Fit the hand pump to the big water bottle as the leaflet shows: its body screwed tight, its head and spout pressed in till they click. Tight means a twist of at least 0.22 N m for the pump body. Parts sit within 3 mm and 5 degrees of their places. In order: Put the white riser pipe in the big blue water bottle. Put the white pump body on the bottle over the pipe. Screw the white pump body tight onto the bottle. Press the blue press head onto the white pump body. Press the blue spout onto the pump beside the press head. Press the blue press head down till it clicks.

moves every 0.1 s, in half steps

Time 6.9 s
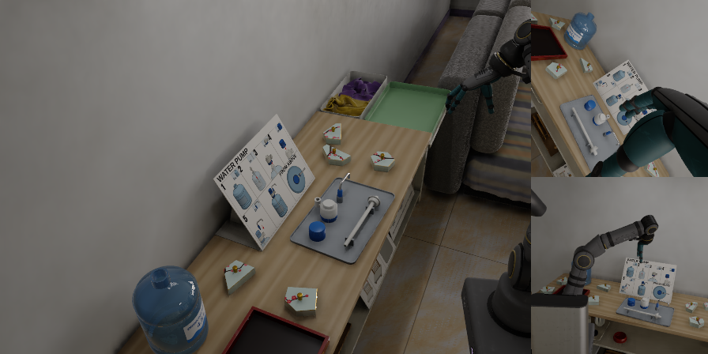C538 R613665514500600500402500519081t513490603i518589604m503589605e634656445

R497500501
R498494499
R497480501e499482502
R498462499e500464500
R497448501e500448500
R497446501e501442498
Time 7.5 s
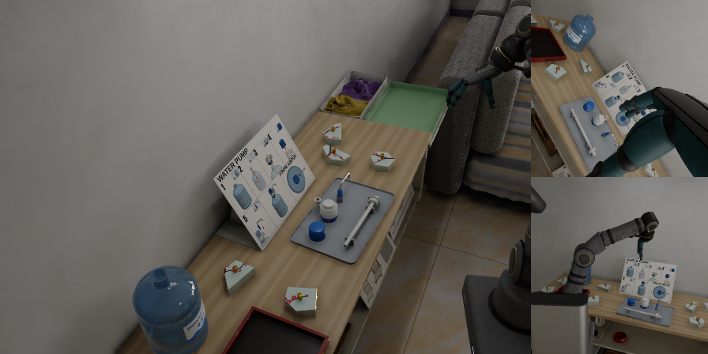C538 R613661514500600500402500519081t513490603i518589604m503589605e634652445

R497456501e499450497
hold
hold
R498496499
hold
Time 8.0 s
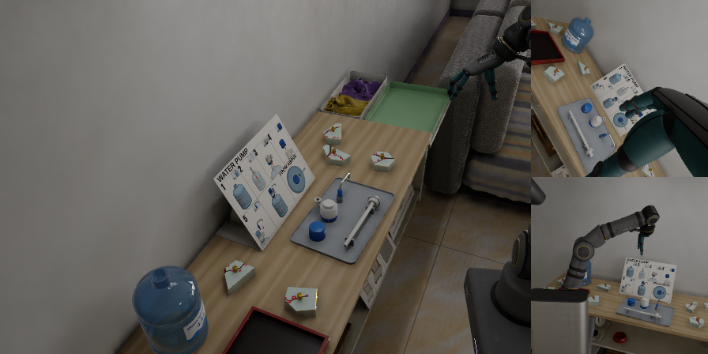C538 R613655514500600500402500519081t513490603i518589604m503589605e634646445

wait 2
Ri499500500m500489500
Ri497500500m500467492
Ri496500500m501452473
Ri496500500m502459461
Rm502478465
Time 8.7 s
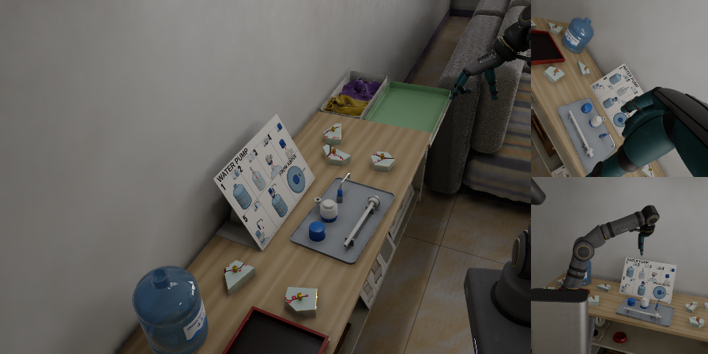C538 R613655514500600500402500519064t513490603i514589604m504543583e634646445

hold
hold
hold
Rm500500499 B502501499
B508503495
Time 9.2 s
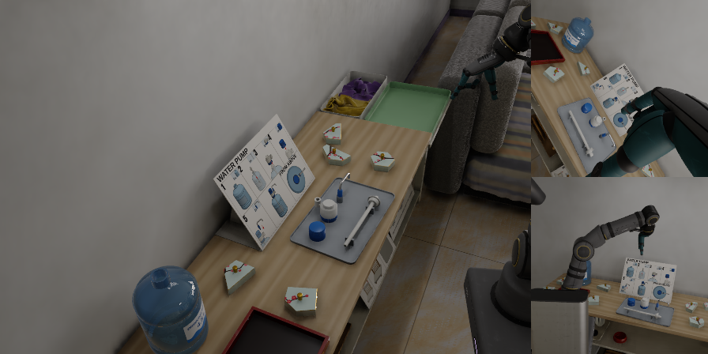C538 R613655514500600500402500519060t513490603i513588604m505537563e633646445

B518507489
B529511482
B540516476
B549519470
B556521466
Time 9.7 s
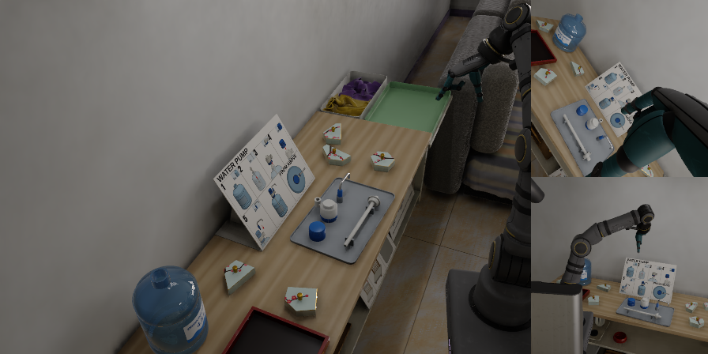C538 R602655513500600500403500526060t513489603i513588604m505537563e617646443

B561522462
B564523461
B565524460
B564524461
B561522463
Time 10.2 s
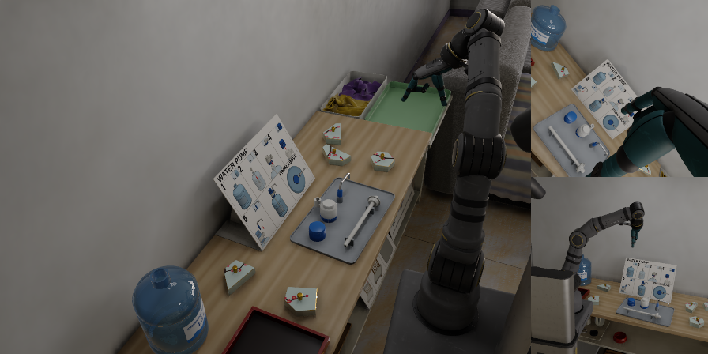C538 R580655514500600500408500539060t513489603i513588604m505537563e586646442

B555520466
B547518470
B538515476
B529511483
B518507489
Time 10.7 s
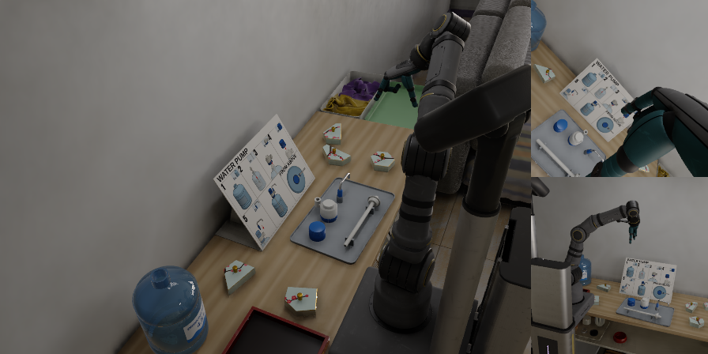C538 R564655516500600500412500548060t513489603i513588604m505537563e563646444

hold
hold
hold
hold
hold
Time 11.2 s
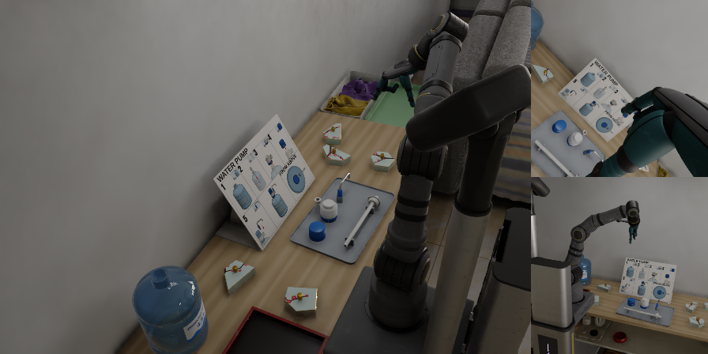C538 R564655517500600500412500548060t513489603i513588604m505537563e562646444

R498520520t500503501i500496501
R500542542t500509501i500490501
R502576561503502499500t500511501i500488501
R503602572t500512500i500491499
R502620574505502497500t500511500i500492499
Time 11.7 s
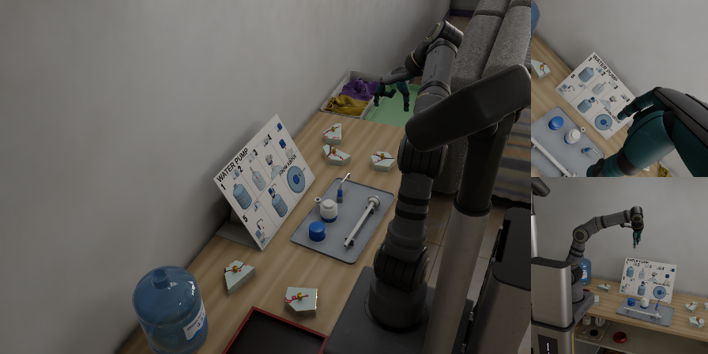C538 R564664524500600500413500549043t513500605i513575606m505537563e563646447

R503630572505502497500t500512500i500490500
R503636570506502495500t500513500i500488500
R502640568506502495500t500504500i500497500
R504640566506502495500t501514498i501486498m500500498
R504640566505502497500t500501500i500497500m500499500
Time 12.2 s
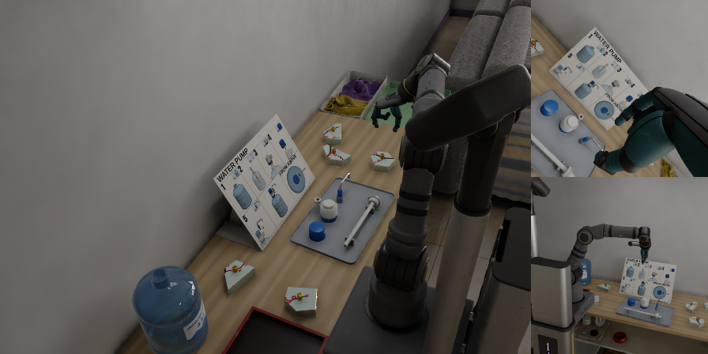C538 R565690538502600503413500550024t513514604i513564605m505537562e565648452

R504640566505502497500t500503500m500499500
R504642568505502497500t500504500i500495500
R504642568506502495500t501517496i502484495m500500498
R504642566506502495500t500502500i500499500m500501500
R504640566508504496500t499496501i499507501e532552566
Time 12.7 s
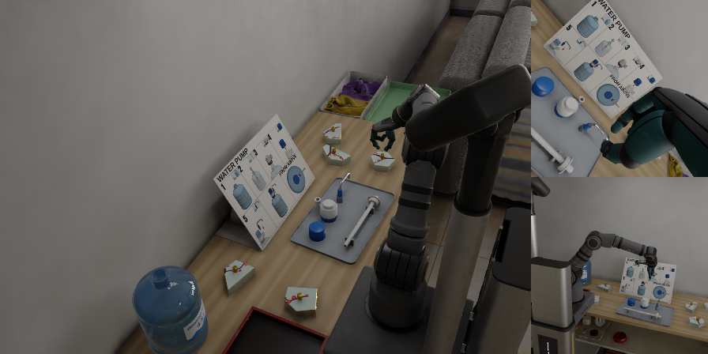C538 R567717550504600505414501551004t514527603i514549603m505536561e570655464

R503640564t499491502
R500640561
R500640559505502497500
R499642556505502497500
R500644554508502496500
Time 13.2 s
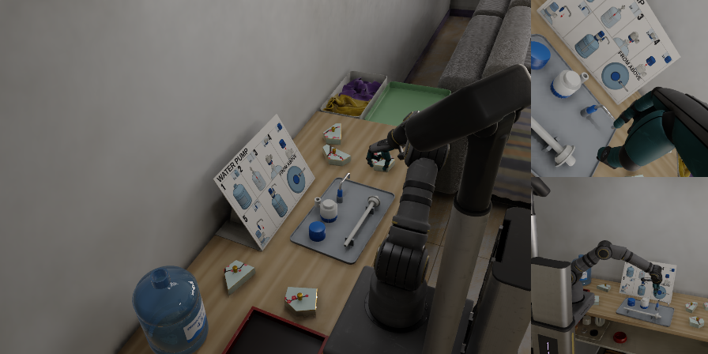C538 R567744562505600508415500552018t513518605i513561605m505537562e575668477

R500644552
R500638548506504495500
R501622538505504497500
R500600525
R502566513
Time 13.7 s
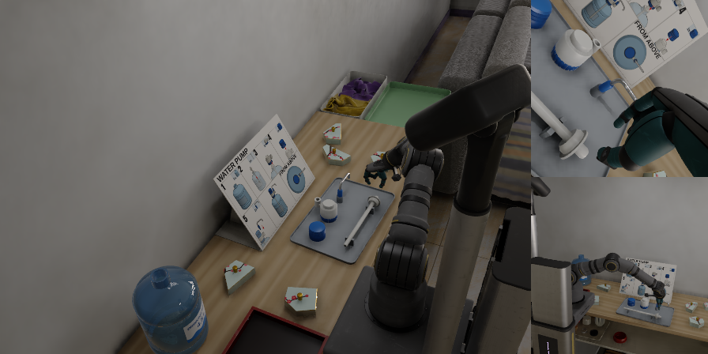C538 R568769571507599510415501553019t513518605i513561605m505537562e577685487

hold
hold
hold
hold
hold
R500516500
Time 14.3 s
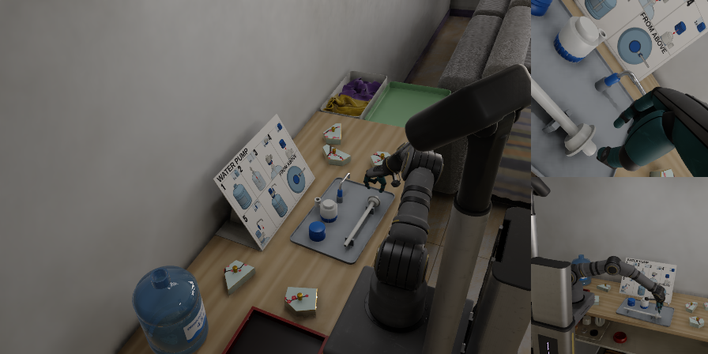C538 R568774571507599511416500554019t513518605i513561605m505537562e578688488

R502532501
R502546501
R502550501
R500546500
R500538500
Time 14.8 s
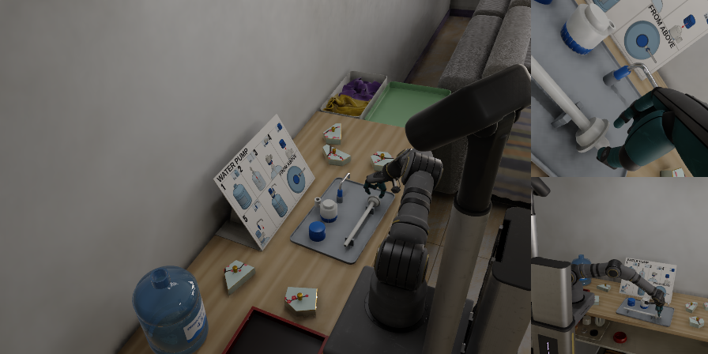C538 R569781572507599511416500554019t513518605i513561605m505537562e579693490

R500526500
hold
hold
hold
hold
Rt500504500i500497500
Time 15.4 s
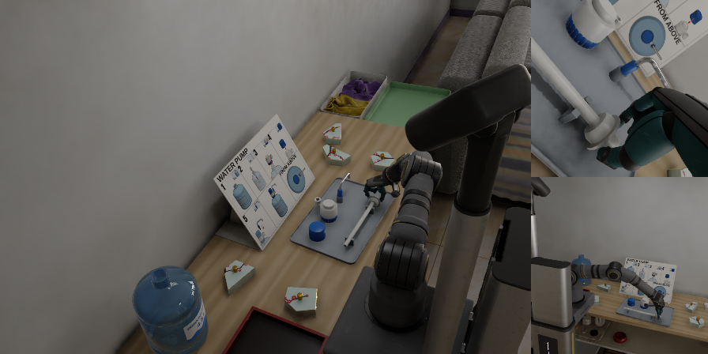C538 R569785572507599511416500554019t513518605i513561605m505537562e579696490

Rt500506500i500495500
Ri500495500
Rt500505500i500495500
Rt500504500i500495500
Rt500504500i500495500
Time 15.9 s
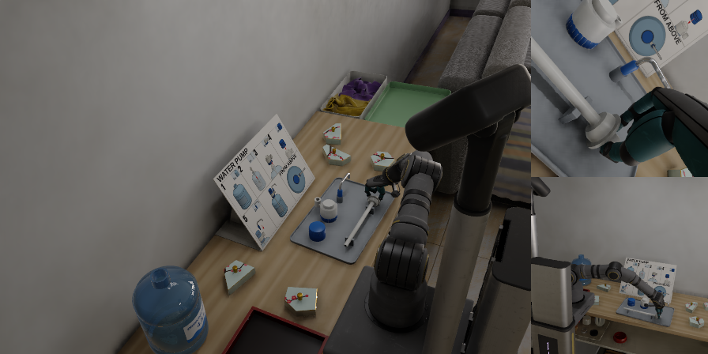C538 R569785572507599511416500554008t513525605i513554606m505537562e579696490

Rt500505500i500494500
Rt500499500i500494500
Rt500501500i500497500
Rt501507498i501494498
Rt501514496i502491496m500500497
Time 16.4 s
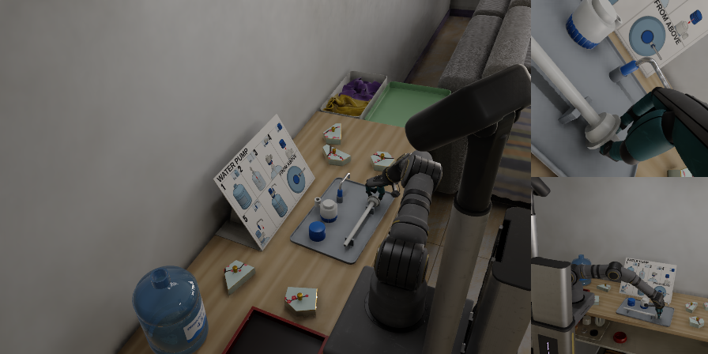C538 R569785572507599511416500554006t513525605i513550606m505537562e579696490

Rt501517495i502487495
hold
Rm500500497
Ri502486495
Rm500500497
R498496499
R497476497
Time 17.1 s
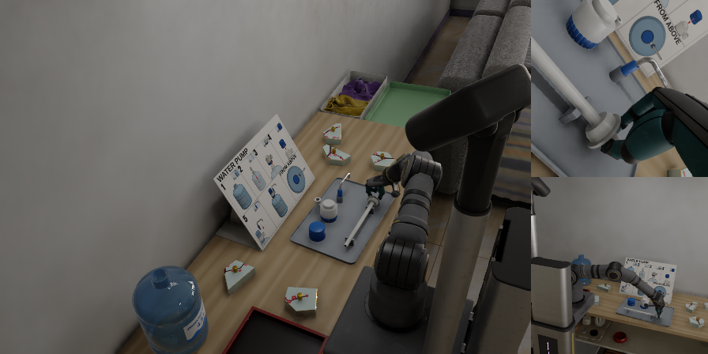C538 R569785571507599511416500554004t513527605i513550605m506537556e579696490

R495454494m500500498
R494430492
R493414489
R490398486t502515495m500500498
R487386481
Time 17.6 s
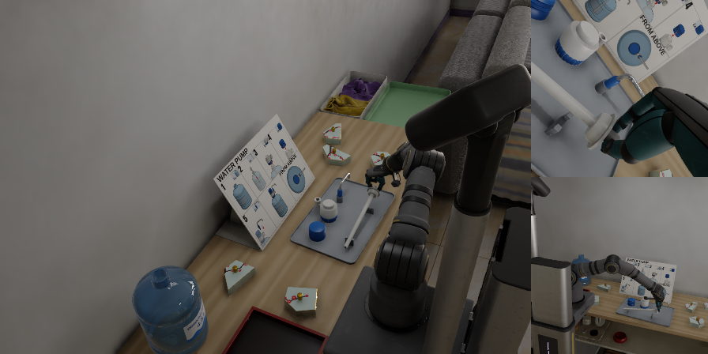C538 R568773570507599511416500554004t513527605i513550605m506537555e578686487

R486378479
R486376479
R487380481
R488390484
R490408486
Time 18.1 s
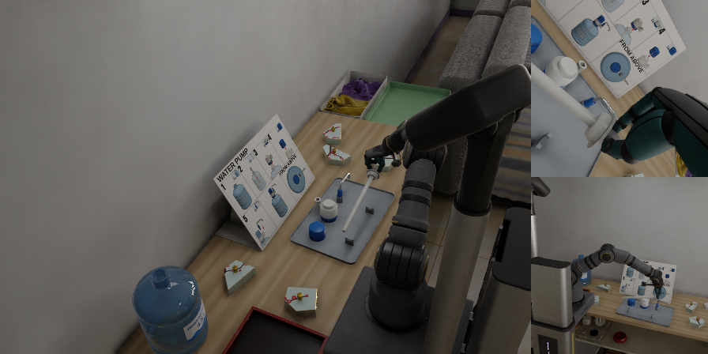C538 R566748566507599511416500554004t513527605i513550606m506537553e575671480

R491428489
R494454492
R497474497500500500500
hold
R498496499
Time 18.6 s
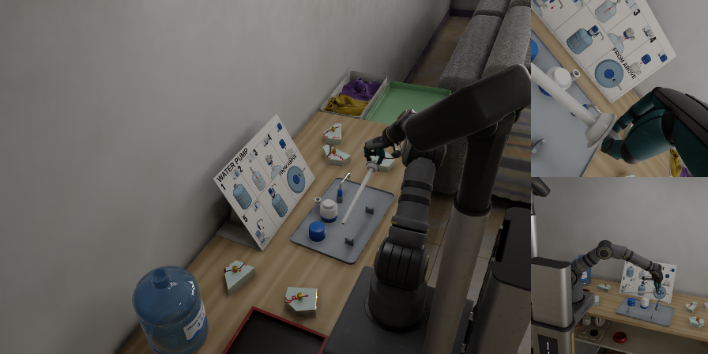C538 R565740565507599511416500554004t513527605i513550606m506537553e573666476

hold
hold
R490482493501498498500
R479464485503498497500
R458444468508496496500
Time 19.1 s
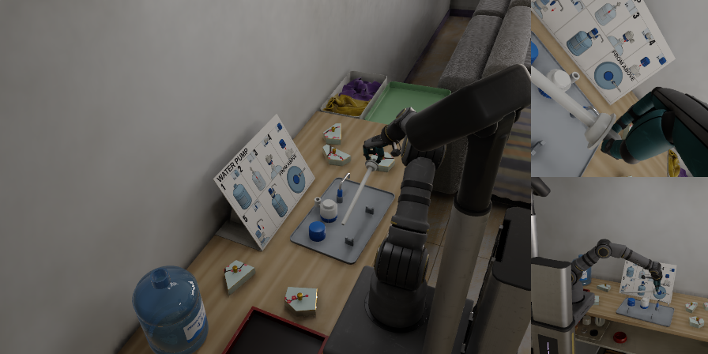C538 R564738564508599512415500553004t513527605i513550606m506537553e573665475

R440434452510496495500
R419426437515494492500
R404422424518490489500
R398422418521490488500
R395422415523488486500
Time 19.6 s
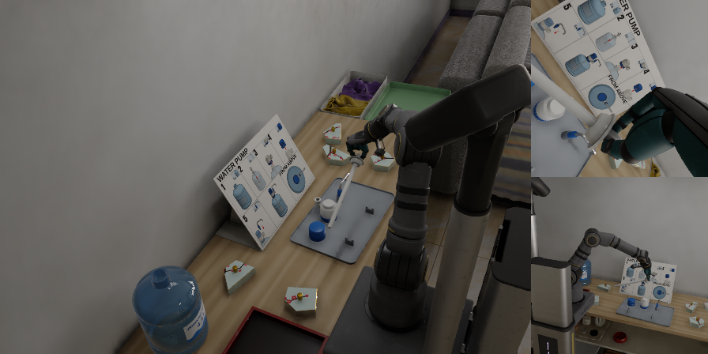C538 R547723552513596524413500549004t513527605i513550606m506537553e564651460

R392426416523488488500
R390428415524488489500
R390430415524488489500
R391430414524488489500
R389432413524488489500
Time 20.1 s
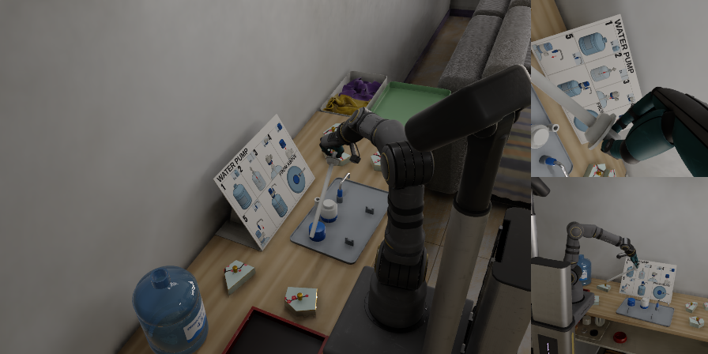C538 R527709537519589541409499542004t513527605i513550606m506537553e553644437

R389434413524488489500
R389438413524490489500
R388440415524490491500
R388440415526488491500e466526399
R386440414526488491500
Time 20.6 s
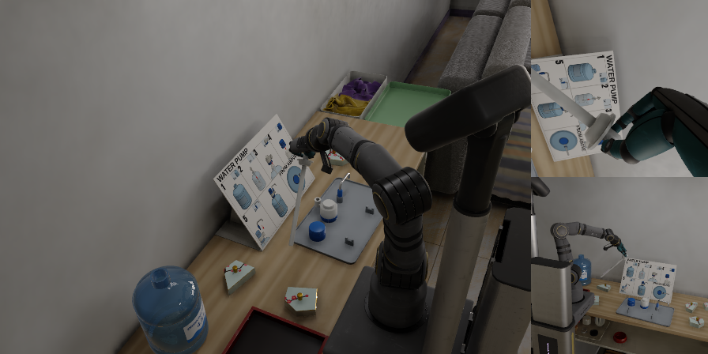C538 R505697521521579557406499535004t513527605i513550606m506537553e546646416

R386442414526488491500
R384444414526488491500
R386444414525488493500
R390444415525488493500e464548428
R391442414527488494500
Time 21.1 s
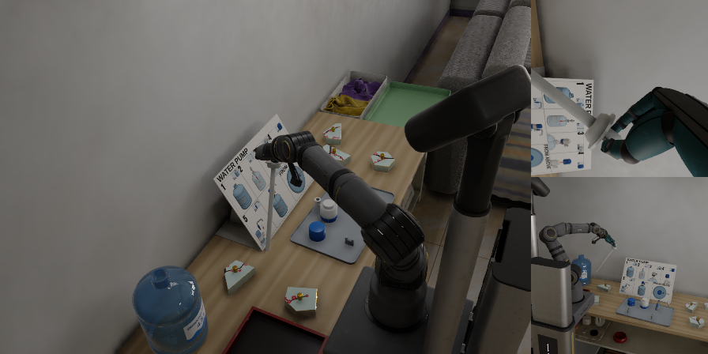C538 R483685505520567571404499528004t513527605i513550606m506537553e539654400

R391444414527488494500
R387444412527488494500
R386446414526488496500
R387448412526488496500e456556461
R388452410526488496500
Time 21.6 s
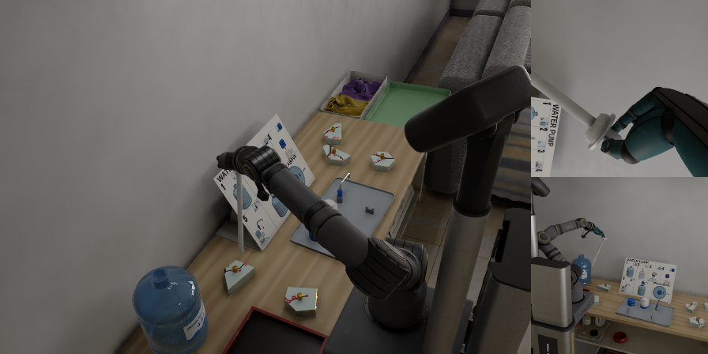C538 R462674489517552584402499520004t513527605i513550606m506537553e531664390

R386452410526488496500
R383450411526488496500
R383452411528488496500
R383456411528488496500
R383460411528488498500
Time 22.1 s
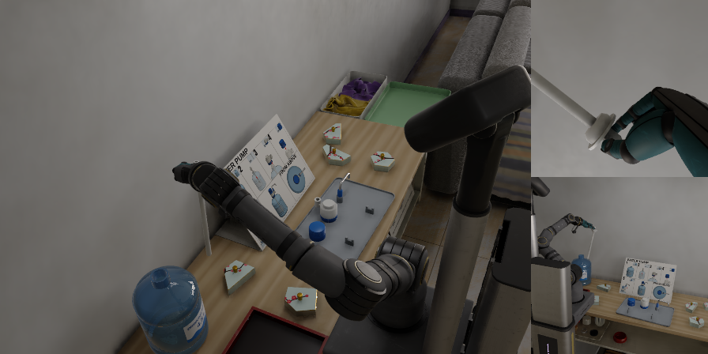C538 R441665473513537592401499514004t513527605i513550606m506537553e521674387

R383462411528488498500e438548518
R385464412528488498500e435546526
R387470412527488500500
R395480419523490499500
R404494430519492500500
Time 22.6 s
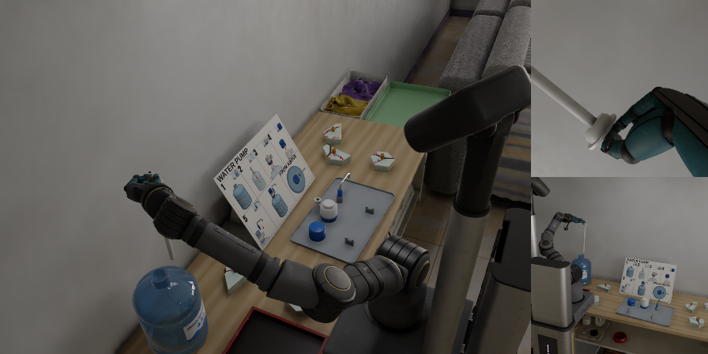C538 R419658457506520598400498507004t513527605i513550606m506537553e509682392

R424510447513494500500
R447524462508494500500
R469522478
hold
R494506498502498501500
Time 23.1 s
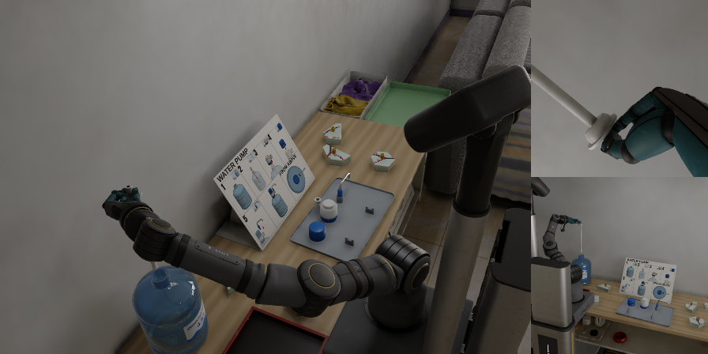C538 R408660449503514599400498503004t513527605i513550606m506537553e503685398

hold
hold
hold
hold
hold
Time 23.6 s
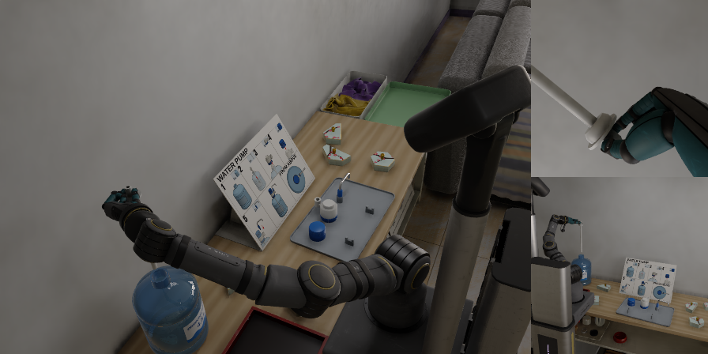C538 R408661449503513599400498503004t513527605i513550606m506537553e503686398

R503498505
R502496507
hold
hold
hold
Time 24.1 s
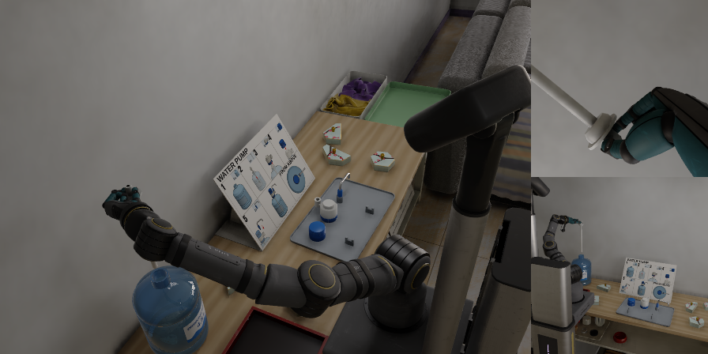C538 R408660449503513599400498503004t513527605i513550606m506537553e503686398

R504518501
R504536501499500497500
R504548501
R503548503
R503534505
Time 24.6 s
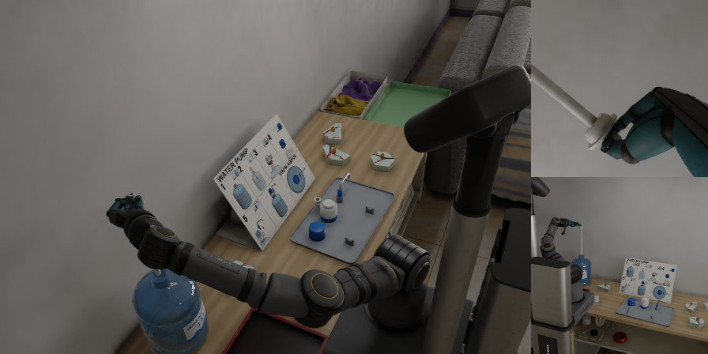C538 R408666449503513599400499503004t513527605i513550606m506537553e504689394

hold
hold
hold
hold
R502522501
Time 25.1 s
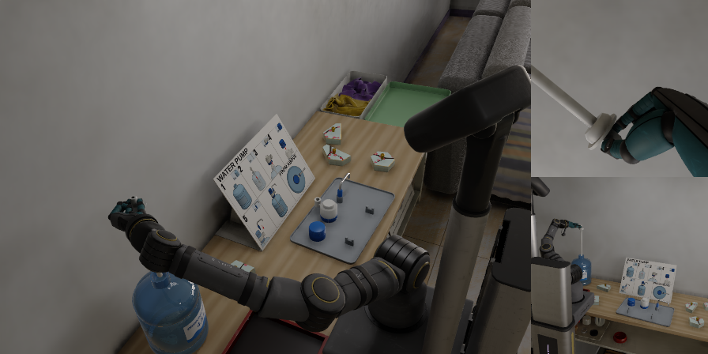C538 R408669449503513599400499503004t513527605i513550606m506537553e504690393

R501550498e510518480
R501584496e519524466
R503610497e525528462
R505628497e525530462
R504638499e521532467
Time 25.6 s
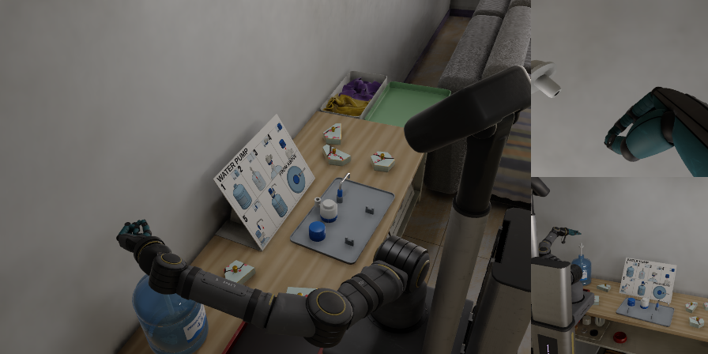C538 R409686449503513599400499503000t514534603i514543603m506537553e508694387

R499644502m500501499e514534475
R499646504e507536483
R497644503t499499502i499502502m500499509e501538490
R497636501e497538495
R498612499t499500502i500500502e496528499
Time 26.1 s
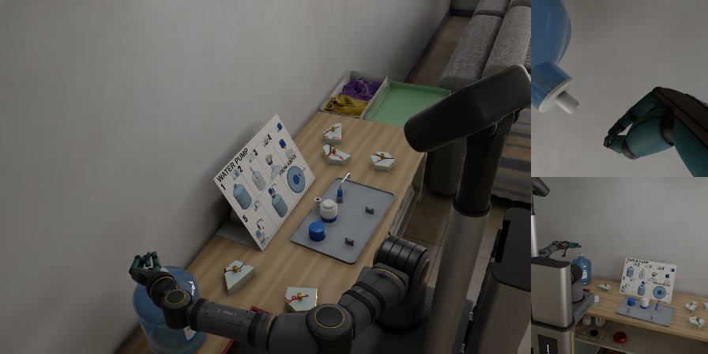C538 R408713449503513599400499503000t513533604i514545605m506536560e509701384

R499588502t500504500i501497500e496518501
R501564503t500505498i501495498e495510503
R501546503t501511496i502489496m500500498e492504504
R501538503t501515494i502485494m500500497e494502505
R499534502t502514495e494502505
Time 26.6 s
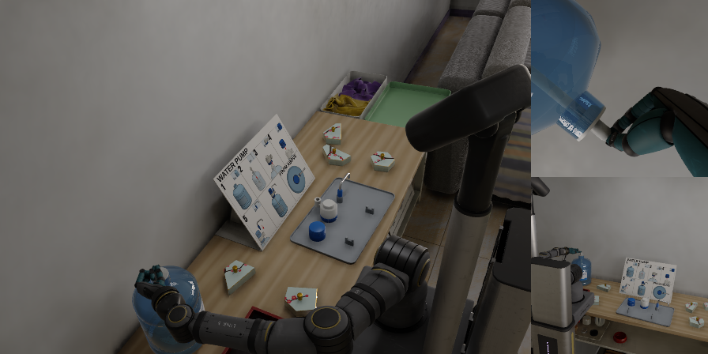C538 R408723448503512599400498503000t512537604i515544606m506536560e509703384

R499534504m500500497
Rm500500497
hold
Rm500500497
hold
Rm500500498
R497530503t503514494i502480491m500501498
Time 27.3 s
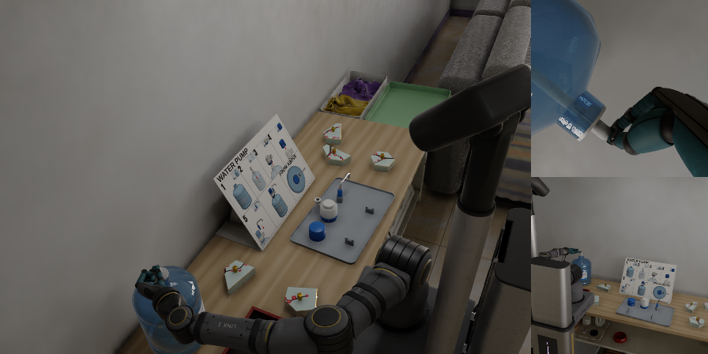C538 R409723448503511599400497503000t512538603i515545606m506537555e508703385

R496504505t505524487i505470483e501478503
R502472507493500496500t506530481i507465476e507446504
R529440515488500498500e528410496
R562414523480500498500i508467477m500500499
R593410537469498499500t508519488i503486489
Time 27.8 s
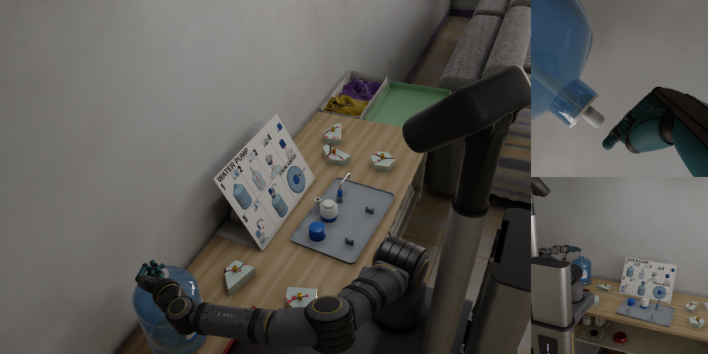C538 R411717450503517599400499503000t508551597i519521593m506539553e511693384

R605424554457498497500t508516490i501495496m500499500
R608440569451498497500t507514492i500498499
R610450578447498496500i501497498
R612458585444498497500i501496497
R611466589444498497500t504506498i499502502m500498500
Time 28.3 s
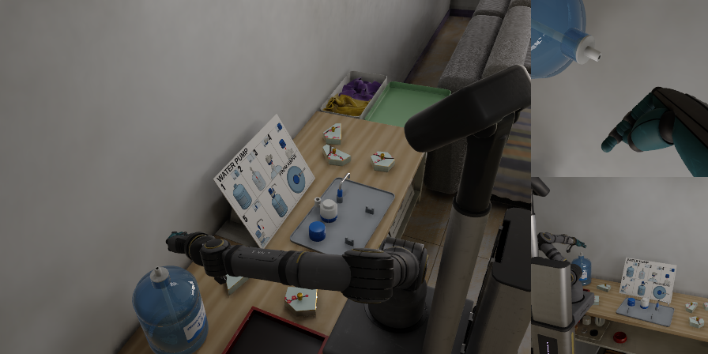C538 R430706459501542591400500501000t510552597i519520594m505540553e528664391

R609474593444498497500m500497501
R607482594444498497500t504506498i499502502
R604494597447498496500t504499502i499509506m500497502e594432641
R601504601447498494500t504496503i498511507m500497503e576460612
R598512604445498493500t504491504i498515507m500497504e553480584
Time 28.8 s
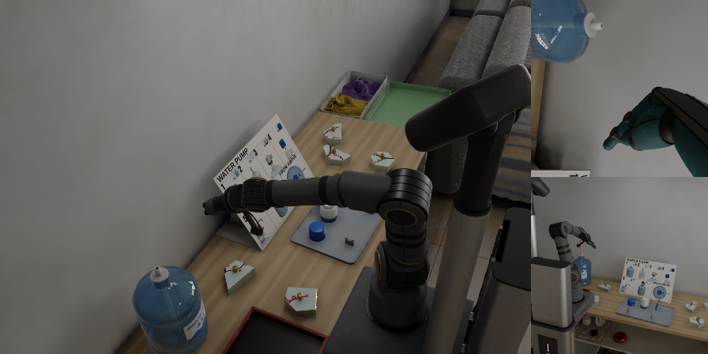C538 R452701477499574568400500498000t508547600i516526598m505539554e548646417

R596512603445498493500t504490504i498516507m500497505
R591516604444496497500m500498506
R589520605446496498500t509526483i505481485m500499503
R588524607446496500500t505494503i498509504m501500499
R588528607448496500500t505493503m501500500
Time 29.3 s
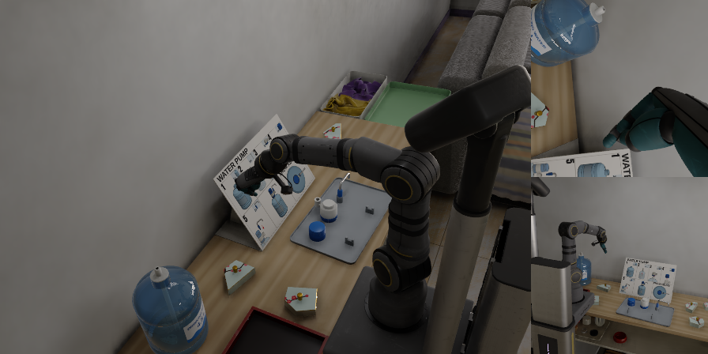C538 R471705495501593537400502496000t507546601i517527599m505537558e552644429

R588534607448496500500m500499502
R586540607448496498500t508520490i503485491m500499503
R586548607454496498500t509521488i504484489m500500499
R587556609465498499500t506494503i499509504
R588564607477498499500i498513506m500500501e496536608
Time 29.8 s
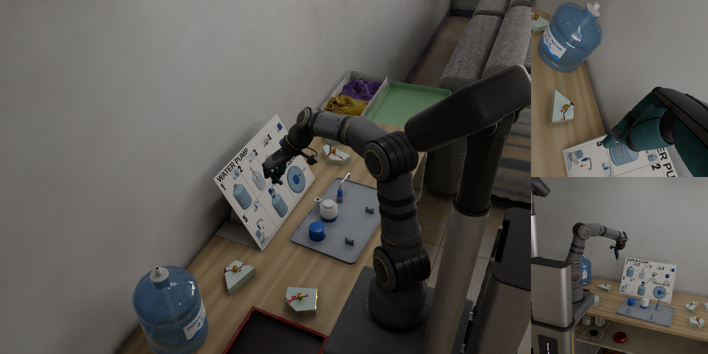C538 R488713514500600505400501493000t507546601i517528599m505538558e547647449

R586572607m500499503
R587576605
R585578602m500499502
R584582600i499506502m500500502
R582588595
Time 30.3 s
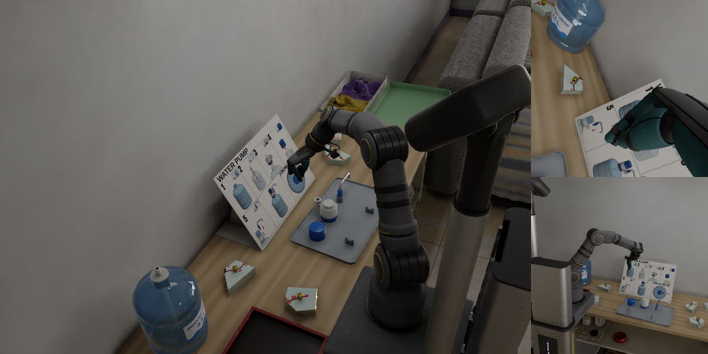C538 R505727533500600499400500492000t507540603i515536603m505537561e548655468

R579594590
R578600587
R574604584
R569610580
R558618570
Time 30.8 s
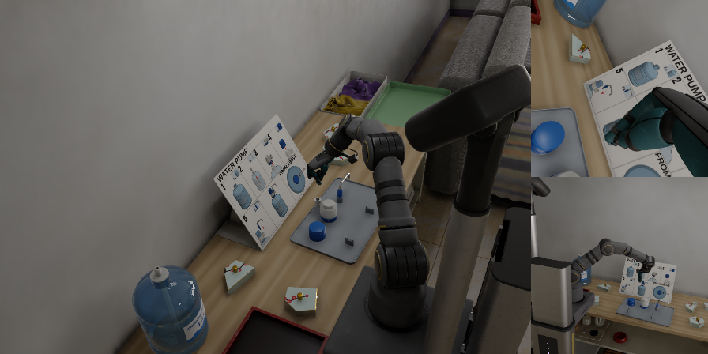C538 R520746550500600499400500492000t507540603i515536603m505537562e552671484

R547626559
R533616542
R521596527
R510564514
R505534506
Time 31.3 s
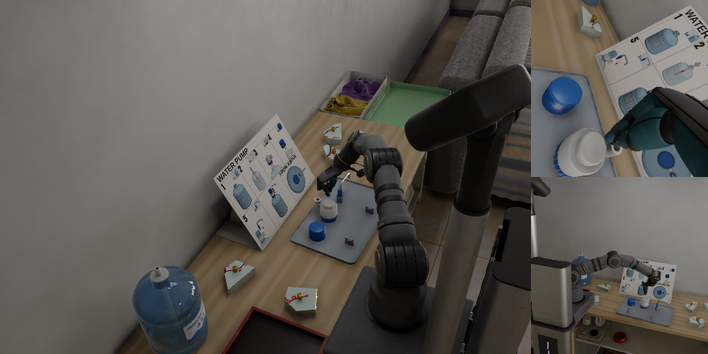C538 R526765558500600499400500492000t507540603i515536603m505537562e555688493

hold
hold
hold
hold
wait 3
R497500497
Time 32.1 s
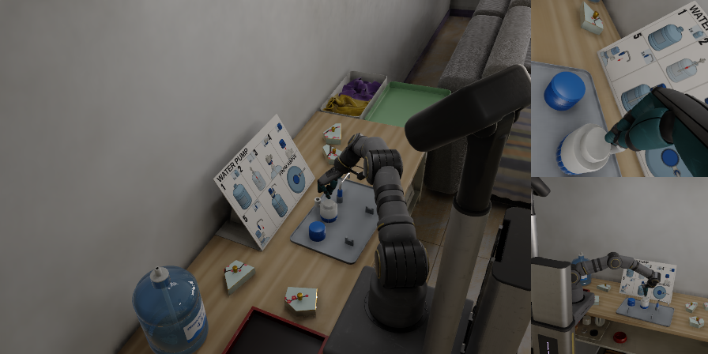C538 R527768558500600500400500493000t507540603i515536603m505537562e555689493

hold
hold
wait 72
Rt505497501
Rt504493502i498512503m500500502
Rt504481504i498523505m499501515
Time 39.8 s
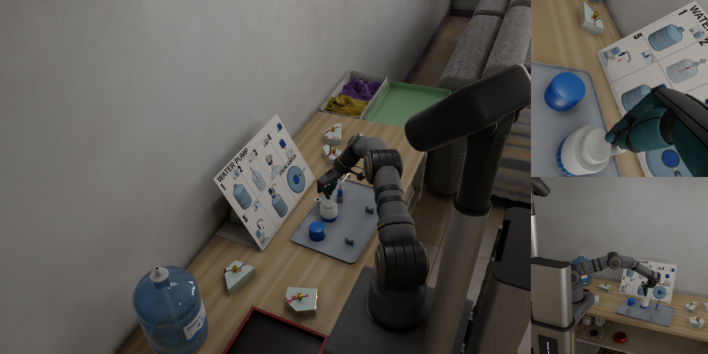C538 R526768558500600500400500493000t507539603i515539604m505537563e555689493

Rt504466504i499539504m498517535
Rt504459501i501542501m498545540
Rt503464497i503533498m499546529
Ri503518497
Ri503511497m500516500
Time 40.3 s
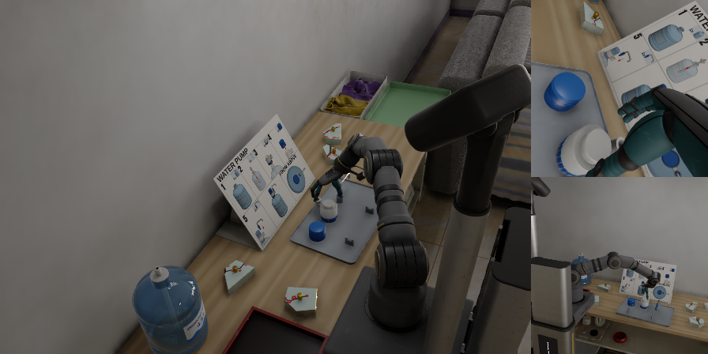C538 R526768558500600500400500493078t512493604i517584606m503582606e555689493

Rm500510499
hold
Rm500504500
Ri500501500
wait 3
R499514502500494500500t500505501i500495501m500495500
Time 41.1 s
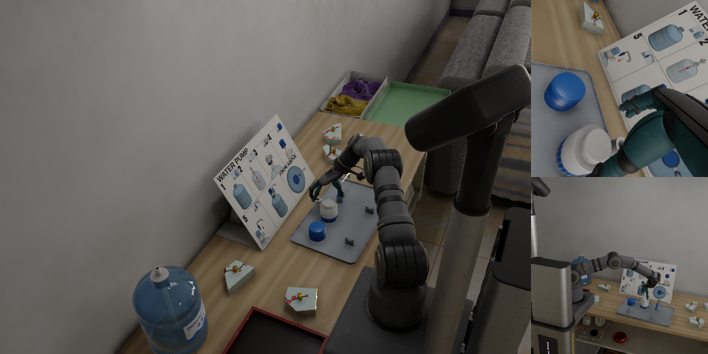C538 R526768558500600500400500493081t512490603i518589604m503590605e555689493

R501532503500486500500
R499552502500484500500i500495501m500495500
R499564502500486500500t500507501i500497501m500499500
R497562501t500501500i500499500m500498500
R497552501
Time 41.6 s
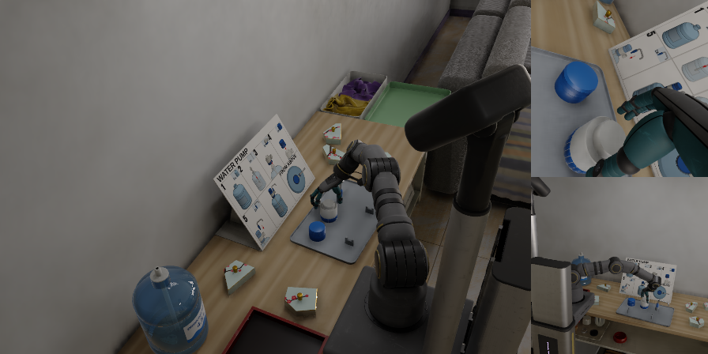C538 R527777559500600500401500485074t513497605i518583606m503585605e555698495

R497534501
hold
hold
hold
hold
Rt500503500i500497500m500497500
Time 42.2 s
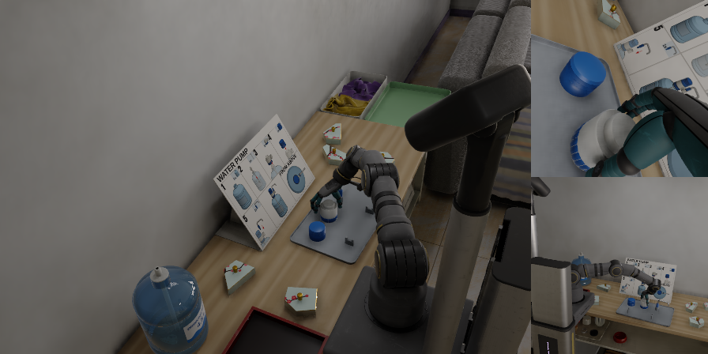C538 R526782559500600500401500484075t513496604i518583605m503583605e554702496

Rt500506500i500495500m500495500
Ri500495500m500495500
Rt500505500i500495500m500495500
Rt500505500i500495500m500495500
Rt500505500i500495500m500495500
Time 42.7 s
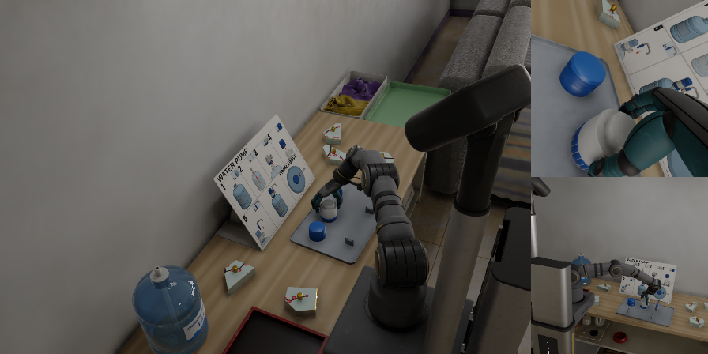C538 R526782559500600500401500484060t513503604i518575605m503576605e554702496

Rt500505500i500495500m500495500
Rt500505500i500495500m500495500
Rt499500500i499500500m500495500
Ri500501500m500495500
Rt500507500i500496500m500499500
Rt502521498i500487499m500496499
Rt503533494i500480497m500492498
R500496500t503535493i499478497m500489498
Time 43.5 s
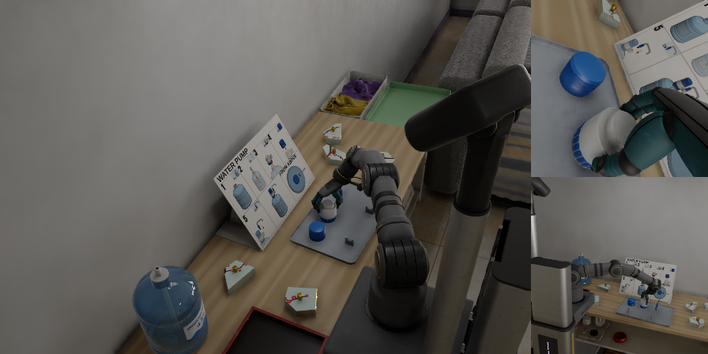C538 R526782559500600500401500484051t513507604i518572605m503571605e554702496

R500490500t503535492i499477496m500488498
R501474498i499476496
R501460498m501488498
R499444497
R498436499
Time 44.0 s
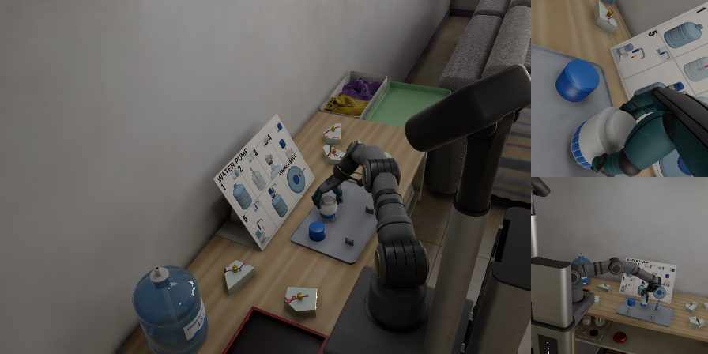C538 R527776559500600500401500484051t513508605i518572605m503570605e555698495

R498440499
R500452500
R500468500
hold
hold
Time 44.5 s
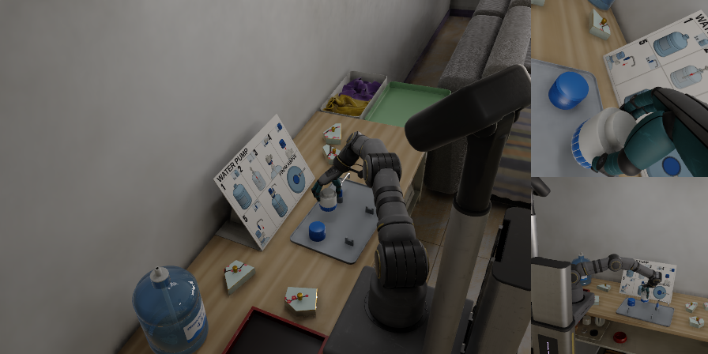C538 R527768559500600500401500484051t513508605i518572605m503570605e555692494

hold
hold
R487472490
R472446477
R449420455500502500500
R432410435
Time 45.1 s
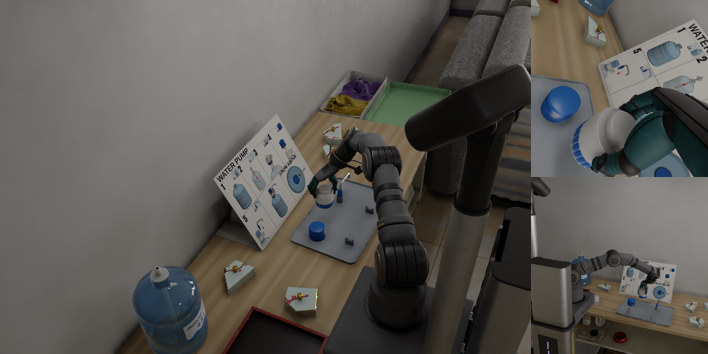C538 R523762556500600500401500485051t513508605i518572605m503570605e554686492

R419410418
R412416412500502500500
R405422409
R403428409
R401430406498502499500
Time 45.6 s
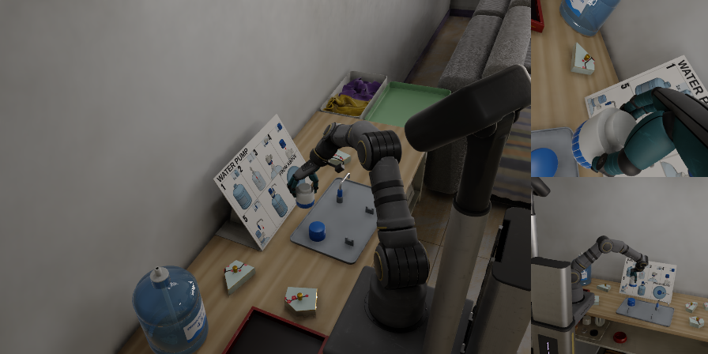C538 R505745539500600500401500486051t513508605i518572605m503570605e549666479

R401434402
R401436402
R403440403500502500500
R400442406
R397444407500502500500
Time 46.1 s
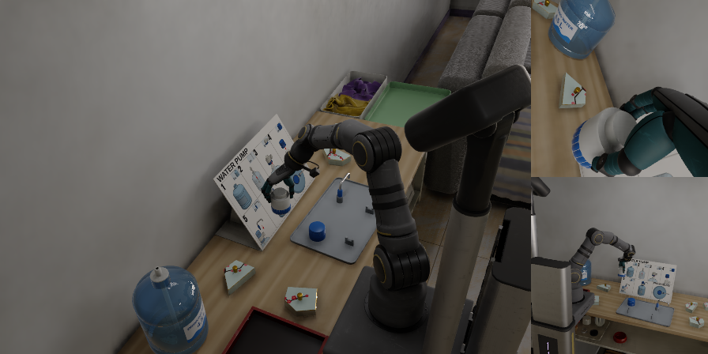C538 R485733521501600500401501488051t513508605i518571605m503570605e544655466

R395444406
R396444405497502501500
R396444403
R395444400
R395444400500502500500
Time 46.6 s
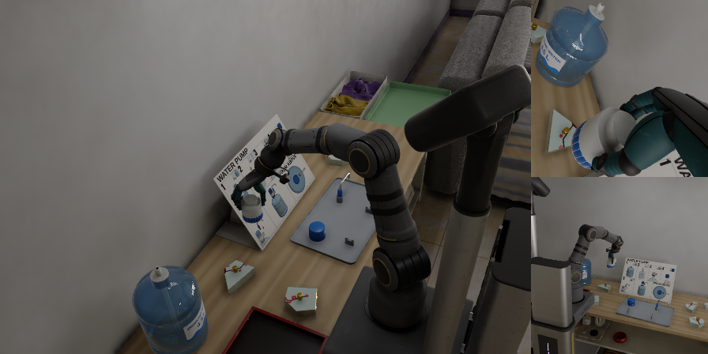C538 R465723502501600499401501489051t513508605i518571605m503570605e540650456

R395446400
R395448400500504500500
R395452400
R396454398
R394454398499502502500
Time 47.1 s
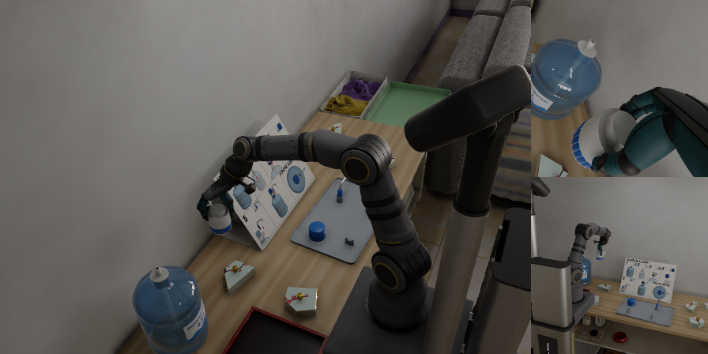C538 R444713483501600500400501490051t513508605i518571605m503570605e535650450

R396458398
R396462398499502502500
R396468398
R394472396499502502500
R392482395
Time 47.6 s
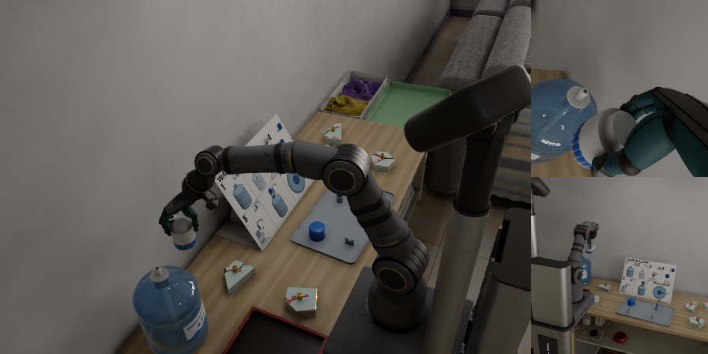C538 R424707464501600499400501492050t513508605i518571605m503570605e525653448

R394494398501502503500
R412512414
R434526437
R461524463499502502500
hold
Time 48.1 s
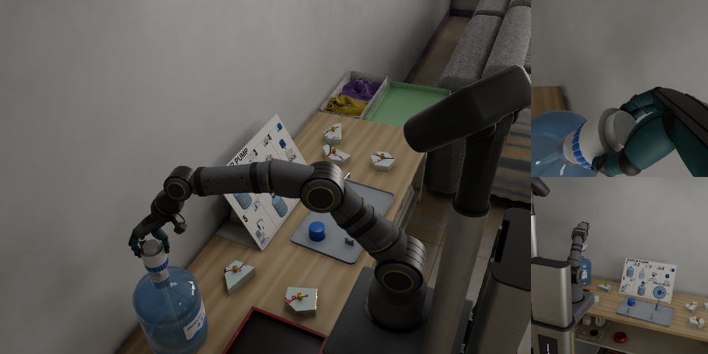C538 R409710450500600500400500493050t513508605i518571605m503570605e512661444

hold
hold
R499500502500500500500
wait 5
R503498503
R503496503
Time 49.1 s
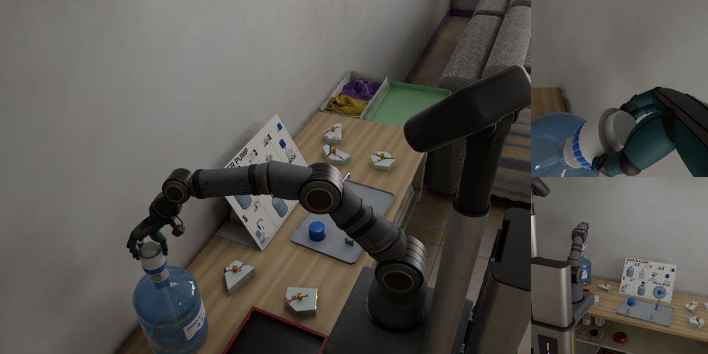C538 R408710450500600500400500493050t513508605i518571605m503570605e512661444

hold
hold
R501498503
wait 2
R501520503
R501540503
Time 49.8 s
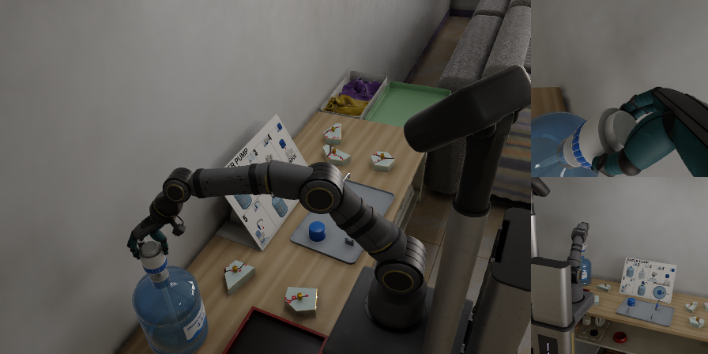C538 R408710450500600500400500493050t513508605i518571605m503570605e512661444

R504552501
R504552501
R504546501
R502540501
R502526501
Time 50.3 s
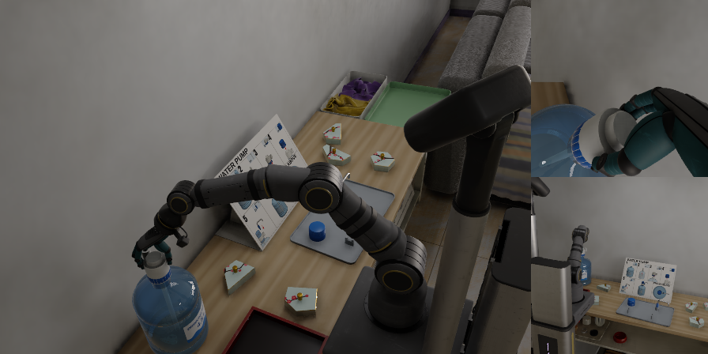C538 R409720450500600500400500493050t513508605i518571605m503570605e511662444

R502516501500504500500
R502504501500518500500
R503502503500540500500
R504502501501570498500
R504502501501596498500
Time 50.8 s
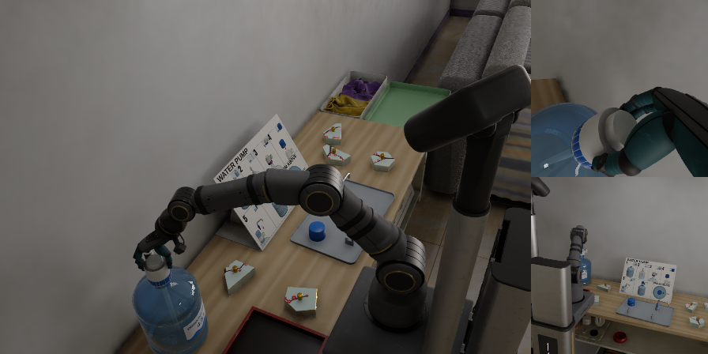C538 R409722450500600499400500509050t513508605i518572605m504570605e511661440

R504502501500614500500
R504500501502624501500
R502500501502628501500
R503502499502626501500
R503502499504610501500
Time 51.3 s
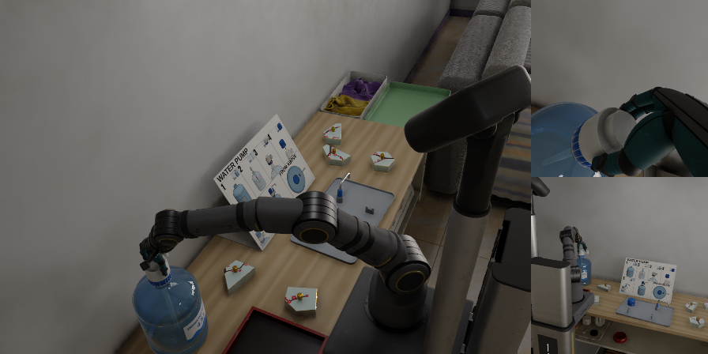C538 R408722450501600498435502576050t513508605i518571605m504570605e505666424

R501502498504588501500
R500502500502558501500
hold
hold
hold
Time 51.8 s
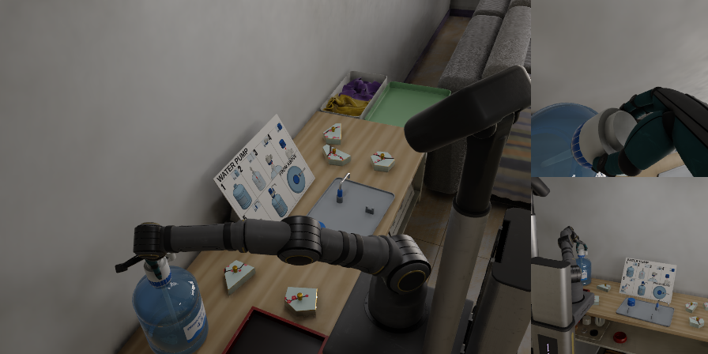C538 R408722450499600499470500595050t512508605i518571605m503570605e498677422

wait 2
Rt502526495i499482498m501491498
R502502501500502500500t501509500i499494500m500497500
Rt500499500i500501500m500501500
R502502501500500500500t500499500m500501500
Rt500499500i500502500m500502500
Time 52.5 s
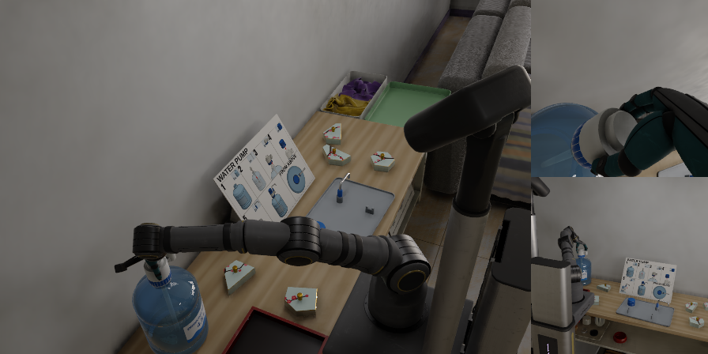C538 R408722450499600500471500596054t512505605i518573605m503572605e498677422

R499498502t500498500i500502500m500502500
R497486501501484498500t500494500i500505500m500506500
R497470503501468498500t501494500i500507500m500507500
R497458503500456500500t501496500i500504500m500504500
R496456505500446500500t501500500i499500500m500501500
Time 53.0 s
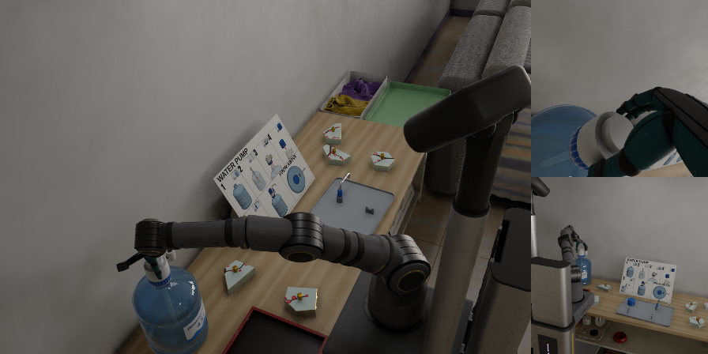C538 R408719450500600500459500591067t512500605i518580605m503578605e500674422

R496466505500420500500i499497500m500499500
R499480504498392499500
R501490503498368499500i500499500
R504494499499358502500
R503496499499354504500
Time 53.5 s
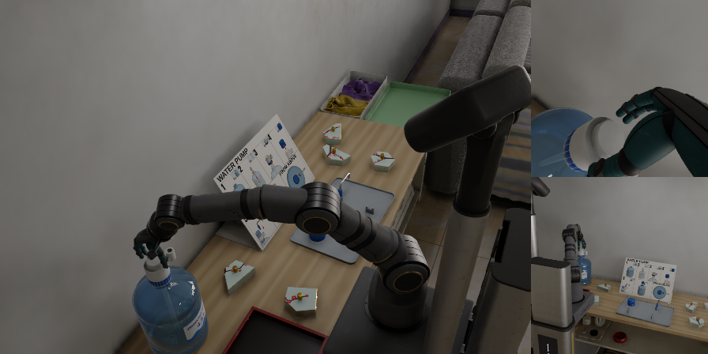C538 R408715450502600499411503545064t513501605i518577605m503578605e509662431

R500496500499352504500
R499498502499350504500
R499498502497354503500
R501498504494372505500
R503500505495396503500
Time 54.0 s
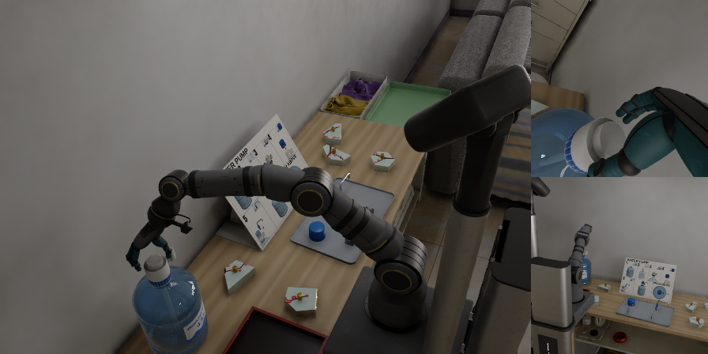C538 R408715449502600502412502453064t513501605i518577605m503578605e506669450

R505502506495432503500
hold
R503502503
hold
hold
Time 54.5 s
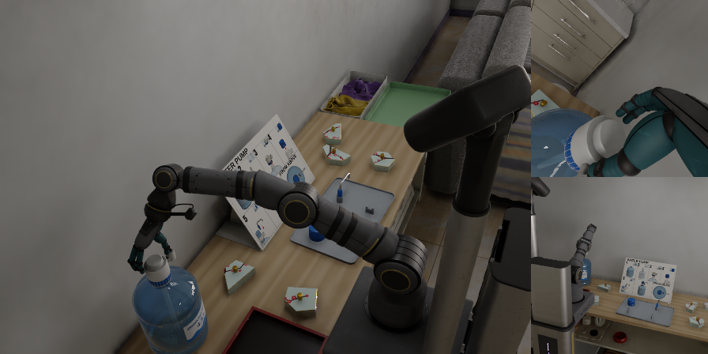C538 R409716449500600500429500429064t513501605i518577605m503578605e500680452

hold
Rt500502500i500497500m500497500
R501498503500502500500t500505500i500495500m500495500
Ri500495500m500495500
R501498503500500500500t500505500i500495500m500495500
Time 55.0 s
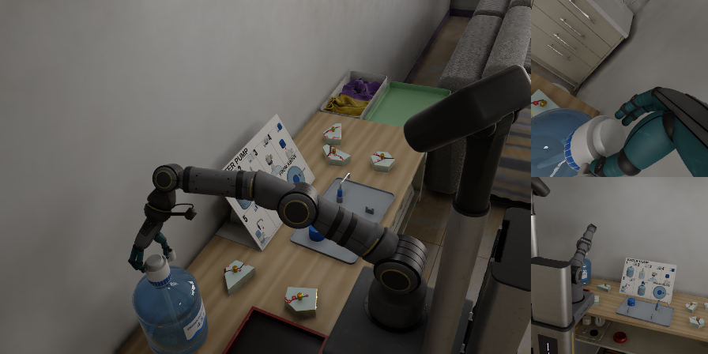C538 R409716450500600500429500430056t513505605i518573605m503573605e500680452

R501500503500500500500t500504500i500495500m500495500
Rt500504500i500495500m500495500
Rt500504500i500495500m500495500
Rt500504500i500495500m500495500
Rt500504500i500495500m500495500
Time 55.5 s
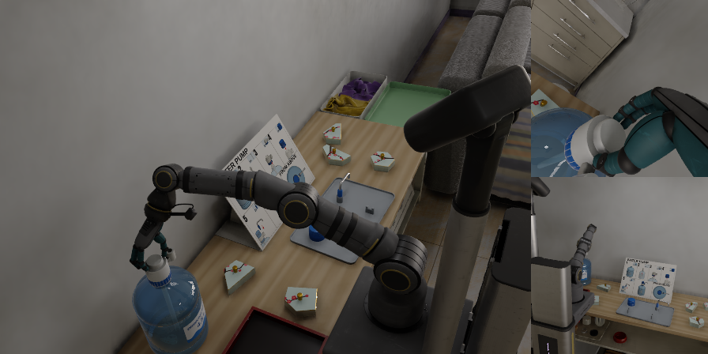C538 R409716450500600500429500429045t513510605i518566605m503568605e500680453

R499498502500504500500t500504500i500495500m500500499
R501498503500522500500t500504500i501500500m500500499
R501500503500548500500t500504500i500501500m500501500
R501500503500586500500t500505499i500496499m500498500
R502500501500618500500t500507499i499494499m500497500
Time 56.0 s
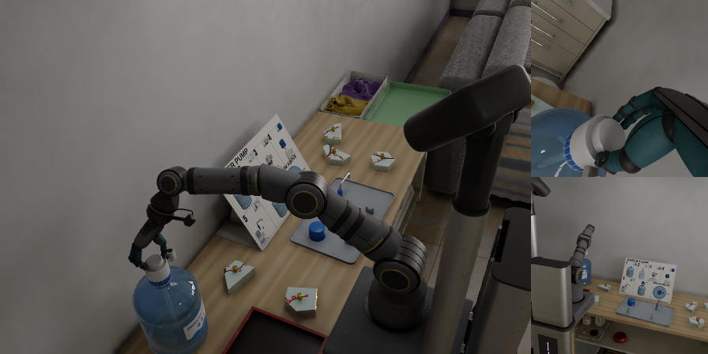C538 R408716450501600500413501451040t512513604i518565605m503567605e505672452

R504502501500640500500t501508499i500493499m500496499
R503502503500650500500t502507500i500494500m500497500
R503502503499654502500
R501500503501654503500
R499500502501656503500t502506499
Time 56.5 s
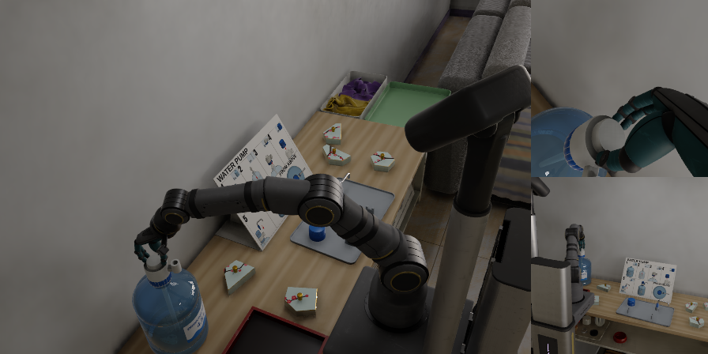C538 R408716450501600498411502545039t512514605i518565606m503566605e510661434

R497500501504652501500
R497500501504634501500
R498500499504608501500
R501500498504570501500t503511499i499496499
R501500498502538501500t504513498i499496499m500498499
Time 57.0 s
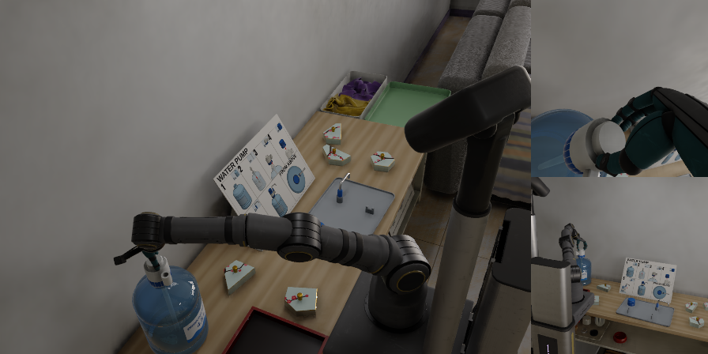C538 R407716450500600499466501594038t510512604i518561605m503564605e498676424

Rt503514498i500494498m500497499
Rt503514498i500492498m500496499
Rt503514498i500491498
Rt503516498i500490499
Rt502512499i500493499
R499500502500502500500t501504500i500498500m500499500
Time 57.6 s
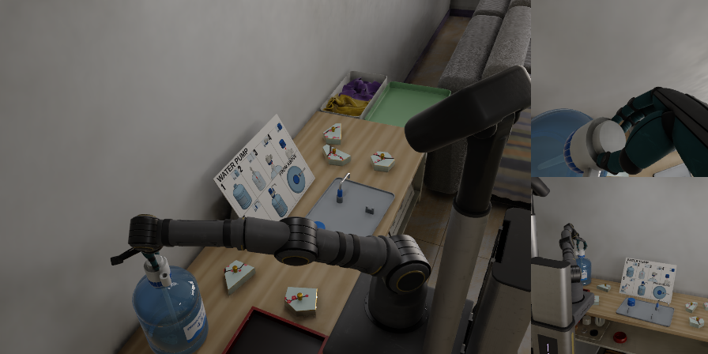C538 R407716450500600500471500596035t510513604i518561605m503561604e496680424

Rt500499500i500501500m500501500
Rt500499500i500502500m500502500
R499500502500496500500t501499500i500503500m500503500
R499498502500476500500t501498500i500503500m500503500
R499496502500450500500t501495500i500508500m500507500
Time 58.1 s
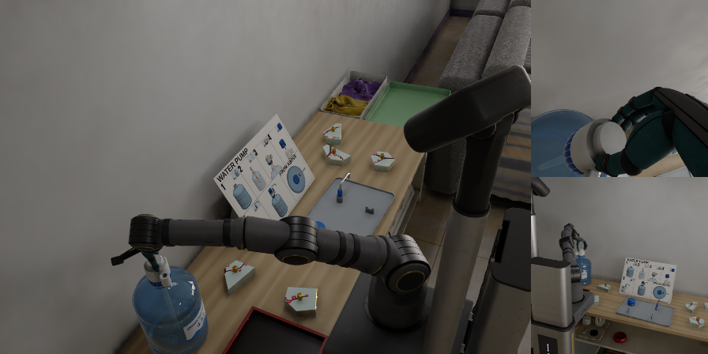C538 R407716451500600500466500594042t510510604i518564605m503564604e497679424

R502494501500412500500t502495500
R504494501500382500500t503497500m500505501
R505496497498360499500t502500500m500503501
R503496497500350500500i500501500
R501496496499346502500
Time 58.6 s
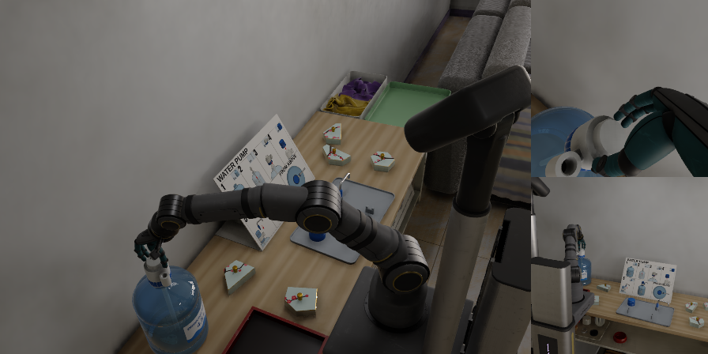C538 R408716450503600499409503541051t512507604i518570605m503570605e509662430

R500494500499344504500
R499494502498344506500t500501500
R499494502496348505500
R499494504496366505500
R500496506494392505500
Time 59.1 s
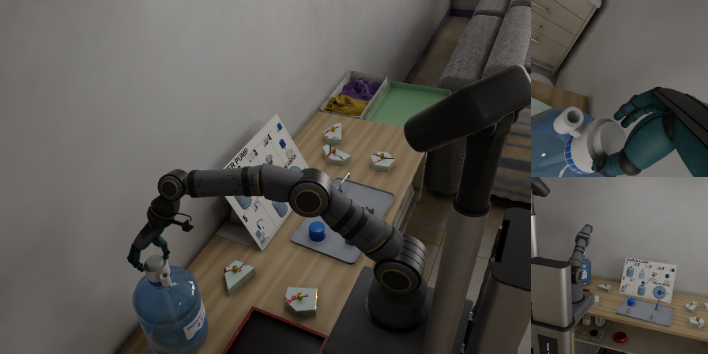C538 R408716449501600502415502447050t512508604i518570605m503571605e506669450

R504500508495430503500
hold
hold
hold
hold
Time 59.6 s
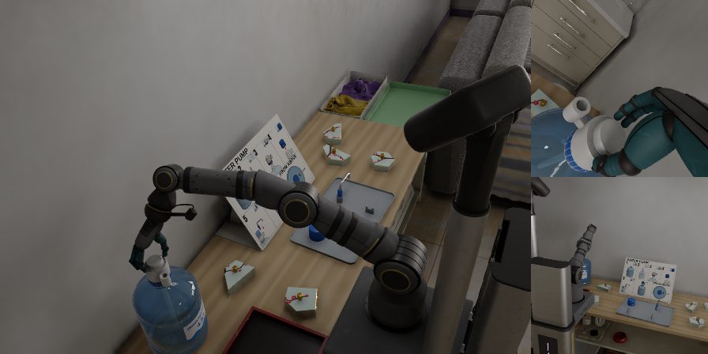C538 R409716450500600500429500429050t512508604i518570605m503571605e500680453

hold
Rt500503500i500497500m500497500
Rt500505500i500495500m500495500
Ri500495500m500495500
Rt500505500i500495500m500495500
Rt500504500i500495500m500499500
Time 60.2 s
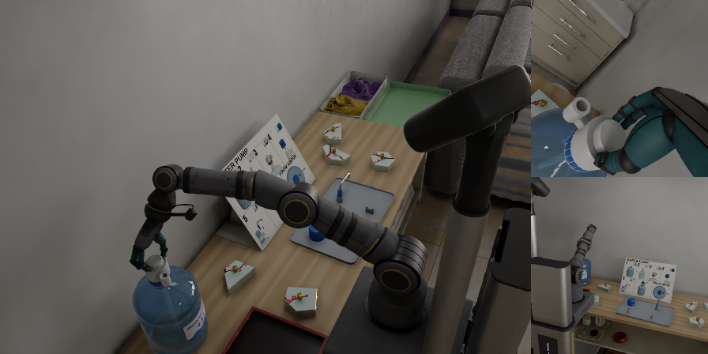C538 R409716449500600500429500429041t512512604i518565605m503567606e500680453

R501498503500504500500t500504500i500495500
R501500503500524500500t501505499m500497499
R501500503500548500500t501506499
R501500504501586498500i499496499
R501502504501616498500t501509499i499495499m500496499
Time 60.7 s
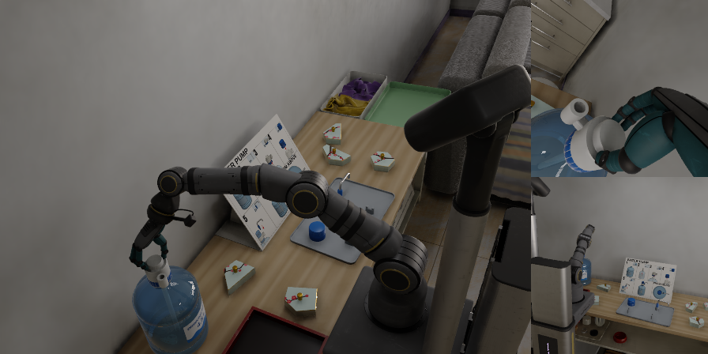C538 R409716449501600500417500445038t512514604i518563605m503564605e505672452

R501502504503640499500t501510499i499494499
R501502504502650501500t501511499i499493499
R500502506501654503500t502512498i500492499m501498500e508472375
R498502506501654503500t502513498i500491499m501497500
R498500506501654503500t502514498i499490499m500496500
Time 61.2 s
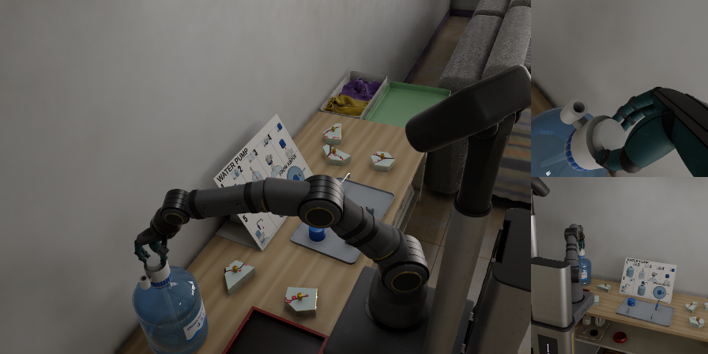C538 R408716450501600498411502546035t512515604i519563605m504562605e510661433

R498500506504652501500
R499500504506634502500t502517497i499489498m500496499
R499500502506608500500t502519496
R499500502504570499500t503521495
R501500503t504522495i499490498
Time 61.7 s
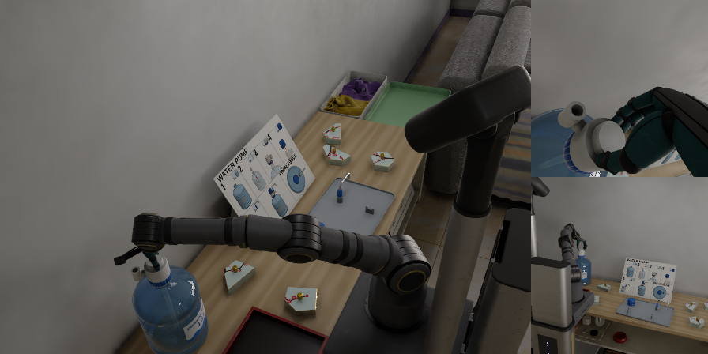C538 R407716450500600499467501594034t510513605i518560605m503560605e498676423

Rt505524494m500497499
R501500503i499489497
Rt506525494i499487497m500496499
hold
R499500504500500500500t504520496i499489498
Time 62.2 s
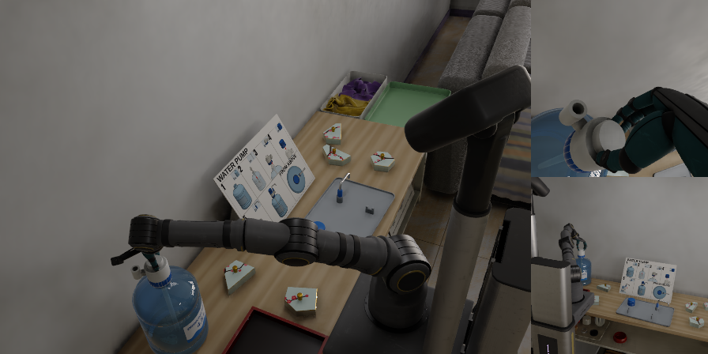C538 R408716450500600500470500596034t512514604i518561605m503561605e497679423

R499500504500502500500t501507499i500496499m500499499
Rt499500500i500501500m500501500
Rt500499500i500502500m500502500
R499500502500496500500t500499500i500503500m500503500
R499498502501476498500t500499500i500503500m500503500
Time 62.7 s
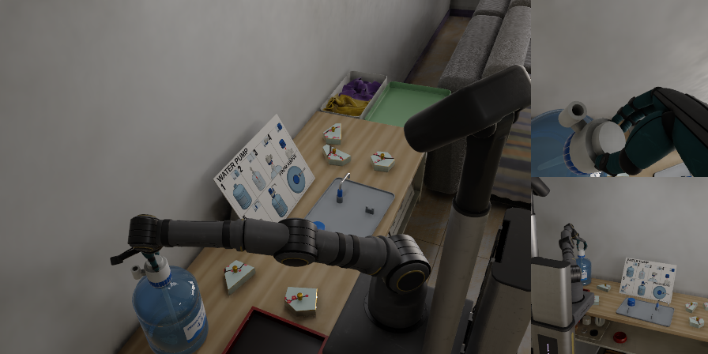C538 R407716451500600500471500596040t510511605i518563605m503563605e496680424

R499496502500450500500t501496500i500506500m500506500
R502494501500412500500t502495500i500507500m500507501
R503496499500382500500t502496500
R505496497500360500500t501499500
R506498495500350500500t501501500
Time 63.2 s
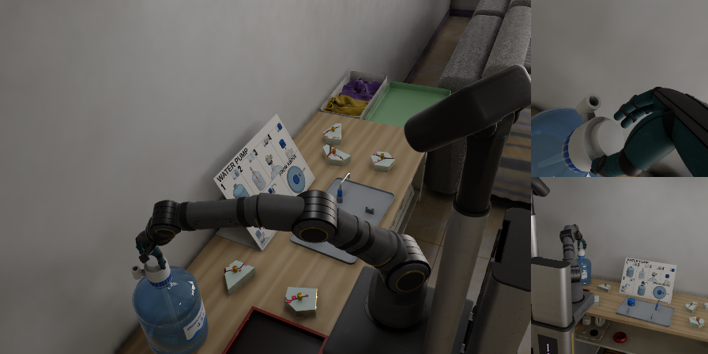C538 R408716450502600499419502559052t512506605i518571605m503570605e507665426

R503496497499346502500
R501494498499344504500
R500494500499344504500t500501500
R497494501496346505500
R499494504494366505500
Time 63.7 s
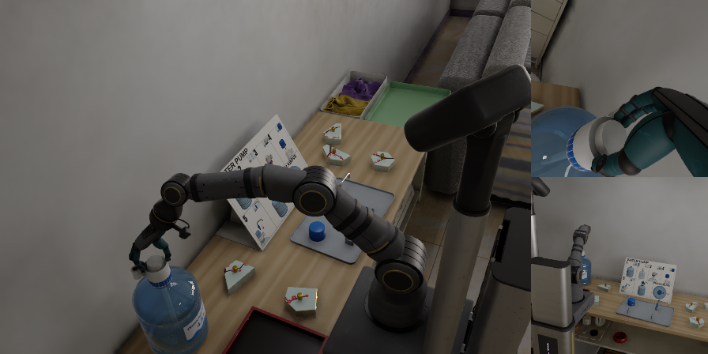C538 R409717449503600502407503462051t513507605i518571605m503570606e509665446

R500496506494392505500
R502498507495430503500
hold
R503502503497484501500
R503500503
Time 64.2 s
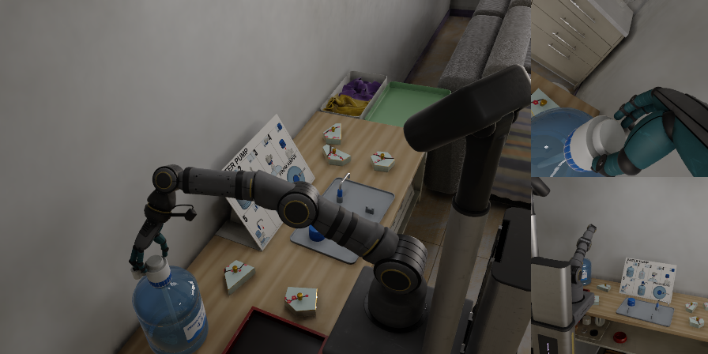C538 R409716450500600500429500430051t513507605i518571605m503570606e500679452

hold
hold
Rt500503500i500497500m500497500
R502500501500502500500t500505500i500495500m500495500
R500500500i500495500m500495500
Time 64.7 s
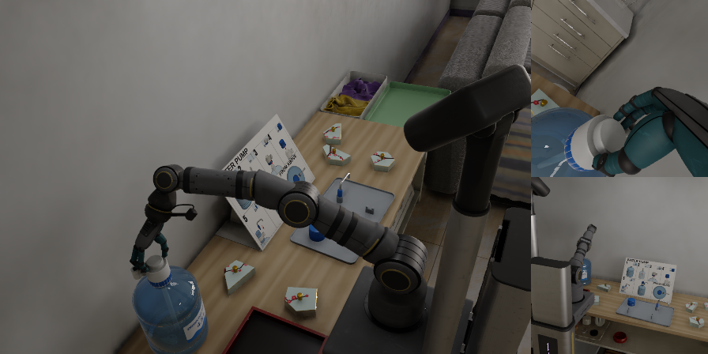C538 R409716450500600500429500429045t513510605i518568605m503568606e500679452

R499500502500500500500t500504500i500495500m500494500
Rt500504500i500495500m501500500
R501500503500504500500t500504500i500495500
R501500503501524498500t500499500i500495500
R500500500501548498500t500505499i500496499m500496499
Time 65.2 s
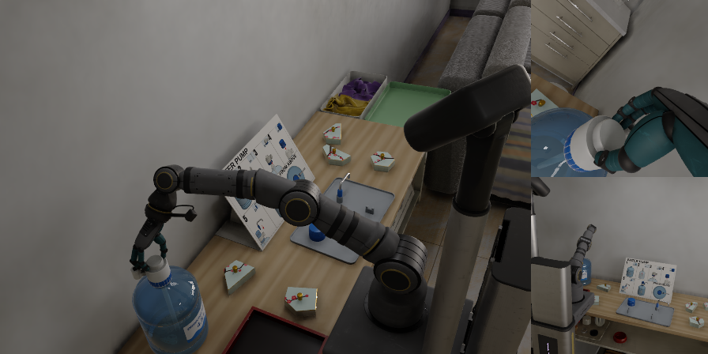C538 R409716450500600500425500434040t513513605i518563606m504567606e501678452

R499500502501584498500t501518496i499488497m500492498
R501502503500616500500t503530491i499482495m500488497
R501502503502640501500t503533490i499481495m500488497
R503502505502650501500i499481495m500487497
R501502504499654502500
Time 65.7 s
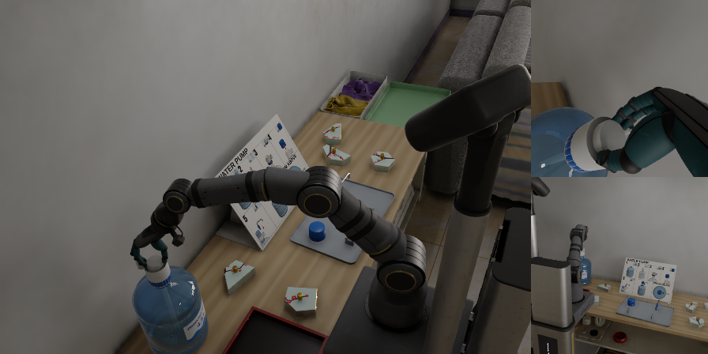C538 R408717449502600500400502507036t512515604i518561605m503566605e510662441

R501502504499654502500t505532490
R500502506501656503500
R499500504504652501500
R499500504504634501500
R497500503504608501500t503533489i499480494m500495499
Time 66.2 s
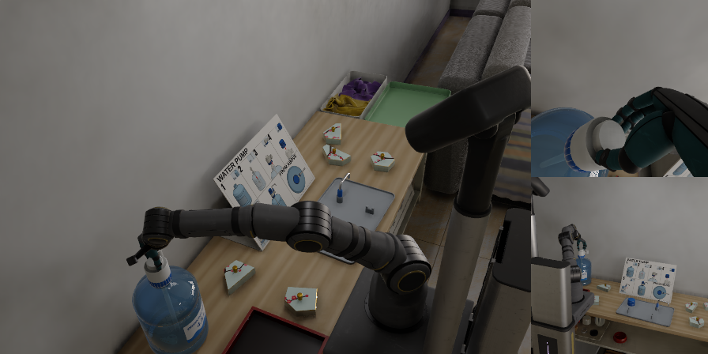C538 R407717450500600498449502586033t512514605i518561605m503560604e503669424

R499502502504570501500
hold
Rt507533489
R499502504501506498500
hold
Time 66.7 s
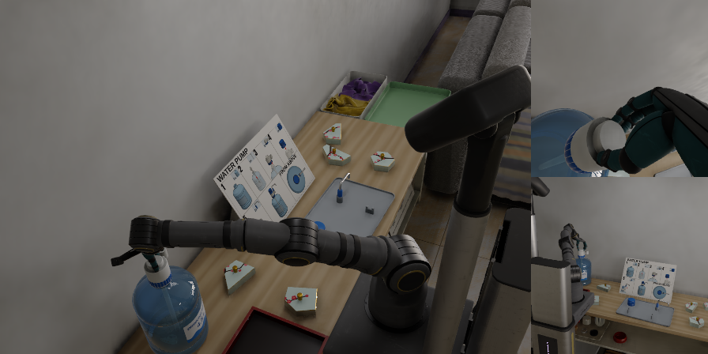C538 R407717450499600500470500596033t511515604i519560605m503561605e497679423

hold
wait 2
R499500504t506525493i499485496m501495498
Rt502509499i499495499m500498500
Rt500499500i500501500m500501500
R501500503500496500500t500499500i500502500m500502500
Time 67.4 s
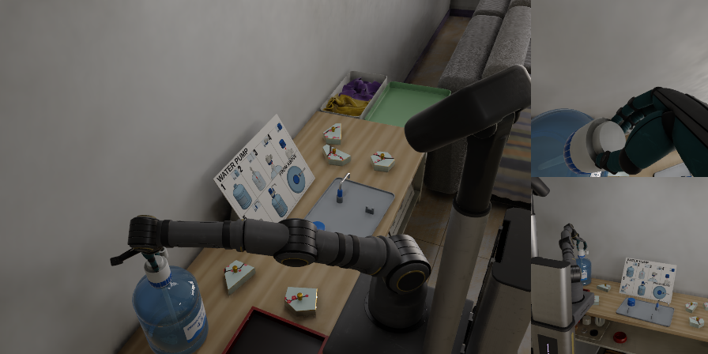C538 R407717450500600500471500596036t511512605i518561605m503561605e496680424

R501498503500476500500t500499500i500502500m500503500
R502496501500450500500t501500500i500503500m500503500
R502494501500412500500t501496499i500506500m500506500
R503496499500382500500t501494499i500508500m500508500
R503496499500360500500t501495499m500506500
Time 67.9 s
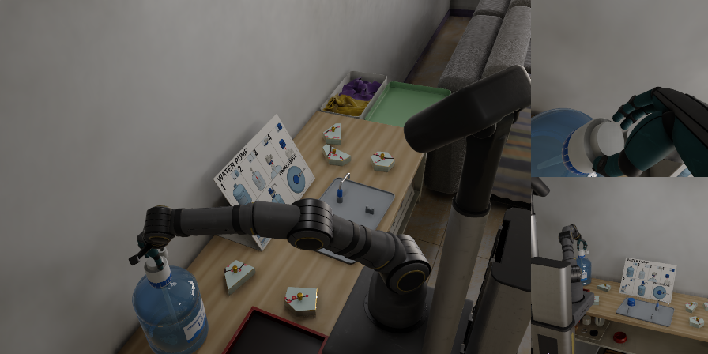C538 R407716450501600499432501573049t512507604i519568605m503568605e504668424

R503498497500350500500t501499500i499504500
R501498496499346502500
R501494498499344504500t500502500
R500494500499344504500t500502500
R497494501496346505500
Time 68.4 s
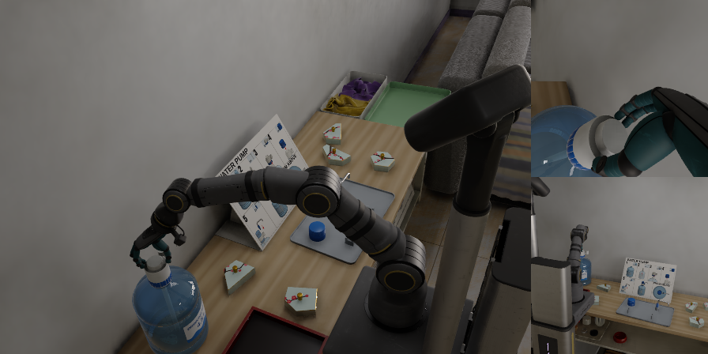C538 R409717449503600501402503482051t513507604i517571605m503570605e510662442

R499494504496364505500
R501496504494390505500
R502498507495430503500
R505500506497462503500
R503500503497484501500
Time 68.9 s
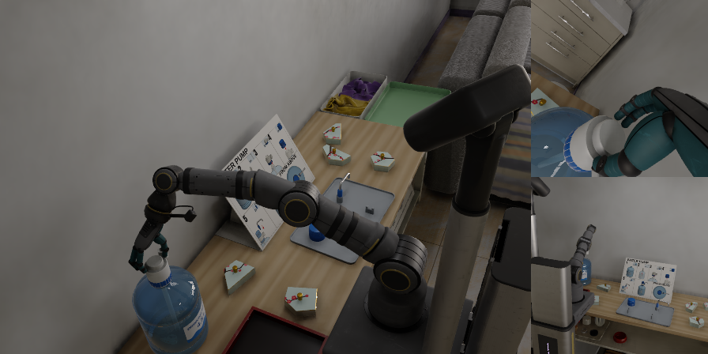C538 R409717450500600501428501430050t513508604i517571605m503570605e500679452

hold
hold
hold
hold
R502500501500502500500t500504500i500497500m500498500
Rt500506500i500495500m500495500
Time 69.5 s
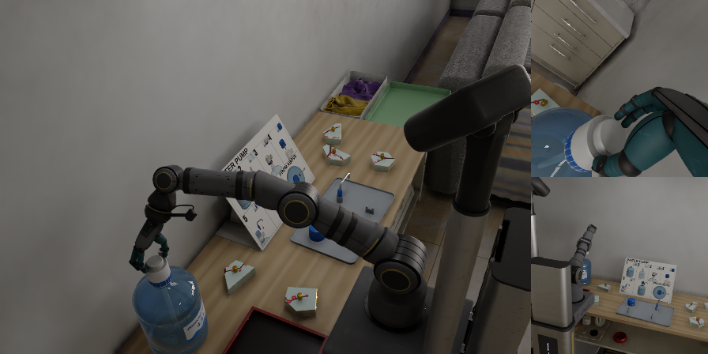C538 R409717450500600500429500429050t513508604i517571605m503570605e500680452

Ri500495500
R501496503500500500500t500505500i500495500m500496500
R501498503t500504500i500495500m500501500
R501498503500504500500t500499500i500495500
R502498501500522500500t500505500i500497500m501498500
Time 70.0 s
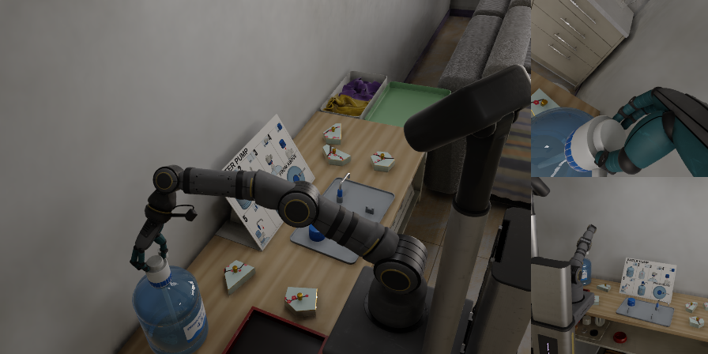C538 R409717450500600500429500429040t513513604i517565605m503567605e500679453

R502498501500548500500t500508500i500496500m501497500
R501500503500586500500t501510499i500495499m500496500
R499502502500618500500t501511499i500494499m500496500
R499502502500640500500t502512498i499492498m500496499
R499502504500650500500t502514498i499491499
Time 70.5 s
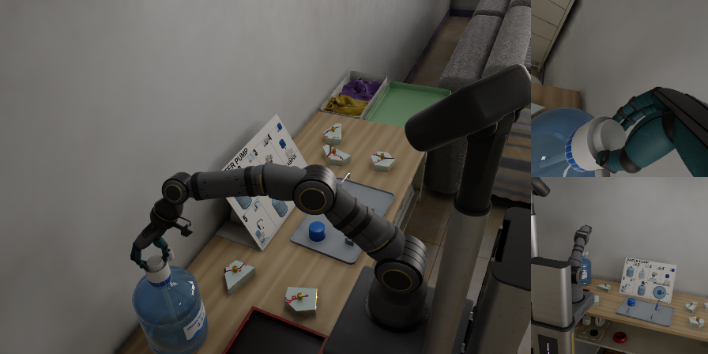C538 R409717449502600500403502477036t511515604i518563605m504563605e509664446

R499502504500652500500t504515497m500497499
R498502506501654503500t504516497i500490499
R496502505503656503500t504517497i499488498m500496500
R496500505504652501500t503518496i499487497
R496500505506634500500t502519495m500496499
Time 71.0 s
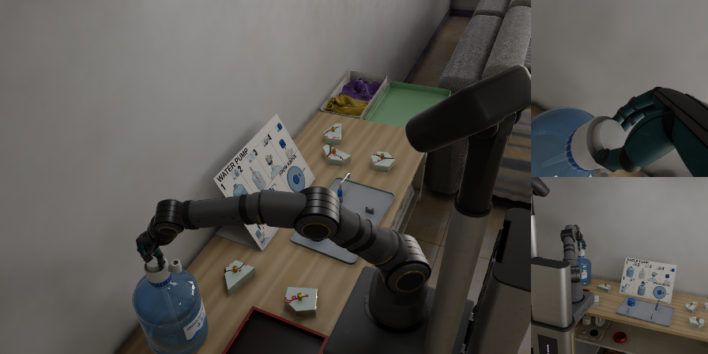C538 R408717450501600497429502570035t513515605i518562605m503562605e506665426

R499500504506608500500t502521495i499488497
R499500502504570499500t503524494
R501500503502538501500
Rt505526493i500488497m500497499
Rt506526493i500486497m500496499
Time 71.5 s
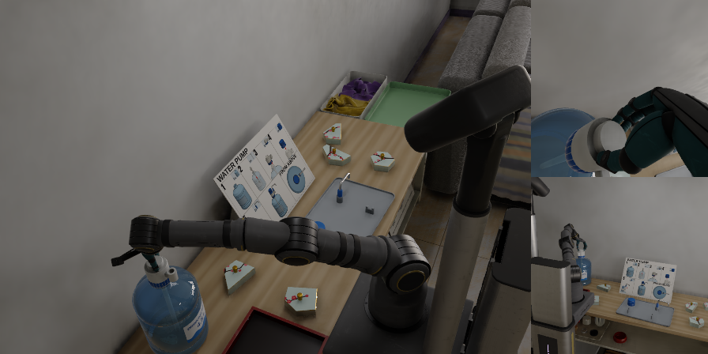C538 R407717450500600499470501595034t511514604i517561605m503561604e497679423

Rt506527493m500495499
Rt505528492i499484496
Rt504522495i499488497m500496499
Rt501508499i500496499m500499500
R499500504501502498500t500499500i500501500m500501500
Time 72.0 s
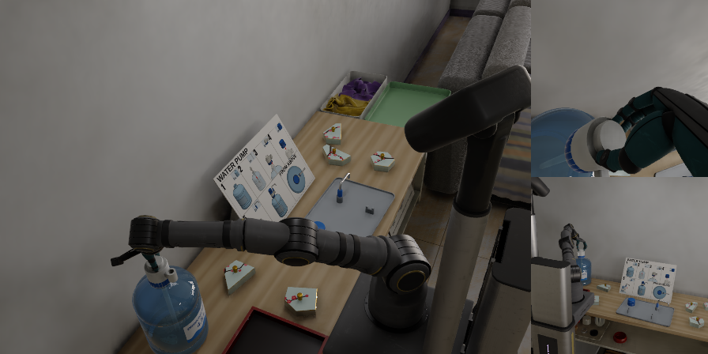C538 R407717450499600499471501596035t512514604i518562605m503561605e497679424

Rt500499500i500502500m500502500
R499500502501496498500t500499500i500502500m500503500
R499498502500476500500t500499500i500503500m500503500
R501496503500450500500t501496500i500506500m500506500
R501494503500412500500t501495500i500507500m500506500
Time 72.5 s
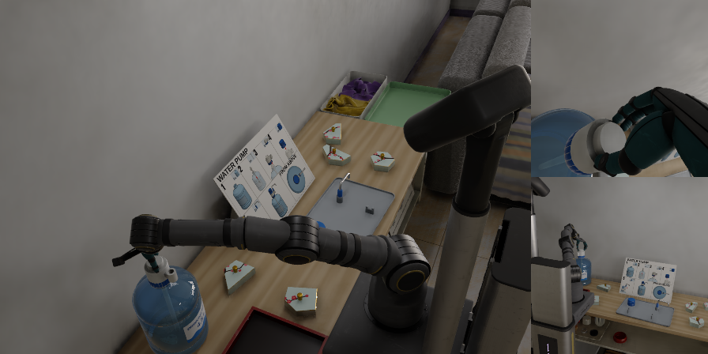C538 R407717450500600499466501594041t511510605i518564605m503564605e498676423

R504494501500382500500
R505496497500360500500t501499500m501503500
R504498495499350502500
R504498495499346502500t500501500
R501494498499344504500t500501500
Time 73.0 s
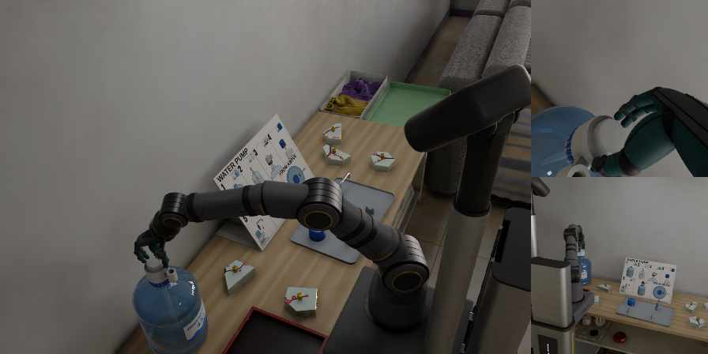C538 R408717449503600499405503532051t513507605i518571605m504570605e510661434

R500494500499344504500
R499494504496346505500
R498496506494366505500
R502498507494392505500
R504500508495430503500
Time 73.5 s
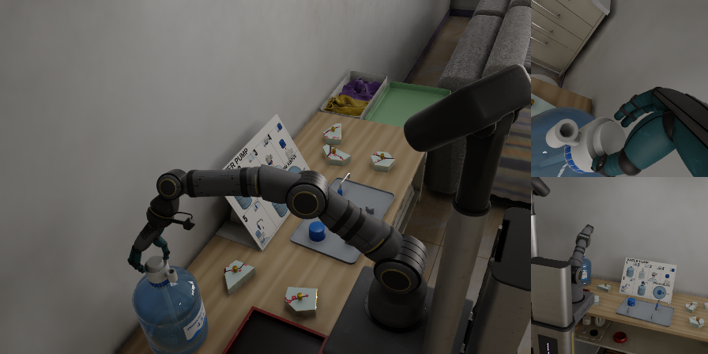C538 R409717449501600501419502442050t513508605i518571605m504570605e504673451

hold
R503500503497484501500
hold
hold
hold
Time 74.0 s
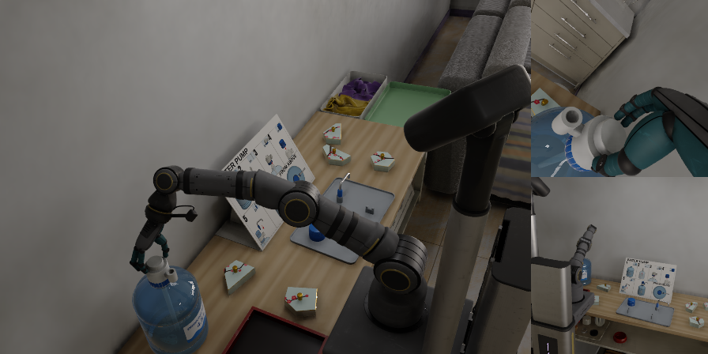C538 R409717450500600500429500429050t513508605i518571605m504570605e500679453

Rt500503500i500497500m500498500
R501498503500502500500t500505500i500494500m500495500
hold
R501498503500500500500t500505500i500495500m500496500
R501498503500500500500t500504500i500495500m500501500
R501498503500504500500t500504500i500500501
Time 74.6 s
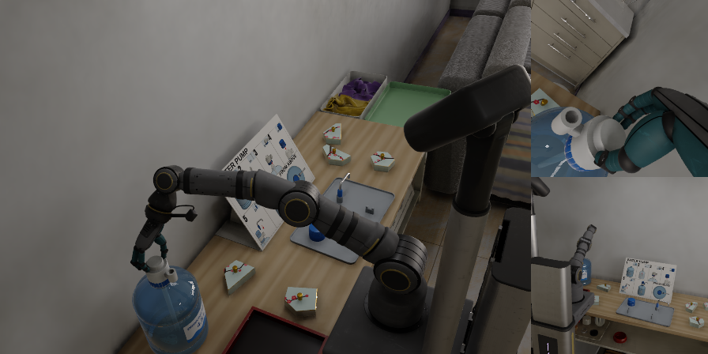C538 R409717450500600500429500429040t513513605i518565605m504567605e500679453

R499498502500524500500t500504500
R500500500500548500500t500506499i500496499m500497500
R500500500500586500500t500508499i500494499m500496500
R500502500501616498500t501510499i500493499m500494500
R500502500500640500500t502512498i499493499
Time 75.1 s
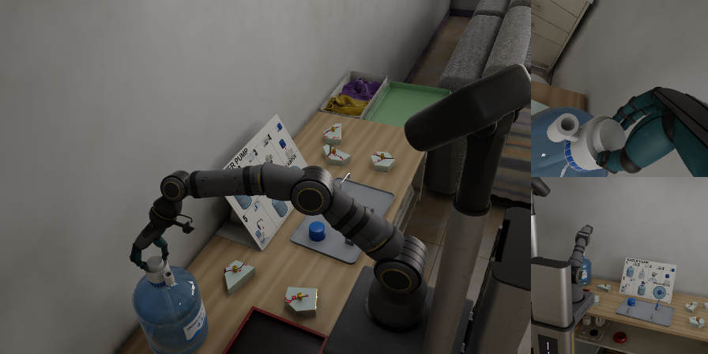C538 R409717449502600500405502467036t511514605i518563605m504564605e507668449

R499504502500650500500t503514498i499492499m500496500
R499504504499654502500t504515497i499491498m500497499
R499502504501654503500t504516497i500490498m500497499e482510375
R499502504503656503500t505517497i500489498m500497499
R497500503504652501500
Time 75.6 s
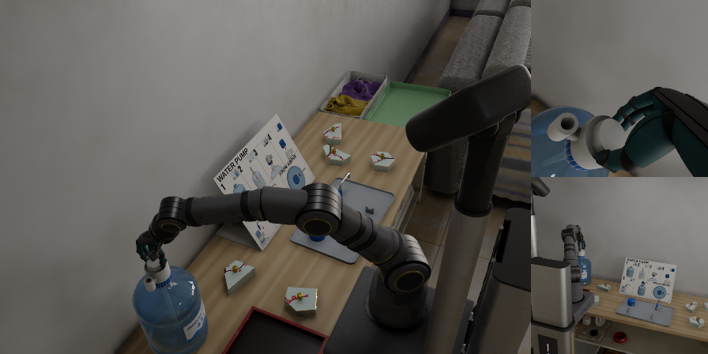C538 R408717450501600498422502563035t511515605i518563605m504562604e508663428

R497498503506634502500t504519496i499488498m500497499
R497498503504608501500t504521495m500497499
R497500501504570501500t504523494
hold
Rt506525493i499488497m500497499
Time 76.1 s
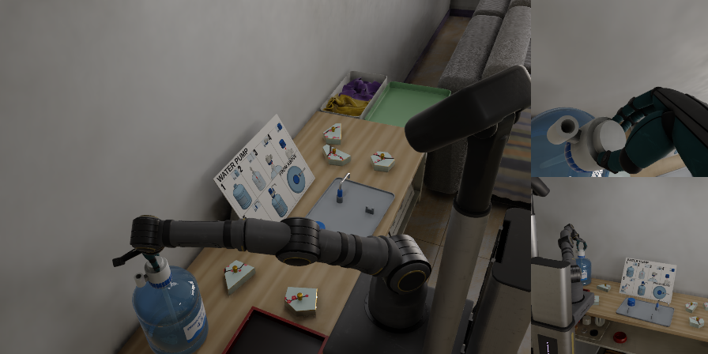C538 R407717450500600499469501595034t510515604i518562605m504561604e497678423

hold
Rt507526493i499486497m500495499
Rt507527493i500485497
Rt505521495i500488497m500496499
R499498504500502500500t501507499i500496499m500499500
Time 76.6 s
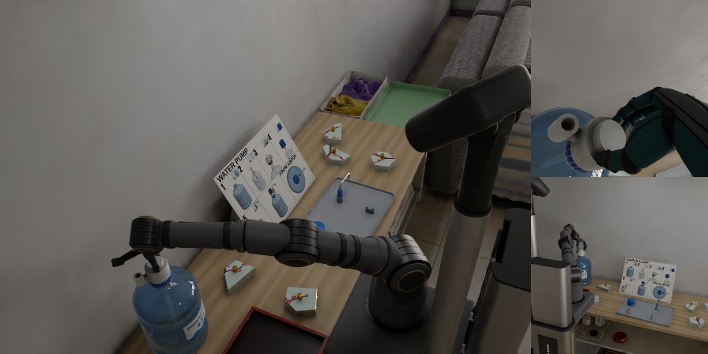C538 R408717450500600499470501595034t511515604i518562605m503561604e497679423

Rt499500500i500501500m500501500
Rt500499500i500502500m500502500
R499498504501496498500t500499500i500503500m500503500
R499498502501480498500t501499500i500503500m500503500
R501496503500458500500t501495500i500506500m500506500
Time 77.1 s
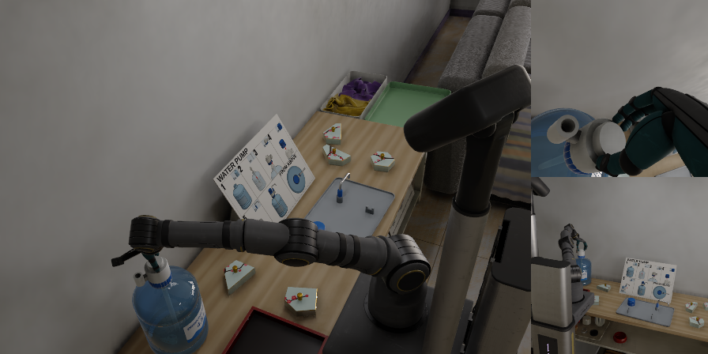C538 R407717450500600499467501594042t510510604i518565605m503564605e497679423

R502494501500428500500t503495500i500506500m500506500
R502494501500404500500t503496500
R503496499500386500500t502499500m500503501
R503498499499378502500t501501500
R503500499499374502500
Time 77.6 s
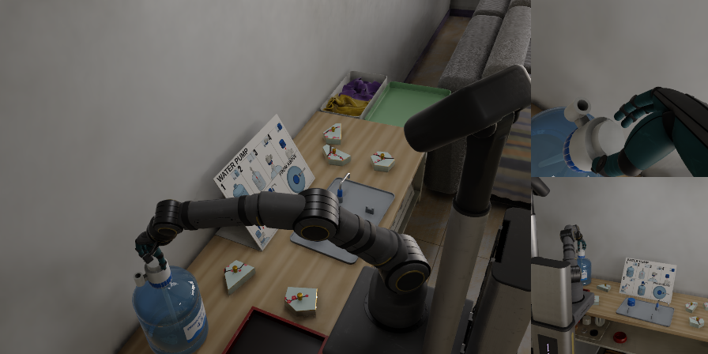C538 R408717450502600499416502554051t512507604i518570605m503570605e507664426

R502500501499376502500
R499498502499392504500
R499498502499412504500
R499496502499442504500
R499498502
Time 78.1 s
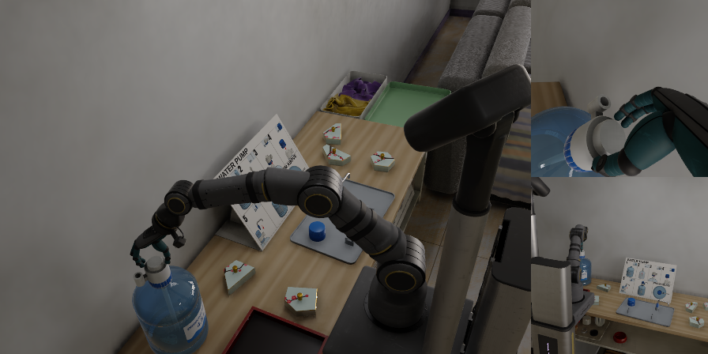C538 R408717449500600500400500495050t513508604i518570605m503571605e511661441

hold
hold
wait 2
Rt500503500i500497500m500497500
R501500503500502500500t500505500i500495500m500495500
Rt500505500i500495500m500495500
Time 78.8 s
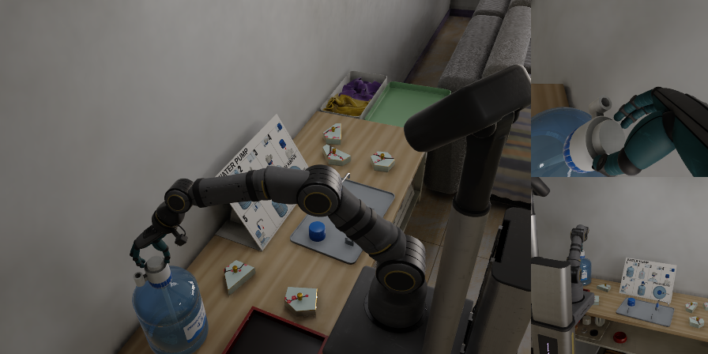C538 R408717449500600500400500492046t513510604i518568605m503568606e511662442

Rt500505500i500495500m500495500
Rt500504500i500495500m500494500
R501498503500504500500t500499500i500495500m500499500
R501500503500518500500i500495500
R503500503498540499500t500506500i500497500m500497499
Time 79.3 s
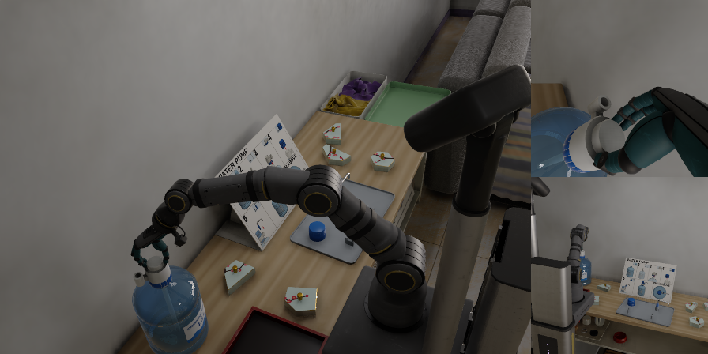C538 R408717450500600500400500495040t512511605i518562605m503565606e511661441

R503502503499570497500t501519497i500490498m501492498
R503502503499596497500t503529493i499483496m501489497
R501502503500614500500t503532490i499479494m501486496
R499500502502624501500
R499500502502628501500
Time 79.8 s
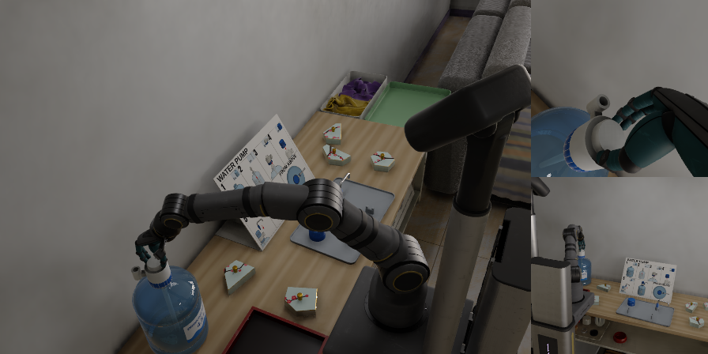C538 R408717450501600499410501543036t512514605i518561605m504566606e509662429

R499500504502626501500i499481494
R499500502502610501500t504531490m500486496
R499500504504588501500t506532490i499481494m500494499
R499500502502558501500
hold
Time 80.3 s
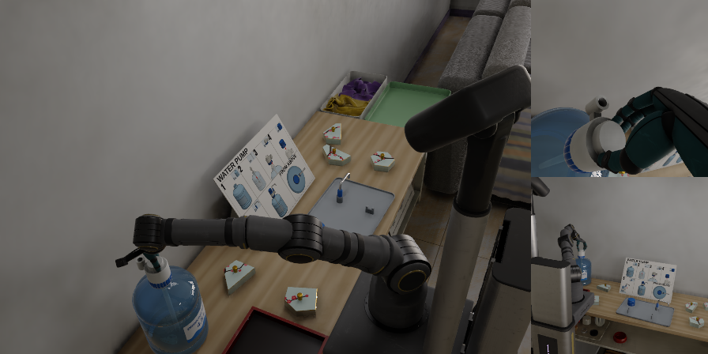C538 R407717450500600499465501594033t509514604i518560605m503560605e498677422

hold
hold
Rt508532490m500494498
hold
Rt507525494i499485496m500495498
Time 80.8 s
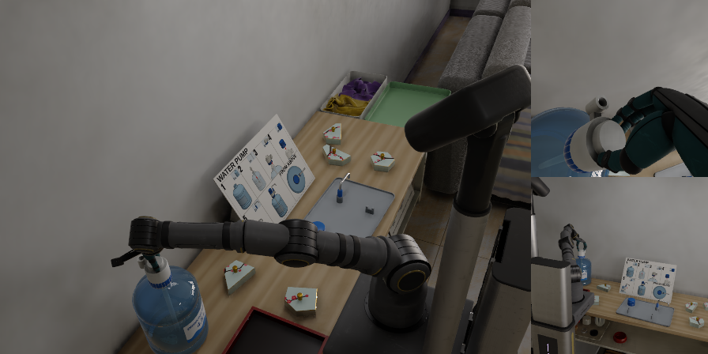C538 R407717450500600499471500596033t510514604i518560605m503560605e496680423

Rt502509499i500495499m500498500
R499500504500502500500t499500500i500501500m500501500
R499500504500500500500t499499500i500501500m500502500
R499500504500496500500t500499500i500502500m500502500
R499498502500476500500t500499500i500502500m500503500
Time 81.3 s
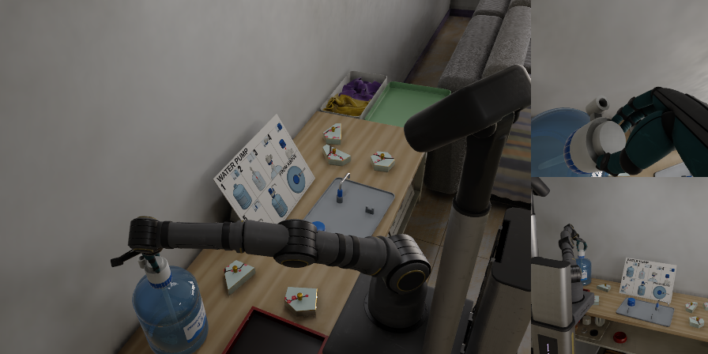C538 R407717450500600500471500596038t509511605i518562605m503562605e496680423

R499496502500450500500t501496499i500505500m500506500
R502494501500414500500t503494499i500508500m500508500
R504496501500384500500t503495500
R504498499500362500500t502499500
R505500497499356502500
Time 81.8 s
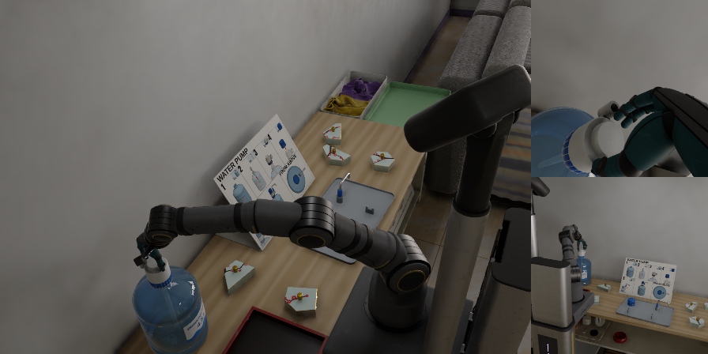C538 R407717450502600499425502567052t512505604i518570605m503570605e506665425

R501500498499370502500t501502500
R500498500499396504500
R499496502499432504500
hold
hold
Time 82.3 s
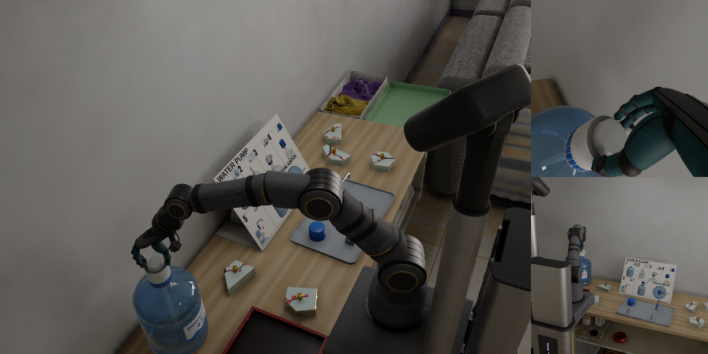C538 R408718449501600500400501508050t513507604i518571605m503570605e511661438

R499498502
hold
hold
Rt500504500i500497500m500497500
R502500501t500506500i500495500m500495500
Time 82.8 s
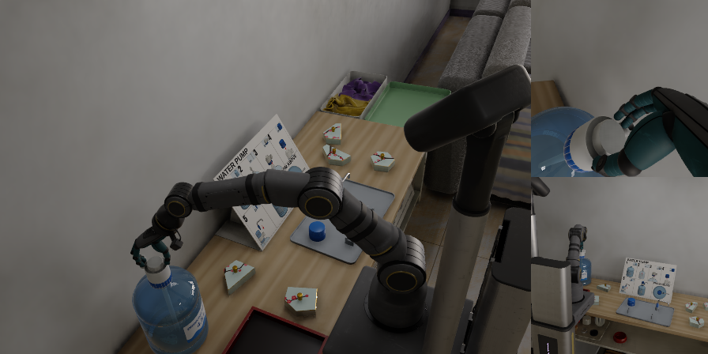C538 R408718450501600500400501506048t513509604i518570605m503569605e511661439

Ri500495500
R502498501t500505500i500495500m500495500
Rt500504500i500495500m501500500
R501498503500504500500t500499500i500495500
R501498503500518500500t500504500i500497500m500498500
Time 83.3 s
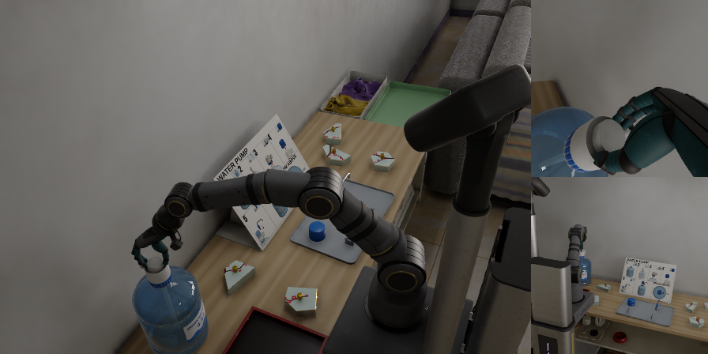C538 R408717449501600500400501507040t513512604i518563605m504566605e511661439

R501498503500536500500t500507499i500496499
R501500503500564500500t501510499i499495499m500496499
R499500502500588500500t501510499i499494499m500496499
R499500502502606501500t502511499i499493499
R499500504502612501500t502512499i499491499m500497500
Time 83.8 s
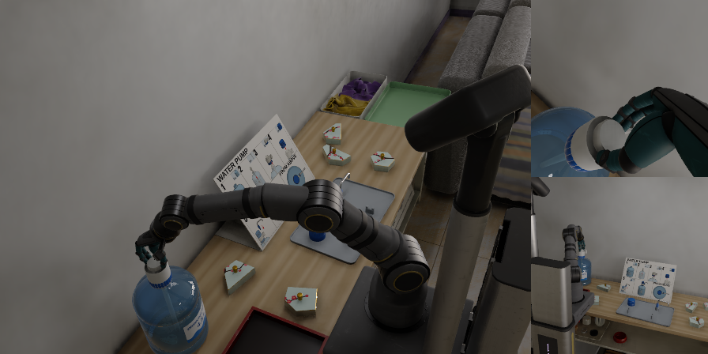C538 R408718450501600499411501545036t512514604i518563605m503563604e510661430

R499500504502600501500t502514498i499490499m500497500
R499500504502582501500t502515497i499490498
R501500504502554501500t504517497i499490498m500497499
R501500504t507518497i499490498m500496499
Rt509519496i499490498
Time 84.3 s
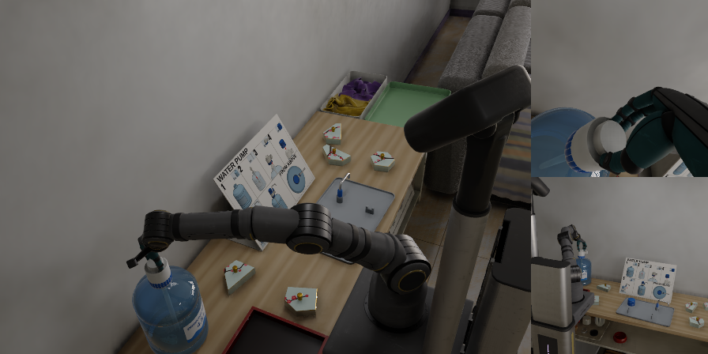C538 R407718450500600499444501583034t507515604i518561605m503562605e503669422

Rt510520496i499489498m500496499
Rt511521495i499488497m500496499
Rt511522495i498487497m500495499
Rt509517497i498490498m500496499
Rt503506500i499497500m500499500
R501500504500502500500t500499500i500501500m500501500
Rt500499500i500501500m500502500
R501496504t500499500i500502500m500503500
R508476509500498500500t500498500i500503500m500503500
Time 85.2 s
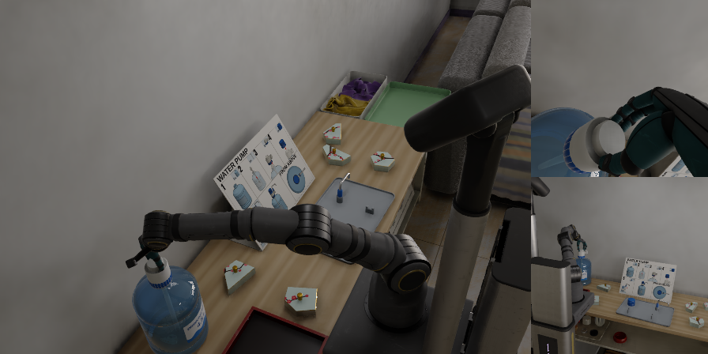C538 R407717450500600500446500584038t507512604i519563606m503563605e503669422

R521458519t501495500i500507500m500506500
R551468543500494500500t504489500i500512500m500511500
R581492569500490500500t505486500i499515500m500515500
R605520587500486500500i499512500m500513500
R614536596500484500500
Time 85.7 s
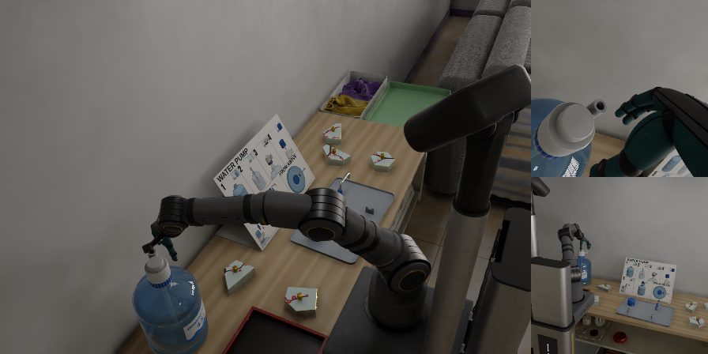C538 R417714458499600500442500581066t511499605i518578606m503578605e512659424

R617546595501484498500t501498500
R616550593499484497500
R614552592499484497500t501500500
R612554591498484499500
R609556593500484500500
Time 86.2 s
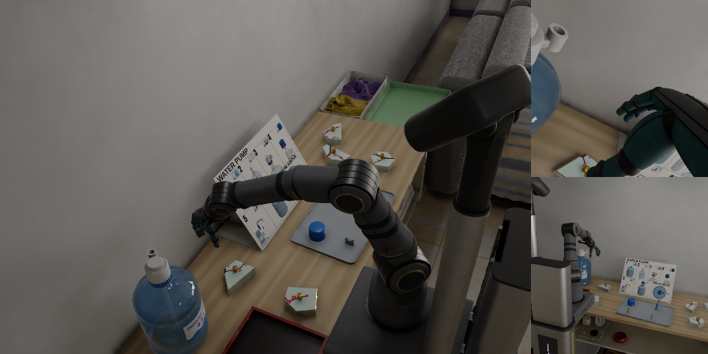C538 R439723476500600500433500575071t512497604i518581606m503581605e527649430

R609558593500484500500
R609560593500484500500
R609562593500484500500
R609562593501484498500
R609562593501484498500
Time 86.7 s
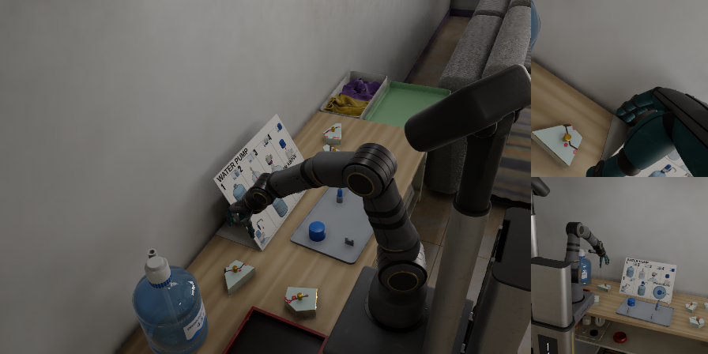C538 R460735493500600499426500567071t513497604i518581606m503581605e536647438

R605560592501484498500
R604560589500484500500
R605564587500486500500e540514581
R605566587502484501500
R606566590502484501500
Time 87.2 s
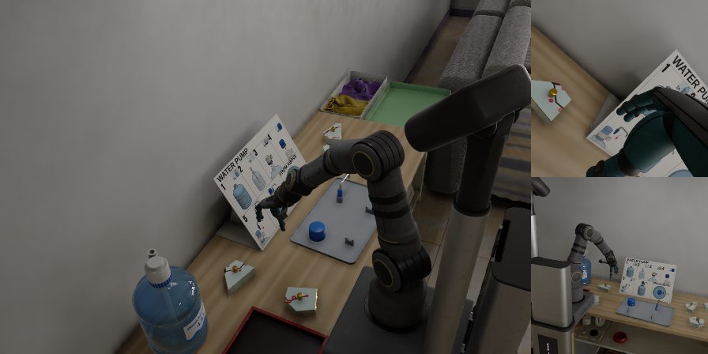C538 R481748509501600499419501559071t513497604i518581606m503581605e542649453

R607564592502484501500
R607566594501484503500
R605568592501484503500
R602574588499484502500
R600578583500484500500
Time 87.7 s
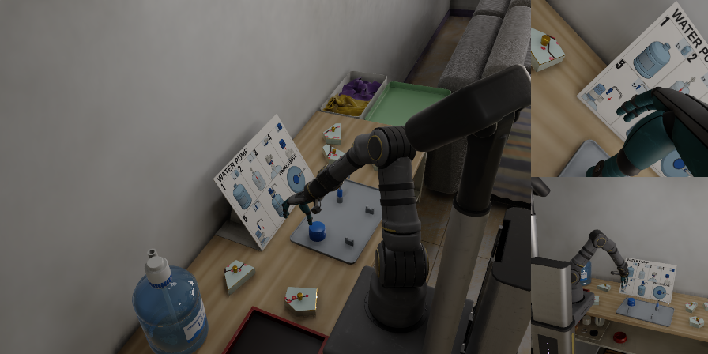C538 R501761526500600499413500549071t513497604i518581606m503581605e554657471

R586578573500488500500
R570572557501490498500
R545554537
R525532520
hold
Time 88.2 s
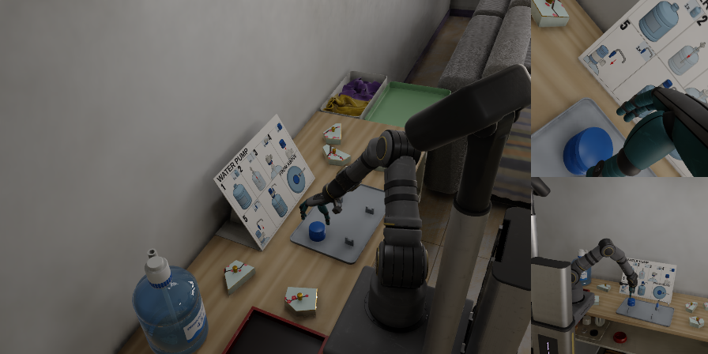C538 R514773536500600499410501544071t513497604i518581606m503581605e560668481

hold
hold
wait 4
R496500499
hold
hold
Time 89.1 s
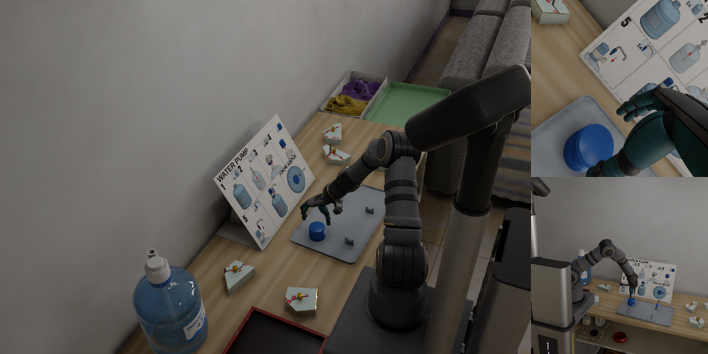C538 R514774537501600500410501544071t513497604i518581606m503581605e561668481

hold
hold
R500522500
R500546500e509532524
R501560503e514542529
R502558501e514542528
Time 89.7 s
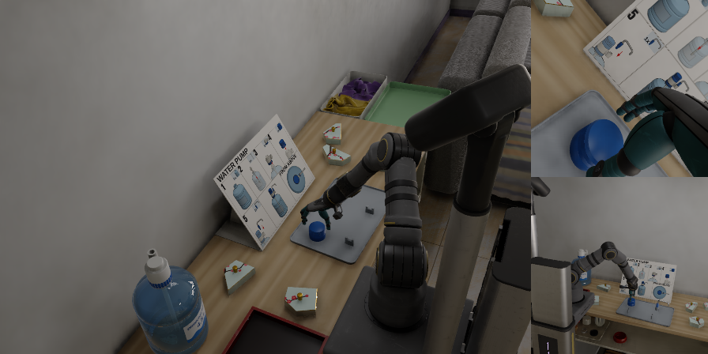C538 R514779537501600499410501544071t513497604i518581606m503581605e562672484

R502540501e511530518
Re508518509
hold
hold
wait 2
Rt500506500i500497499m500494500
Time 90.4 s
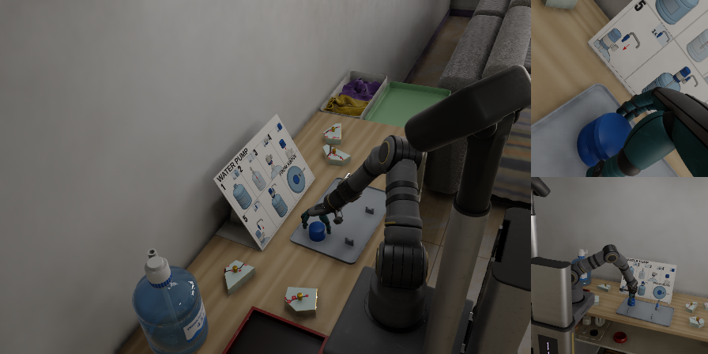C538 R515784537501600499410501544071t513497604i518581606m503581605e563676486

hold
Ri500496500
Rt500505500i500494500m500495500
Rt500505500i500494500m500495500
Rt500505500i500495500m500495500
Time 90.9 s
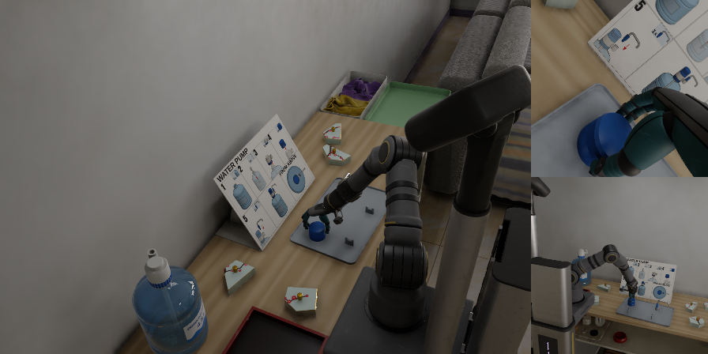C538 R515784537501600499410501544056t513505604i518573605m503573605e563676486

Rt500505500i500495500m500495500
Rt500505500i500494500m500495500
Rt500501500i500499500m500500501
Rt500513500i500493500m500497500
Rt501526496i500486498m500493498
Rt502535492i499479496m500489497
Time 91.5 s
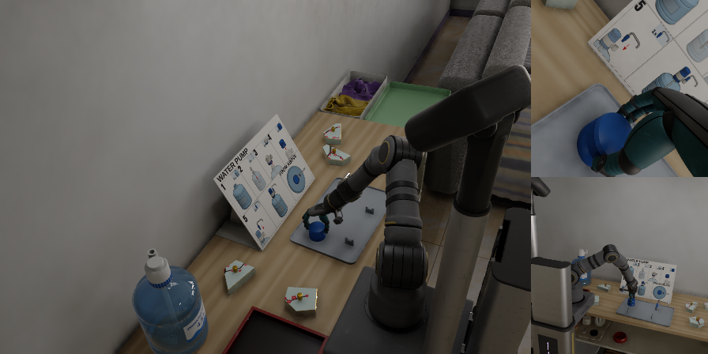C538 R515784537501600500410501544049t513508605i518570605m503570605e563675486

R497498501t503533492i499479496
R497494501t503533492i499477496m501487498
R497486501
R500476500t503533491
R500466500
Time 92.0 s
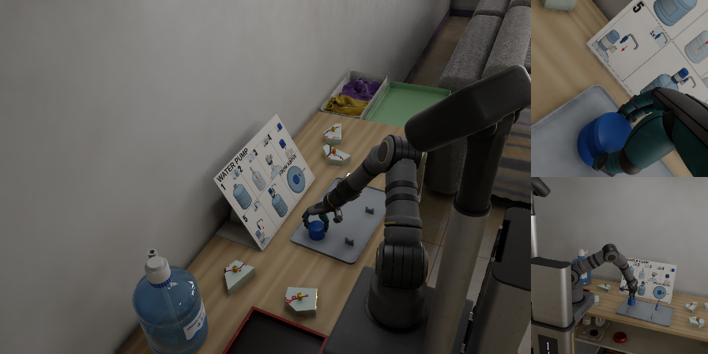C538 R514782537501600500410501544048t512509605i518569605m503570605e563674486

R500458500
R500456500
R500462500
R498472499
hold
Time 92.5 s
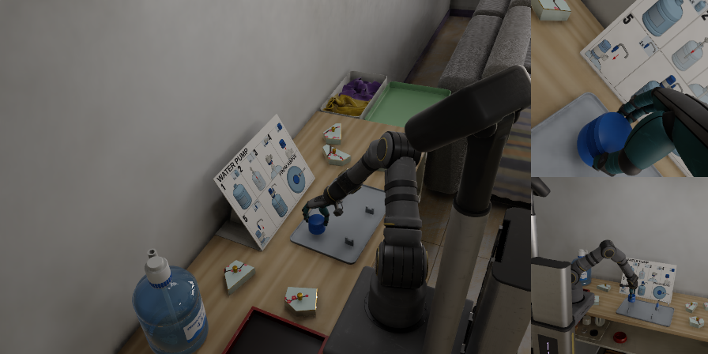C538 R515775537500600500410501544048t512509605i518570605m503570605e561669482

hold
hold
hold
R488470490
R476442478
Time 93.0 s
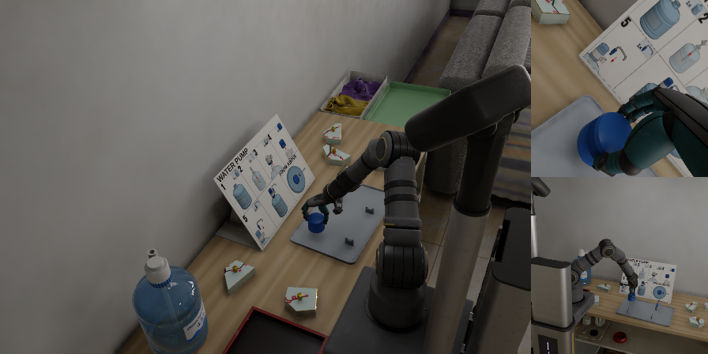C538 R514773536501600499410501544048t512509605i518570605m503570605e560668481

R453412456500502500500
R432400437
R417398424
R407402416499502502500
R401406415
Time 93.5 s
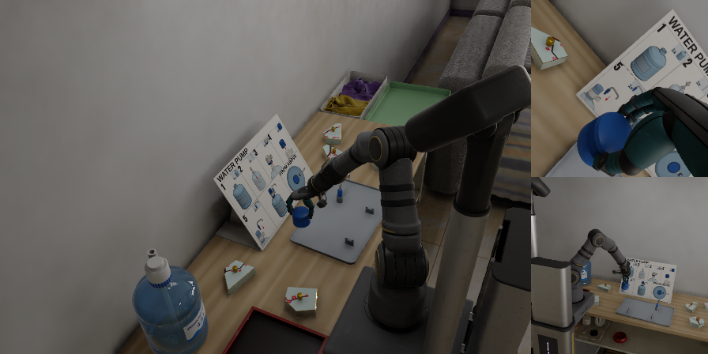C538 R502756526500600500411500545047t512510605i518570605m503570605e553655467

R397410413499502502500
R395414415500502500500
R394418417498504499500t504533491
R394418417
R395420415
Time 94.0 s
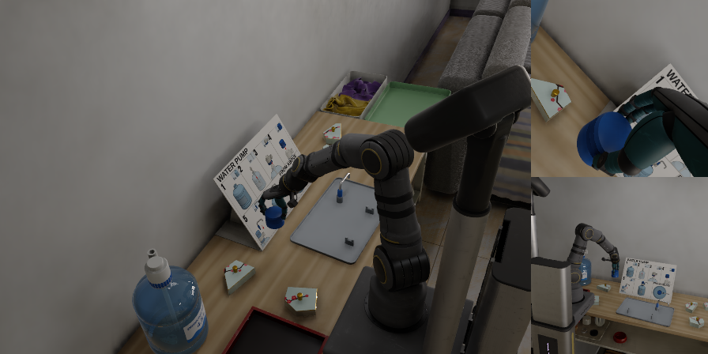C538 R480738508500600499411501546047t513510605i518570605m503569605e546648451

R393420412499502502500
R392422410499504502500
R393424408
R391426405
R391430407
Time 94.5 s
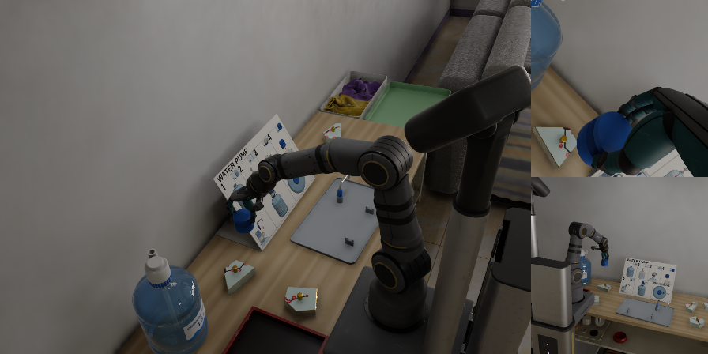C538 R459723491500600499412500547047t514510605i518570605m503569605e543646441

R391432407499504502500
R391436407
R391438407
R389440405499504502500
R387440404
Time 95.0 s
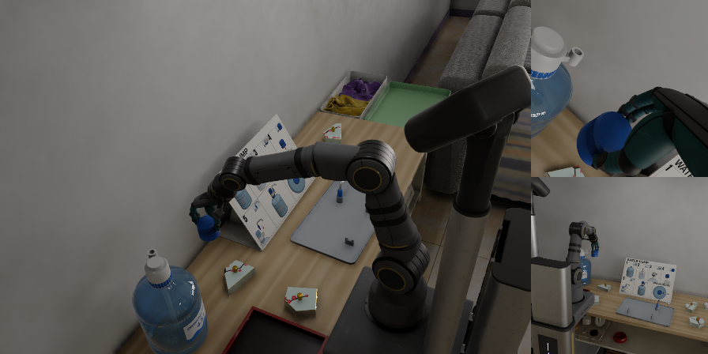C538 R437711473500600499413500549047t514510605i518570605m503569605e536647441

R387444404500504500500
R386450404
R385460405
R389472407499502502500
R407496421
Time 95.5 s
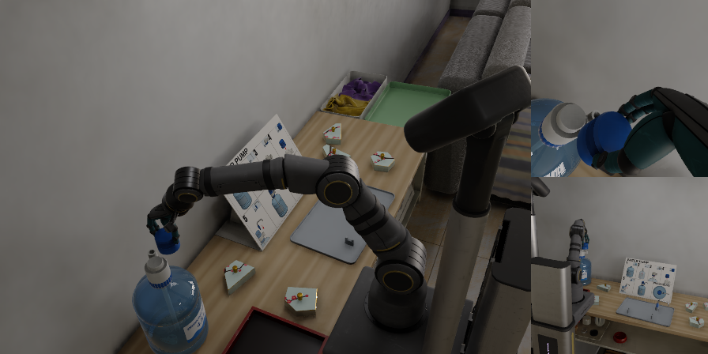C538 R417703457500600499414501550047t514510605i518570605m503569605e520655440

R431516439
R459520462
R479514481
hold
hold
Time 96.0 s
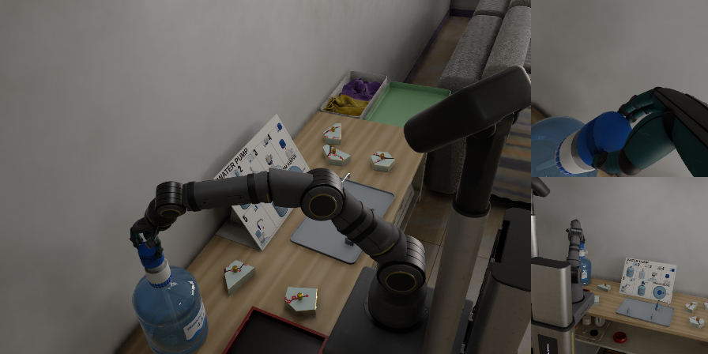C538 R408706449500600499414500551047t514510605i518570605m503569605e511661438

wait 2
R501500503500502500500
hold
R502510507
R502520513t501533492m501488497
R502530513
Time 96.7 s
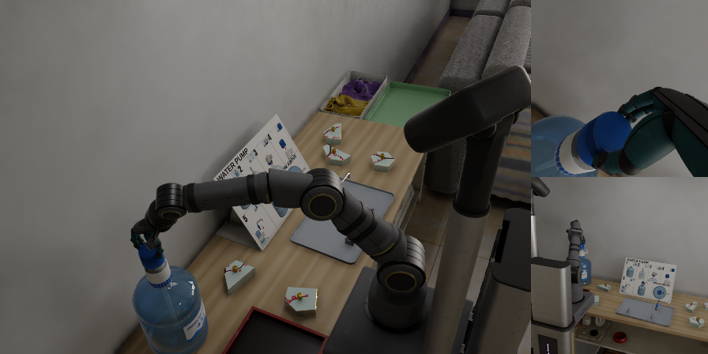C538 R408707449499600499414500552047t514510605i518570605m503569605e511661438

R503532511
R503532505
R503530503
R501528504
R499522504
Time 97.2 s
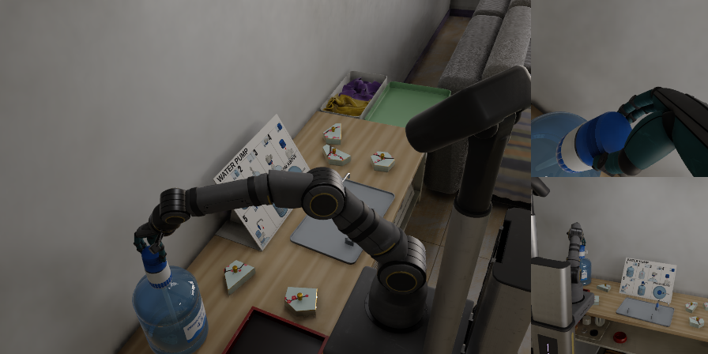C538 R408711450499600499414499552047t513509605i518569605m504569605e512661439

R499510504
R499498504
R500494506
R501494504
R501494504t503534491
hold
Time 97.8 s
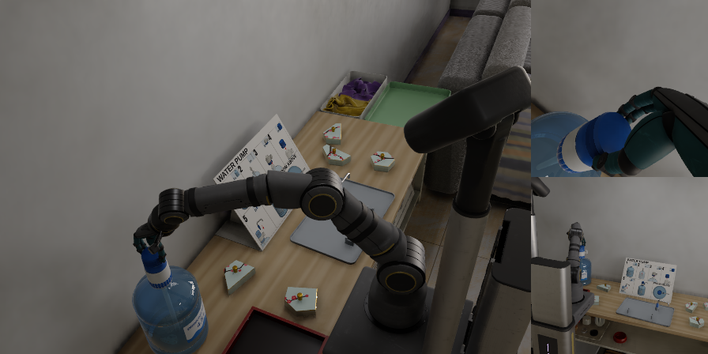C538 R408711450500600499414500552048t513509605i519569605m504569605e511661439

hold
Rt502526495i499484497m500492498
R501494504500502500500t501509500i499494500m500497500
Rt500499500i500501500m500501500
R501494504500500500500t500499500
Rt500499500i500502500m500502500
R503492503500500500500t500499500i500502500m500503500
R505468504t500495499i500506500m500506500
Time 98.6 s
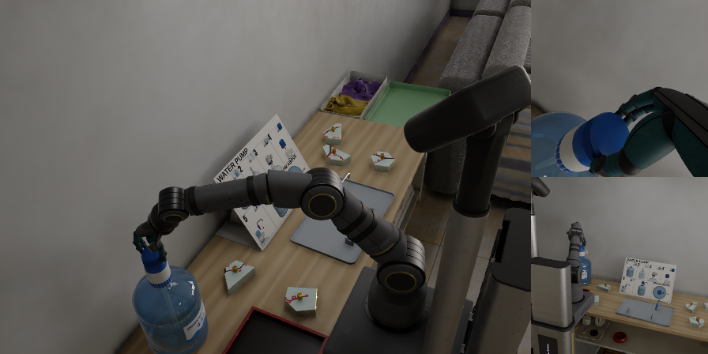C538 R408710450500600499415500552054t513505605i519571606m504571605e511661439

R511444512t500490499i499511500m500511500
R536442539t500492500
R566458571500502500500i499505500m500505500
R591484598500504500500t499499500
R605504608500506500500
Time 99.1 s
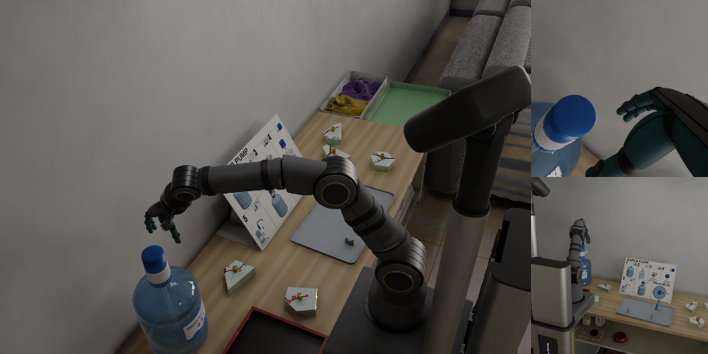C538 R416703458499600499415500552072t513497605i518581606m504581605e519655441

R608520609t500501500
R609528607499506497500
R607534607499506497500
R603536606501508498500
R603540606
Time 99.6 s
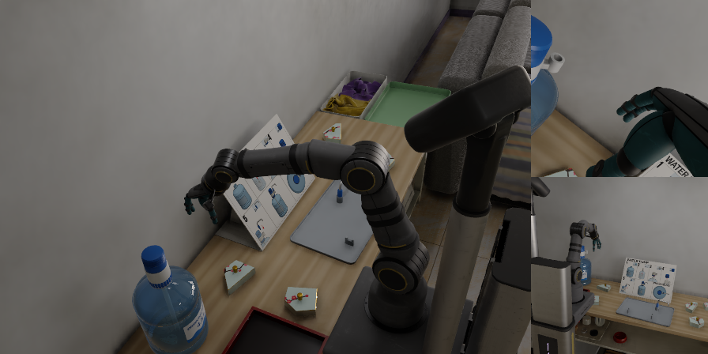C538 R438708480500600499417500556071t513498604i518581606m504581605e534648442

R604542604500506500500
R606546604500506500500
R606546604500508500500
R605546606
R603546606501508498500
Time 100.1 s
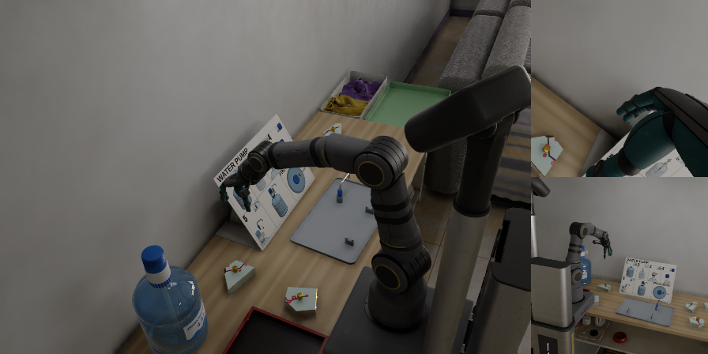C538 R459717500499600499419500559071t513498604i518581606m504581605e541646442

R603548607
R601552605501506498500
R600552602500506500500
R599554598500506500500
R599552598500508500500
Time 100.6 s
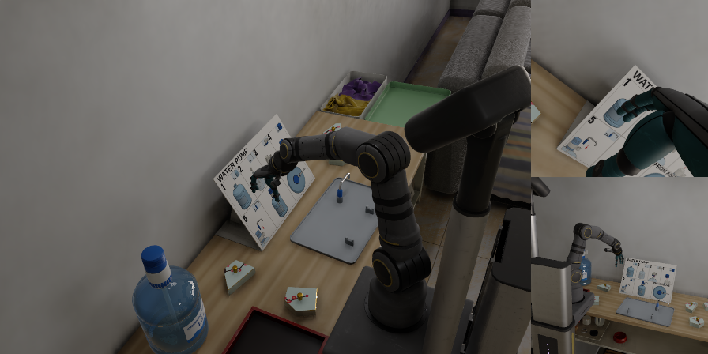C538 R478727519500600499422500563071t513498604i518581606m504581605e544647448

R601554601
R601554605500506500500
R603554607500506500500e525528575
R601554607500506500500e530532578
R598556604503506499500e532538577
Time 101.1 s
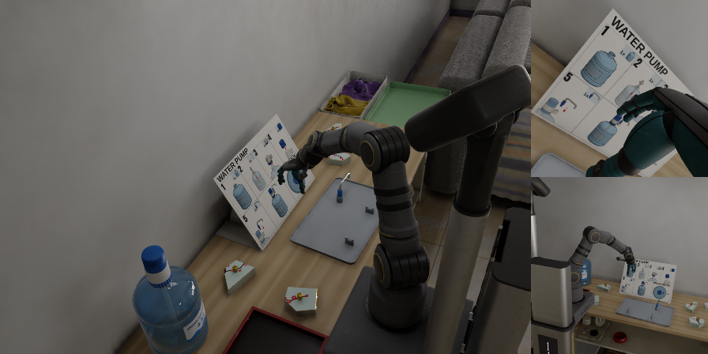C538 R496736537500600499424501565071t513498604i518581606m504581605e547652461

R598558602503508499500
R600562602
R600564602502508501500
R600564602
R597564597500506500500
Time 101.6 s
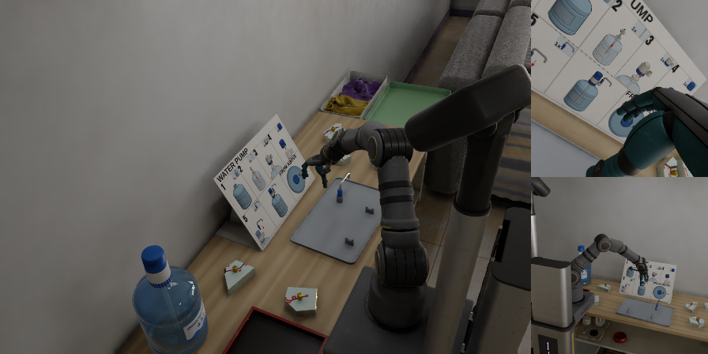C538 R517749559500600499427500569071t513498604i518581606m504581605e554662476

R597564597500506500500
R596568595500506500500
R593570592502506501500
R580568579
R562562563503504499500
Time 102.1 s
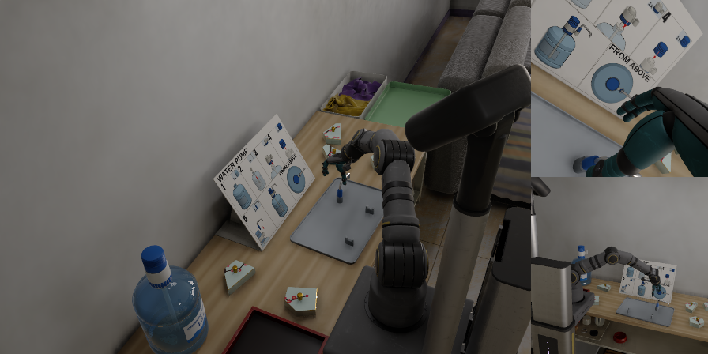C538 R535762576499600499430500571071t513498604i518581606m504581605e560679489

R538544539
R519524521
hold
hold
hold
hold
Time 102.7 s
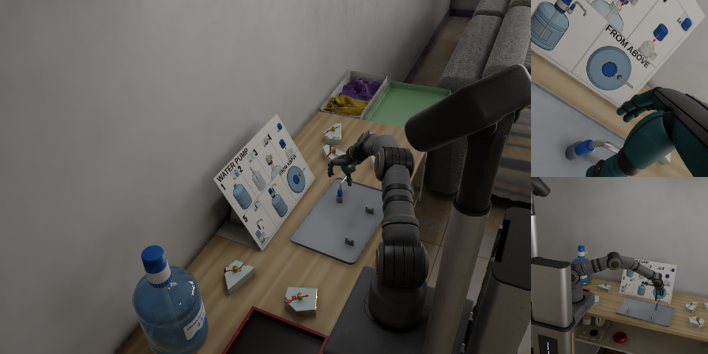C538 R539766579500600500430500572071t513498604i518581606m504581605e562687492

R497520501t500503500i500499500m500497500
R496542501t500509500i500493500m500492500
R497562501t500512500i500489500m500488500
R498572499t500512500i500490500m500488500
R501566498t500511500i500490500m500488500
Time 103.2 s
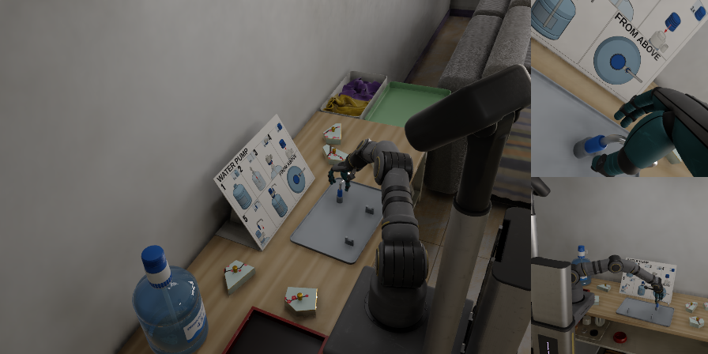C538 R538775580500600500430500572047t513509605i518571606m504568605e562692494

R501554498t500504500i500491500m500495500
R501536498t500503500i500496500m500496500
Rt500503500i500496500
Rt500501500i500497500
Rt500509499i500491499m500496499
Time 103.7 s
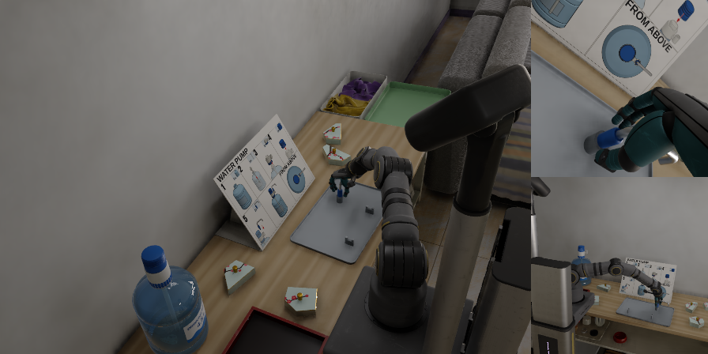C538 R539781579500600500430500572035t513515605i518562606m504563605e562697495

Rt500501500i500498500m500499500
Rt500501500i500501500
Rt500501500i500497500m500498500
Rt500504500i500494500m500495500
hold
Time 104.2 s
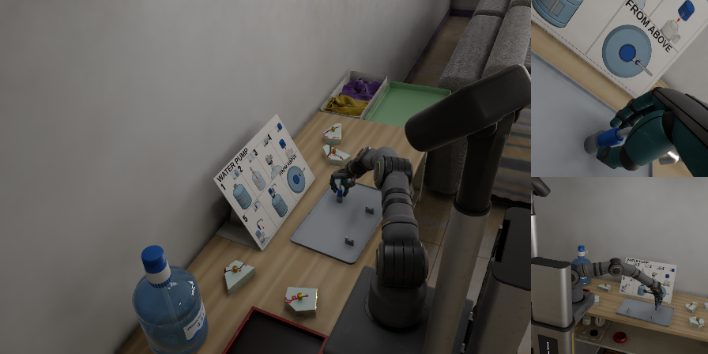C538 R539781579500600500430500572026t513519604i518556606m504559605e562697495

Rt500505500i500494500m500495500
Rt500504500i500494500m500495500
Rt499504500i500494500m500495500
Rt499504500i500494500m500495500
Rt500499500i500499499m500495500
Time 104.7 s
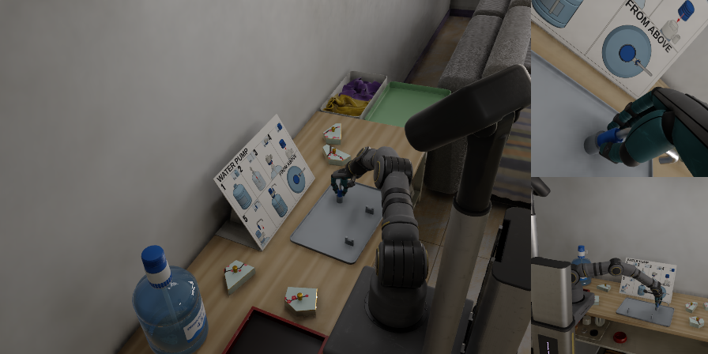C538 R539781579500600500430500572015t513523605i518550606m504552605e562697495

Rt500499500i500499499m500495500
Rm500495500
Rm500495500
Rt500502500m500499500
Rt501510498i500494499m500498499
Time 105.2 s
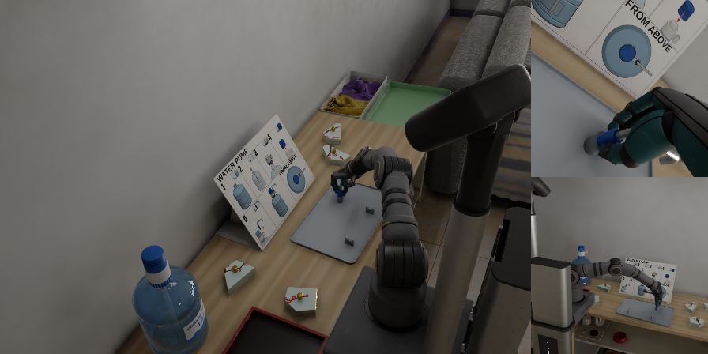C538 R539781579500600500430500572014t513522605i518550605m504547606e562697495

R501496498t501514496i500492497m500498497
R501488498t501515496i499491497m500496498
R500472500i499491496m500495497
R498454499
R498438499
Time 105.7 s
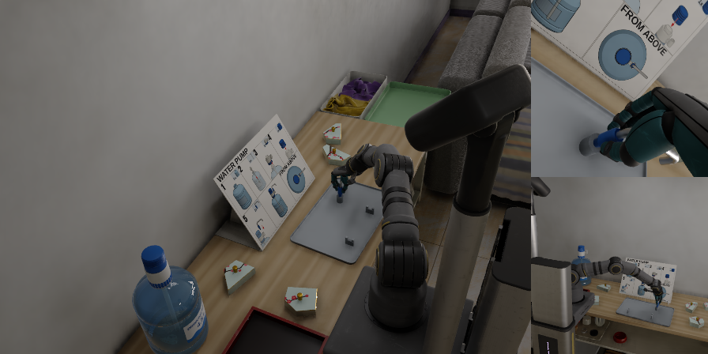C538 R539777579500600500430500572011t513525604i518549605m504547605e562694494

R496430499m500496498
R498434499
R498446499
R498464499
hold
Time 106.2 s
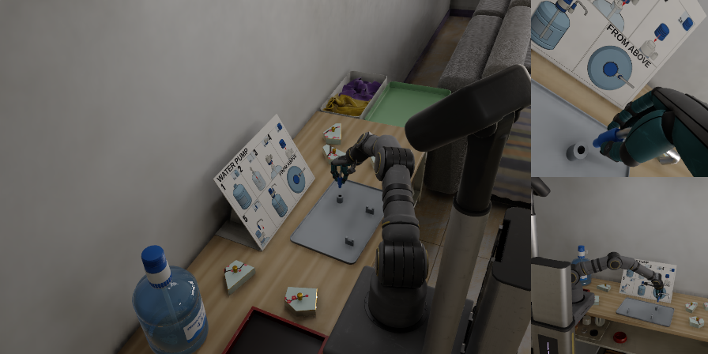C538 R538767579500600500430500572011t513525604i518549605m503547605e562687492

hold
hold
hold
R485474487500498500500
R470448474500494500500
R444426451500490500500
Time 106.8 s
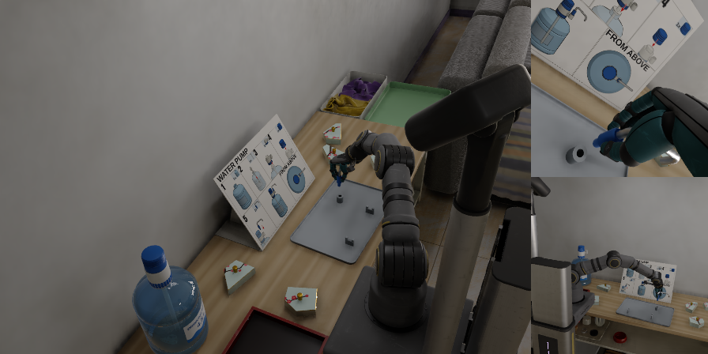C538 R537763578500600500430500571011t513525604i518549605m503547605e561684491

R425418432500484500500t501515495i499490496
R408420419500482500500t502517494i499489496
R398426412498478499500t502519493i499488495m500495497
R394432410498478499500t502519493i499487495
R395438408498476499500
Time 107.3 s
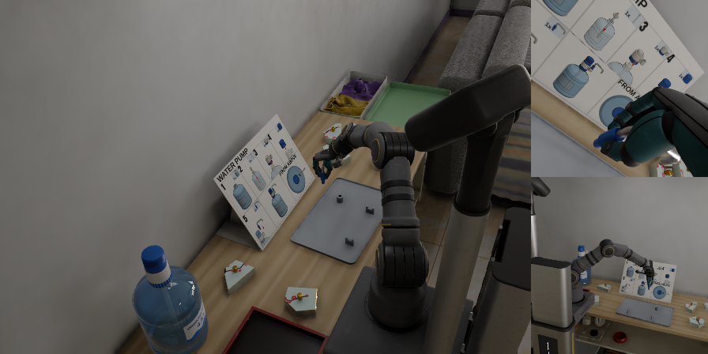C538 R522750566500600500423500564010t512526604i517549605m503547605e557668481

R395442406498476499500
R396444403498476499500
R394448402498476499500
R392450401500476500500
R391452401500476500500
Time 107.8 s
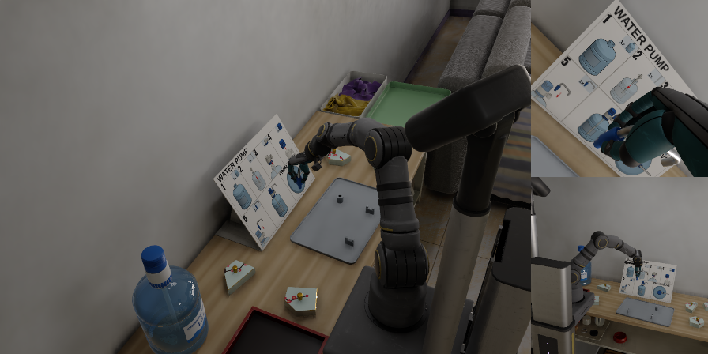C538 R502739548501600500414501551010t512526604i517550605m503547604e551658471

R389452400500478500500
R389452400499478497500
R389452400499478497500
R389452398500476500500t501515495i500487495m501496499
R390454396500476500500t501517494i500486494m501495498
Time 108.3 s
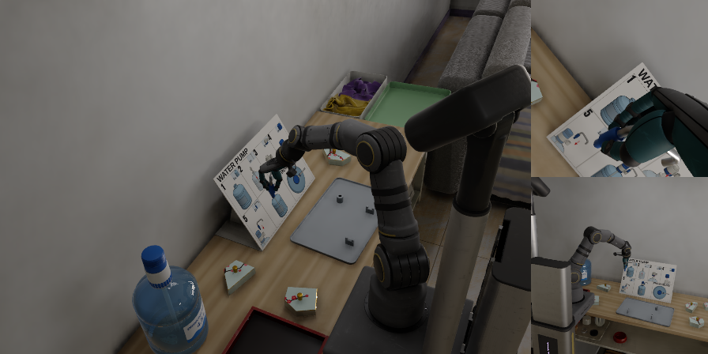C538 R479729527501600500407501536010t512526604i517550605m503547604e545652462

R390454396500476500500t500512496i500489496m501497499
R389454398500476500500
R388456402500476500500
R388458402500478500500i500490496
R388460402500478500500
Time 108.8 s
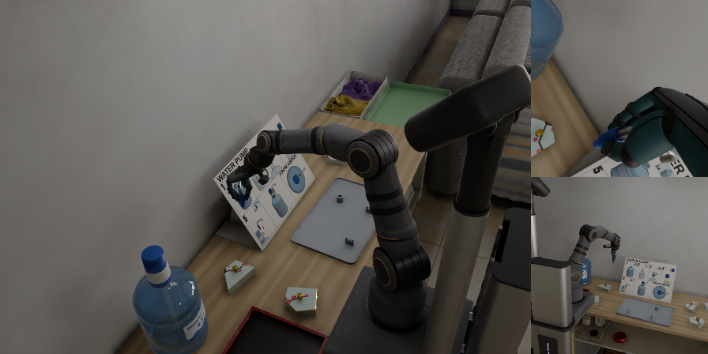C538 R457720508502600501402501521010t512525604i517549605m503547605e539651456

R389460400500478500500
R391462399500476500500
R391464399500476500500
R391466399500476500500
R389466400500478500500
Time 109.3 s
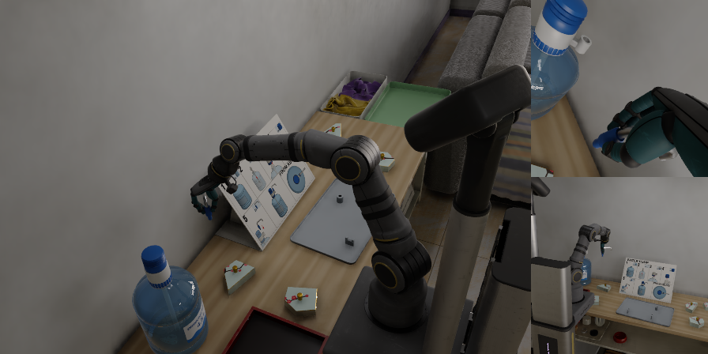C538 R436713489502600501400502506010t511525604i518549605m504547605e530654455

R387468400500478500500t503513497
R385470399499478502500
R387476400499478502500
R390482403499480502500
R405492414500484500500t502515495i499489496m500495498
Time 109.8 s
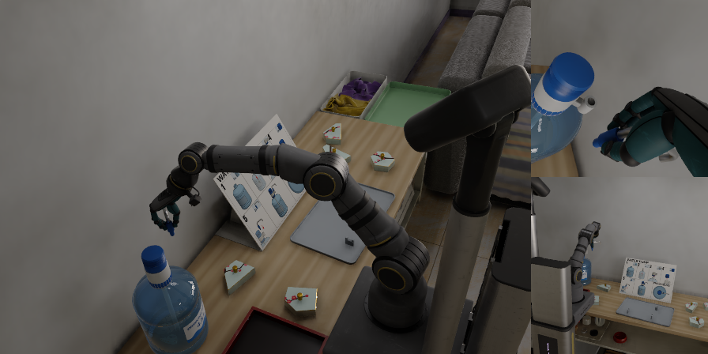C538 R414708470502600501400502491010t512525604i518549605m504547605e514664454

R423502432t503517494i499488495
R451506455499494502500t503519493i499487494m500494497
R474504477t503516495i499488495m501495498
Rt502512496i499490496m501496498
hold
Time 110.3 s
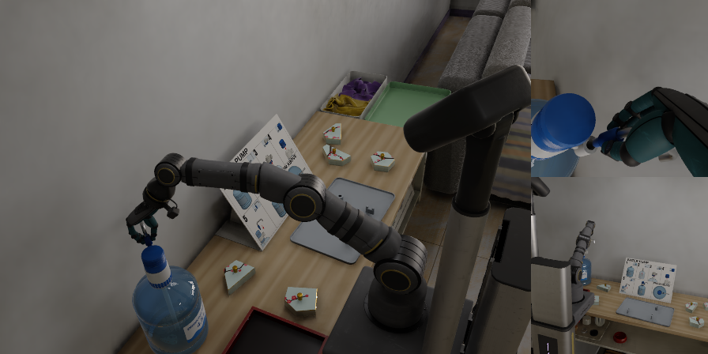C538 R403708461502600501401502486010t512526604i518549605m504547605e503673451

hold
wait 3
R503498503
hold
R503498505
hold
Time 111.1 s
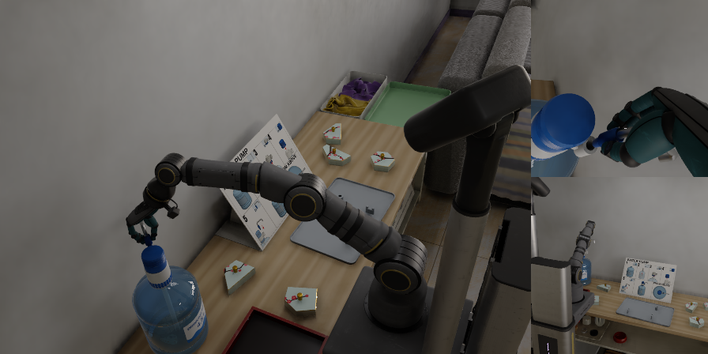C538 R403708461502600501401502486010t512525604i518549605m504547605e504673451

Rt503513496
hold
R502500501
hold
R502500501502500501500
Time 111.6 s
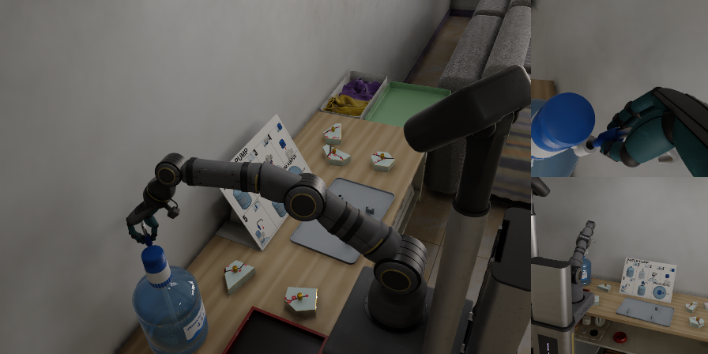C538 R403709461502600501401502486010t513525604i518549605m504547605e504673451

R503502499505504504500
R505508497507504504500
R505514497506506506500
R505522497
R503528499
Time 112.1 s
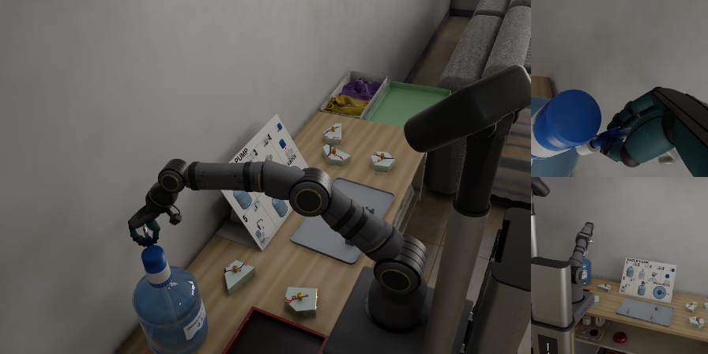C538 R404711461499600504401500489010t513525604i518549605m504547605e507669450

R502524501
R502518501
Rt502514496i498489496m500497499
Rt502513496i498490496
R502500501t502514496i499489496
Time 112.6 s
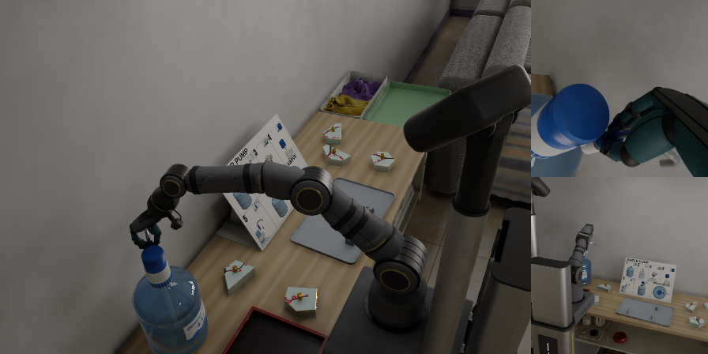C538 R404714461499600505401499489010t513525604i517549605m504547605e507668450

Rt502516495i500488495m500496498
Rt502518494i500486495m500495498
R500500500501496498500t502516495i499488495m500496498
R499502502500490494500t502513496i498489496m500497499
R499504502500488492500
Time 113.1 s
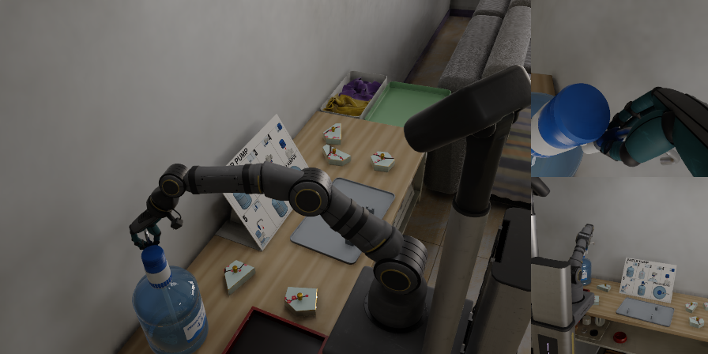C538 R404714461500600505401501486010t513525604i518549605m503547605e507669450

R499502502
R501502503501494496500i499489496
R501498503
hold
hold
hold
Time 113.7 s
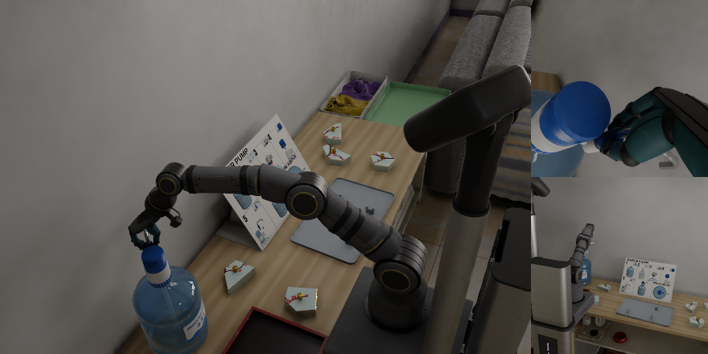C538 R404715461502600505402503483010t513525604i517550605m503547605e504672451

R501500503500494500500
R501502503501490498500
R501506503t501513496
R501512503
R502514501
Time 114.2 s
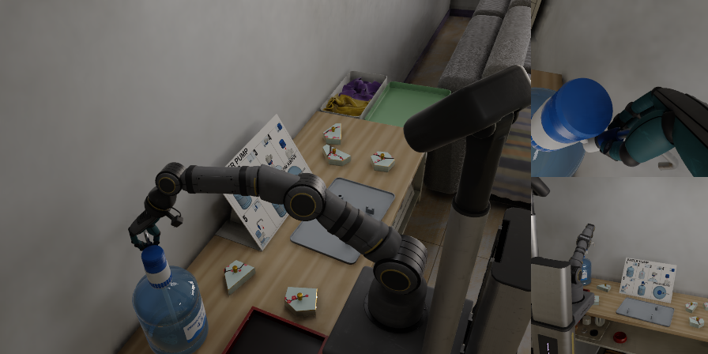C538 R404716461503600506402504479010t513525604i517550605m503547605e504673451

R502514501
Rt500514496
Rt500515495i500487495m501496498
R501502503t501517494i500486494
R501496504t501518494i499485494m501495498
R501494503
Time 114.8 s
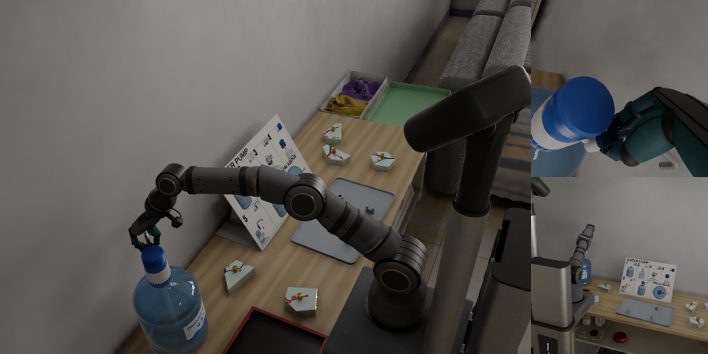C538 R404716461503600506402504479010t513526604i518549605m504547605e504673452

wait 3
Rt500514495i500489495m500496498
Rt500505499i500496499m500499500
Rt500499500i500501500m500501500
Rt500499500i500501500m500502500
Rt500498500i499502500m500502500
Rt500498500i499502500m500503500
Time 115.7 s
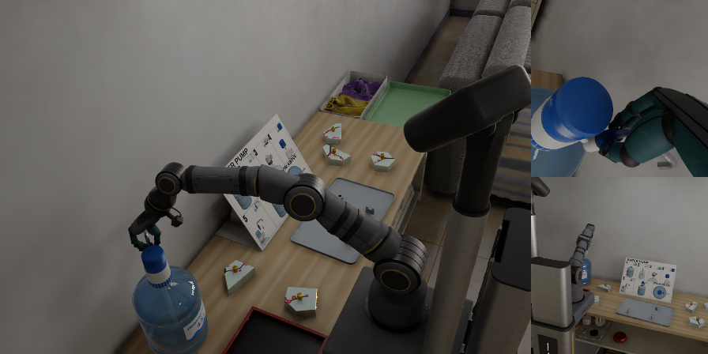C538 R404715461503600506402504479015t513523604i517553606m504549606e504674451

Rt500494500i499506500m500507500
Rt500490500i500512499m500514500
Ri501511500m500513500
Rt499495500i501507500
Ri501502500
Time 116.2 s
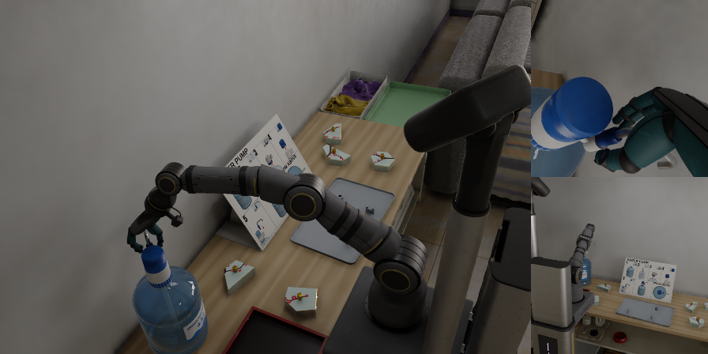C538 R404715461503600506402504479037t513514605i517564605m504564606e504674451

hold
R500494500
R500478500
R502456501500502500500
R504434493497510501500
R509424484497520501500
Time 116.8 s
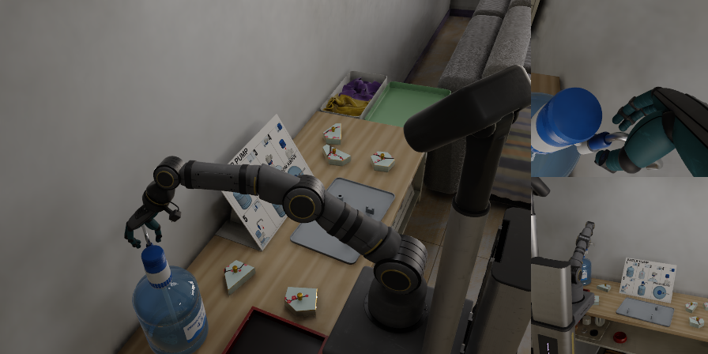C538 R404709460503600505402504481037t513514605i517564605m504564606e503674451

R518436464495524503500
R525454447492522504500
R529474440492518504500
R526488443492514504500
R519496460
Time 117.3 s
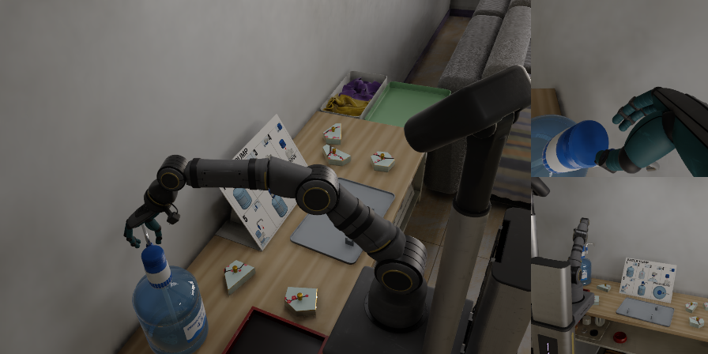C538 R408702450501600501400501494037t513514605i517564605m504564606e510664446

hold
hold
hold
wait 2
R501502503t500506500i500495500m500494500
R501506504
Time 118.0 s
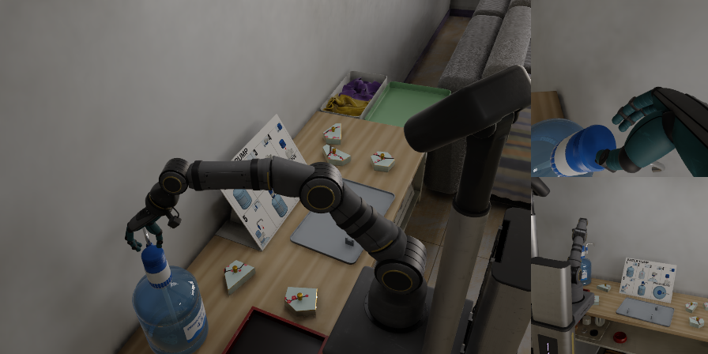C538 R408702448501600500400501495033t513516605i517562605m504561606e512662445

R501510504t500506500
R501512504t500505500i500495500m500494500
R501514503t500504500i500496500m500494500
R501516503t500504500i500496500m500494500
R499518502t500505500i500495500m500494500
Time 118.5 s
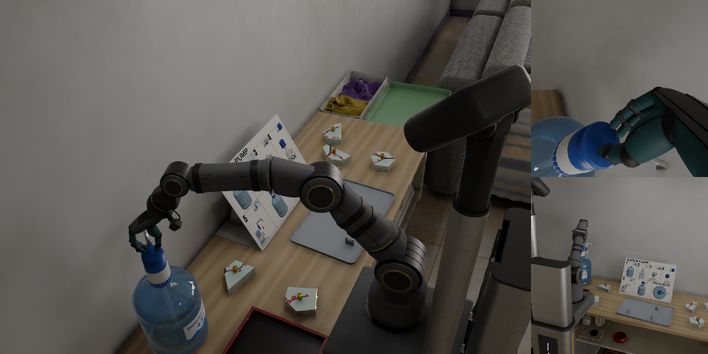C538 R408705449501600500400501495019t513523605i517555605m504553606e512661445

R499518502m500494500
R499518502t500505500i500495500m500494500
R499516502t500505500i500495500m500494499
Rt500505500i500495500m500494500
R504514501t500505500i500495500m500494500
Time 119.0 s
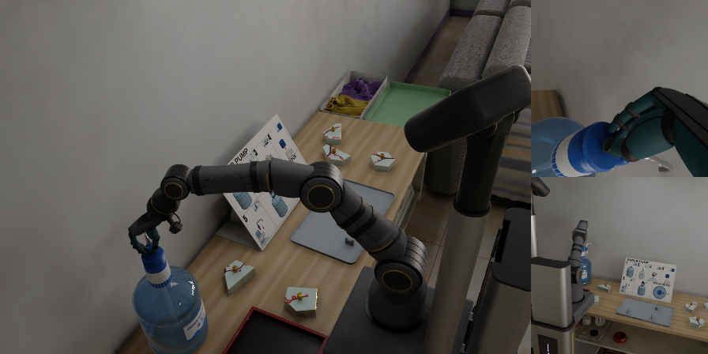C538 R408706449499600500400499495007t513529605i517549606m504547605e512662445

R505502504t500506500i500494500
R505494504t500506500i500494500
R505492504m500497499
Rt501514495i499490496m500492496
Rt503526487i498482491m500489494
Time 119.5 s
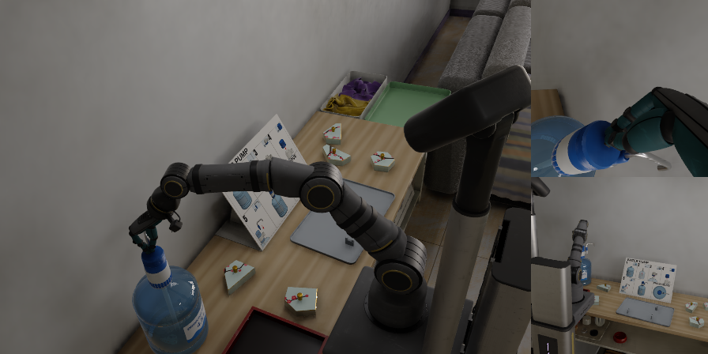C538 R408705449500600500400500495000t512536604i517543606m503542605e512662445

Rt505533480i498477487m501488493
Rt506532480i498477487m502489494
R501498503t506528482m502492495
Rt506525484i497481489
R501494503500496500500t504511494i499494497m501501500
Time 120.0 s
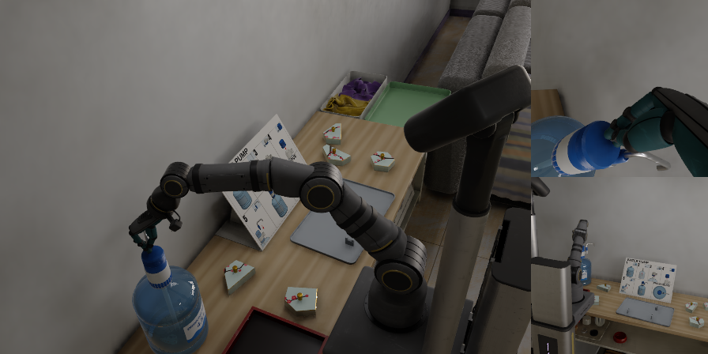C538 R408705449501600500400501495000t512542602i518539604m504539604e512662445

R501492503500492500500t501480504i501519503m499525504
R501490503499488502500t501458503i500535502m499535503
R502492501499486502500t501458503i500536500m499538501
R503494499500482500500t500468499i499526498m501523498
R503496499500482500500t500485498i499513498m501512498
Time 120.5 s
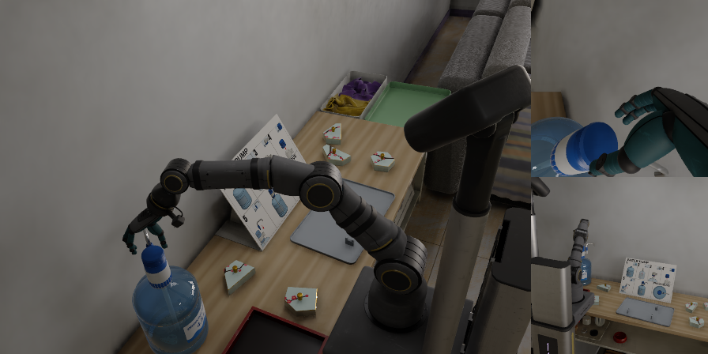C538 R409703449500600500401500486064t513502605i518578606m503579606e512662446

R503500499
R503506499498492499500
R504512501
R504520501
R501528504
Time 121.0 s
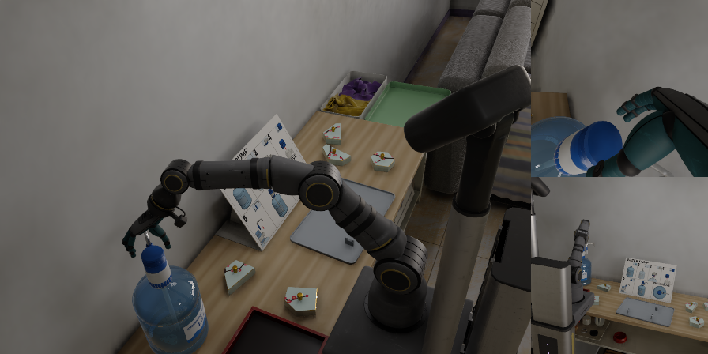C538 R409706449500600499402500482071t513498604i518581605m503581605e511663447

R499532504
R499532502
R499526502
hold
R502508501
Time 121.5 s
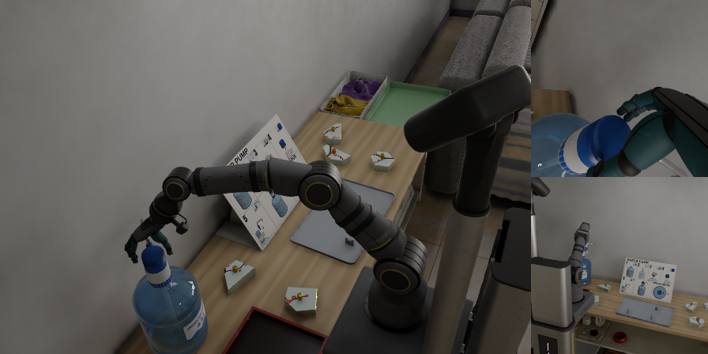C538 R409711449500600499402500481071t513497604i518581605m503581605e511663448

hold
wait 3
Rt500506500i500495500m500495500
R499500502
R499502502m500495500
Rt500505500i500495500m500495500
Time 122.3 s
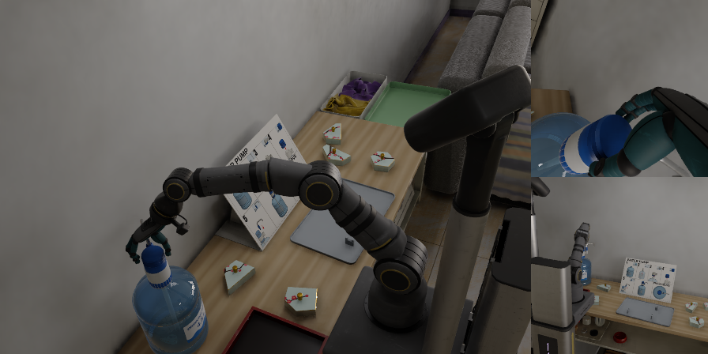C538 R409711449500600499402500481061t513503604i518576605m504577605e511663448

Rt500505500i500495500m500495500
R502500501t500505500i500495500m500495500
Rt500501500i500495500m500495500
Ri500495500m500495500
Rt500499500i500495500m500499500
Rt500508500i500497500m500499500
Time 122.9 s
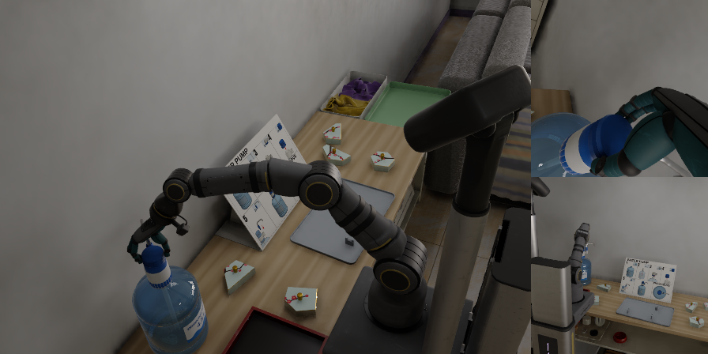C538 R409711449500600499402500481052t513505604i518569605m504571605e512663448

Rt501522498i500490499m500495499
Rt502533494i500482497m500490498
Rt503534492i499479496m500489498
Rt502534491i499478495m500487497
Ri499478495
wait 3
R499502502
R499506502
R499512502
R499516502
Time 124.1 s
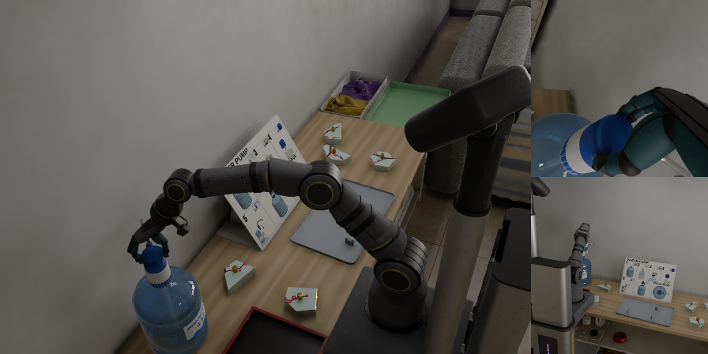C538 R409712448500600499402500482048t513509604i518568605m503570605e512663448

R499520502
hold
R499512502
R499500502
R499494504
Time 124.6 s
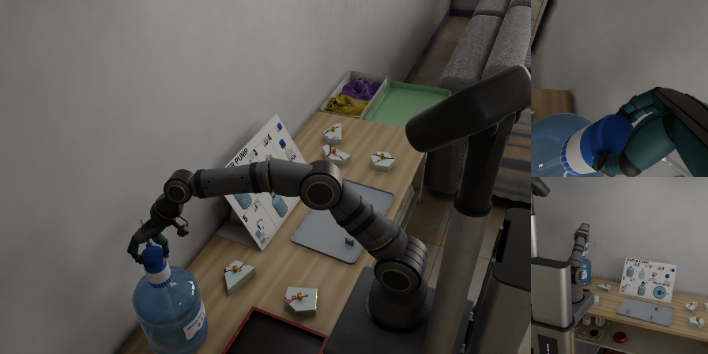C538 R409712448500600500402500482048t513509604i518568605m503570605e512663448

R499492504
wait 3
Rt501526495i499484497m501491498
Rt500509500i500494500m500497500
R499496502t500499500i500501500m500501500
R500492500t500499500i500501500
R500474500t500499500i500502500m500502500
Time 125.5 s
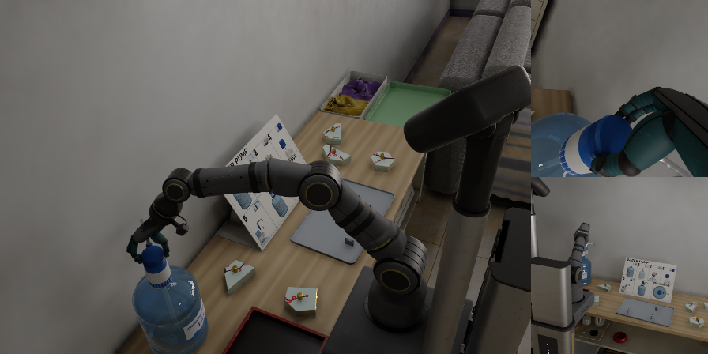C538 R409711449501600499402500482052t513506604i518569605m503571605e511663448

R502452501t500499500i500502500m500503500
R510424501t500495499i500506500m500506500
R525406501t500491499i500510500m500511500
R558410497t500490500i500512500m500512500
R590426494i500508500m500508500
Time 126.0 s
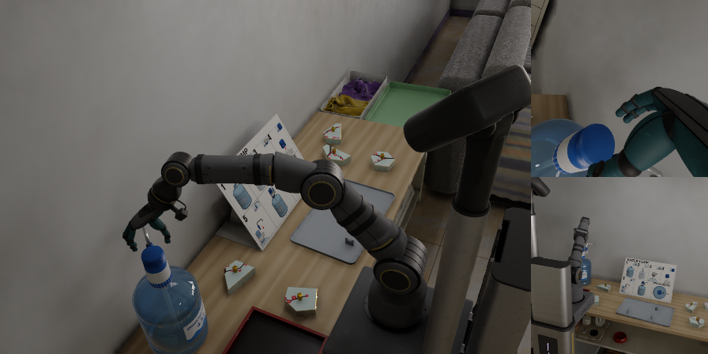C538 R411698448500600500402500482070t513498604i518579606m503581605e514661447

R610448488t500497501m500502500
R615462488
R598474489t500501500
R576482490
R548490494
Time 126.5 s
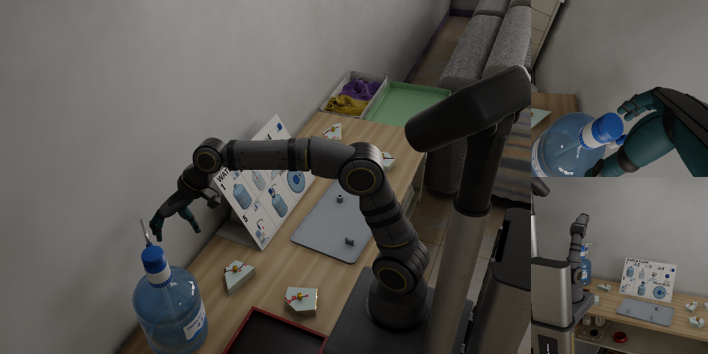C538 R431690446500600500402500482075t513496605i518583605m503583605e533648441

hold
hold
hold
hold
hold
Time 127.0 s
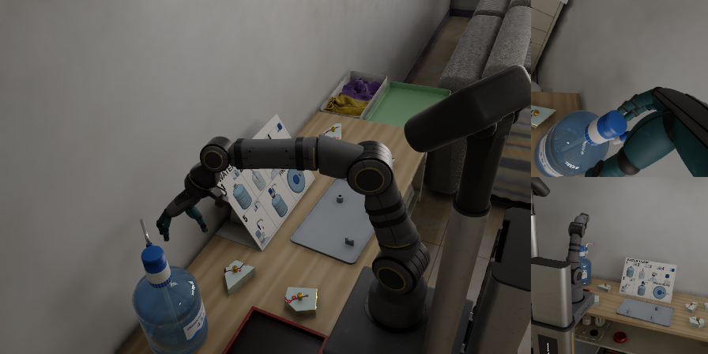C538 R434690445500600500402500482075t513496604i518583605m503583605e536647440

hold
hold
hold
hold
hold
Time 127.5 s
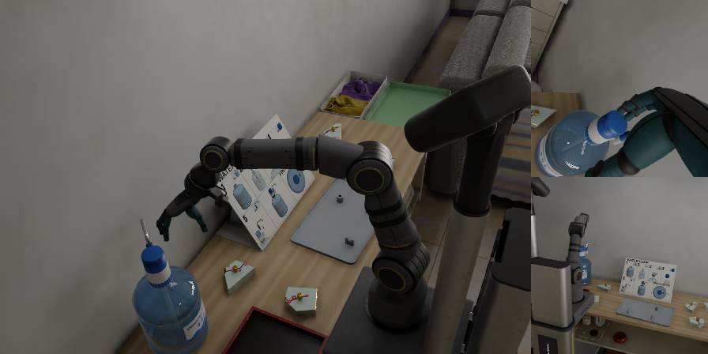C538 R434690445500600499402500481075t513496604i518583605m503583605e536647440

done
